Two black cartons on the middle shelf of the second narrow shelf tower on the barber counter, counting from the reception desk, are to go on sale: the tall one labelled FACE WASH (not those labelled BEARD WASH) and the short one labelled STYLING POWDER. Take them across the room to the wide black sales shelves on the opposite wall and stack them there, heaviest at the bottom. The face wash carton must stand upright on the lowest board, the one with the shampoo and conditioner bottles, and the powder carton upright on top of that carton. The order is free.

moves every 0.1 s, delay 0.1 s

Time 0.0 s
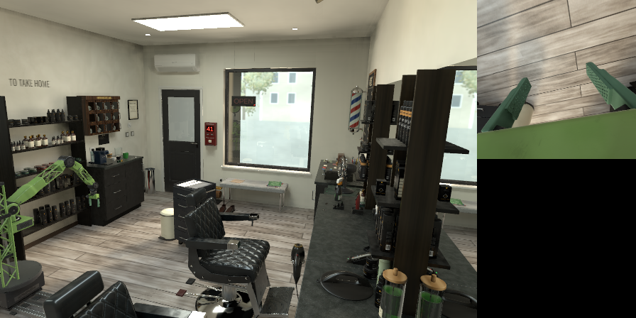C511 R083818999500600499404500530104e052671999

hold
R499498501500501500500
R498494503501502501500
R497488505503504501500
R496483506504507501500
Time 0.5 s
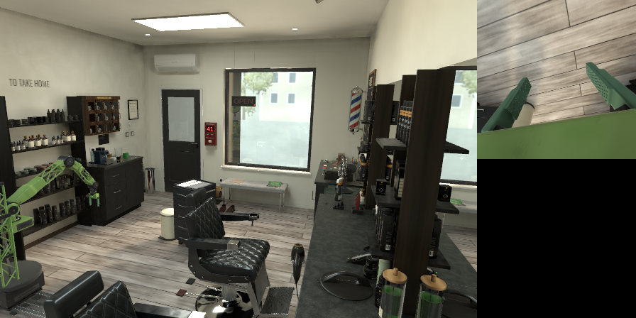C511 R082815999499600501406499533104e051669999

R493475509504509502500
R493467511505511503500
R493462511507513504500
R494460510507514505500
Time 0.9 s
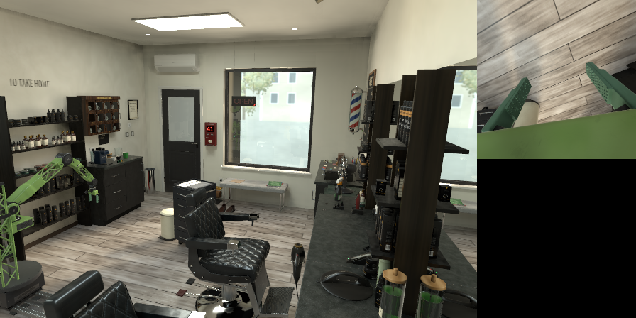C511 R079804999496600508411493546104e049663999

R494460511507513505500
R494459511507513505500
R492458511507514505500
R490459510507514505500
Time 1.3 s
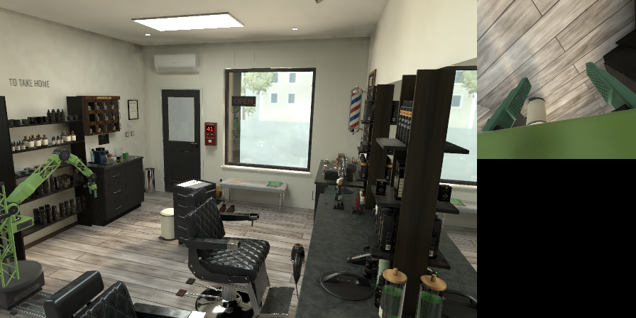C511 R076783999492597522426479564104e046648999

R489459510507513506500
R491459509507513506500
R493459509507513506500
R495458509507512507500
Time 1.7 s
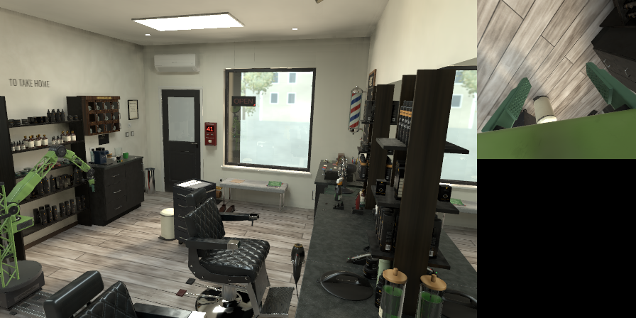C511 R071765999489593534443466575104e042637999

R496458508507512507500
R495458506507513507500
R492457506507513507500
R492456505507512508500
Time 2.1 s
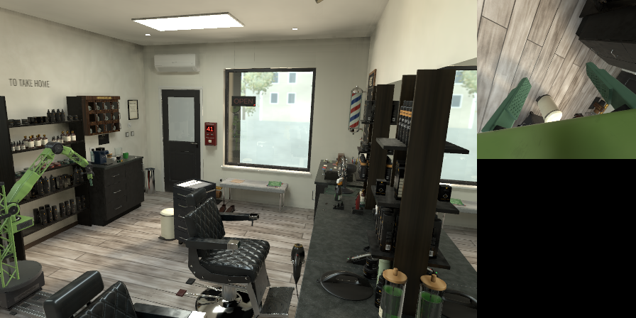C511 R069746999487588546463453580104e039628999

R492455504507511508500
R493456502507512508500
R492457502506512508500
R493455501506511508500
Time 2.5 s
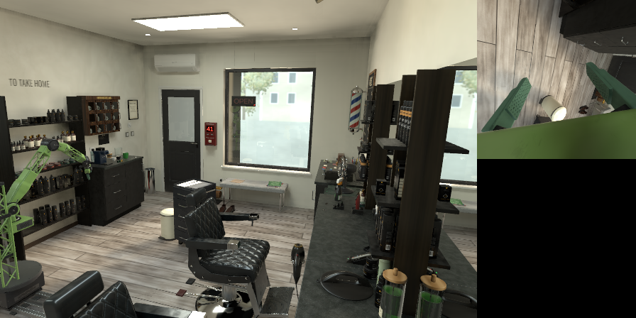C511 R066729999486582556482442580104e036621999

R493454500507511509500
R492454499507511509500
R492456499507510509500
R492457498507510510500
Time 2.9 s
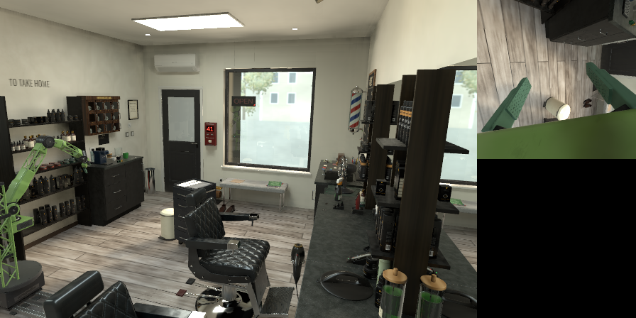C511 R061706999486573567506433574104e031610999

R493456496507511510500
R493455494507510510500
R494455493507509510500
R495456492507509511500
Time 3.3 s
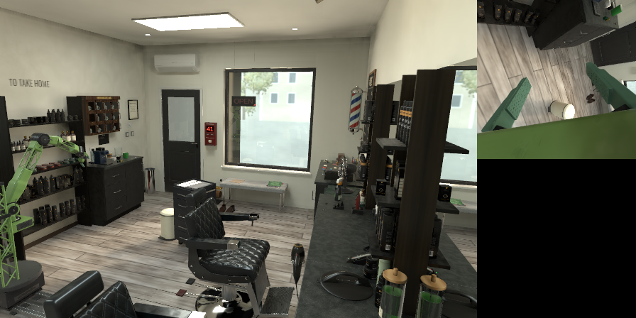C511 R058686999486563577529429564104e026603988

R494457491507509511500
R494459490506509511500
R493458491506509511500
R493456491507509511500
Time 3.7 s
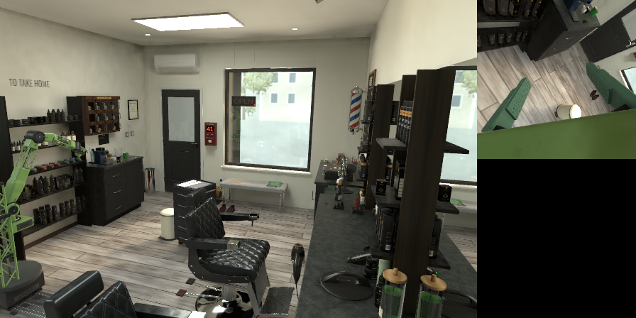C511 R056668999488553584550430551104e022596977

R493456491507508511500
R494457490507507512500
R495457489507507512500
R494457488507508512500
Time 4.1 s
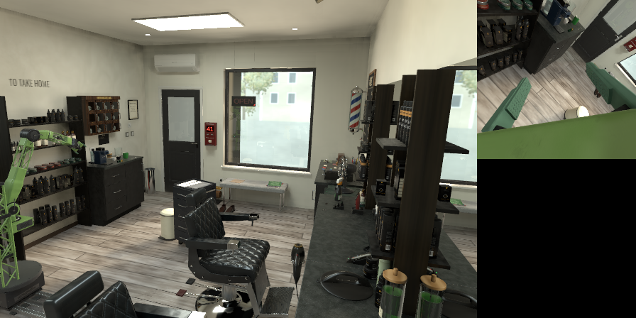C511 R053648999490542590567436537104e017591966

R493458486507507512500
R494458484507507512500
R495457482507506513500
R494459481507506513500
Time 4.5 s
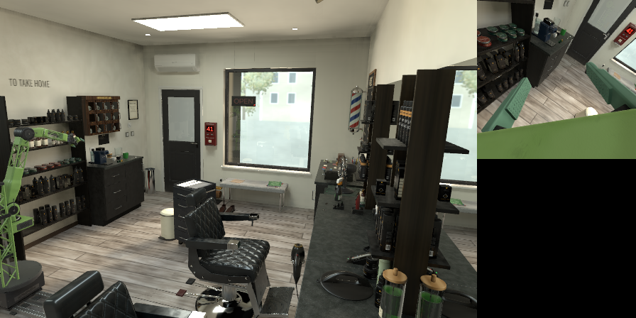C511 R050629999492530595582448523104e012586955

R495460480507506512500
R493459479507505512500
R493460478507505513500
R493461477507505513500
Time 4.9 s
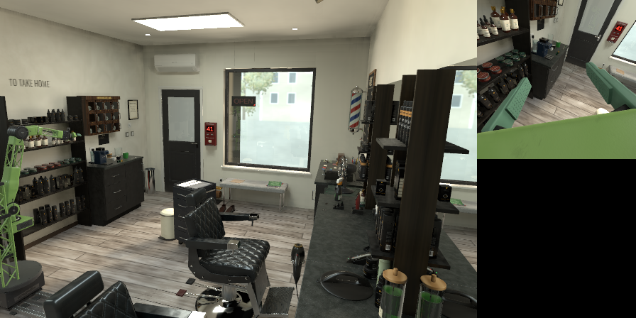C511 R047611999496519598593464511104e007583942

R493461477508504513500
R493462476508504514500
R494464475507504513500
R495466475506503512500
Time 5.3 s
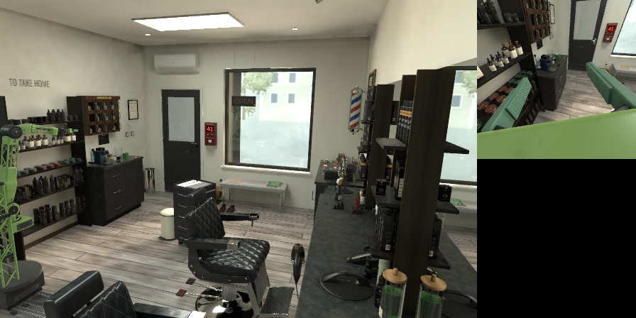C511 R044595999500508600599483502104e002580929

R496471479506503511500
R496478484505502509500
R497485488504501507500
R499489492503501505500
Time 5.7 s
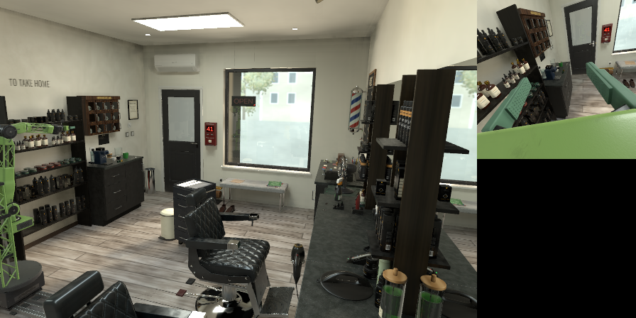C511 R042584999502500600600498498104e000579921

R498493495
hold
hold
hold
B500499499
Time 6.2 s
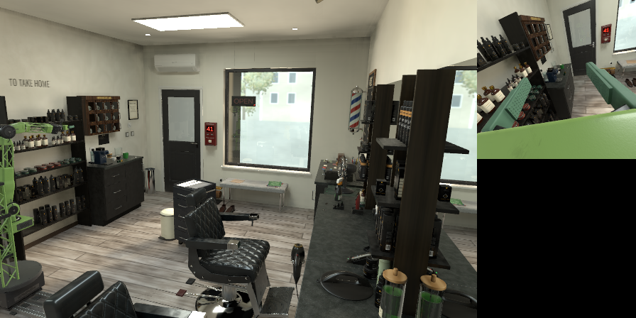C511 R042583999503499600600500497104e000579919

B500497495
B500494490
B500491486
B500488481
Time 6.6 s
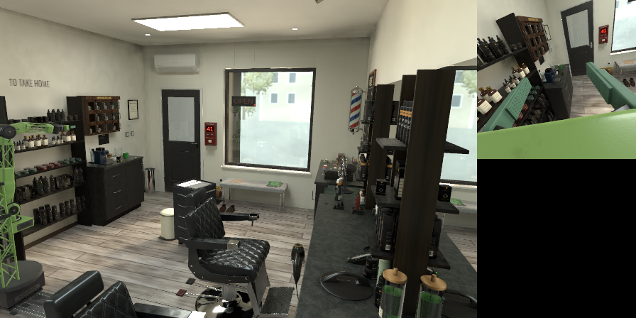C511 R049583999505499600600500495104e001579918

B501484476
B501481471
B501478467
B503474463
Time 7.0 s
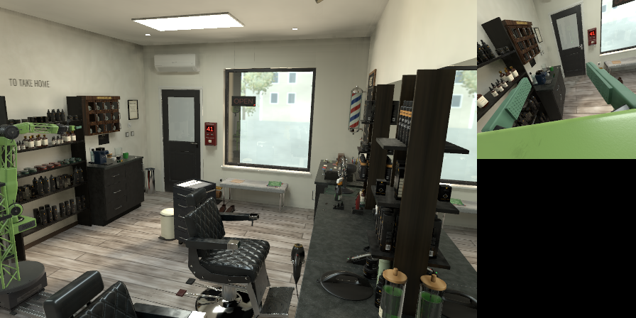C511 R074583999514499599599500486104e011579915

B504470460
B505467456
B507464451
B509460447
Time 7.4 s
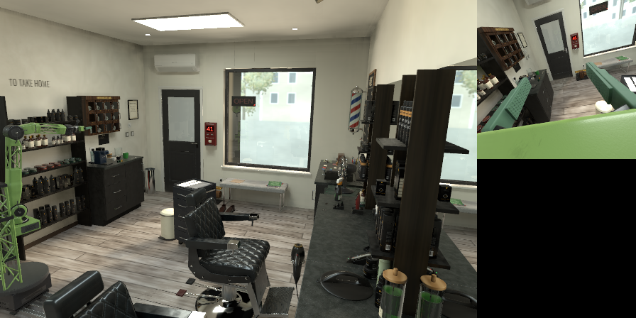C511 R113583999527499596596500473104e029579909

R501500499 B511456445
B515453442
B518450439
B521447436
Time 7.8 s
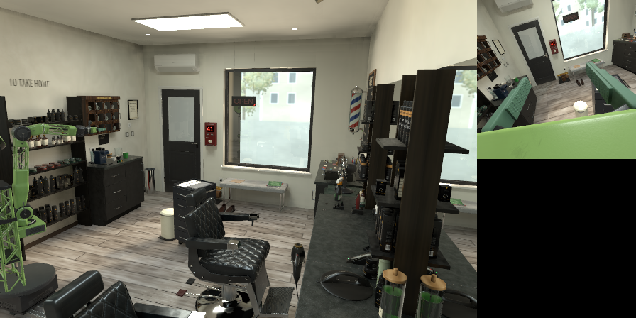C511 R165583999544500590590500456104e054579899

B526446434
B530444432
B534443430
B539444428
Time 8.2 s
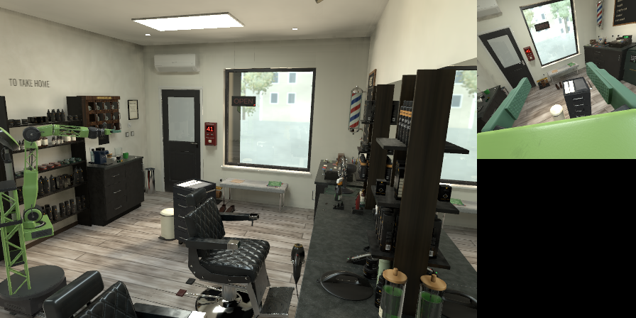C511 R221583995562499578578500438104e085579886

B543445427
B546445427
B550447426
B554451426
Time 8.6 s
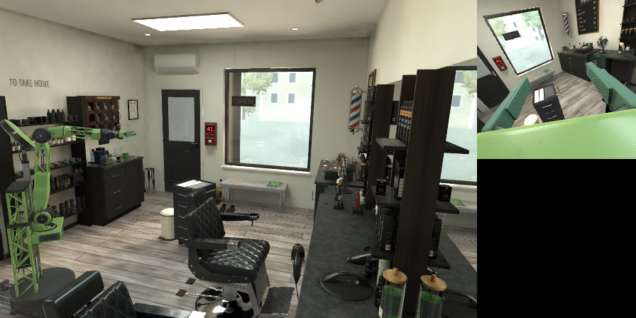C511 R276583946578499562562500422104e119579871

B556454426
B558457426
B560461427
B561466428
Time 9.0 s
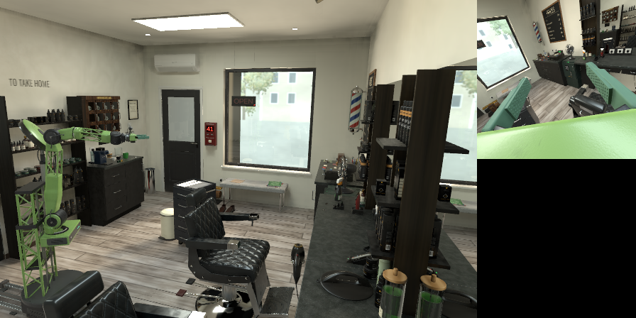C511 R322583892590499543543500410104e151579855

B560471430
B559475431
B558479433
B556483435
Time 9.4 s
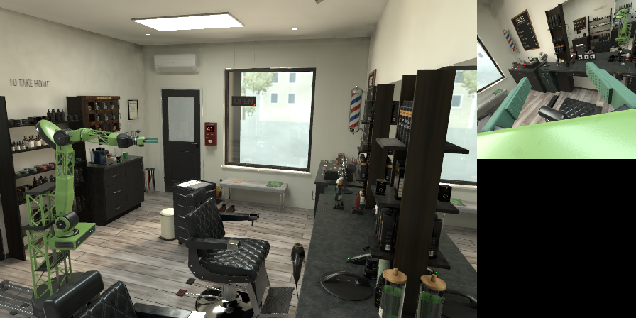C511 R354583840597499522522500403104e179579841

B553487438
B549490440
B546493443
B543496446
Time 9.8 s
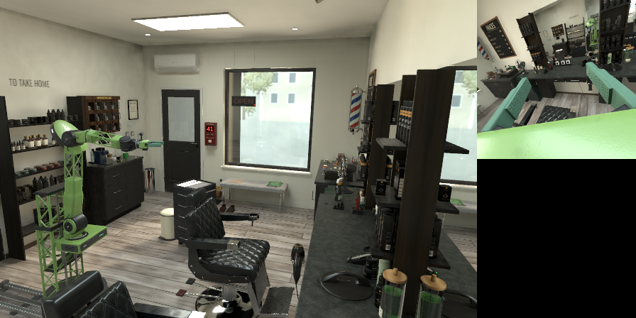C511 R370583800600499506506500400104e196579832

B539498450
B535500454
B532501458
B528501461
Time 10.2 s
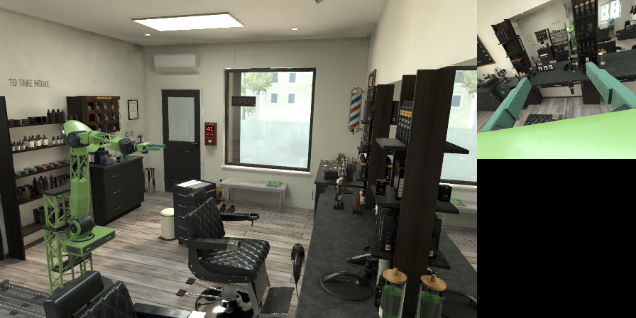C511 R379583763599499489489500401104e214579820

B524502465
B520503470
B517502475
B513502479
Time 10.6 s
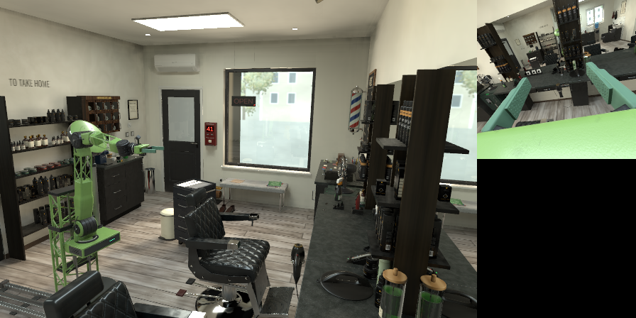C511 R380583741598499479479500402104e222579815

B510503483
B507501488
B505500493
hold
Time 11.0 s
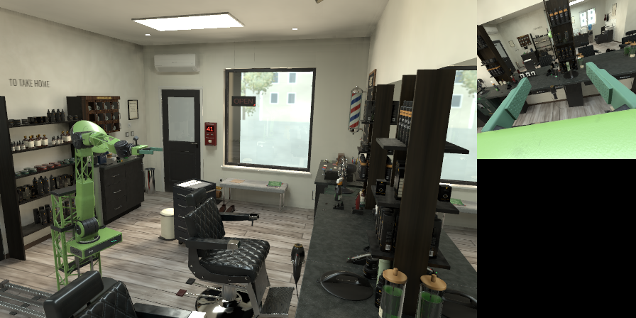C511 R380583733597499475475500403104e225579813

hold
hold
hold
hold
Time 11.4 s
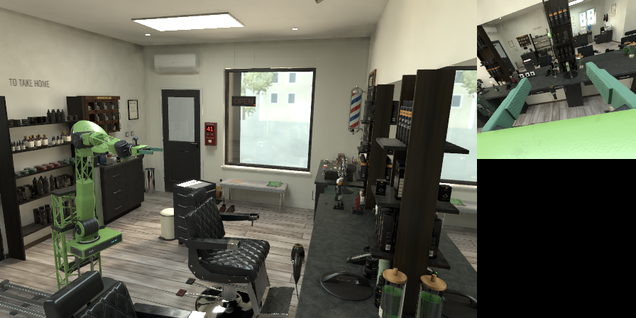C511 R380583733597499475475500403104e225579813

hold
B501501500
B506502500
B512502500
B518504500
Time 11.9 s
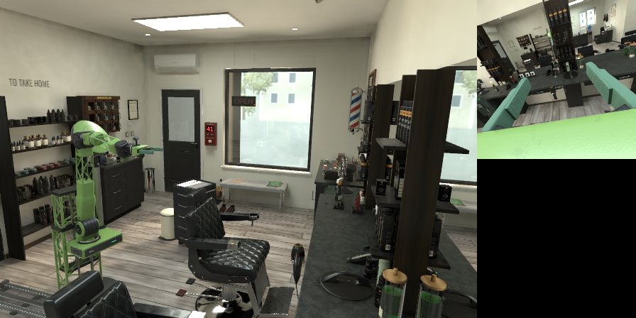C511 R381583733597499475475500403104e227579812

B524506500
B530507500
B535508500
B539509500
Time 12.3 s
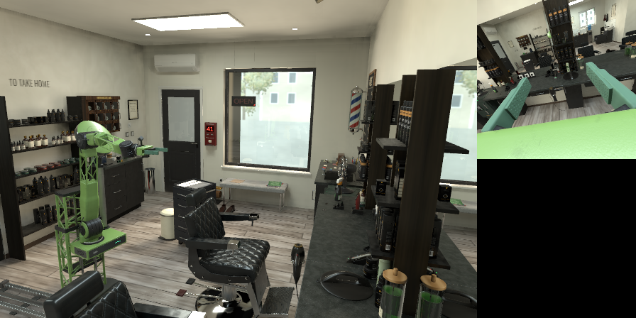C511 R393583729597499475475500403104e240579809

B544510500
B549511500
B553513499
B556514499
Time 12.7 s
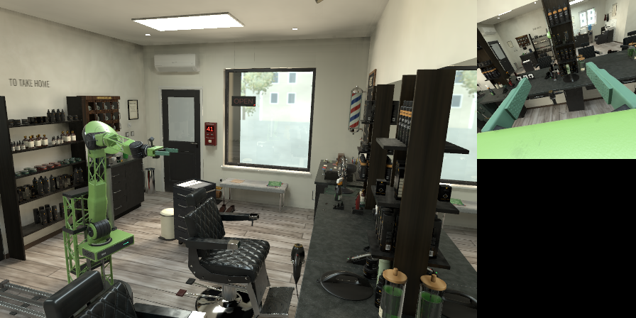C511 R410583724597499475475500403104e255579804

B559513500
B562514500
B564516500
B566516500
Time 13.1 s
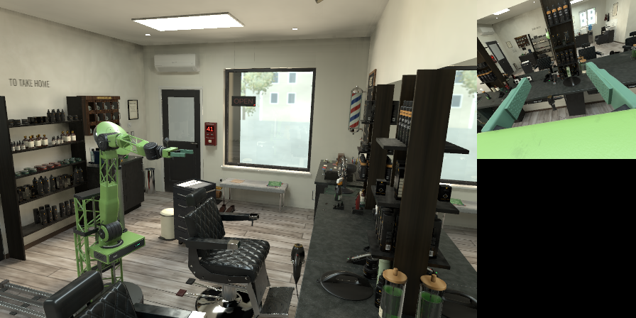C511 R439583715597499475475500403104e288579794

B567515500
B568515500
B568516500
B567517499
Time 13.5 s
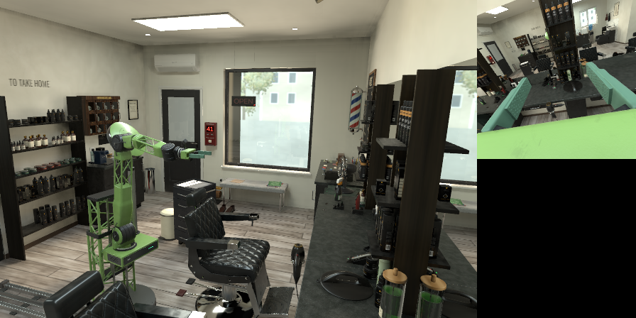C511 R469583706597499475475500403104e318579785

B567516499
B566515500
B564515500
B561514500
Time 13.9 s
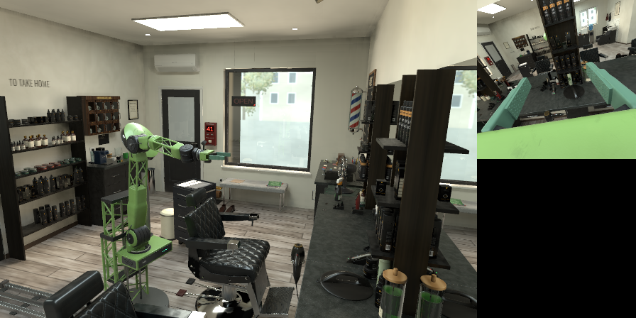C511 R498583697597499475475500403104e347579776

B558514500
B555513500
B551512500
B547511499
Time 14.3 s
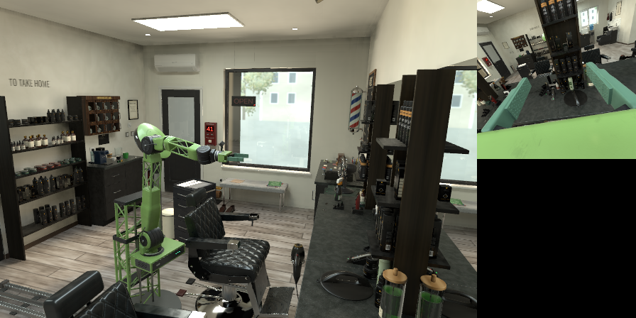C511 R523583689597499475475500403104e371579769

B543510500
B538509500
B533508500
B528507500
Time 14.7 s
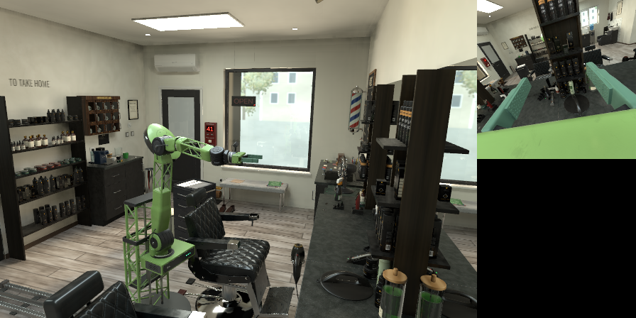C511 R542583684597499475475500403104e388579764

B522505500
B516504500
B510503500
B505501500
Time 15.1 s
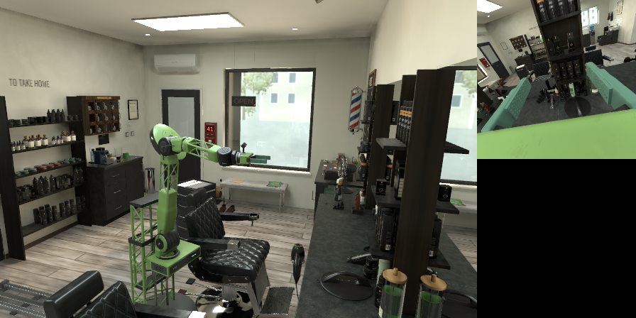C511 R550583681597499475475500403104e396579762

hold
B501500500
B502501500
B503501500
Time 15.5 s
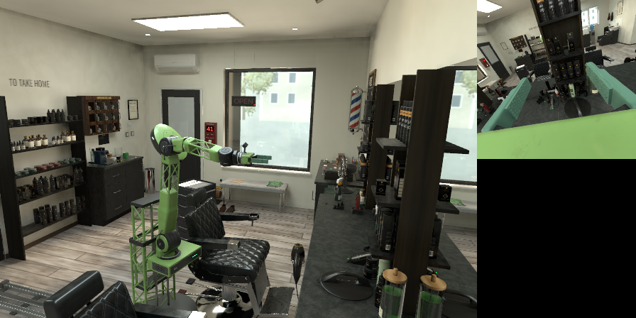C511 R551583681597499475475500403104e397579762

B504500500
B505501500
B506502500
B506502500
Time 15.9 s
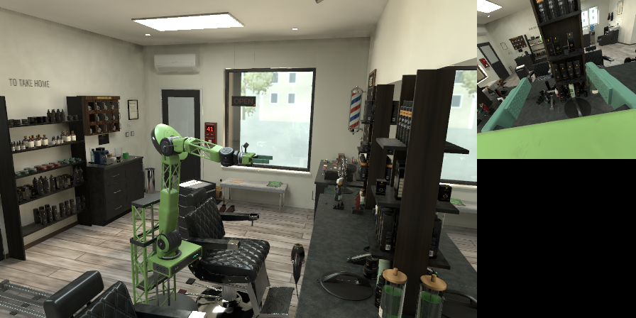C511 R553583680597499475475500403104e398579761

B507501500
B507501500
B508503500
B509502500
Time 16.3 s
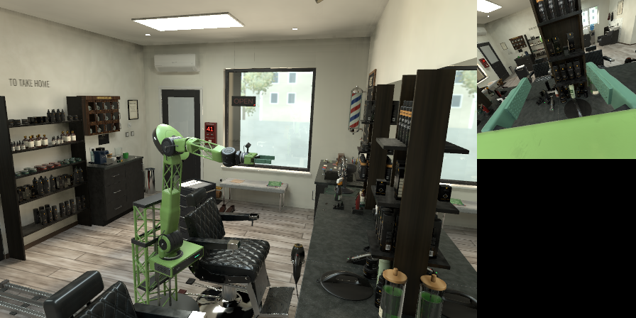C511 R556583679597499475475500403104e402579760

B509502500
B509503500
B510502500
B510502499
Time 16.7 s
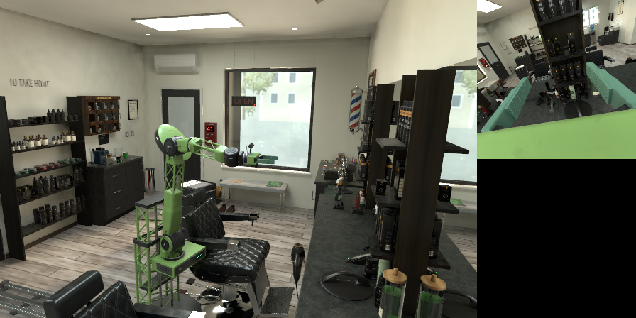C511 R560583679597499475475500403104e405579759

B510502500
B510502500
B510503500
B510503500
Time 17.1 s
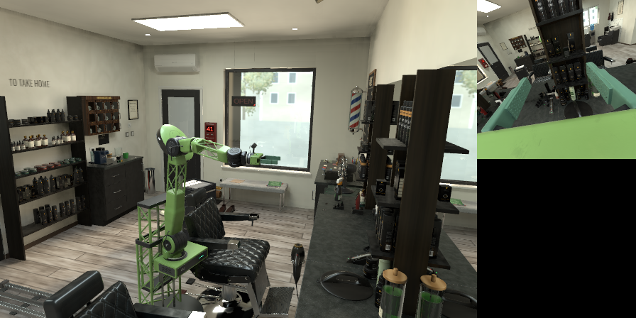C511 R564583677597499475475500403104e409579758

B510502500
B510502500
B510502500
B509502500
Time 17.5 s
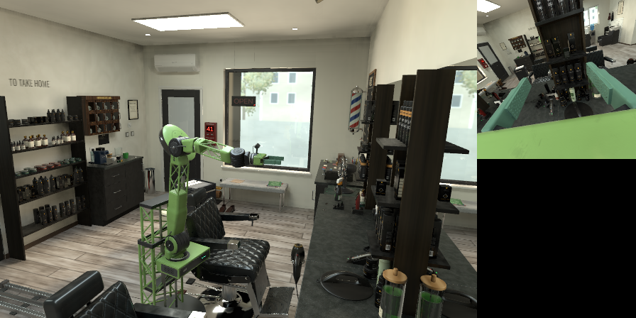C511 R569583676597499475475500403104e415579756

B508503500
B508502500
B508501500
B507502500
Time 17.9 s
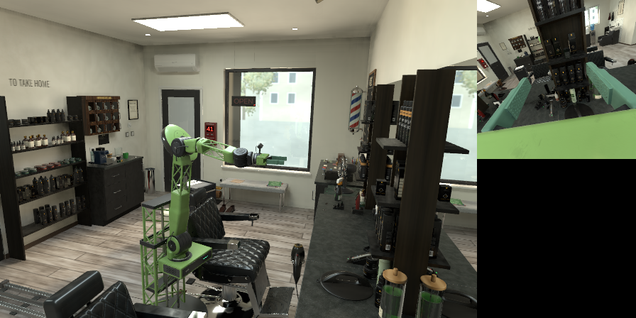C511 R573583674597499475475500403104e418579755

B506502500
B505501500
B505501500
B504501500
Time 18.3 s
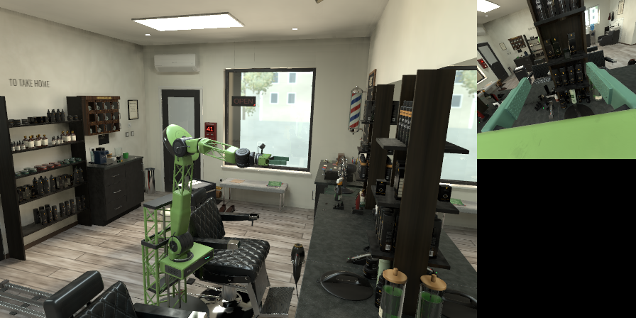C511 R575583674597499475475500403104e421579754

B503501500
hold
B501500500
hold
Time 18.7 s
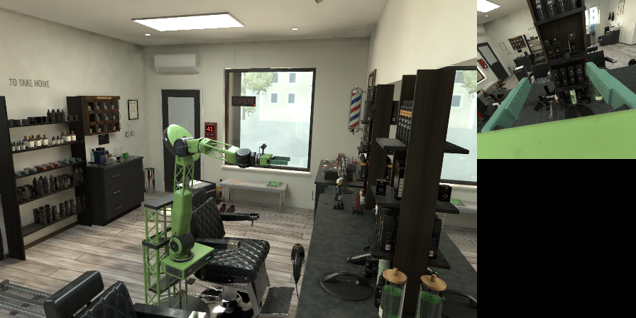C511 R576583673597499475475500403104e422579754

hold
hold
hold
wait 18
R500501500e500496500
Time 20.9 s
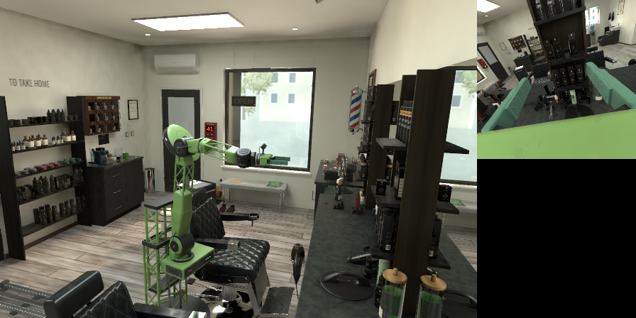C511 R576583673597499475475500403104e422579754

Re500492500
Re500490500
Re501489499
Re501486499
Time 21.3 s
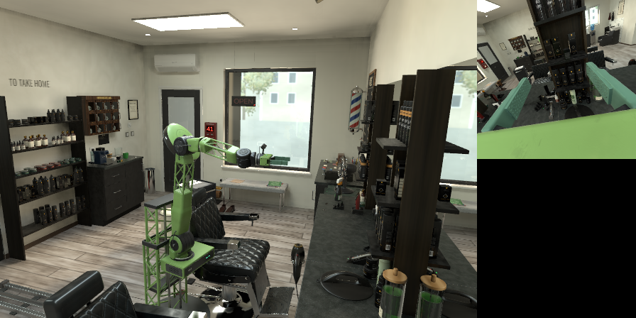C511 R576583673597499475475500403104e422576754

Re501484499
Re502483499
Re502482499
R500501500e502481498
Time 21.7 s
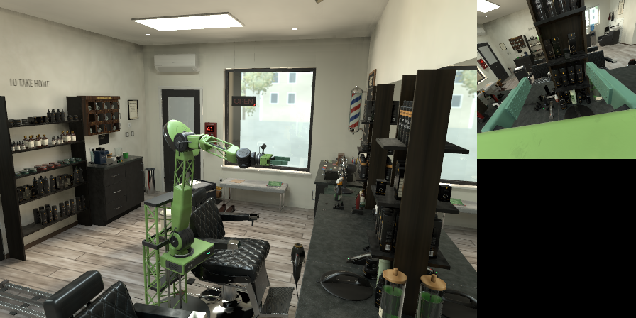C511 R576583673597499475475500403104e423567753

Re503480498
Re503480498
Re503480498
Re504480497
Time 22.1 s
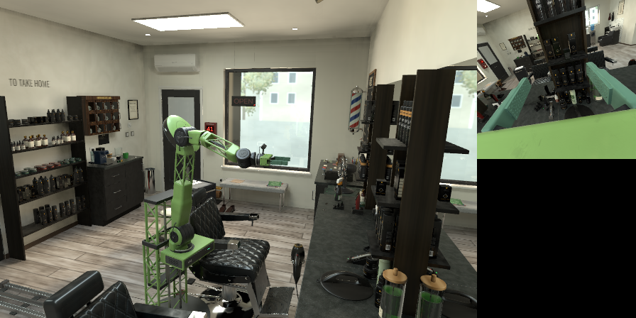C511 R576583673597499475475500403104e424560753

Re504480497
Re504480497
Re505480497
Re505480496
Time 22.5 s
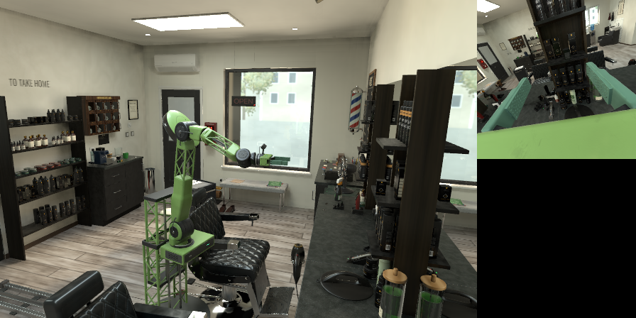C511 R576583673597499475475500403104e426549751

R500500500e505483497
Re504486497
Re504488497
Re503489498
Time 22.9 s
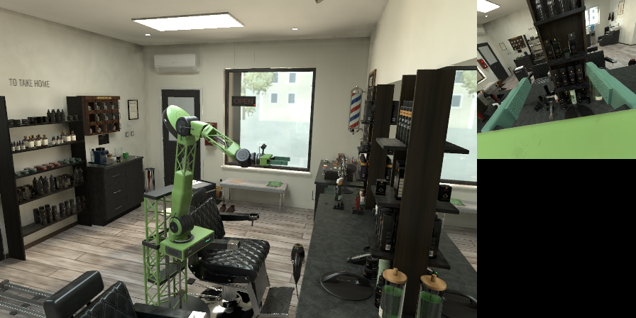C511 R576583673597499475475500403104e428542750

hold
R500499500e502495499
Re501495499
hold
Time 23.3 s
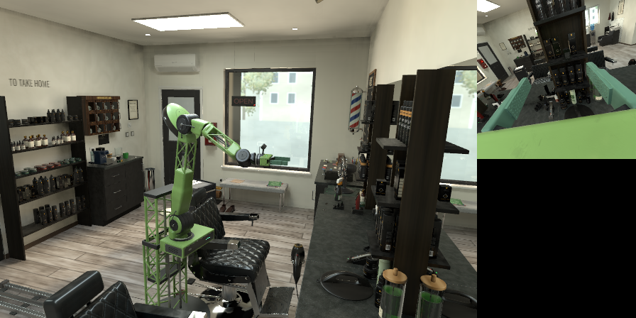C511 R576583673597499475475500403104e429540749

hold
hold
hold
B504501499
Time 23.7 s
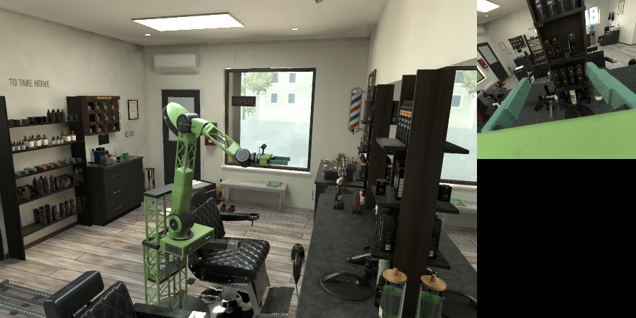C511 R576583673597499475475500403104e429540749

B513503498
B524506497
B534508496
B543510495
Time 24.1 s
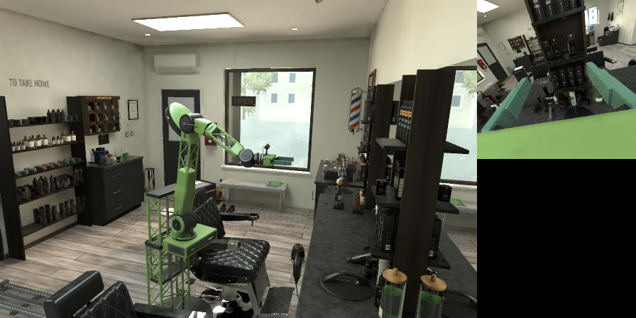C511 R585583669597499474474500403104e438540746

B550513494
B556514493
B559515493
B560516492
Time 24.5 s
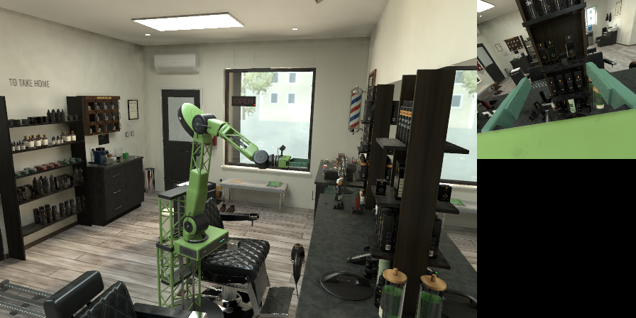C511 R607583658596499472472500404104e461540738

B560516492
B558516493
B553515494
B547514494
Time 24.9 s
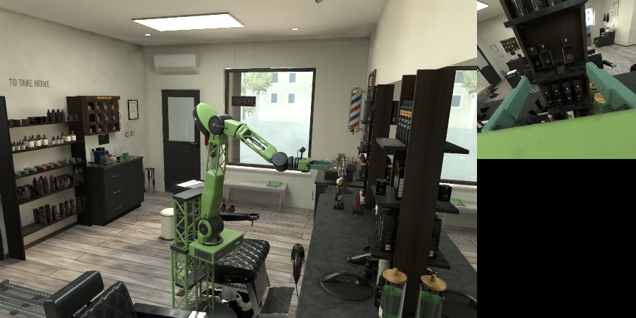C511 R631583646595499470470500405104e487540730

B540512495
B532509496
B522506497
B511503498
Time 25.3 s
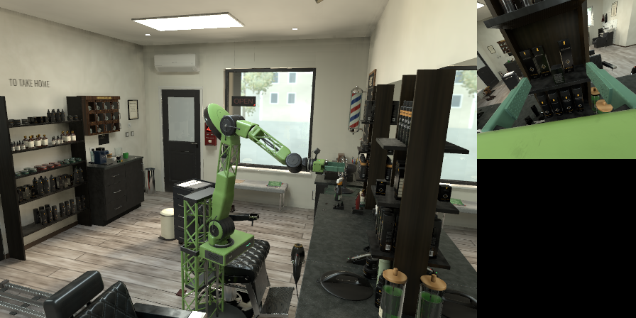C511 R644583639595499469469500405104e501540725

hold
hold
hold
hold
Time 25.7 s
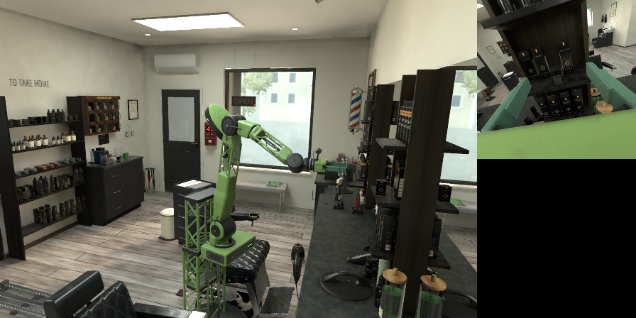C511 R644583639595499469469500405104e501540725

hold
hold
R505500497500500500496
R512500494500500500492
R522501488
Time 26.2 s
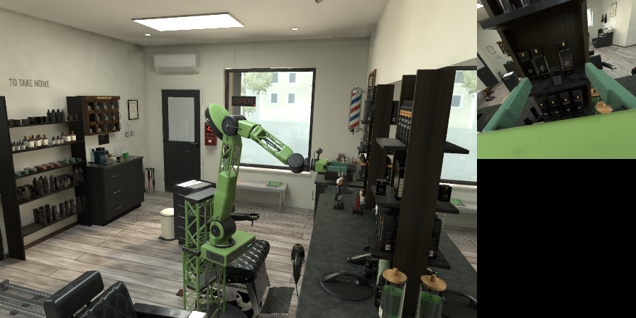C511 R646583638595499469469500405097e502540724

R529500484500499500496
R533502481
R534503480500499500496
R536502479
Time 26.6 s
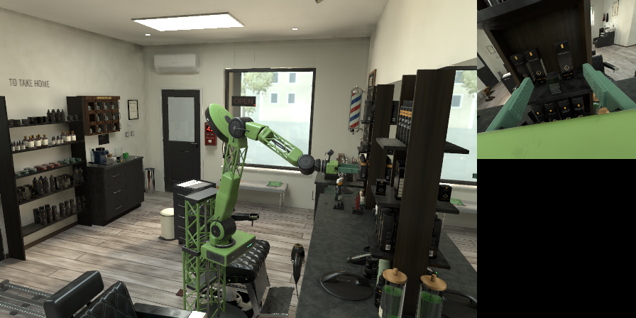C511 R661583630595500470470500405088e516543714

R536502478500500499496
R534501480
R530500482500500500496
R522500486
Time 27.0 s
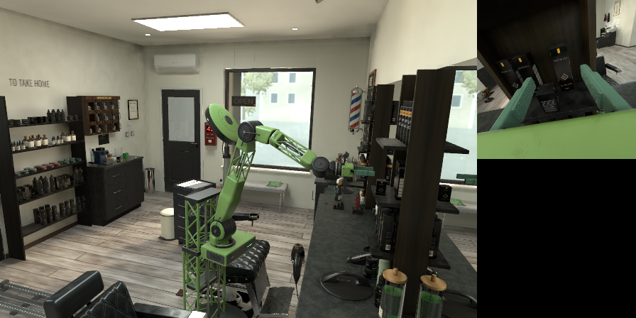C511 R676584621595500470470500405080e529548705

R513500490
R505500495
hold
hold
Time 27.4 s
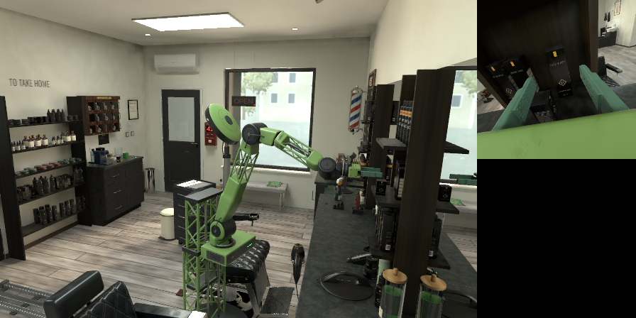C511 R680584619595500470470500405080e533549702

hold
R505500499
R510500498500499500500
R518502494
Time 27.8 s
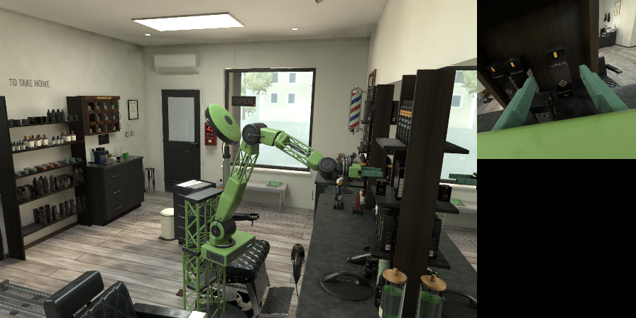C511 R682584618596500471471500404080e534550701

R523502491
R527501491
R528499492
R529499491
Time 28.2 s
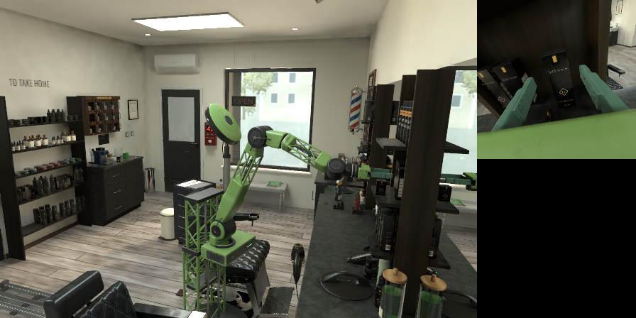C511 R693584614596500471471500404080e543554696

R530500490500500500495
R528499490
R524500491500501499492
R517500494
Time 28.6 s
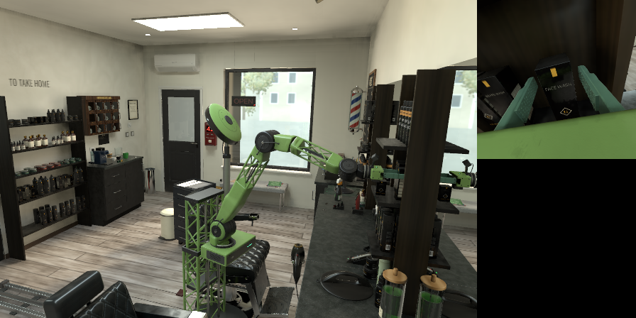C511 R706584610596500471471500404070e553560691

R511501496500500500500
R505499498
hold
hold
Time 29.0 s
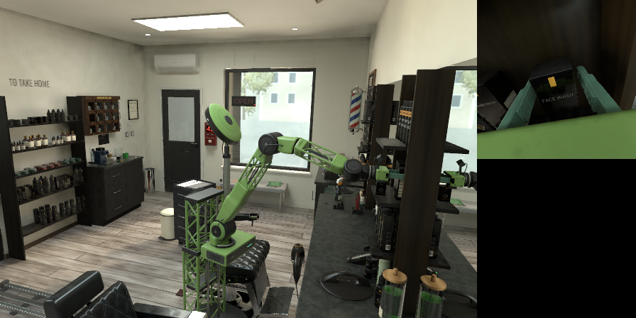C511 R709584609596500471471500404071e556561690

R500500500500500500490
hold
hold
hold
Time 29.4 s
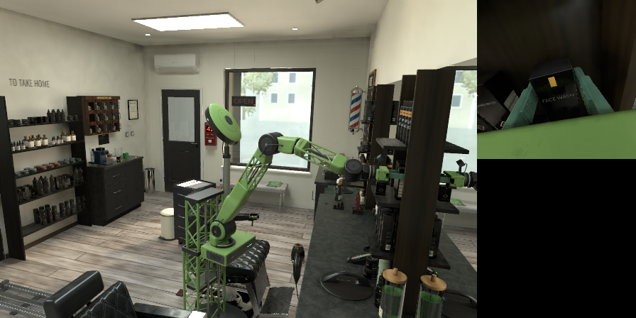C511 R709584609596500471471500404061e556561690

R500500500500500500481
hold
hold
hold
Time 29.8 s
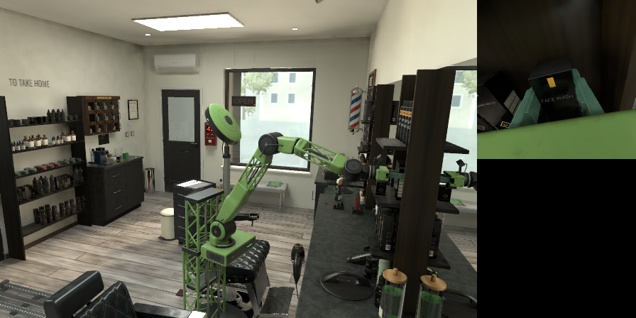C511 R709584609596500471471500404048e556561690

hold
hold
R500500500500500500490
hold
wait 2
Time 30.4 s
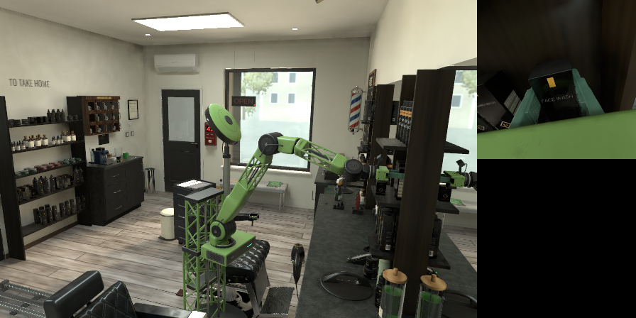C511 R709584609596500471471500404048e556561690

hold
R500497500
R499495498
R497493495
R494493493
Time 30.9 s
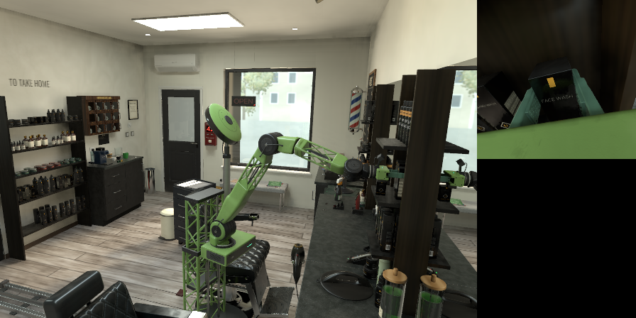C511 R709583609596500471471500404048e556561690

R489495493
R484497495
R478498500
R473500505
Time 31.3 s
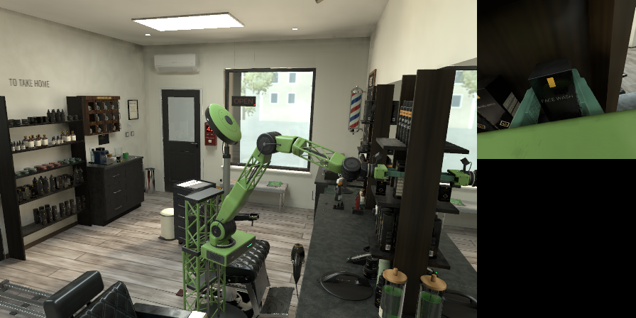C511 R704581606596500471471500404048e553560689

R467500511
R464500513
R461499514
R460500513
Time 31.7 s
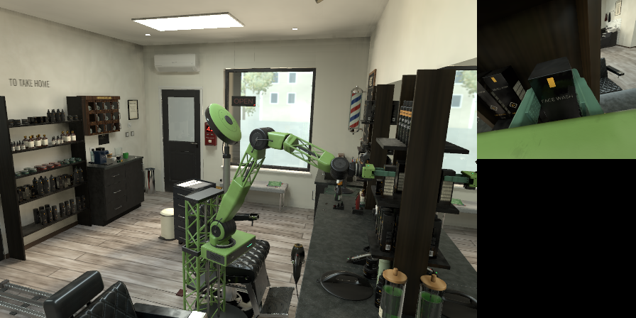C511 R688581611596499471471500404048e538552697

R460499514
R460498516
R460497516
R463498514
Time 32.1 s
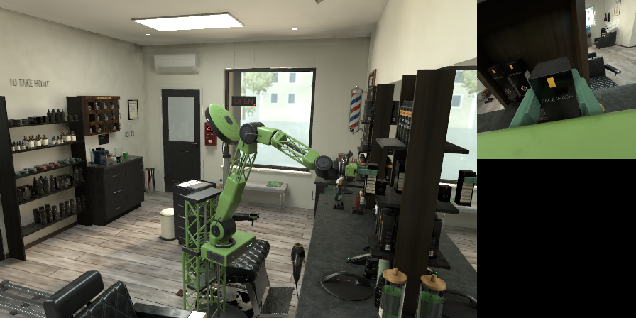C511 R672581616596499471471500404048e527547703

R470499514
R476500514
R482501510
R487500506
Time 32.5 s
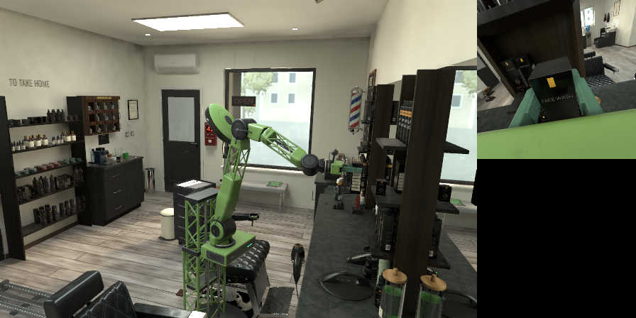C511 R657581623596499471471500404048e514543712

R494500503
hold
hold
hold
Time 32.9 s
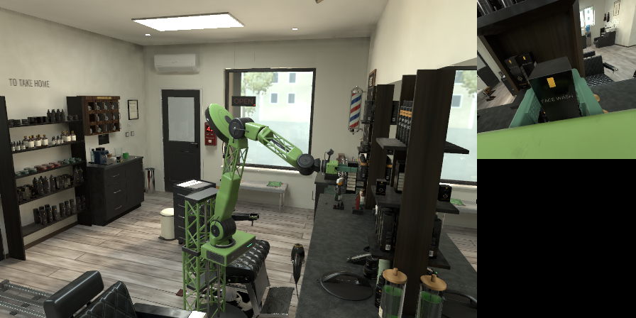C511 R654581624596500471471500404048e513543713

B499500500
B497499500
B493498500
B488497500
B483495500
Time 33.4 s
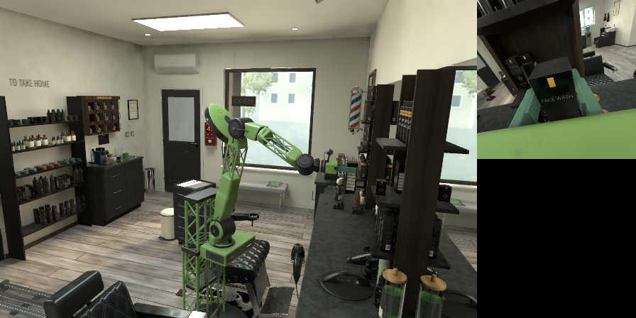C511 R653581624596500471471500404048e512543714

B478493500
B473491500
B469490500
B464489499
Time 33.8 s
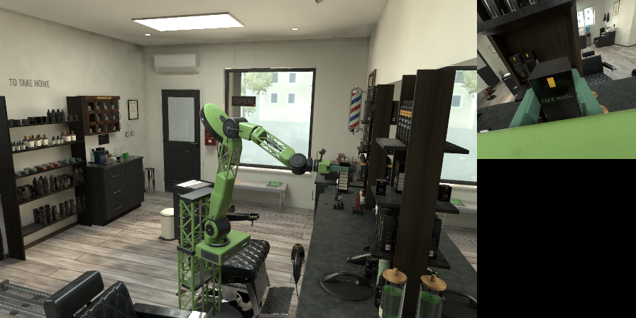C511 R642581628596500471471500404048e499543717

B460488499
B456487500
B453485500
B450484500
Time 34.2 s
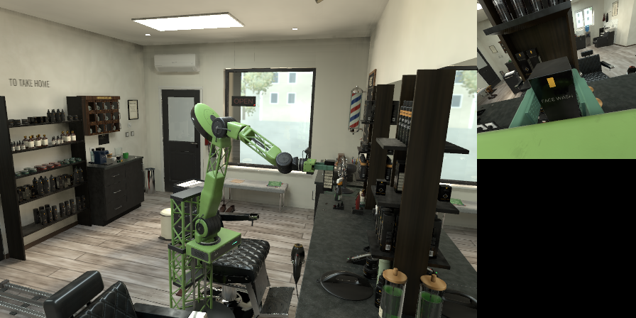C511 R626581632596500471471500404048e485543722

B446484500
B443482500
B440481499
B438481499
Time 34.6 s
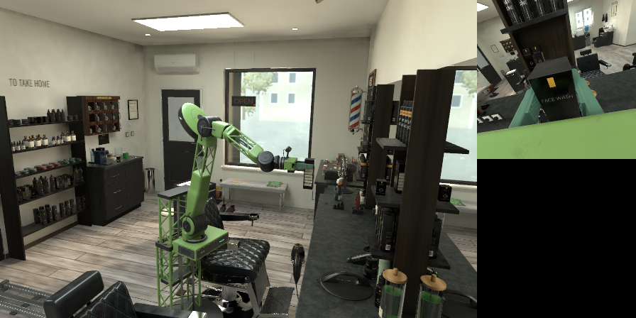C511 R598581640596500470470500404048e454543731

B436480500
B435480500
B433479499
B432478499
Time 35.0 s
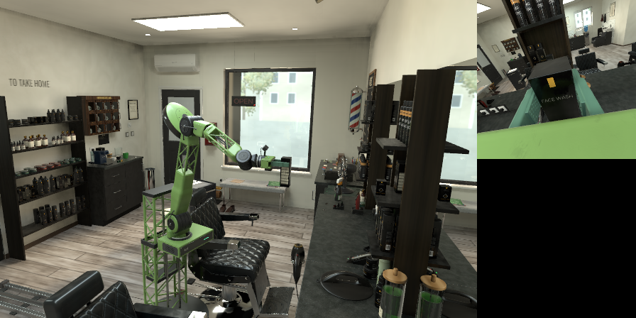C511 R569581649596500470470500404048e424543740

B432479500
B432479500
B431478500
B431478499
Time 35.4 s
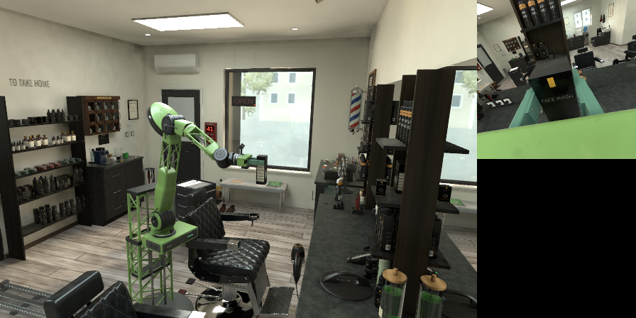C511 R542581657595500470470500405048e401543747

B433479499
B434480500
B435480500
B437480500
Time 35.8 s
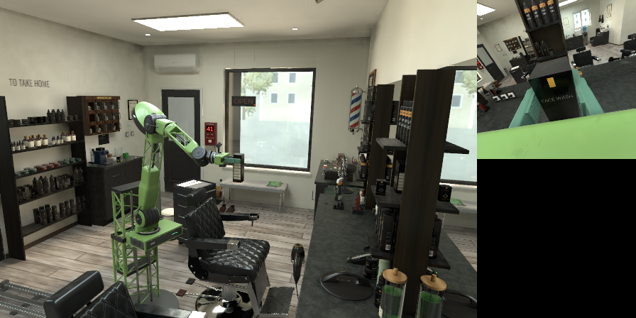C511 R512581666595500470470500405048e371543756

B440480500
B442481500
R500500500 B445483499
B448484499
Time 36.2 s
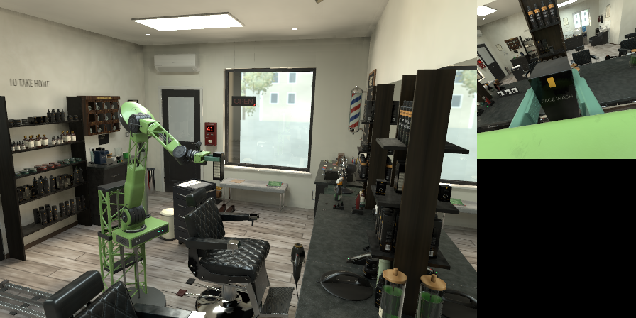C511 R481581675595500470470500405048e337543766

B451485500
B455485500
B459486500
B463489500
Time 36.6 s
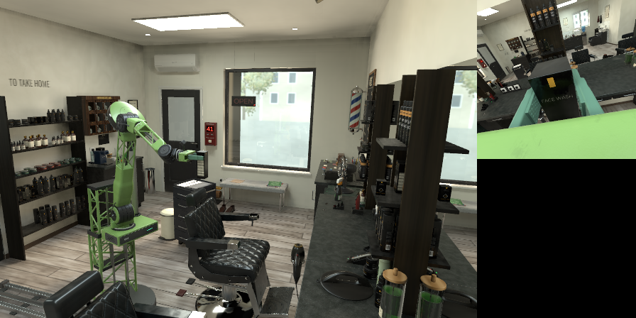C511 R459581681595500470470500405048e317543772

B467490500
B472491499
B476492499
B481494500
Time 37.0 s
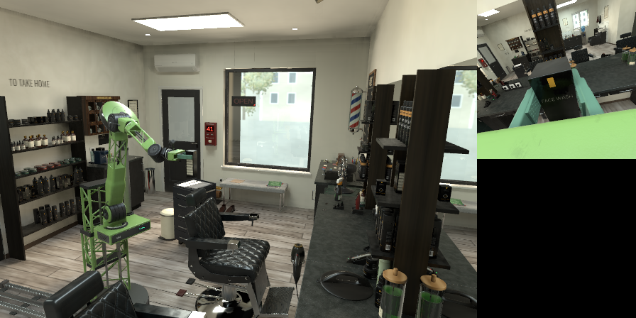C511 R445581685595500470470500405048e303543776

B486496500
B491497500
B496498500
B499499501
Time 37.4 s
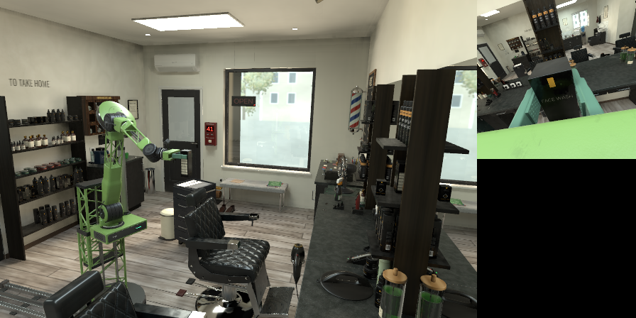C511 R439581687595500470470500405048e299543777

B499500504
B497500507
B495499510
B494498513
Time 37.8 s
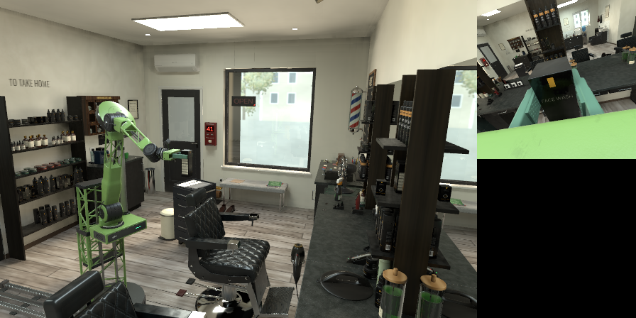C511 R441581690596500471471500404048e299543778

B493497516
B491497520
B489498523
B488497526
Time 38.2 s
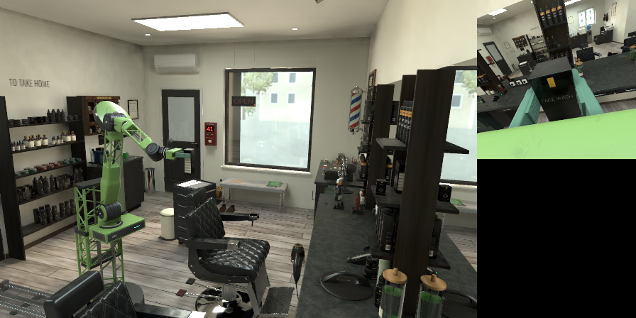C511 R443581701597500477477500403048e297543782

B486496528
B483497531
B481497534
B479496537
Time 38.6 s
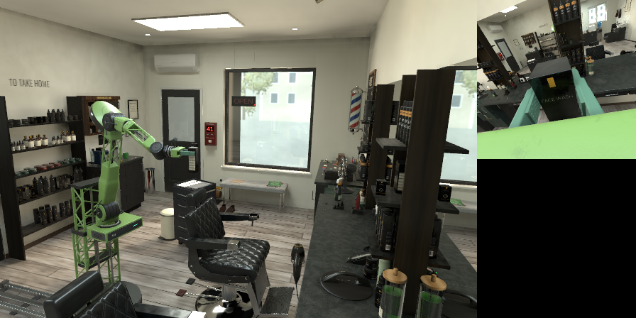C511 R446581721599500486486500401048e292543789

B476497540
B473497542
B470497545
B467499547
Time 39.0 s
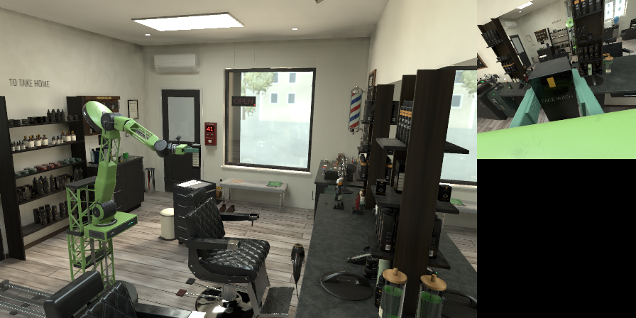C511 R446581750600500498498500400048e284543798

B464500550
B460501552
B457504553
B454506555
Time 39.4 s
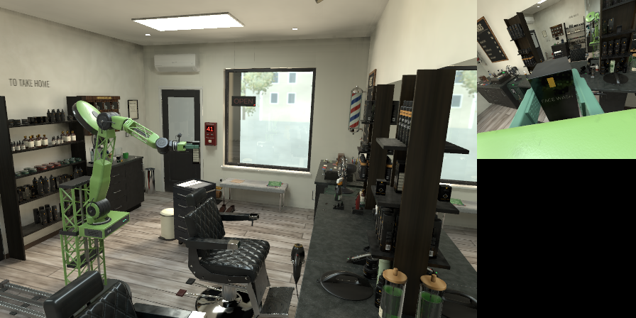C511 R438581788599500514514500401048e270543812

B452507558
B449510560
B446514561
B444517562
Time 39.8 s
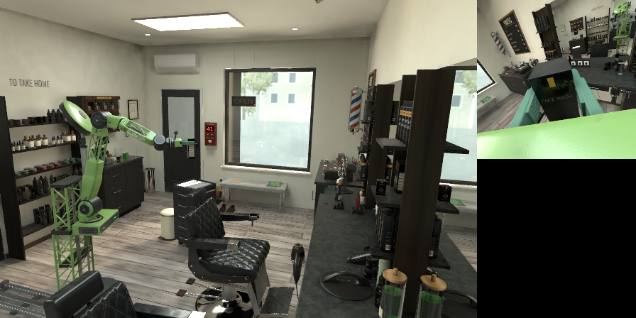C511 R419581835595500531531500405048e249543828

B442520563
B441525565
B440529566
B440532567
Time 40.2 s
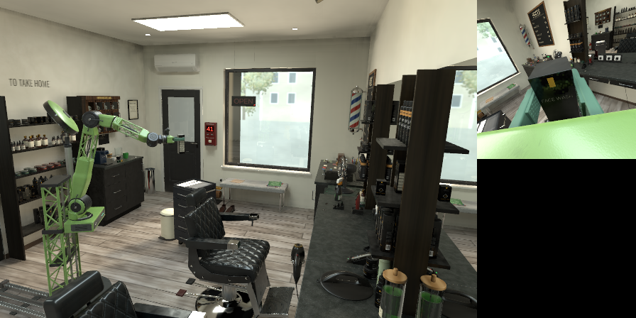C511 R386581887587500550550500413048e221543847

B440536567
B441540568
B442545569
B444548569
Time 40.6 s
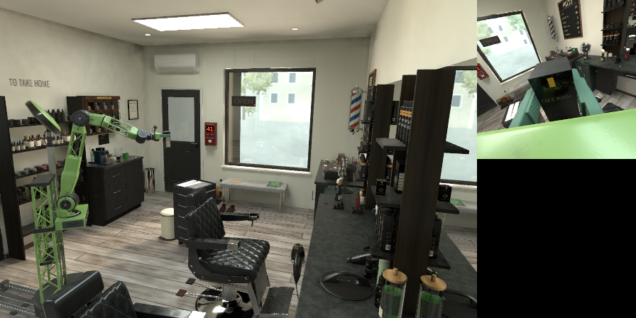C511 R347581933576500565565500424048e196543862

B446551569
B449554569
B452557568
B455558568
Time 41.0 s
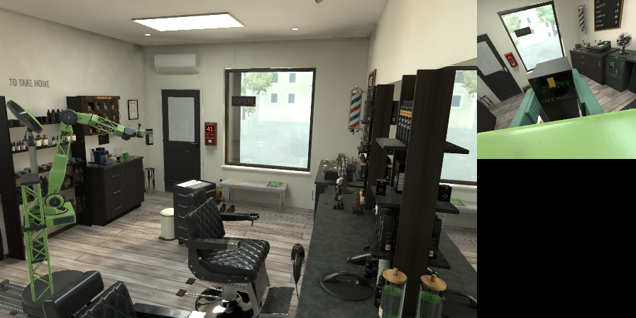C511 R284581990558500581581500442048e150543887

B459560568
B464561568
B467561567
B471561566
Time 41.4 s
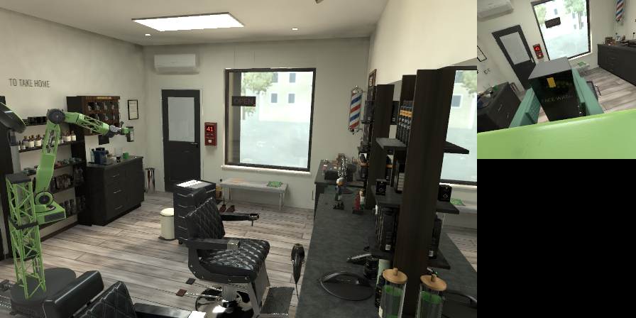C511 R221581999540500592592500460048e112543905

B476560565
B480559564
B483557562
B486555560
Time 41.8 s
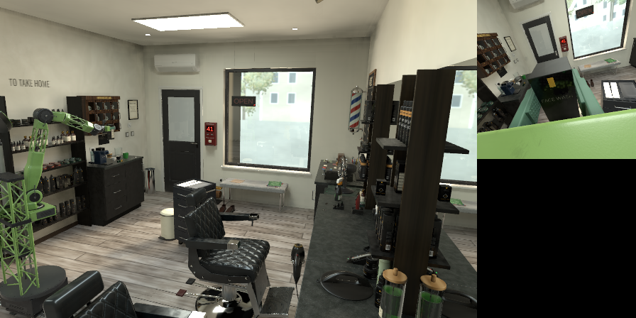C511 R157581999521500598598500479048e077543919

B490553559
B494551558
B496548556
B497544554
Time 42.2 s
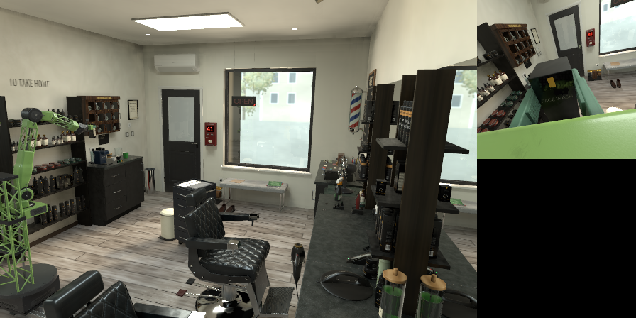C511 R104581999505500600600500495048e053543928

B499541552
B502538549
B503534547
B503531545
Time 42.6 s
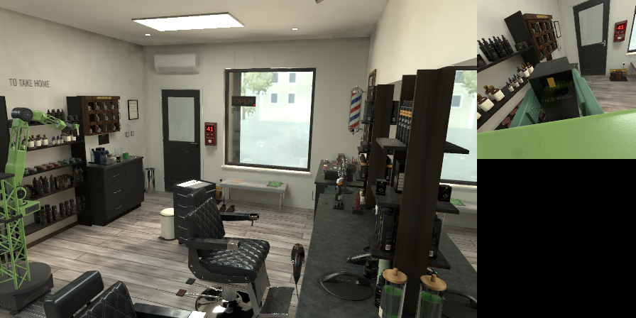C511 R046581999487500599599500513048e022543938

B505528543
B505526540
B504523537
B505520534
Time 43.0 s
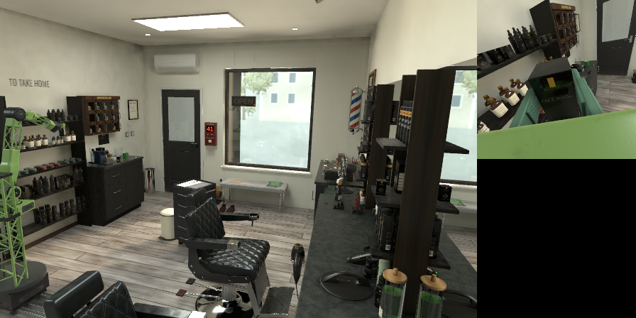C511 R005581999474500597597500526048e004543942

B506517531
B505515529
B504513526
B504511523
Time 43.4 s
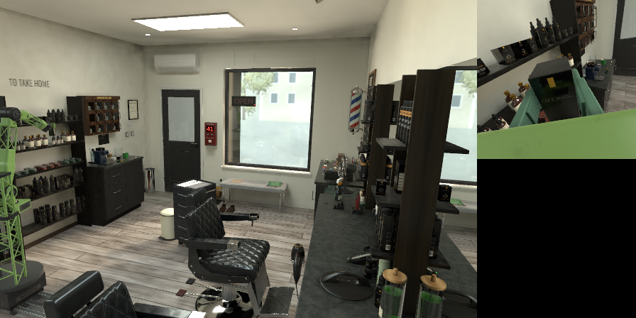C511 R000581999465500594594500535048e000542945

B503509519
B503508516
B503506513
B502504510
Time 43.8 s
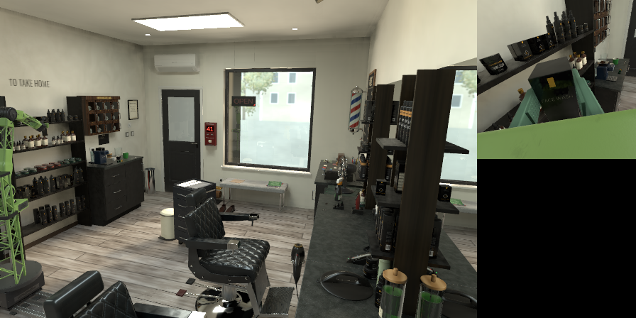C511 R000581999459500591591500541048e000542946

B501503507
B501502504
hold
hold
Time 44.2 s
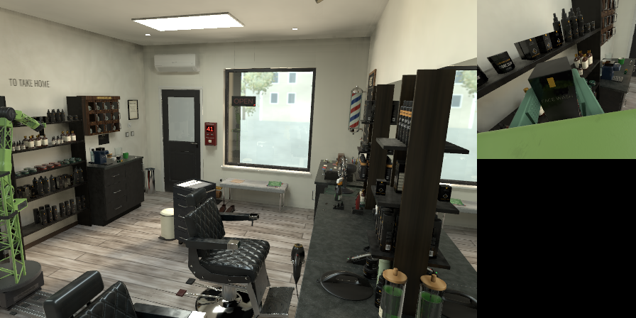C511 R000581999458500591591500542048e000543946

hold
hold
hold
R500502500
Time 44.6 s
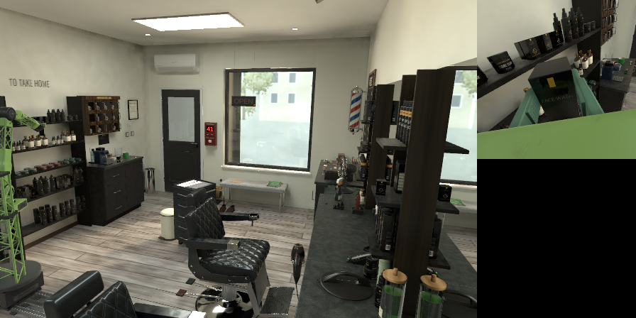C511 R000581999458500591591500542048e000543946

R500508500e500508500
R500515500e500516499
R500519500e500520499
R500523500e500520501
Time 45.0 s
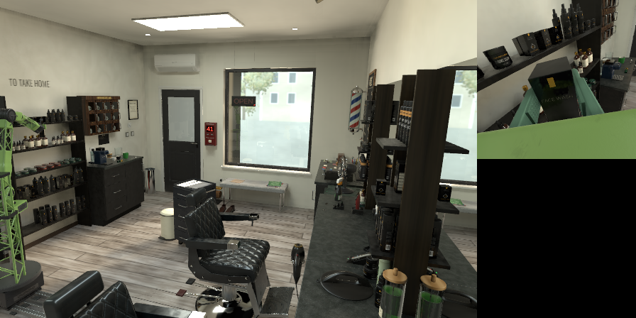C511 R000586999458500591591500542048e000546946

R500524500e500520501
R500521500e500520500
R500518499e500520499
R500519500e500520499
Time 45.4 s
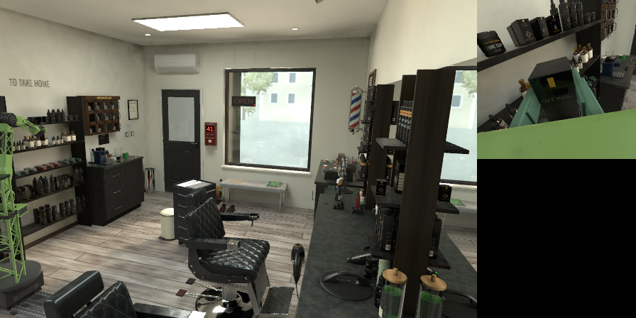C511 R000597999458500591591500542048e000557947

R500520500e500520500
R500520500e500520500
R500519500e500520500
R500519500e500520500
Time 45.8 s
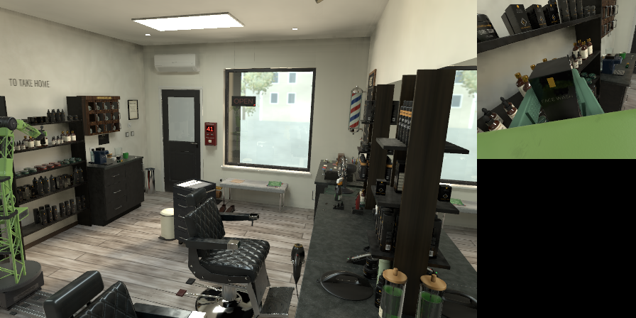C511 R000605999458500591591500542048e000564947

R500520500e500520500
R500519499e500520500
R500519500e500520500
R500519500e500520500
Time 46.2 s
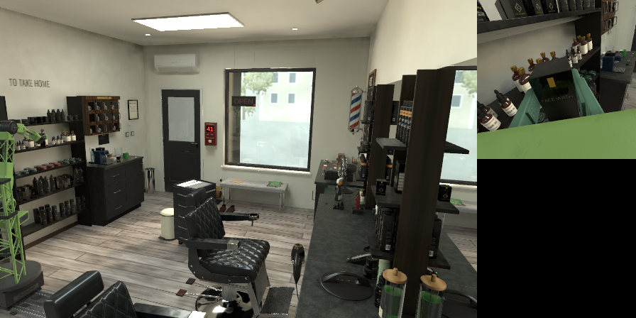C511 R000615999458500591591500542048e000575947

R500518500e500520499
R500512500e500519497
R500505500
hold
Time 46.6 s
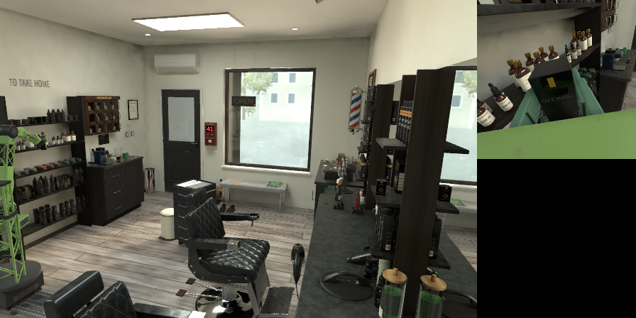C511 R000621999458500591591500542048e000583946

R500499499
hold
hold
R500505500
R499512500500499500500
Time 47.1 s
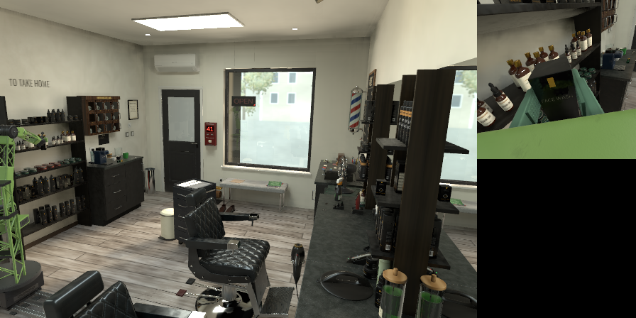C511 R000621999458500591591500542048e000582946

R498519499500498500500
R498525498500497500500
R496534499500496500500
R495543501500495500500
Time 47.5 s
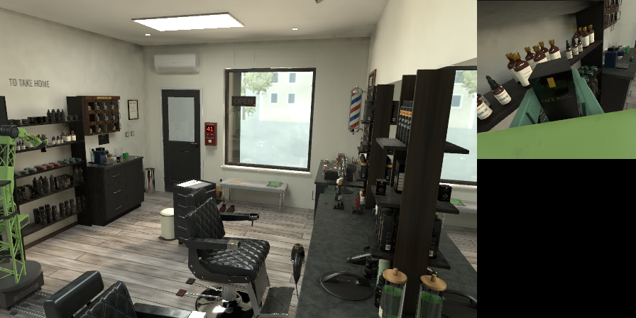C511 R000631999455500589589500545048e000584951

R493547501500495500500
R493548499500495500500
R494549498500494500500
R495551498500494500500
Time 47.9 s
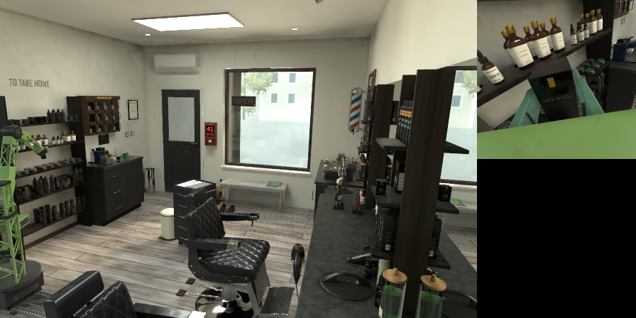C511 R000649999449499586586500551048e000586960

R494551497500494500500
R494551497500495500500
R495550498500495500500
R495549498500494500500
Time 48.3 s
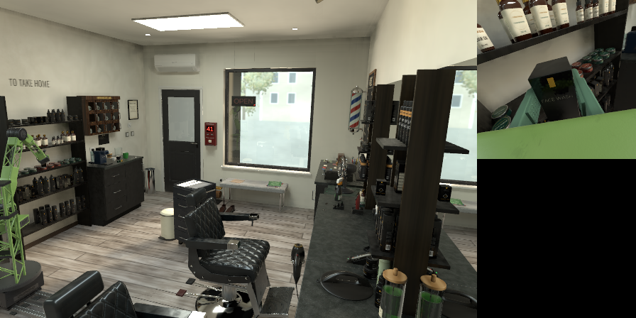C511 R000672999442499581581500558048e000592975

R494549498500494500500
R492549499500494500500
R492550499500495500500
R493550498500495500500
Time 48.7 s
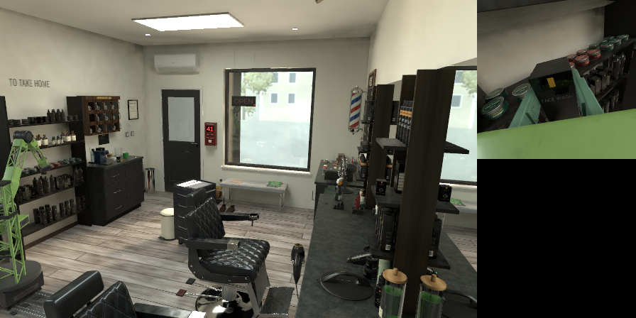C511 R000694999435499576576500565048e000601993

R493550497500494500500
R493549498500494500500
R492548498500494500500
R491548498500495500500
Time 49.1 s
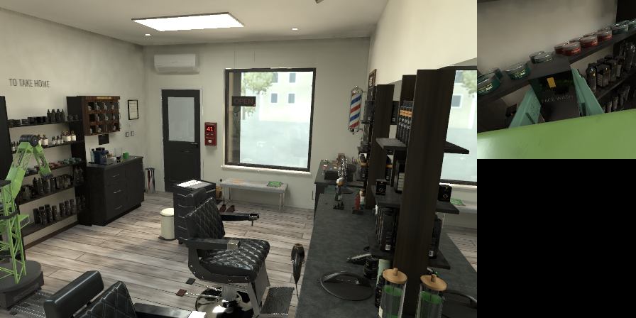C511 R000719999428499570570500572048e000617999

R492549499500495500500
R493549498500494500500
R494549497500494500500
R493548495500495500500
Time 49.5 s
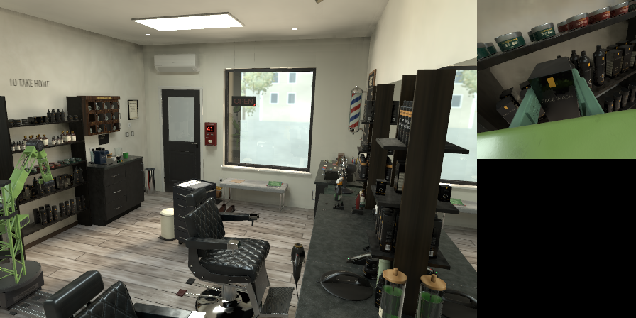C511 R000741999423499564564500577048e000633999

R494549496500495500500
R496550497500494500500
R497550498500494500500
R496549498500495500500
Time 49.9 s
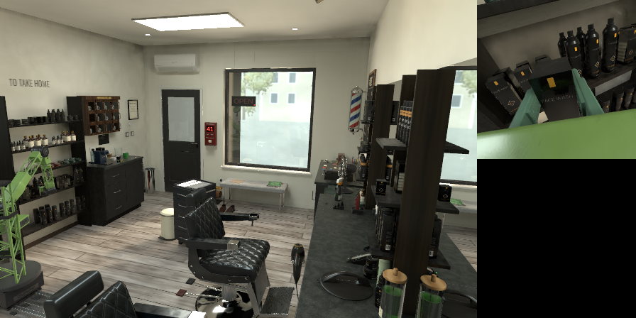C511 R000764999418499557557500582048e000653999

R494551498500495500500
R492552498500495500500
R493553497499495500500
R494552496500495499500
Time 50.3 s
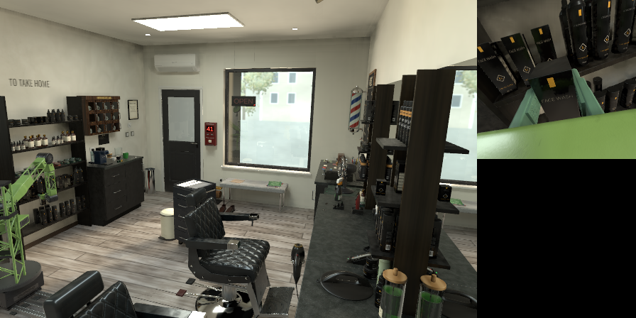C511 R000787999414499550550500586048e000675999

R494551496500495499500
R493549497500494500500
R494549495500494500500
R495550494500495500500
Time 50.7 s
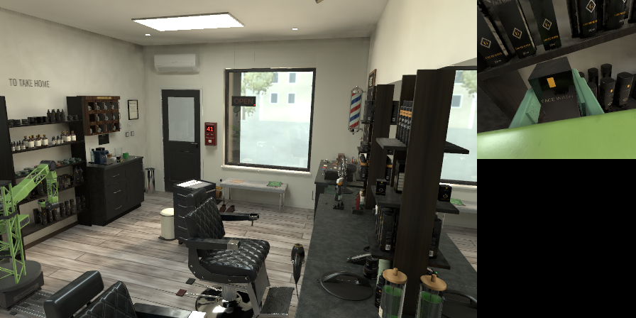C511 R000807999410499544544500590048e000691999

R494549495500495500500
R492549496500495500500
R492547498500495500500
R493543499499496500500
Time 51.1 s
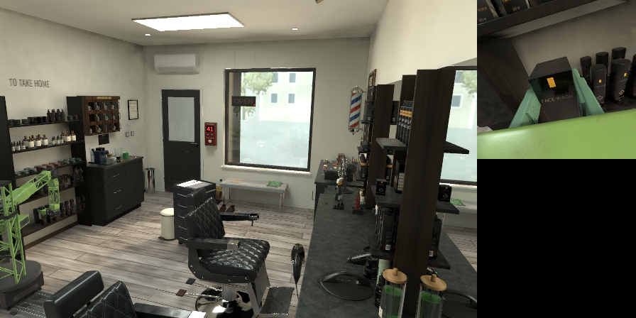C511 R000832999406499535535500594048e000719999

R495536498499497499500
R496529497500497499500
R498521498
R500514499500499500500
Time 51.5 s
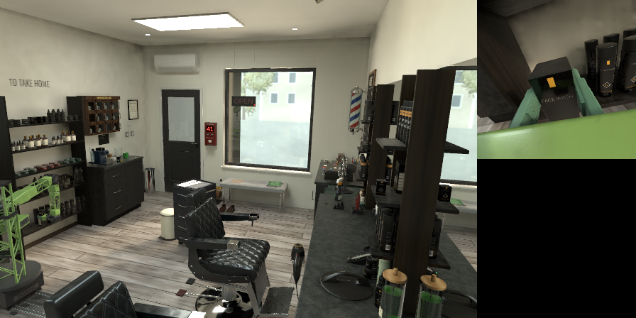C511 R000847999405500530530500595048e000732999

R501506499500499500500
hold
R500499500
hold
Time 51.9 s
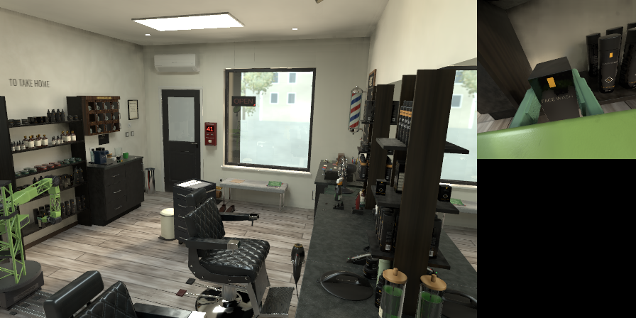C511 R000850999404500529529500596048e000734999

R499499500
R494500501
R488501503
R480502506
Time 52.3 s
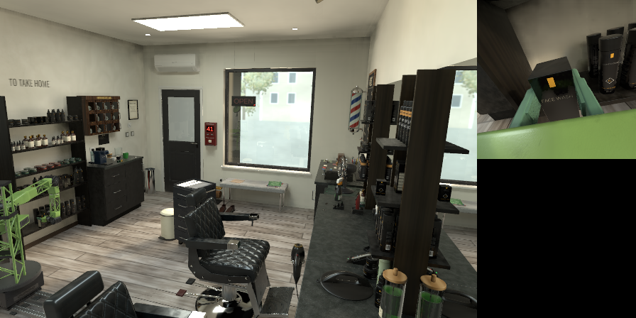C511 R000850999404500529529500596048e000734999

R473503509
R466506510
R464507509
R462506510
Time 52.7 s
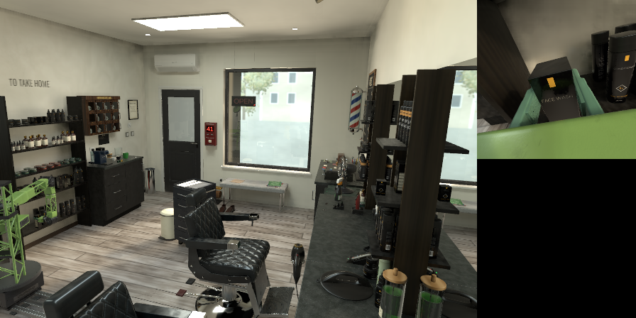C511 R000852999404499529529500596048e000736999

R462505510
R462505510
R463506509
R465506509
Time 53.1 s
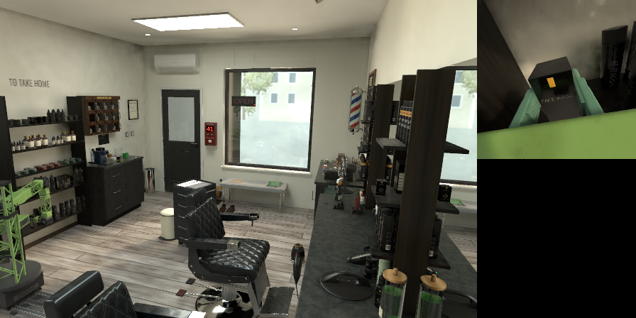C511 R000855999404500529529500596048e000740999

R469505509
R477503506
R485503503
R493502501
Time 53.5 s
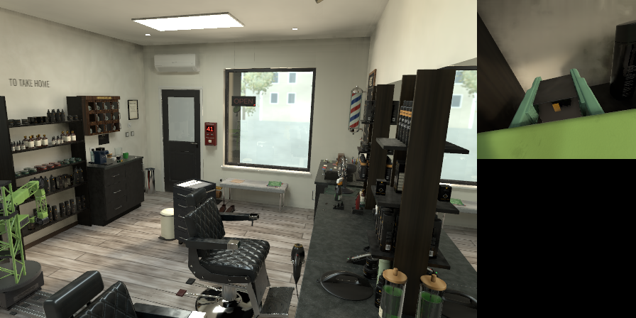C511 R000857999404499529529500596048e000742999

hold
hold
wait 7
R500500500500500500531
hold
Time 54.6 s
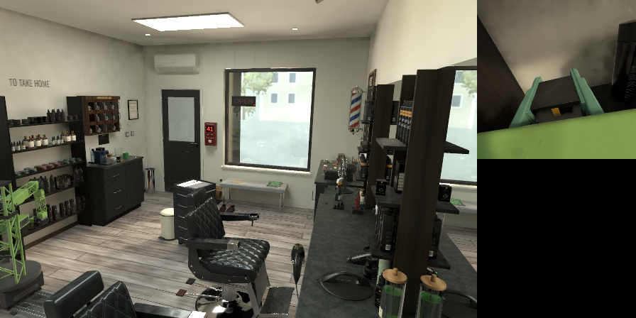C511 R000857999404500529529500596048e000742999

hold
hold
hold
hold
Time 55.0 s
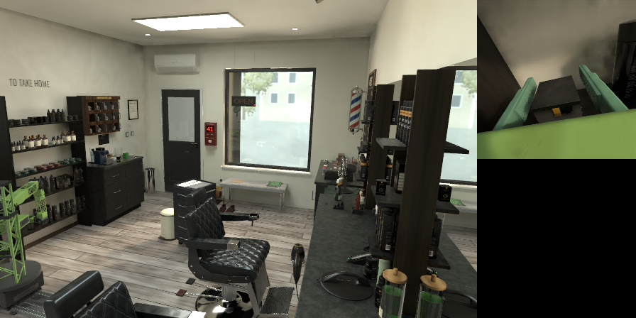C511 R000857999404500529529500596079e000742999

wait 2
R504499499
R510498497
R517497495
R523495493
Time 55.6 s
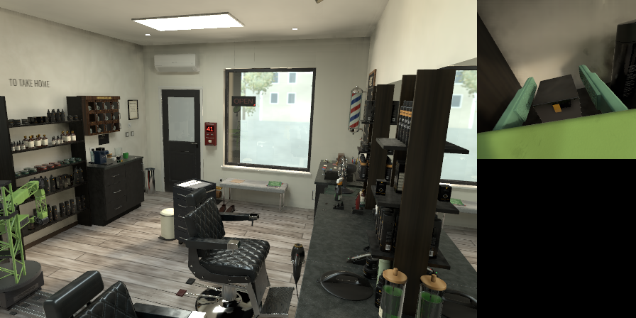C511 R000856999404500529529500596079e000742999

R529493491
R533492489
R538491488
R540491488
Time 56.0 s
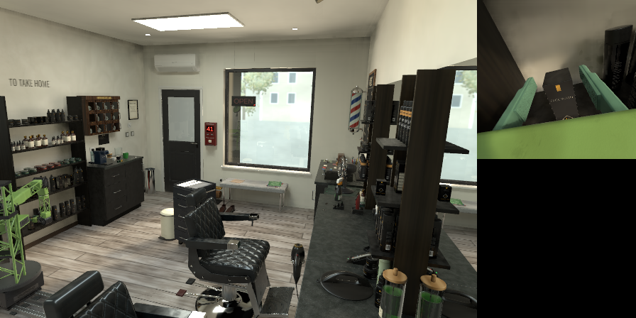C511 R000853999404500530530500596079e000737999

R540491488
R539489489
R537481493
R533474495
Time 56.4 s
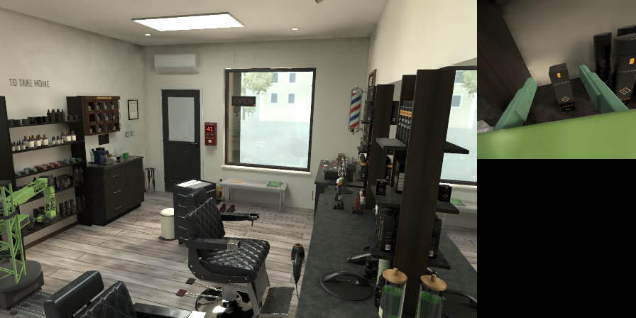C511 R000848999405500530530500595079e000731999

R525466496500501500500
R518459496500503500500
R512456498500504501500
R508456502500504501500
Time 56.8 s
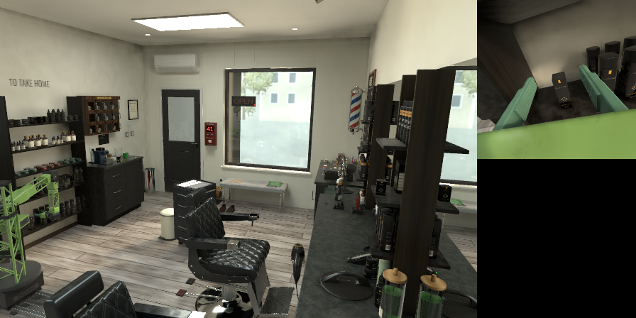C511 R000832999406500533533500594079e000714999

R505455502500505500500
R503455501500506500500
R503457502500505500500
R504457503500505500500
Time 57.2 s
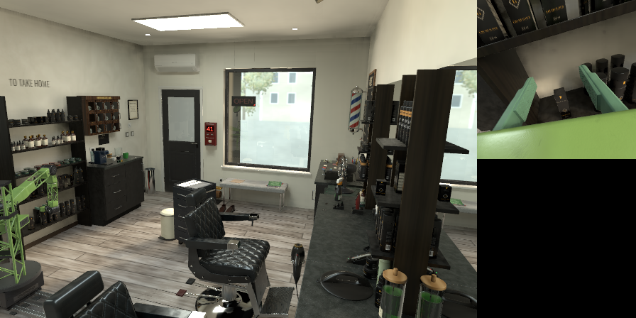C511 R000812999409500541541500591079e000694999

R505456502500505500500
R505456501500505500500
R505455501500506501500
R504455501500506501500
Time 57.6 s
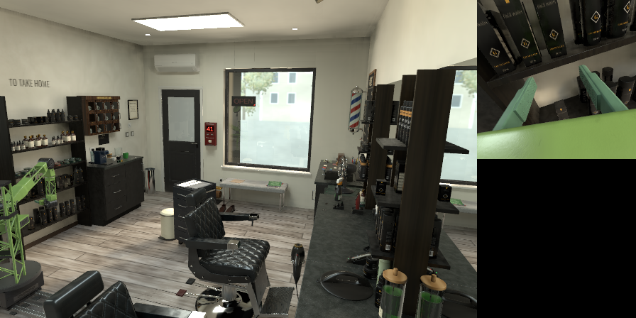C511 R000792999412500548548500588079e000674999

R503456500500505500500
R503456500500505500500
R503456501501506500500
R504455502501506500500
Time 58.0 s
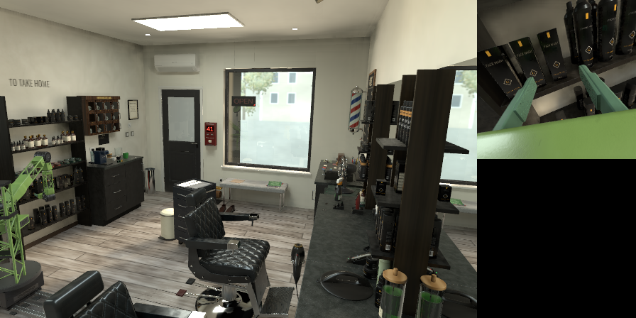C511 R000773999417500555555500583079e000655999

R504455501500505500500
R503457500500505500500
R503457502500506500500
R504456503500506500500
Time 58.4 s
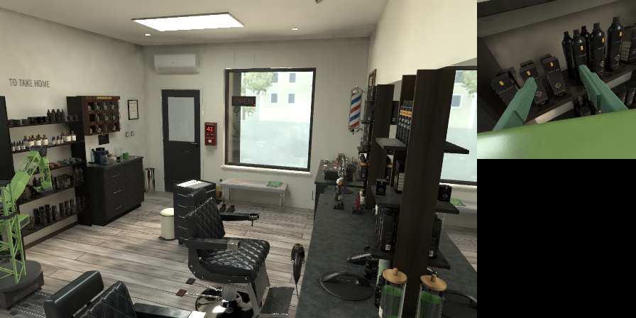C511 R000753999422499562562500578079e000637999

R504455501500506500500
R504456500500506500500
R504455499500505500500
R505454499500505500500
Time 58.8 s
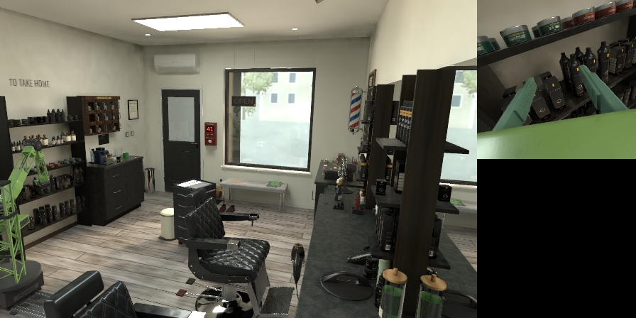C511 R000733999428499569569500572079e000621999

R505454499500506500500
R505455499500506500500
R506456499500506500500
R506456499500506500500
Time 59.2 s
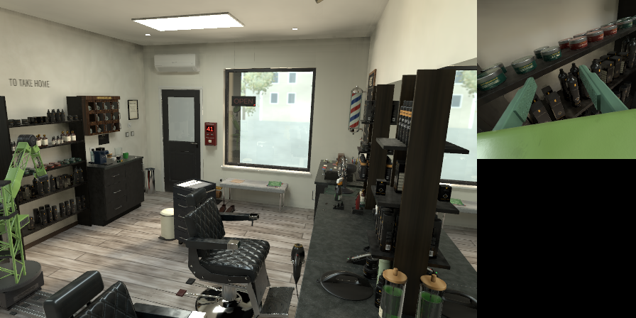C511 R000713999434500575575500566079e000606999

R505456500500506500500
R504455500500506500500
R505456500500506500500
R506457500500506500500
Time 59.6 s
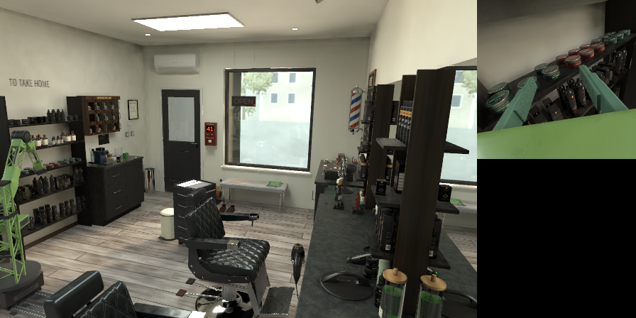C511 R000693999441500580580500559079e000596984

R505458499500505500500
R504457498500506500500
R504456499500506500500
R504454499500506500500
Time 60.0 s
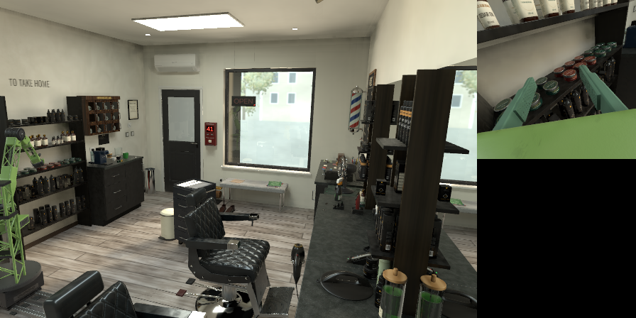C511 R000676999447500585585500553079e000590971

R504455500500506500500
R503457500500506500500
R503460501500505500500
R504461500501505500500
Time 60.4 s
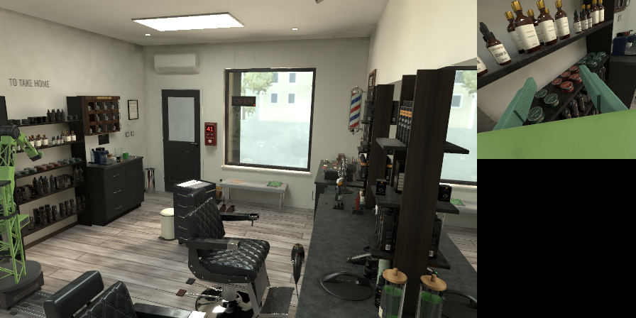C511 R000654999455500589589500545079e000584952

R505468499500505500500
R504475499500504500500
R503482500
R501487501500501500500
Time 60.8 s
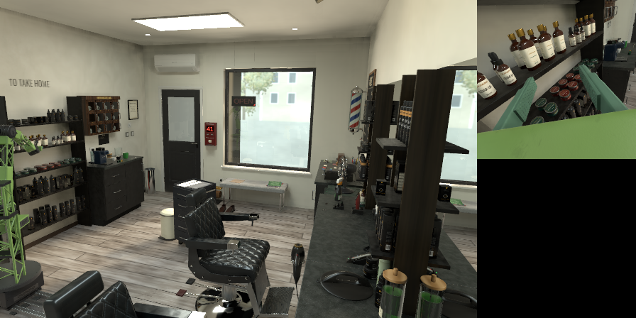C511 R000641999461499592592500539079e000582944

R501493500500501500500
hold
hold
hold
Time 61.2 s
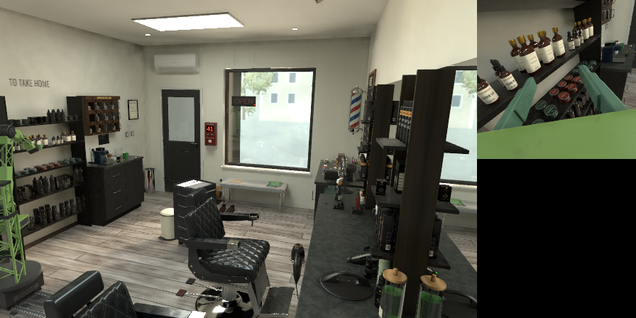C511 R000638999462500592592500538079e000582943

R500499500
R500494500e500495500
R500488500e500488501
R500482500e500482501
R500478500e500480499
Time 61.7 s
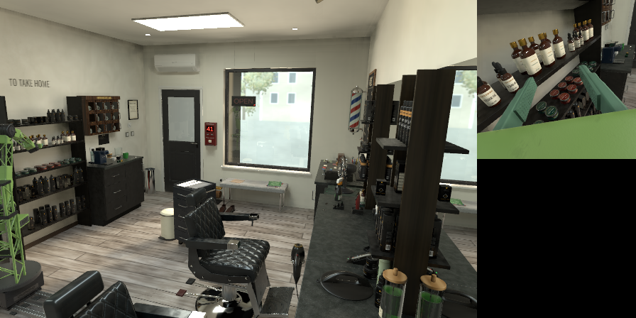C511 R000634999462499592592500538079e000577943

R500475500e500479498
R500475500e500479498
R499478500e500480500
R500482500e500480501
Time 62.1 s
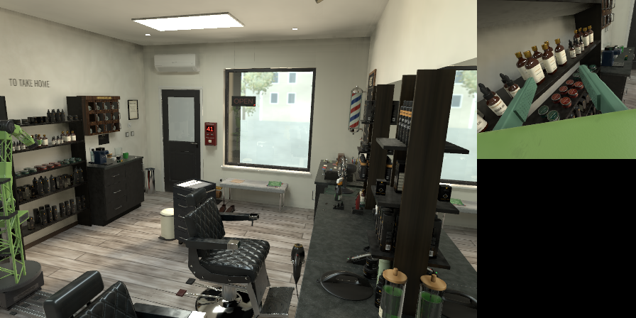C511 R000623999462499592592500538079e000568942

R500482500e500480501
R500480500e500480500
R500480500e500480500
R500481500e500480501
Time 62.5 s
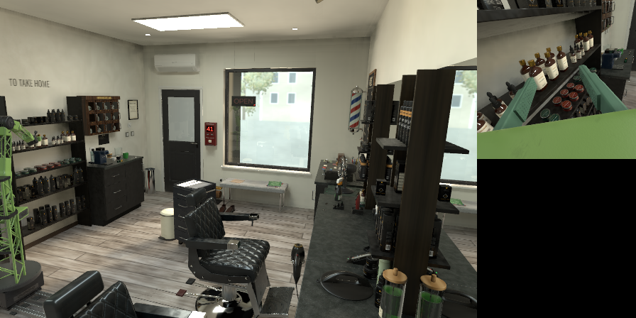C511 R000614999462499592592500538079e000559942

R500480500e500480500
R500479500e500480500
R500479500e500480500
R500480500e500480500
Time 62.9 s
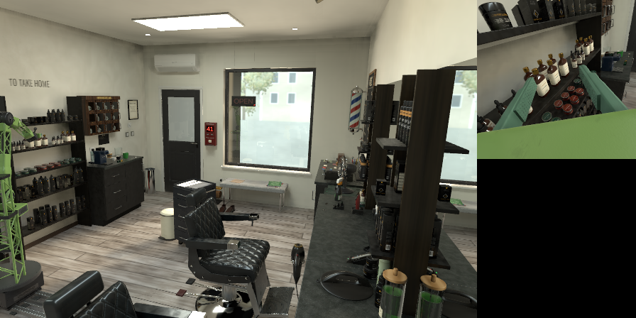C511 R000606999462499592592500538079e000552942

R500482500e500480501
R500487500e500480503
R500492500e500487503
hold
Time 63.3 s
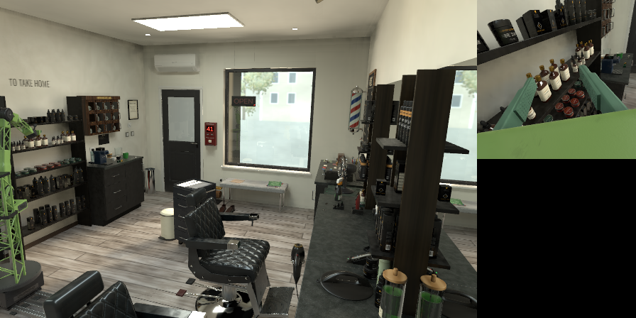C511 R000598999462499592592500538079e000542943

hold
hold
hold
hold
hold
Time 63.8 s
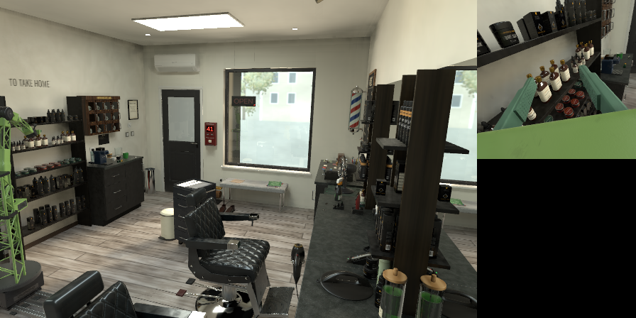C511 R000598999462499592592500538079e000542943

B499499497
B499497493
B499496490
B497495487
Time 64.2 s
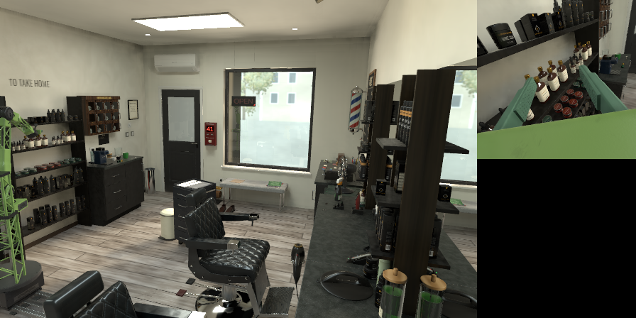C511 R000598999463500593593500537079e000542943

B496493483
B496491479
B496490476
B496488473
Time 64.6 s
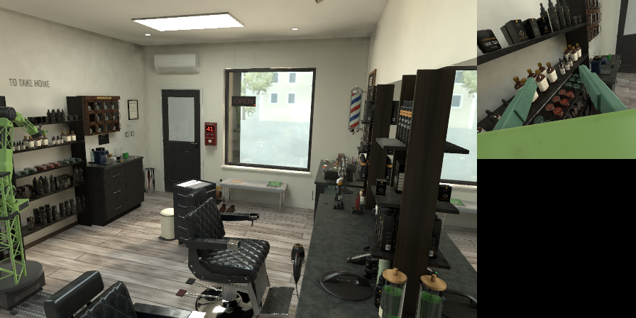C511 R000598999469499595595500531079e000542942

R500500500 B495485470
B494483467
B494481464
B493478460
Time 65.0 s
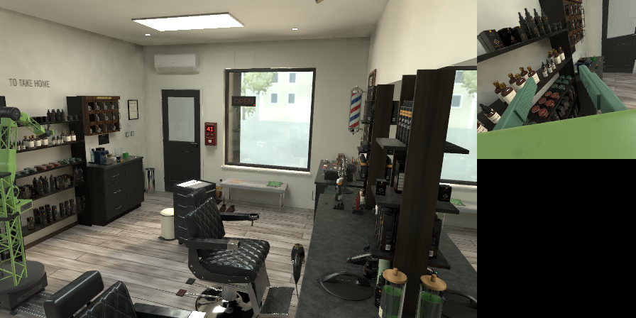C511 R000598999479499598598500521079e002542939

B493475457
B494472455
B494469452
B495465450
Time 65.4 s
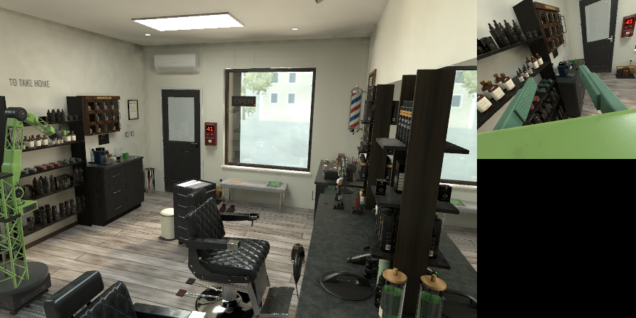C511 R038598999493500600600500507079e022542935

B496461447
B497458445
B499455442
B500452440
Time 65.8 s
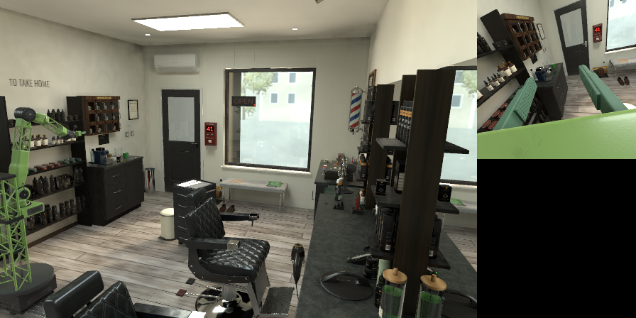C511 R084598999508499600600500492079e041542929

B503448439
B507445437
B509442435
B512440433
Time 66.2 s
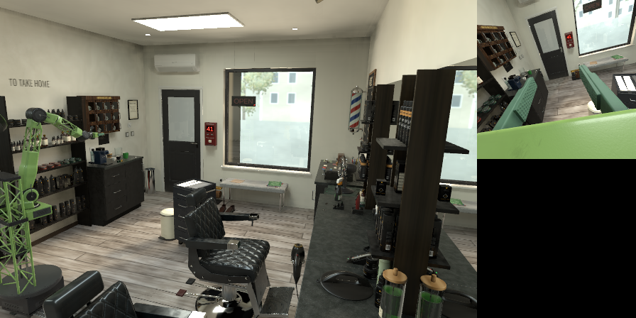C511 R154598999529500596596500471079e080542915

B516438432
B520437431
B525436430
B529436429
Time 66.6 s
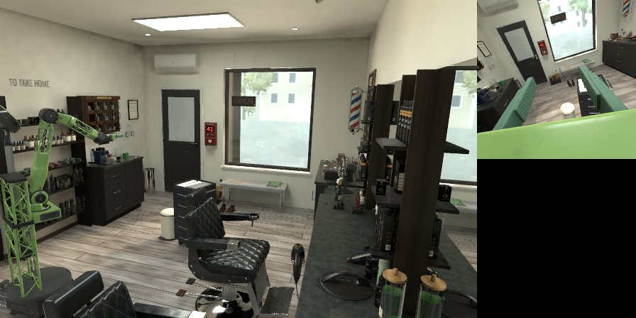C511 R211598999546499589589500454079e107542904

B533436429
B537437428
B540438428
B544440427
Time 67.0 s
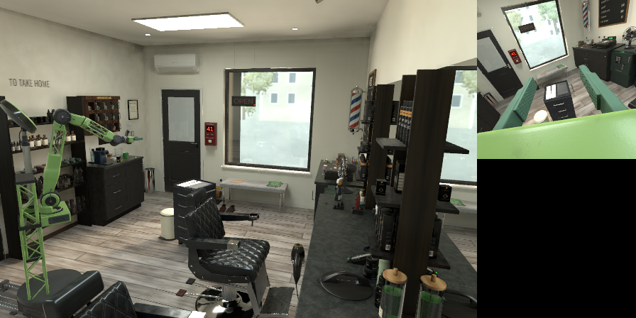C511 R283598980567500574574500433079e155542881

B548443427
B551446428
B553450428
B554454428
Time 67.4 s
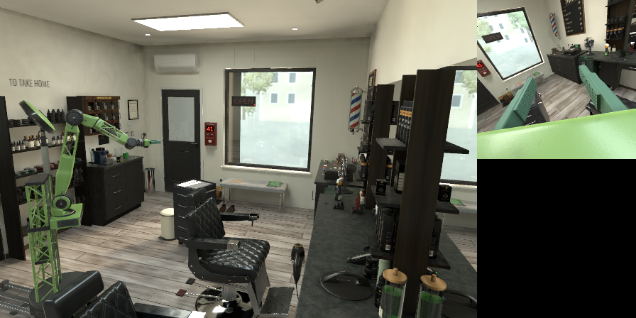C511 R338598929582499557557500418079e192542862

B556458429
B557462431
B556467432
B556471432
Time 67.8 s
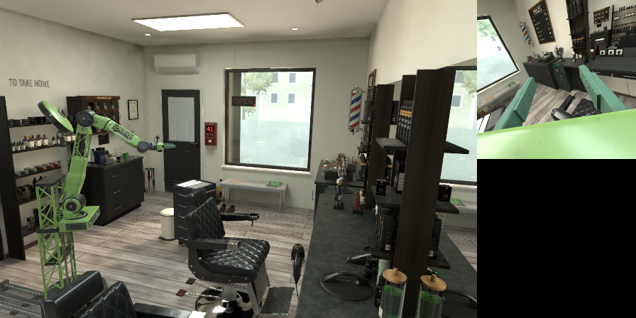C511 R376598882591500541541500409079e216542847

B555475433
B553479435
B551483437
B549487439
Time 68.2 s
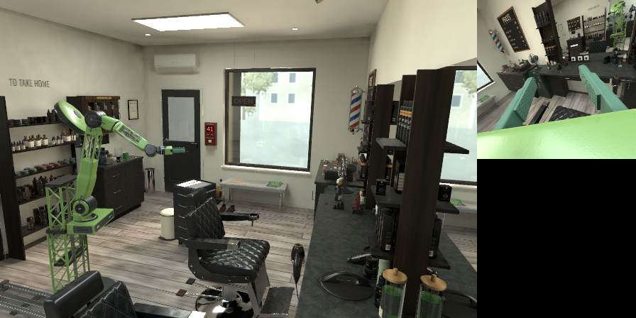C511 R409598825598499518518500402079e248542824

B546489440
B543492442
B541495445
B537497448
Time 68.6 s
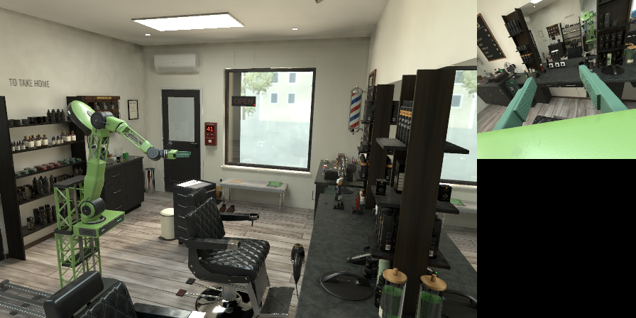C511 R423598787600499503503500400079e262542813

B534499450
B531500452
B528501455
B525501457
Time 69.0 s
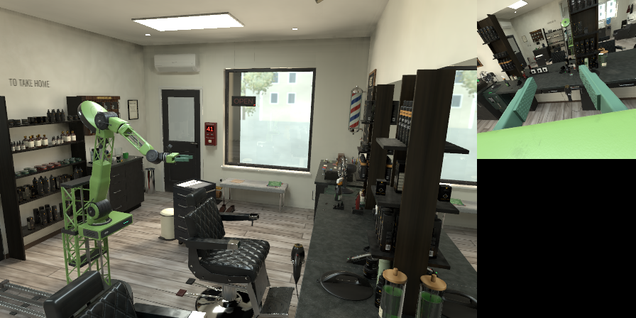C511 R429598747599500485485500401079e277542799

B522502460
B519503464
B516503467
B514503470
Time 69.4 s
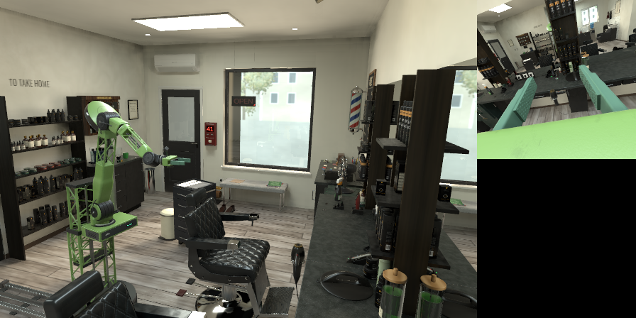C511 R428598722597499474474500403079e282542791

B512503473
B511503477
B509502480
B507502483
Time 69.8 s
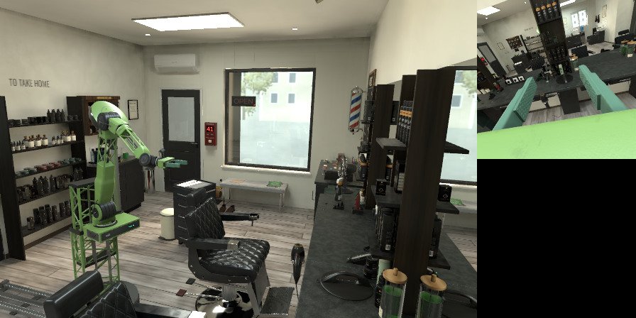C511 R425598707594500467467500406079e285542786

B505501487
B503501491
B502501494
hold
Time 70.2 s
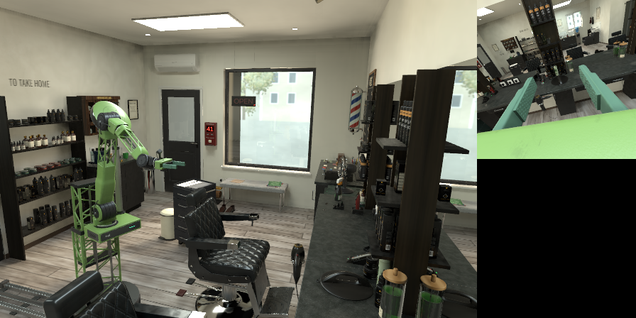C511 R423598701593499464464500407079e286542784

hold
hold
hold
hold
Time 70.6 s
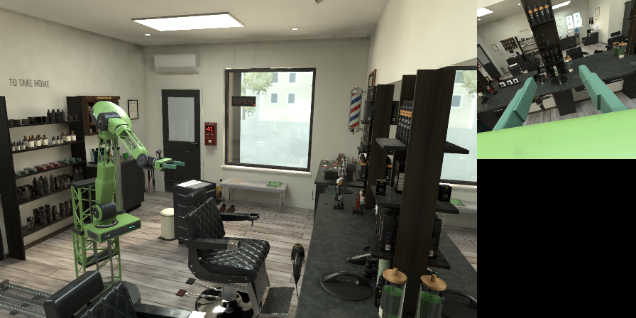C511 R423598701593499464464500407079e286542784

hold
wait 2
B502501500
B506502500
B510503500
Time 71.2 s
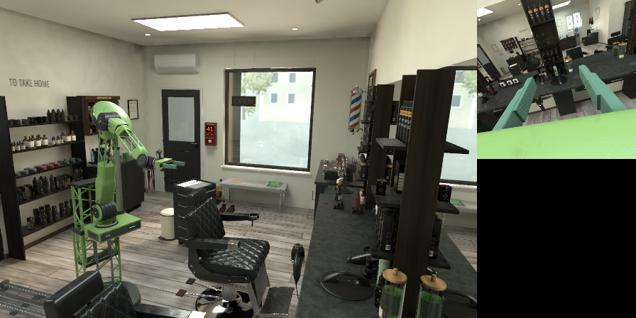C511 R424598700593499464464500407079e287542784

B515506501
B520507501
B525508501
B529510501
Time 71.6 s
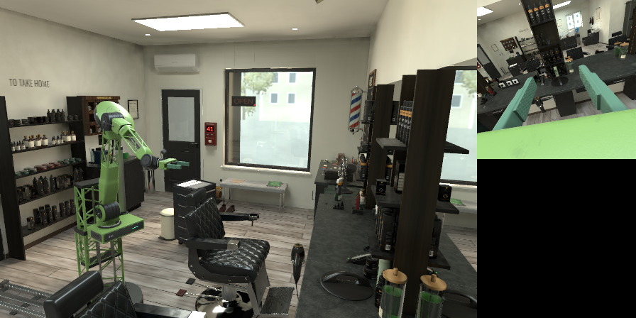C511 R433598698593499464464500407079e296542782

B533511501
B537513501
B541514501
B545515501
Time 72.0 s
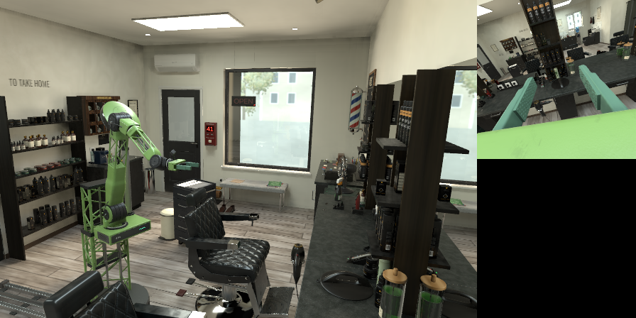C511 R450598694593499464464500407079e312542777

B548516501
B552517502
B555519502
B557520502
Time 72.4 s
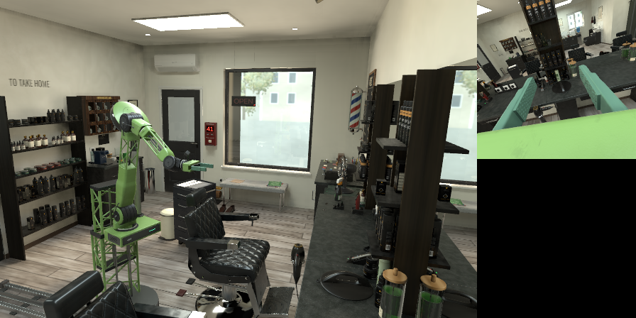C511 R474598688594499465465500406079e336542770

B560519502
B562520502
B564522501
B566521502
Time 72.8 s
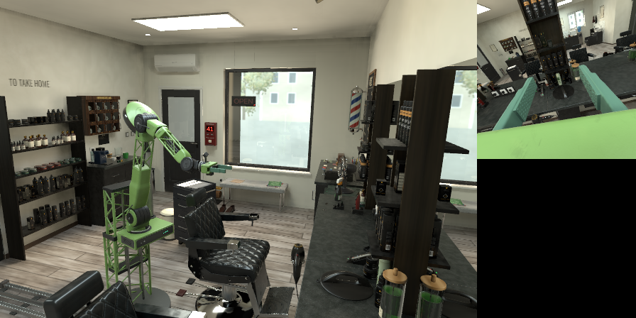C511 R503598681594499465465500406079e364542762

B567521502
B568522502
B569523502
B569523502
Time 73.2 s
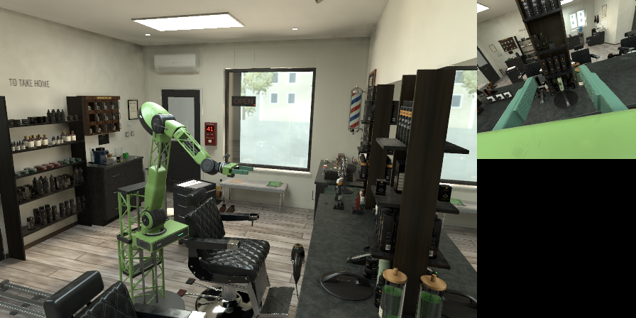C511 R534598672594499466466500406079e395542753

B569522502
B569521502
B569521502
B567521502
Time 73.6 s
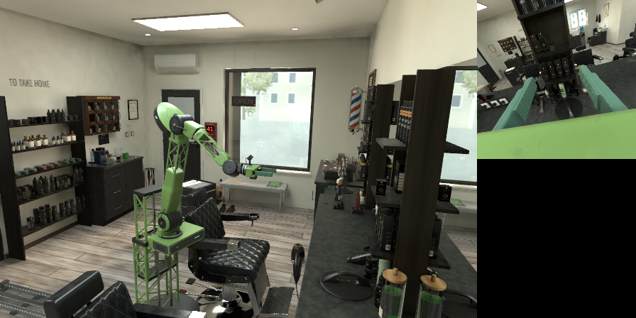C511 R566598664594500466466500406079e426542744

B566521502
B564520502
B563519502
B560518502
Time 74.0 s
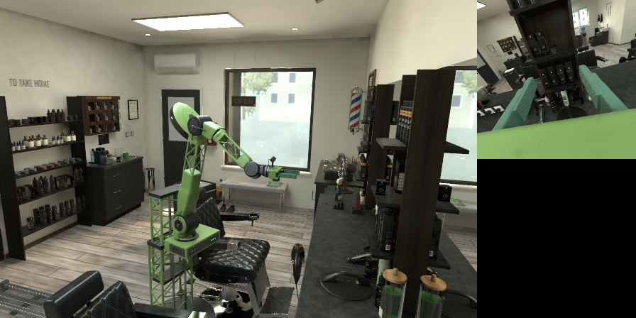C511 R595598656594500467467500406079e455542735

B558518502
B555517502
B552515501
B548514501
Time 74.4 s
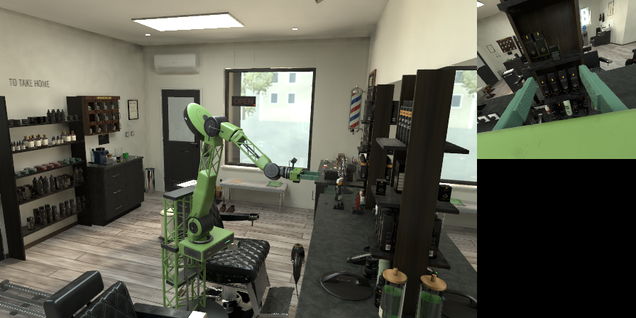C511 R621598650595500467467500405079e480542728

B545514501
B541513502
B537511501
B533509501
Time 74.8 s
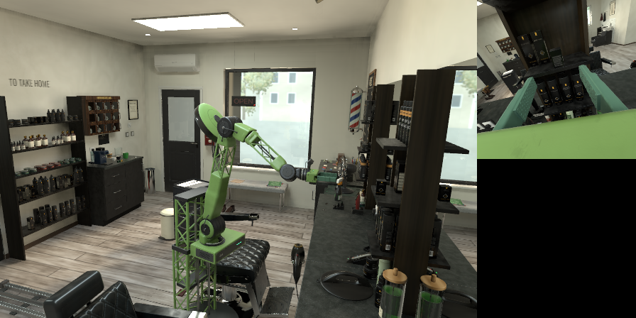C511 R638598646595500468468500405079e495542724

B529509501
B525508501
B520505501
B515504500
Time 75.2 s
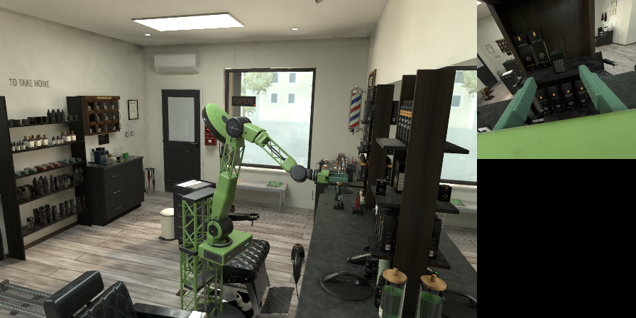C511 R652598642595500468468500405079e510542719

B510503500
B506502500
hold
hold
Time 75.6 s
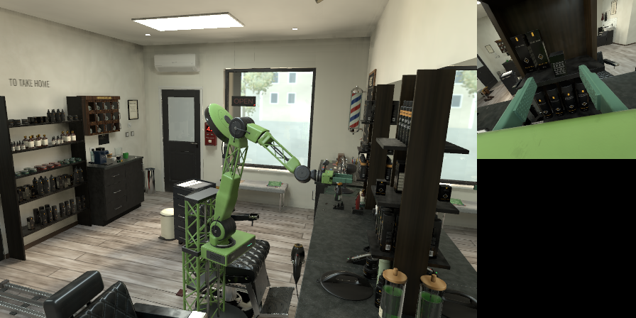C511 R655598641595499468468500405079e513542718

hold
hold
hold
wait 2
R505502499
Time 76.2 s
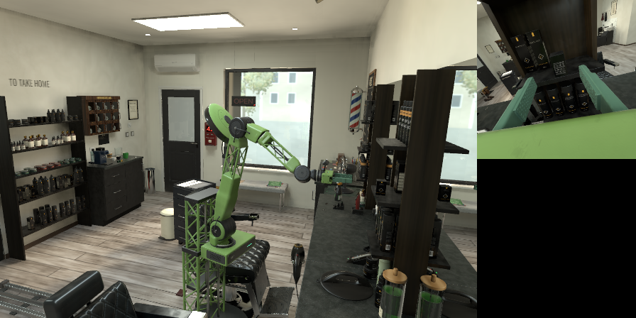C511 R654598641595499468468500405079e513542718

R511503496
R518506492
R523507490
R529508489
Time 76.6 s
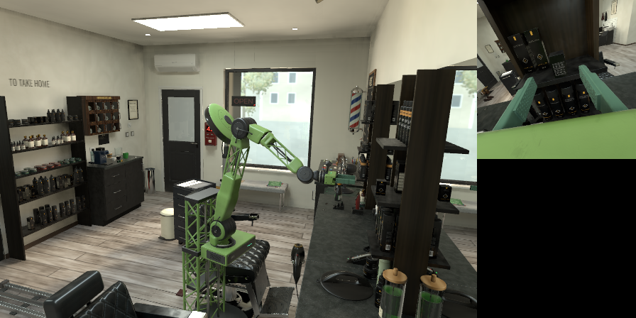C511 R660600639595500468468500405079e520544714

R533506488
R534504488
R534502488
R533502489
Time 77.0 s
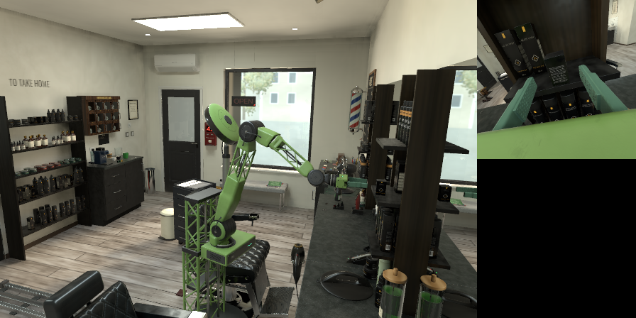C511 R675602634595500468468500405079e533548708

R532502489500500500494
R530501489
R527501489500500500489
R520501493
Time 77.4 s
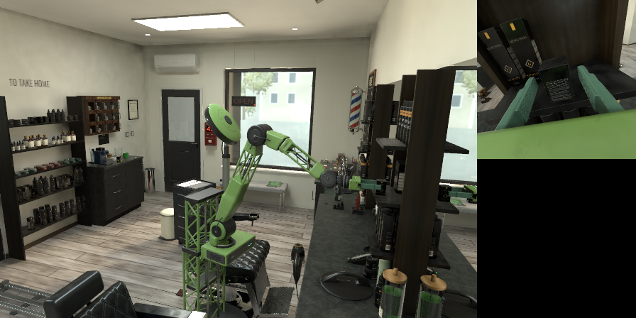C511 R689603629595500468468500405070e543553702

R513500496
R506499499
hold
R500500500
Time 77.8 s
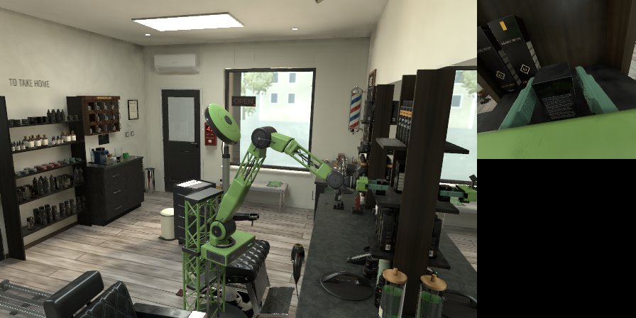C511 R695603627595500468468500405067e546554701

R500500500500501500489
hold
hold
hold
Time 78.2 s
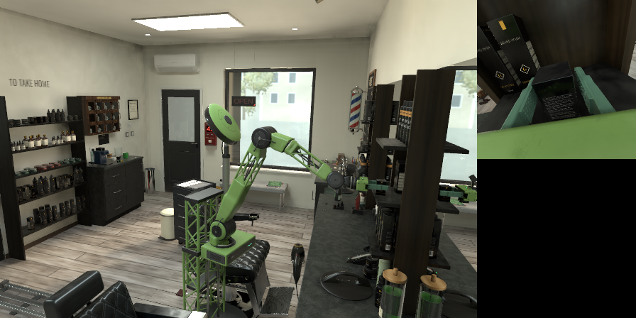C511 R695603628595500467467500405056e546554701

R500500500500500500477
hold
hold
hold
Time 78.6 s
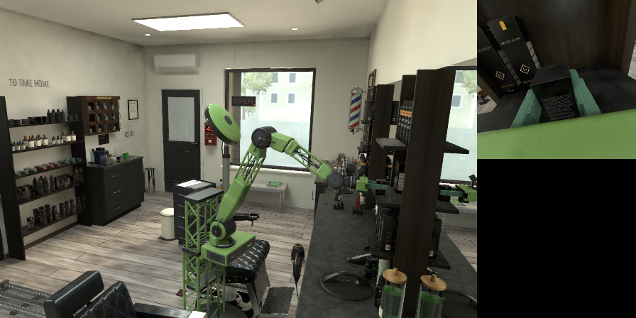C511 R694603627595500467467500405043e546554701

hold
hold
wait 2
R499496500
R497492501
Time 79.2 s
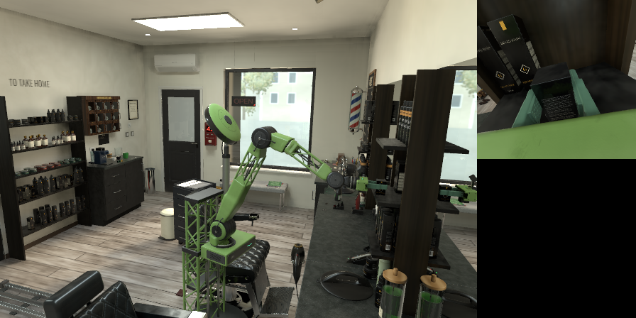C511 R695603627595500467467500405042e546554701

R491489503500499500500
R486488505
R477489507
R470493508
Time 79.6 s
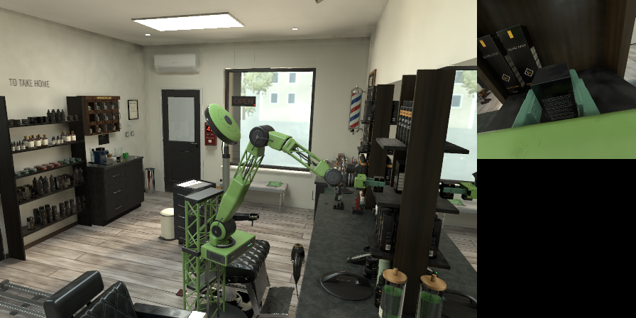C511 R691599629595500468468500405042e542552703

R465496508500499500500
R465498509
R464499508500499500500
R465499507
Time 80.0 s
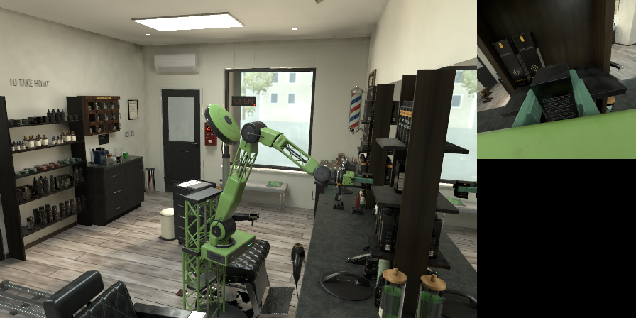C511 R676597632595500469469500405042e530547708

R465500505500499500500
R467500505
R473501504
R480501504
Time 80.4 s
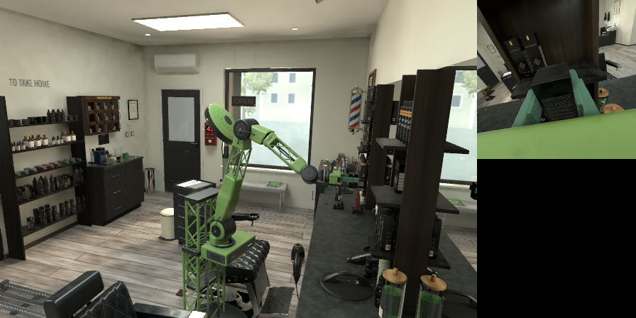C511 R659597635595499470470500405042e517543714

R487501503
R491500501
R495499500
hold
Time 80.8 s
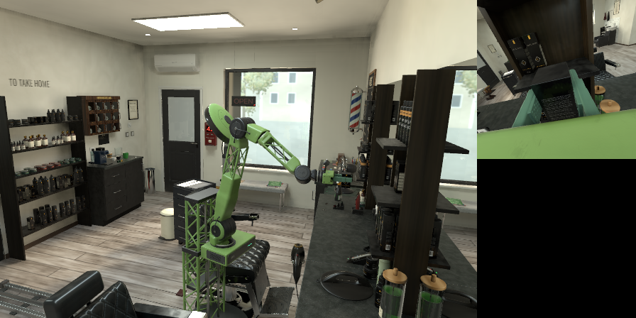C511 R653597636595499470470500405042e513542716

hold
hold
B499500500
B496499500
R500500501 B491497500
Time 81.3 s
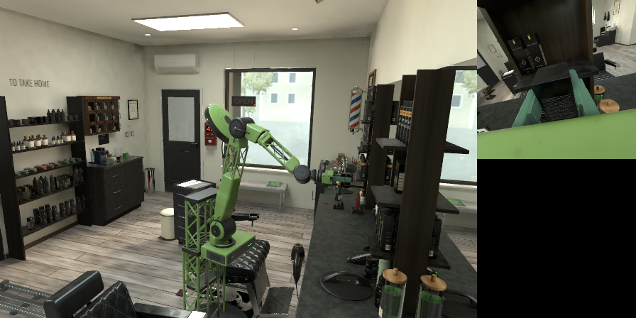C511 R653597636595499470470500405042e513542716

B485495500
B481494500
B477494500
B472492500
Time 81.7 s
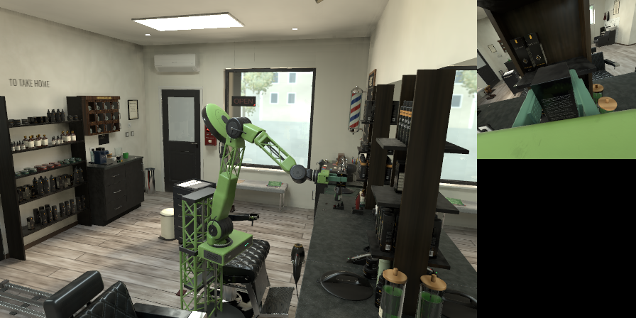C511 R646597638595499470470500405042e505542719

B468490500
B464490500
B460489500
B456487501
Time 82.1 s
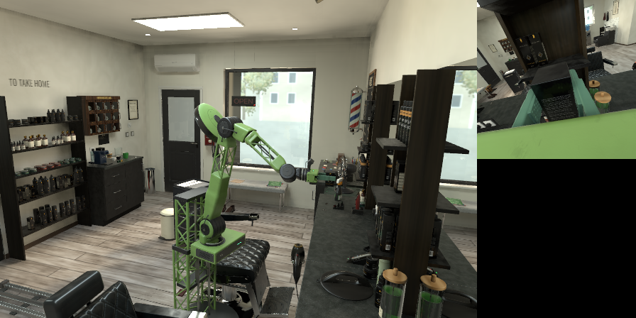C511 R633597642595499470470500405042e494542722

B452486500
B449485500
B446484500
B443484500
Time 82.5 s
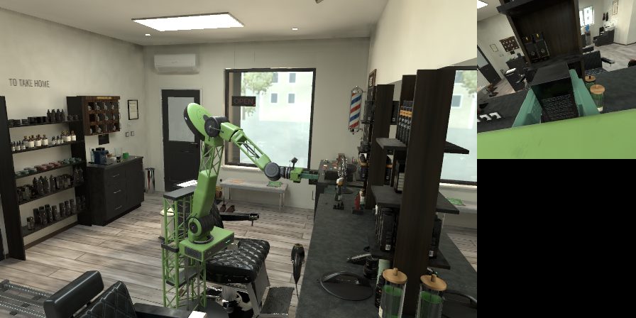C511 R609597649595499470470500405042e466542730

B441483501
B438482501
B436481500
B435481500
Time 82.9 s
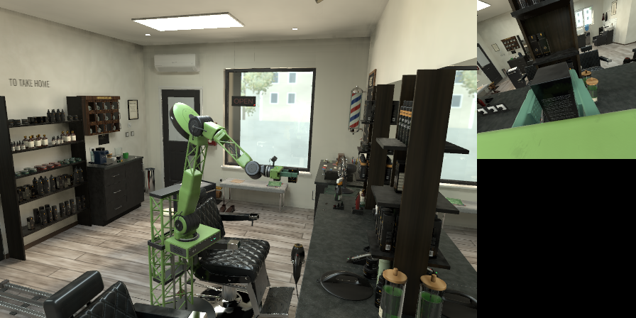C511 R582597658596499471471500404042e439542739

B433481500
B432480500
B432480500
R500500500 B432480500
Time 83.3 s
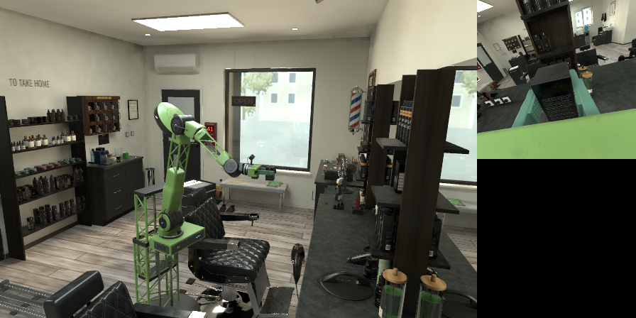C511 R552597667596499470470500404042e409542748

B431480501
B431481501
B432481500
B434480500
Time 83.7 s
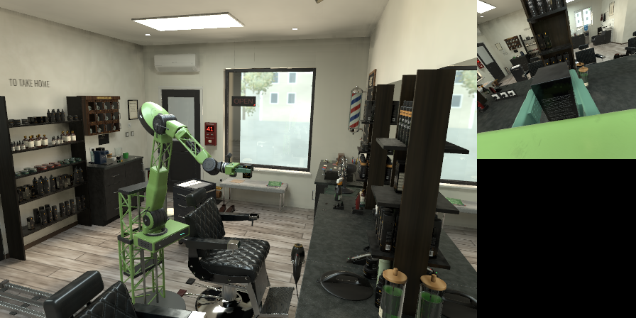C511 R522597677596499471471500404042e378542757

B435481500
B436482500
B438482500
B440483500
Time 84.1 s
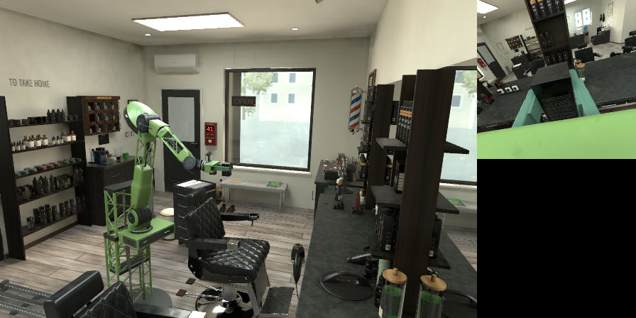C511 R496597684596499471471500404042e356542763

B442484501
B445484501
B449485500
B452487500
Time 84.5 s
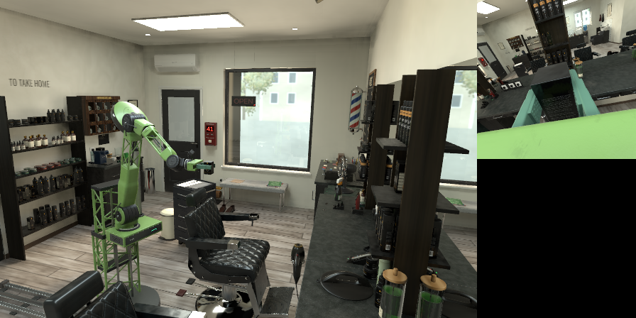C511 R467597693596499471471500404042e325542773

B456487500
B460488500
B463490500
B467491500
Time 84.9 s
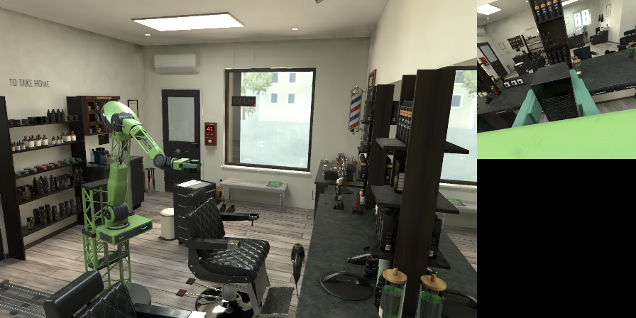C511 R448597698596499471471500404042e307542779

B472492500
B476493500
B481494501
B485495500
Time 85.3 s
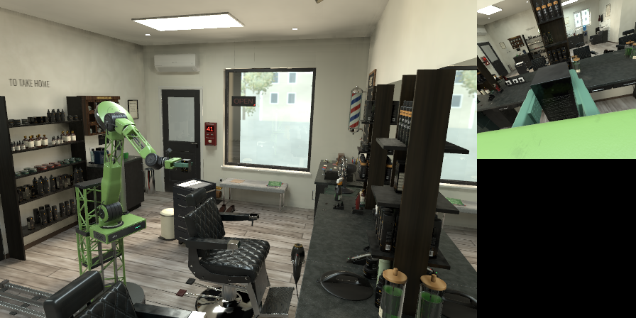C511 R437597702596499471471500404042e296542782

B490498500
B495499500
B499499501
B499500503
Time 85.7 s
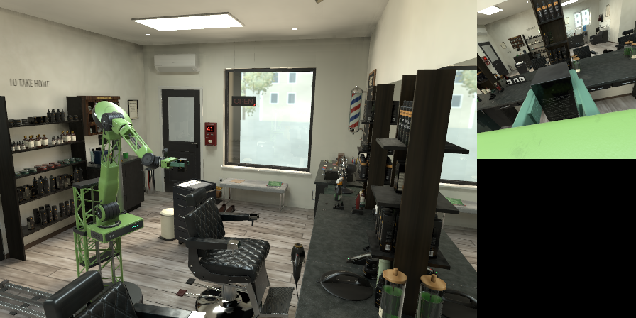C511 R433597703596499471471500404042e293542783

B497499506
B495498510
B493499513
B492498516
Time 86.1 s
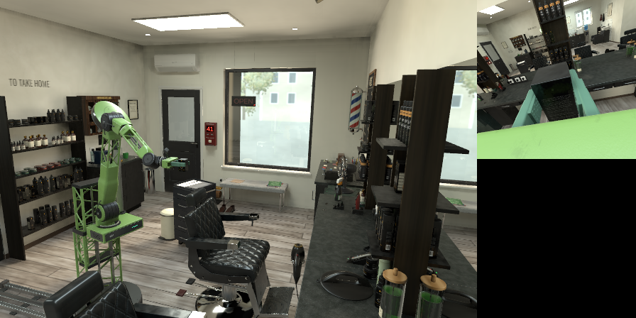C511 R434597707596499473473500404042e292542784

B490497520
R499500499500499500500 B488497523
B486497526
B484497529
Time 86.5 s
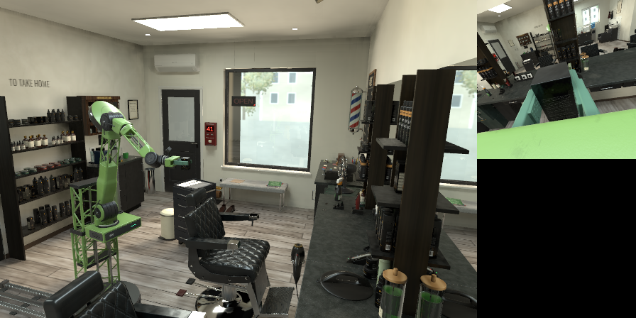C511 R436597722598499480480500402042e289542789

B482497532
B479497535
B476496538
B473497541
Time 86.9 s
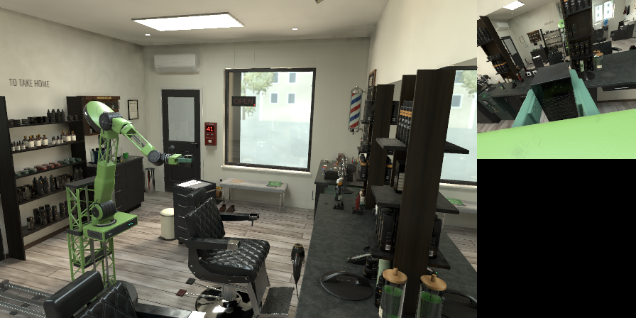C511 R436597744600499490490500400042e282542797

B471499543
B468499546
B464499548
B461501551
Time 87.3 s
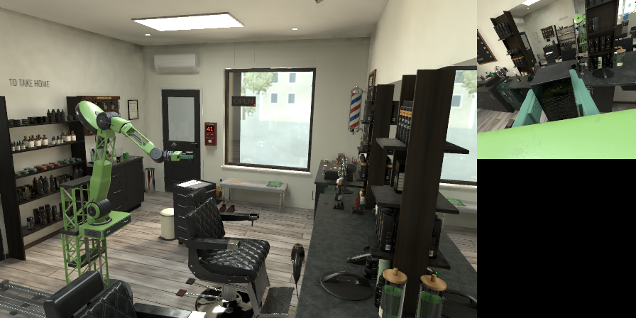C511 R431597777600499504504500400042e271542808

B458503553
B455505555
B452508557
B449511559
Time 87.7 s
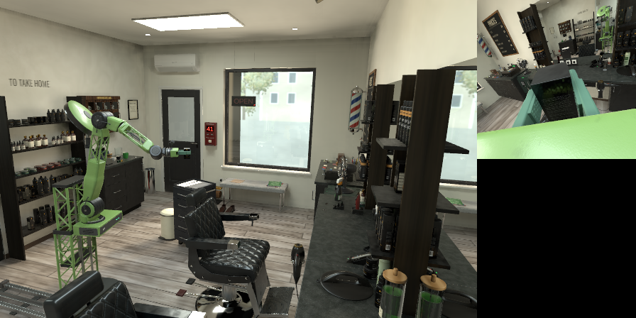C511 R417597817598499521521500402042e254542822

R500500500 B446513561
B444516563
B442521564
B441524565
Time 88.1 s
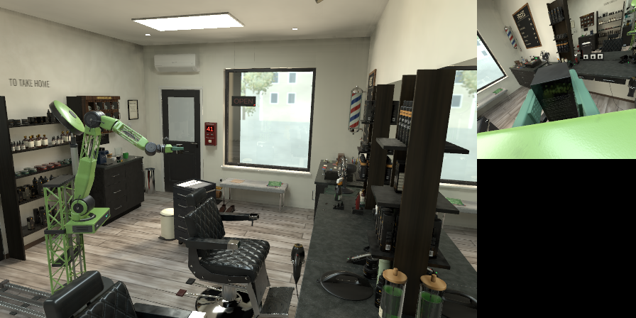C511 R391597866592499539539500408042e229542840

B440528566
B440533567
B440536569
B440540570
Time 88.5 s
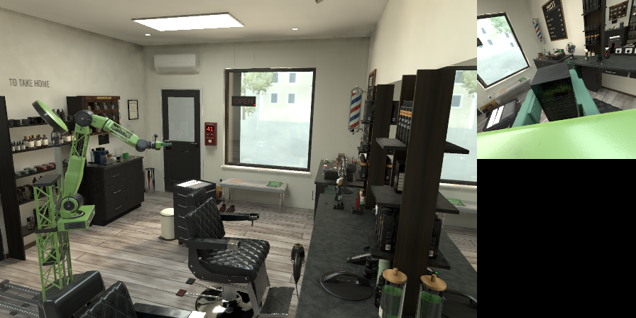C511 R351597918582499557557500418042e198542860

B442544570
B444548570
B446551570
B448554570
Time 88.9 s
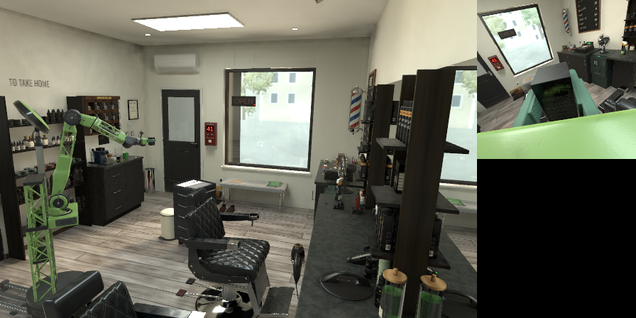C511 R299597968568499574574500432042e162542880

B452557570
B456559570
B460560570
B464560569
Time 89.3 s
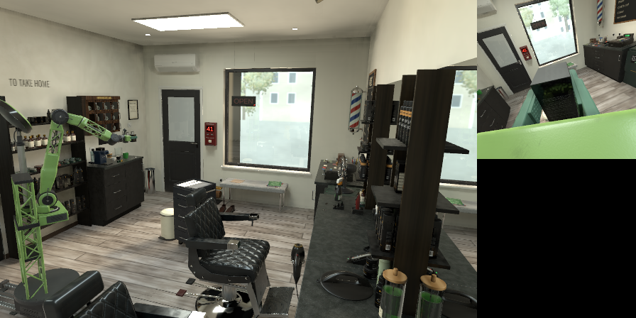C511 R237597999550499587587500450042e123542898

B468561569
B472561568
B476560567
B481558565
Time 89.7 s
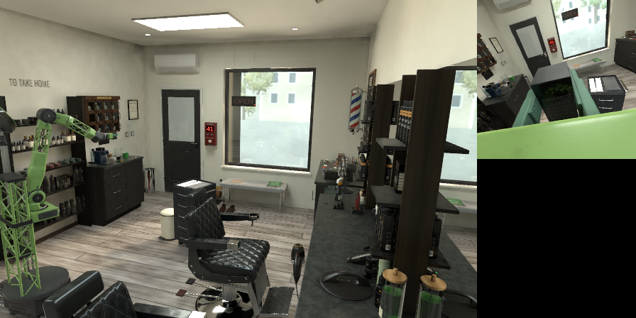C511 R180597999533499594594500467042e095542911

B485557564
B488555563
B490552562
B494549560
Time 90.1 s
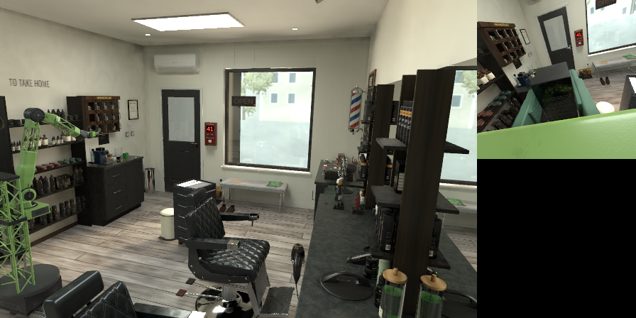C511 R117597999513499599599500487042e061542924

B497546557
B499543555
B501539554
B502536552
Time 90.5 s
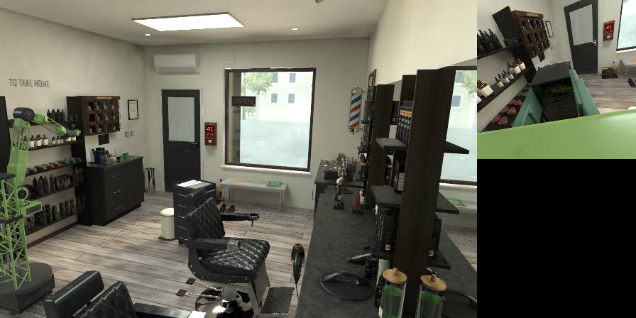C511 R054597999493499600600500507042e026542935

B503533549
B504530546
B505526544
B505523541
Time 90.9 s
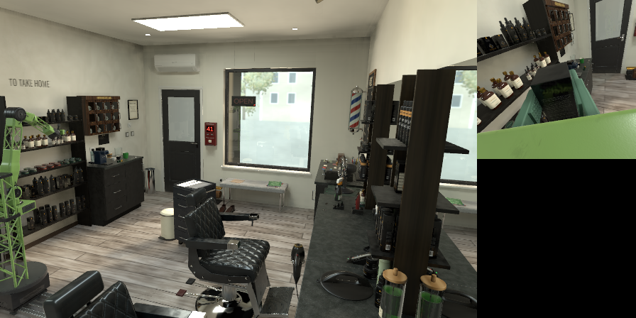C511 R008597999478499598598500522042e005542941

B505521538
B505518536
B505516533
B505514530
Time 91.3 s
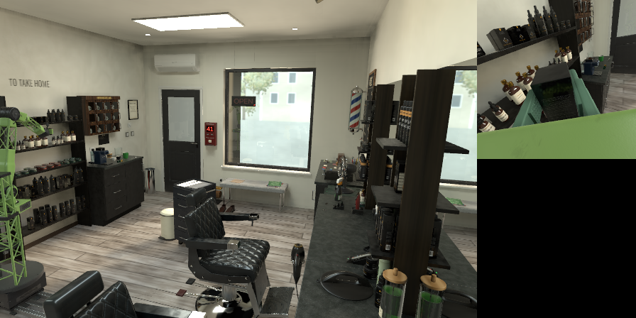C511 R000597999468499595595500532042e000542943

B505511527
B504509523
B503508520
B503507517
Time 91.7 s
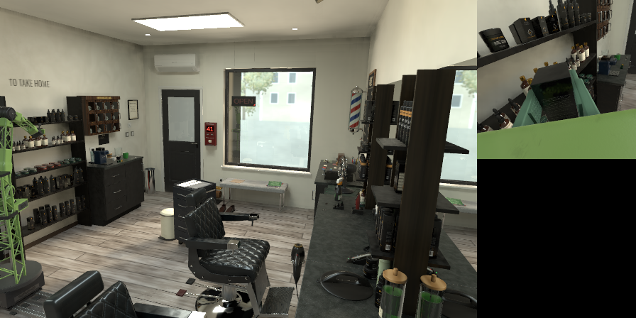C511 R000597999459499591591500541042e000542945

B503505514
B502504511
B501503507
B501501504
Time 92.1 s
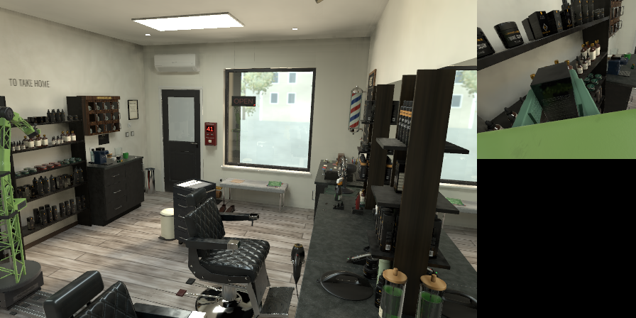C511 R000597999456499590590500544042e000542945

hold
hold
hold
hold
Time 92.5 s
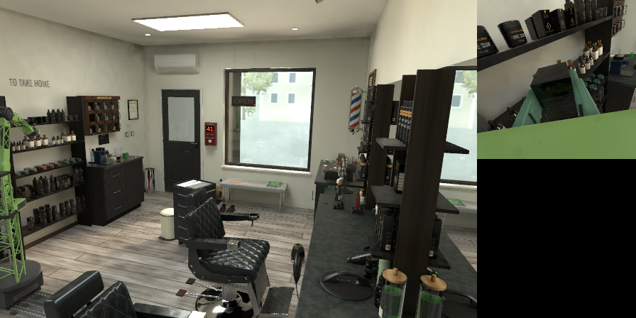C511 R000597999455499589589500545042e000542945

hold
hold
R500504500
R499509499500499500500
R499515500
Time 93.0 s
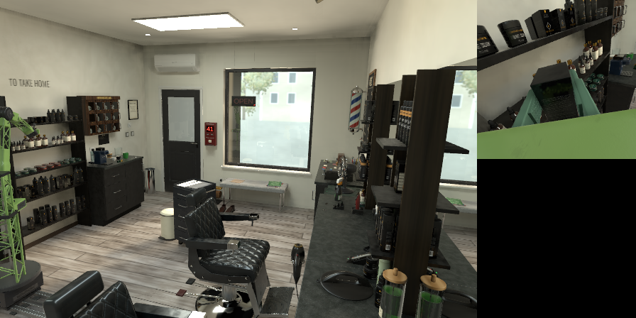C511 R000598999455499589589500545042e000542946

R500521500500498500500
R499527499500497500500
R499533499500497500500
R498539499500496500500
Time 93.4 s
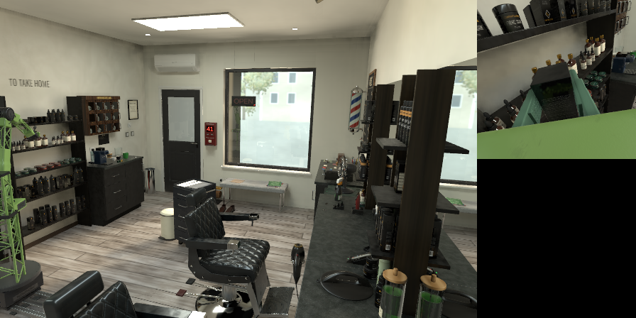C511 R000608999452499588588500548042e000544953

R498545499500496500500
R498548498500496500500
R498550498500495500500
R497550498500495500500
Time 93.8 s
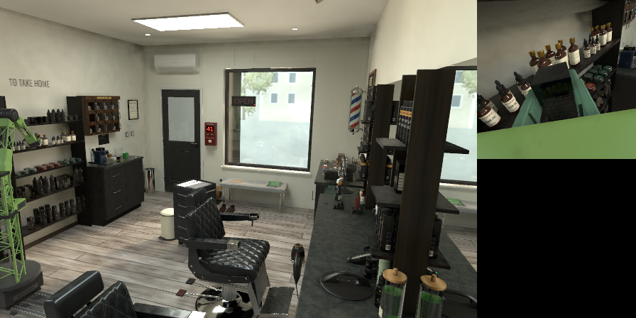C511 R000626999448499585585500552042e000547963

R496550499500495500500
R495549498500495500500
R497549499499495500500
R496549499500495500500
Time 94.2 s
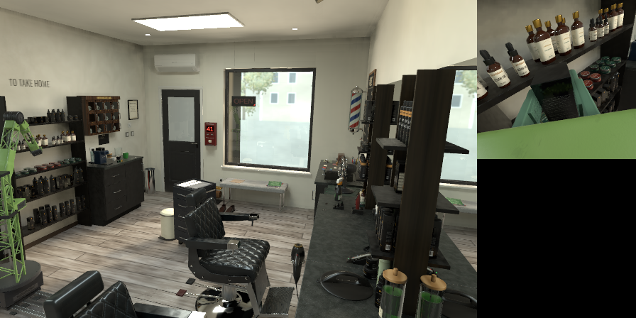C511 R000651999441499581581500559042e000557986

R495550500500495500500
R496551501500495500500
R498550500500495500500
R497550499500495500500
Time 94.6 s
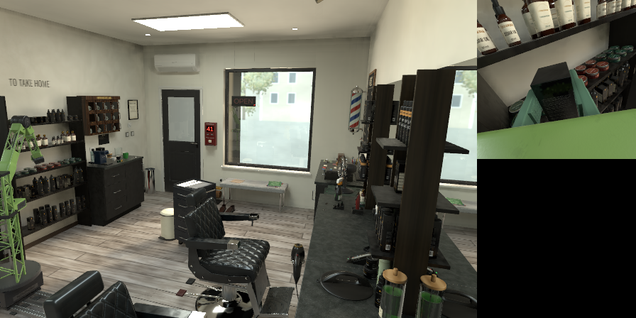C511 R000673999435499576576500565042e000570999

R495551499500495500500
R496553498500495500500
R498554497500495500500
R498552497500495500500
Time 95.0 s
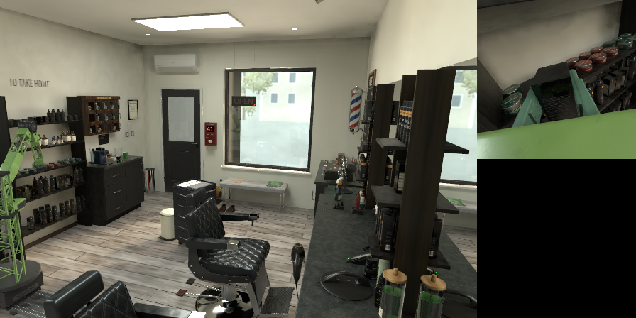C511 R000696999430499571571500570042e000587999

R497550498500495500500
R497551498500496500500
R496553498500496500500
R496552498500495500500
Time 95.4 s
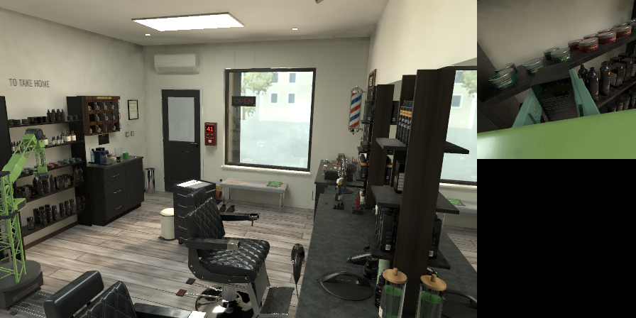C511 R000720999425499566566500575042e000608999

R498551498499495500500
R498550498499495500500
R496548498500495500500
R495548498500495500500
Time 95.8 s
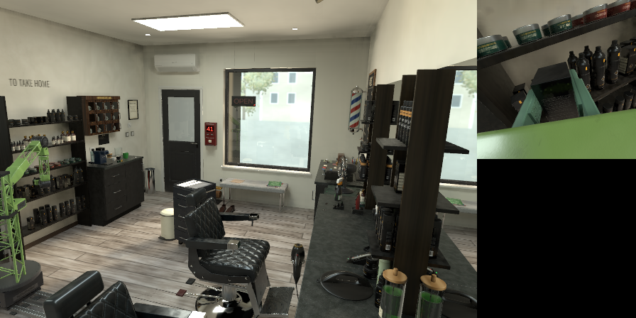C511 R000742999420499560560501580042e000629999

R494548498500496500500
R494549498500496499500
R494550497500495499500
R496550497500495500500
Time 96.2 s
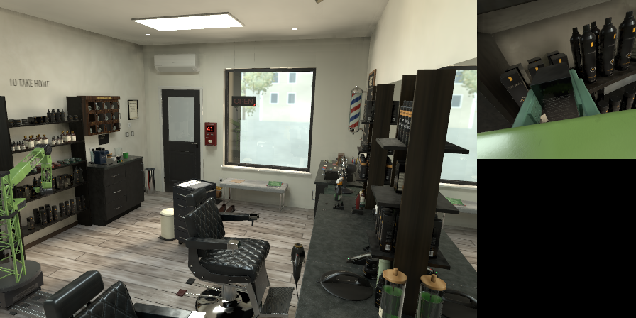C511 R000764999416500555555500584042e000651999

R497551498500496500500
R498551499500496500500
R499550501499495500500
R499551501499495500500
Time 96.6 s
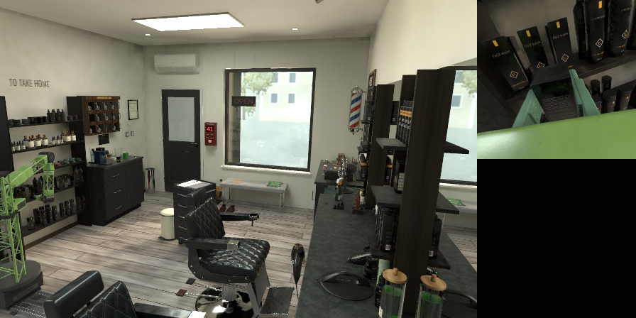C511 R000784999413499549549500587042e000669999

R497552500500496500500
R495552499500496499500
R494550499500496499500
R492548500500496500500
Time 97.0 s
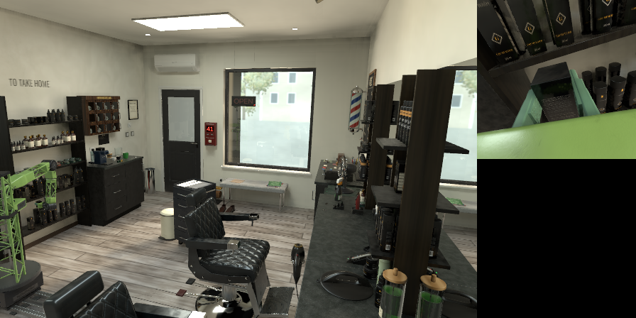C511 R000810999409499542542500591042e000697999

R489548502500496500500
R484546505500495499500
R477543508499496499500
R467532513499496500500
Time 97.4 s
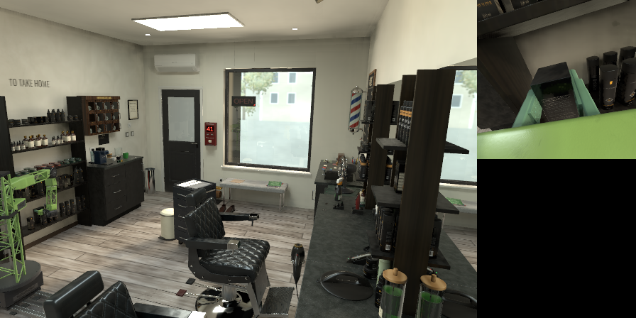C511 R000831999406499535535500594042e000718999

R459520517500496500500
R457511519500497499500
R458506519
R462503515500500500500
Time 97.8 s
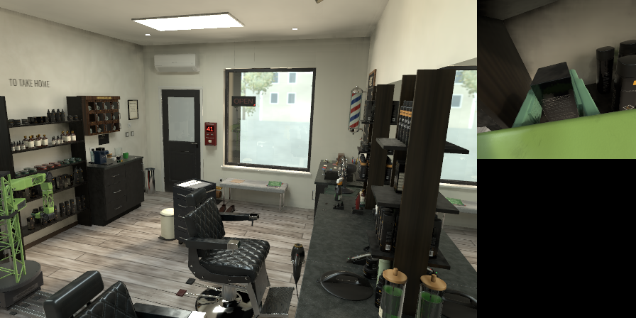C511 R000839999404499529529501596042e000724999

R467502511500500500500
R473500508
R479499506
R486499505
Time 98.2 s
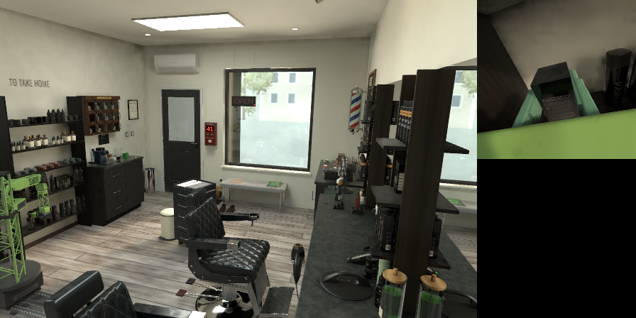C511 R000840999404499529529501596042e000725999

R491499503
R496499501
hold
R500500500
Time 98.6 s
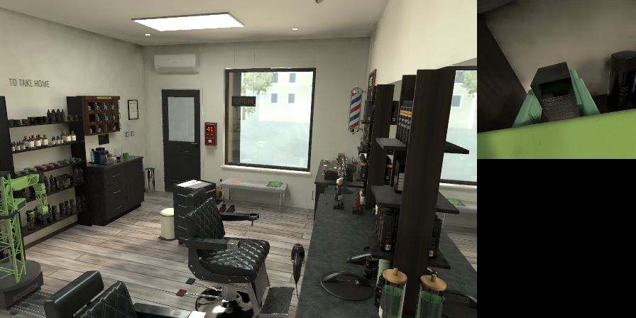C511 R000840999404500529529501596042e000725999

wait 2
R500502500
R499504499
R499505499
R500504500
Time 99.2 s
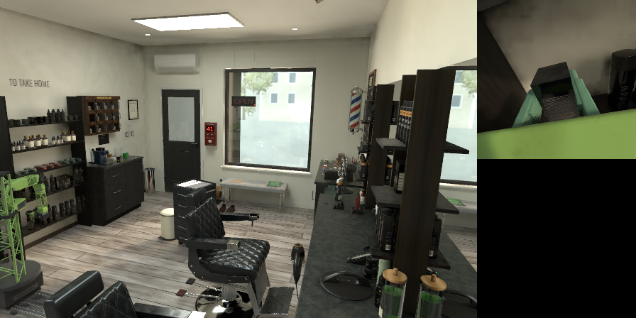C511 R000841999404500529529501596042e000727999

R500503500
hold
R500501500
R500501500
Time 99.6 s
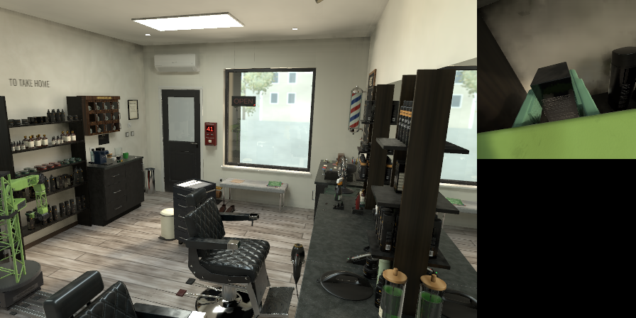C511 R000842999404500529529501596042e000728999

R500501500
R500501500
R500501499
hold
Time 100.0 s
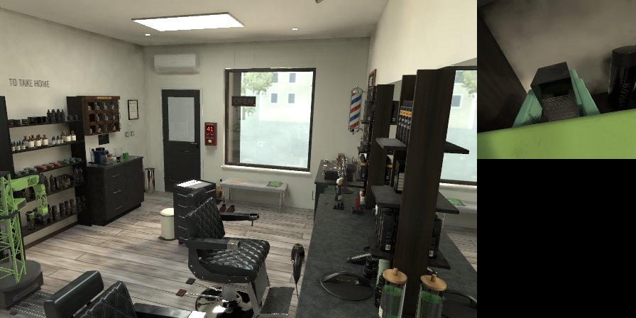C511 R000843999404500529529500596042e000728999

R500500500
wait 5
R501500500500500500538
hold
hold
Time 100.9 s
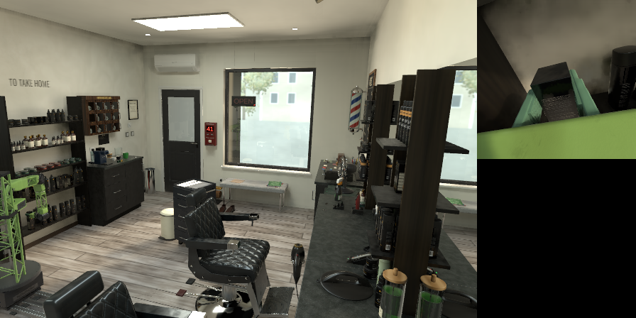C511 R000843999404500529529501596048e000728999

hold
hold
hold
R501500499
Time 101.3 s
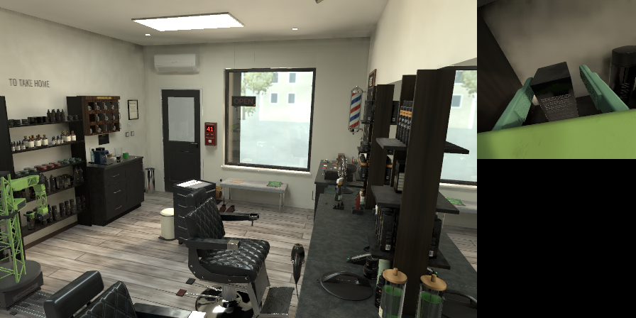C511 R000843999404500529529501596080e000728999

R505500498
R511499497
R518500495
R524500492
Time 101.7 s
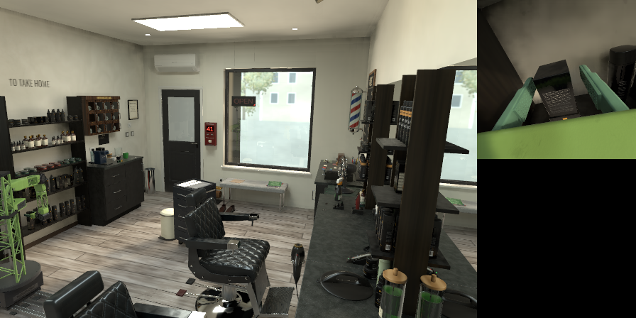C511 R000843999404500529529501596080e000728999

R529499489
R534497488
R537498487
R537498486
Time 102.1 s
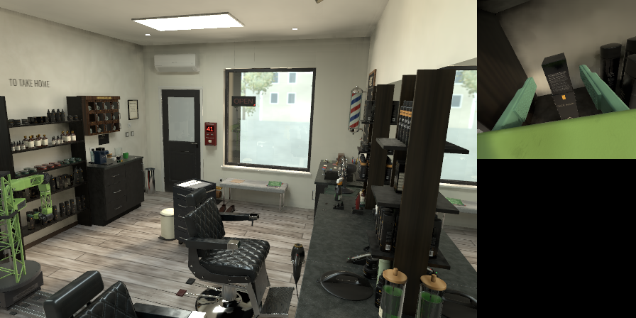C511 R000842999404500529529501596080e000727999

R535496485
R530494485
R524494486
R518496488
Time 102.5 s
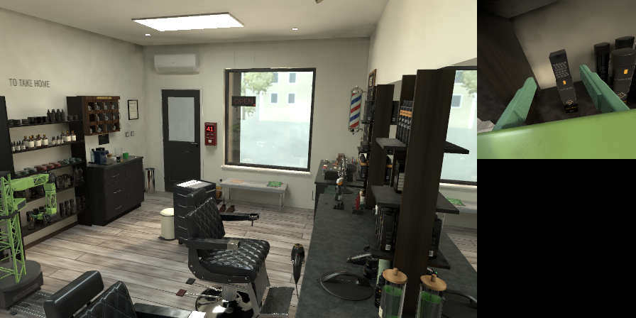C511 R000840999404500530530501596080e000724999

R512497491
R507497495
R503498497
hold
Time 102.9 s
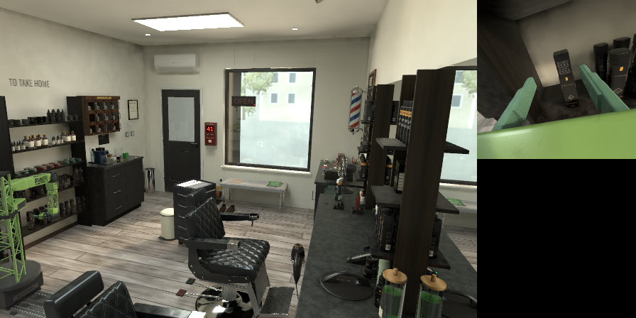C511 R000839999404500529529501596080e000723999

hold
hold
hold
hold
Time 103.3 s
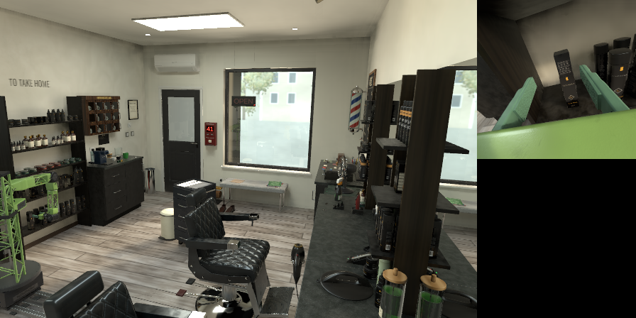C511 R000839999404500529529501596080e000723999

hold
hold
hold
hold
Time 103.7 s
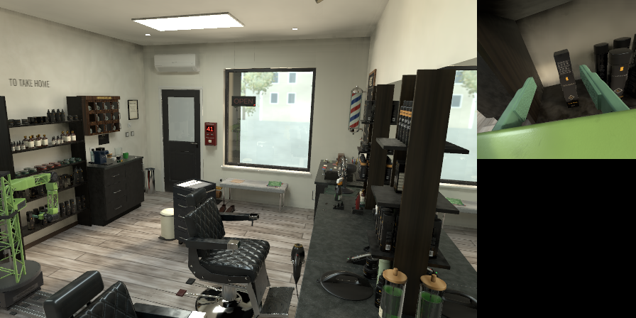C511 R000839999404500529529501596080e000723999

done
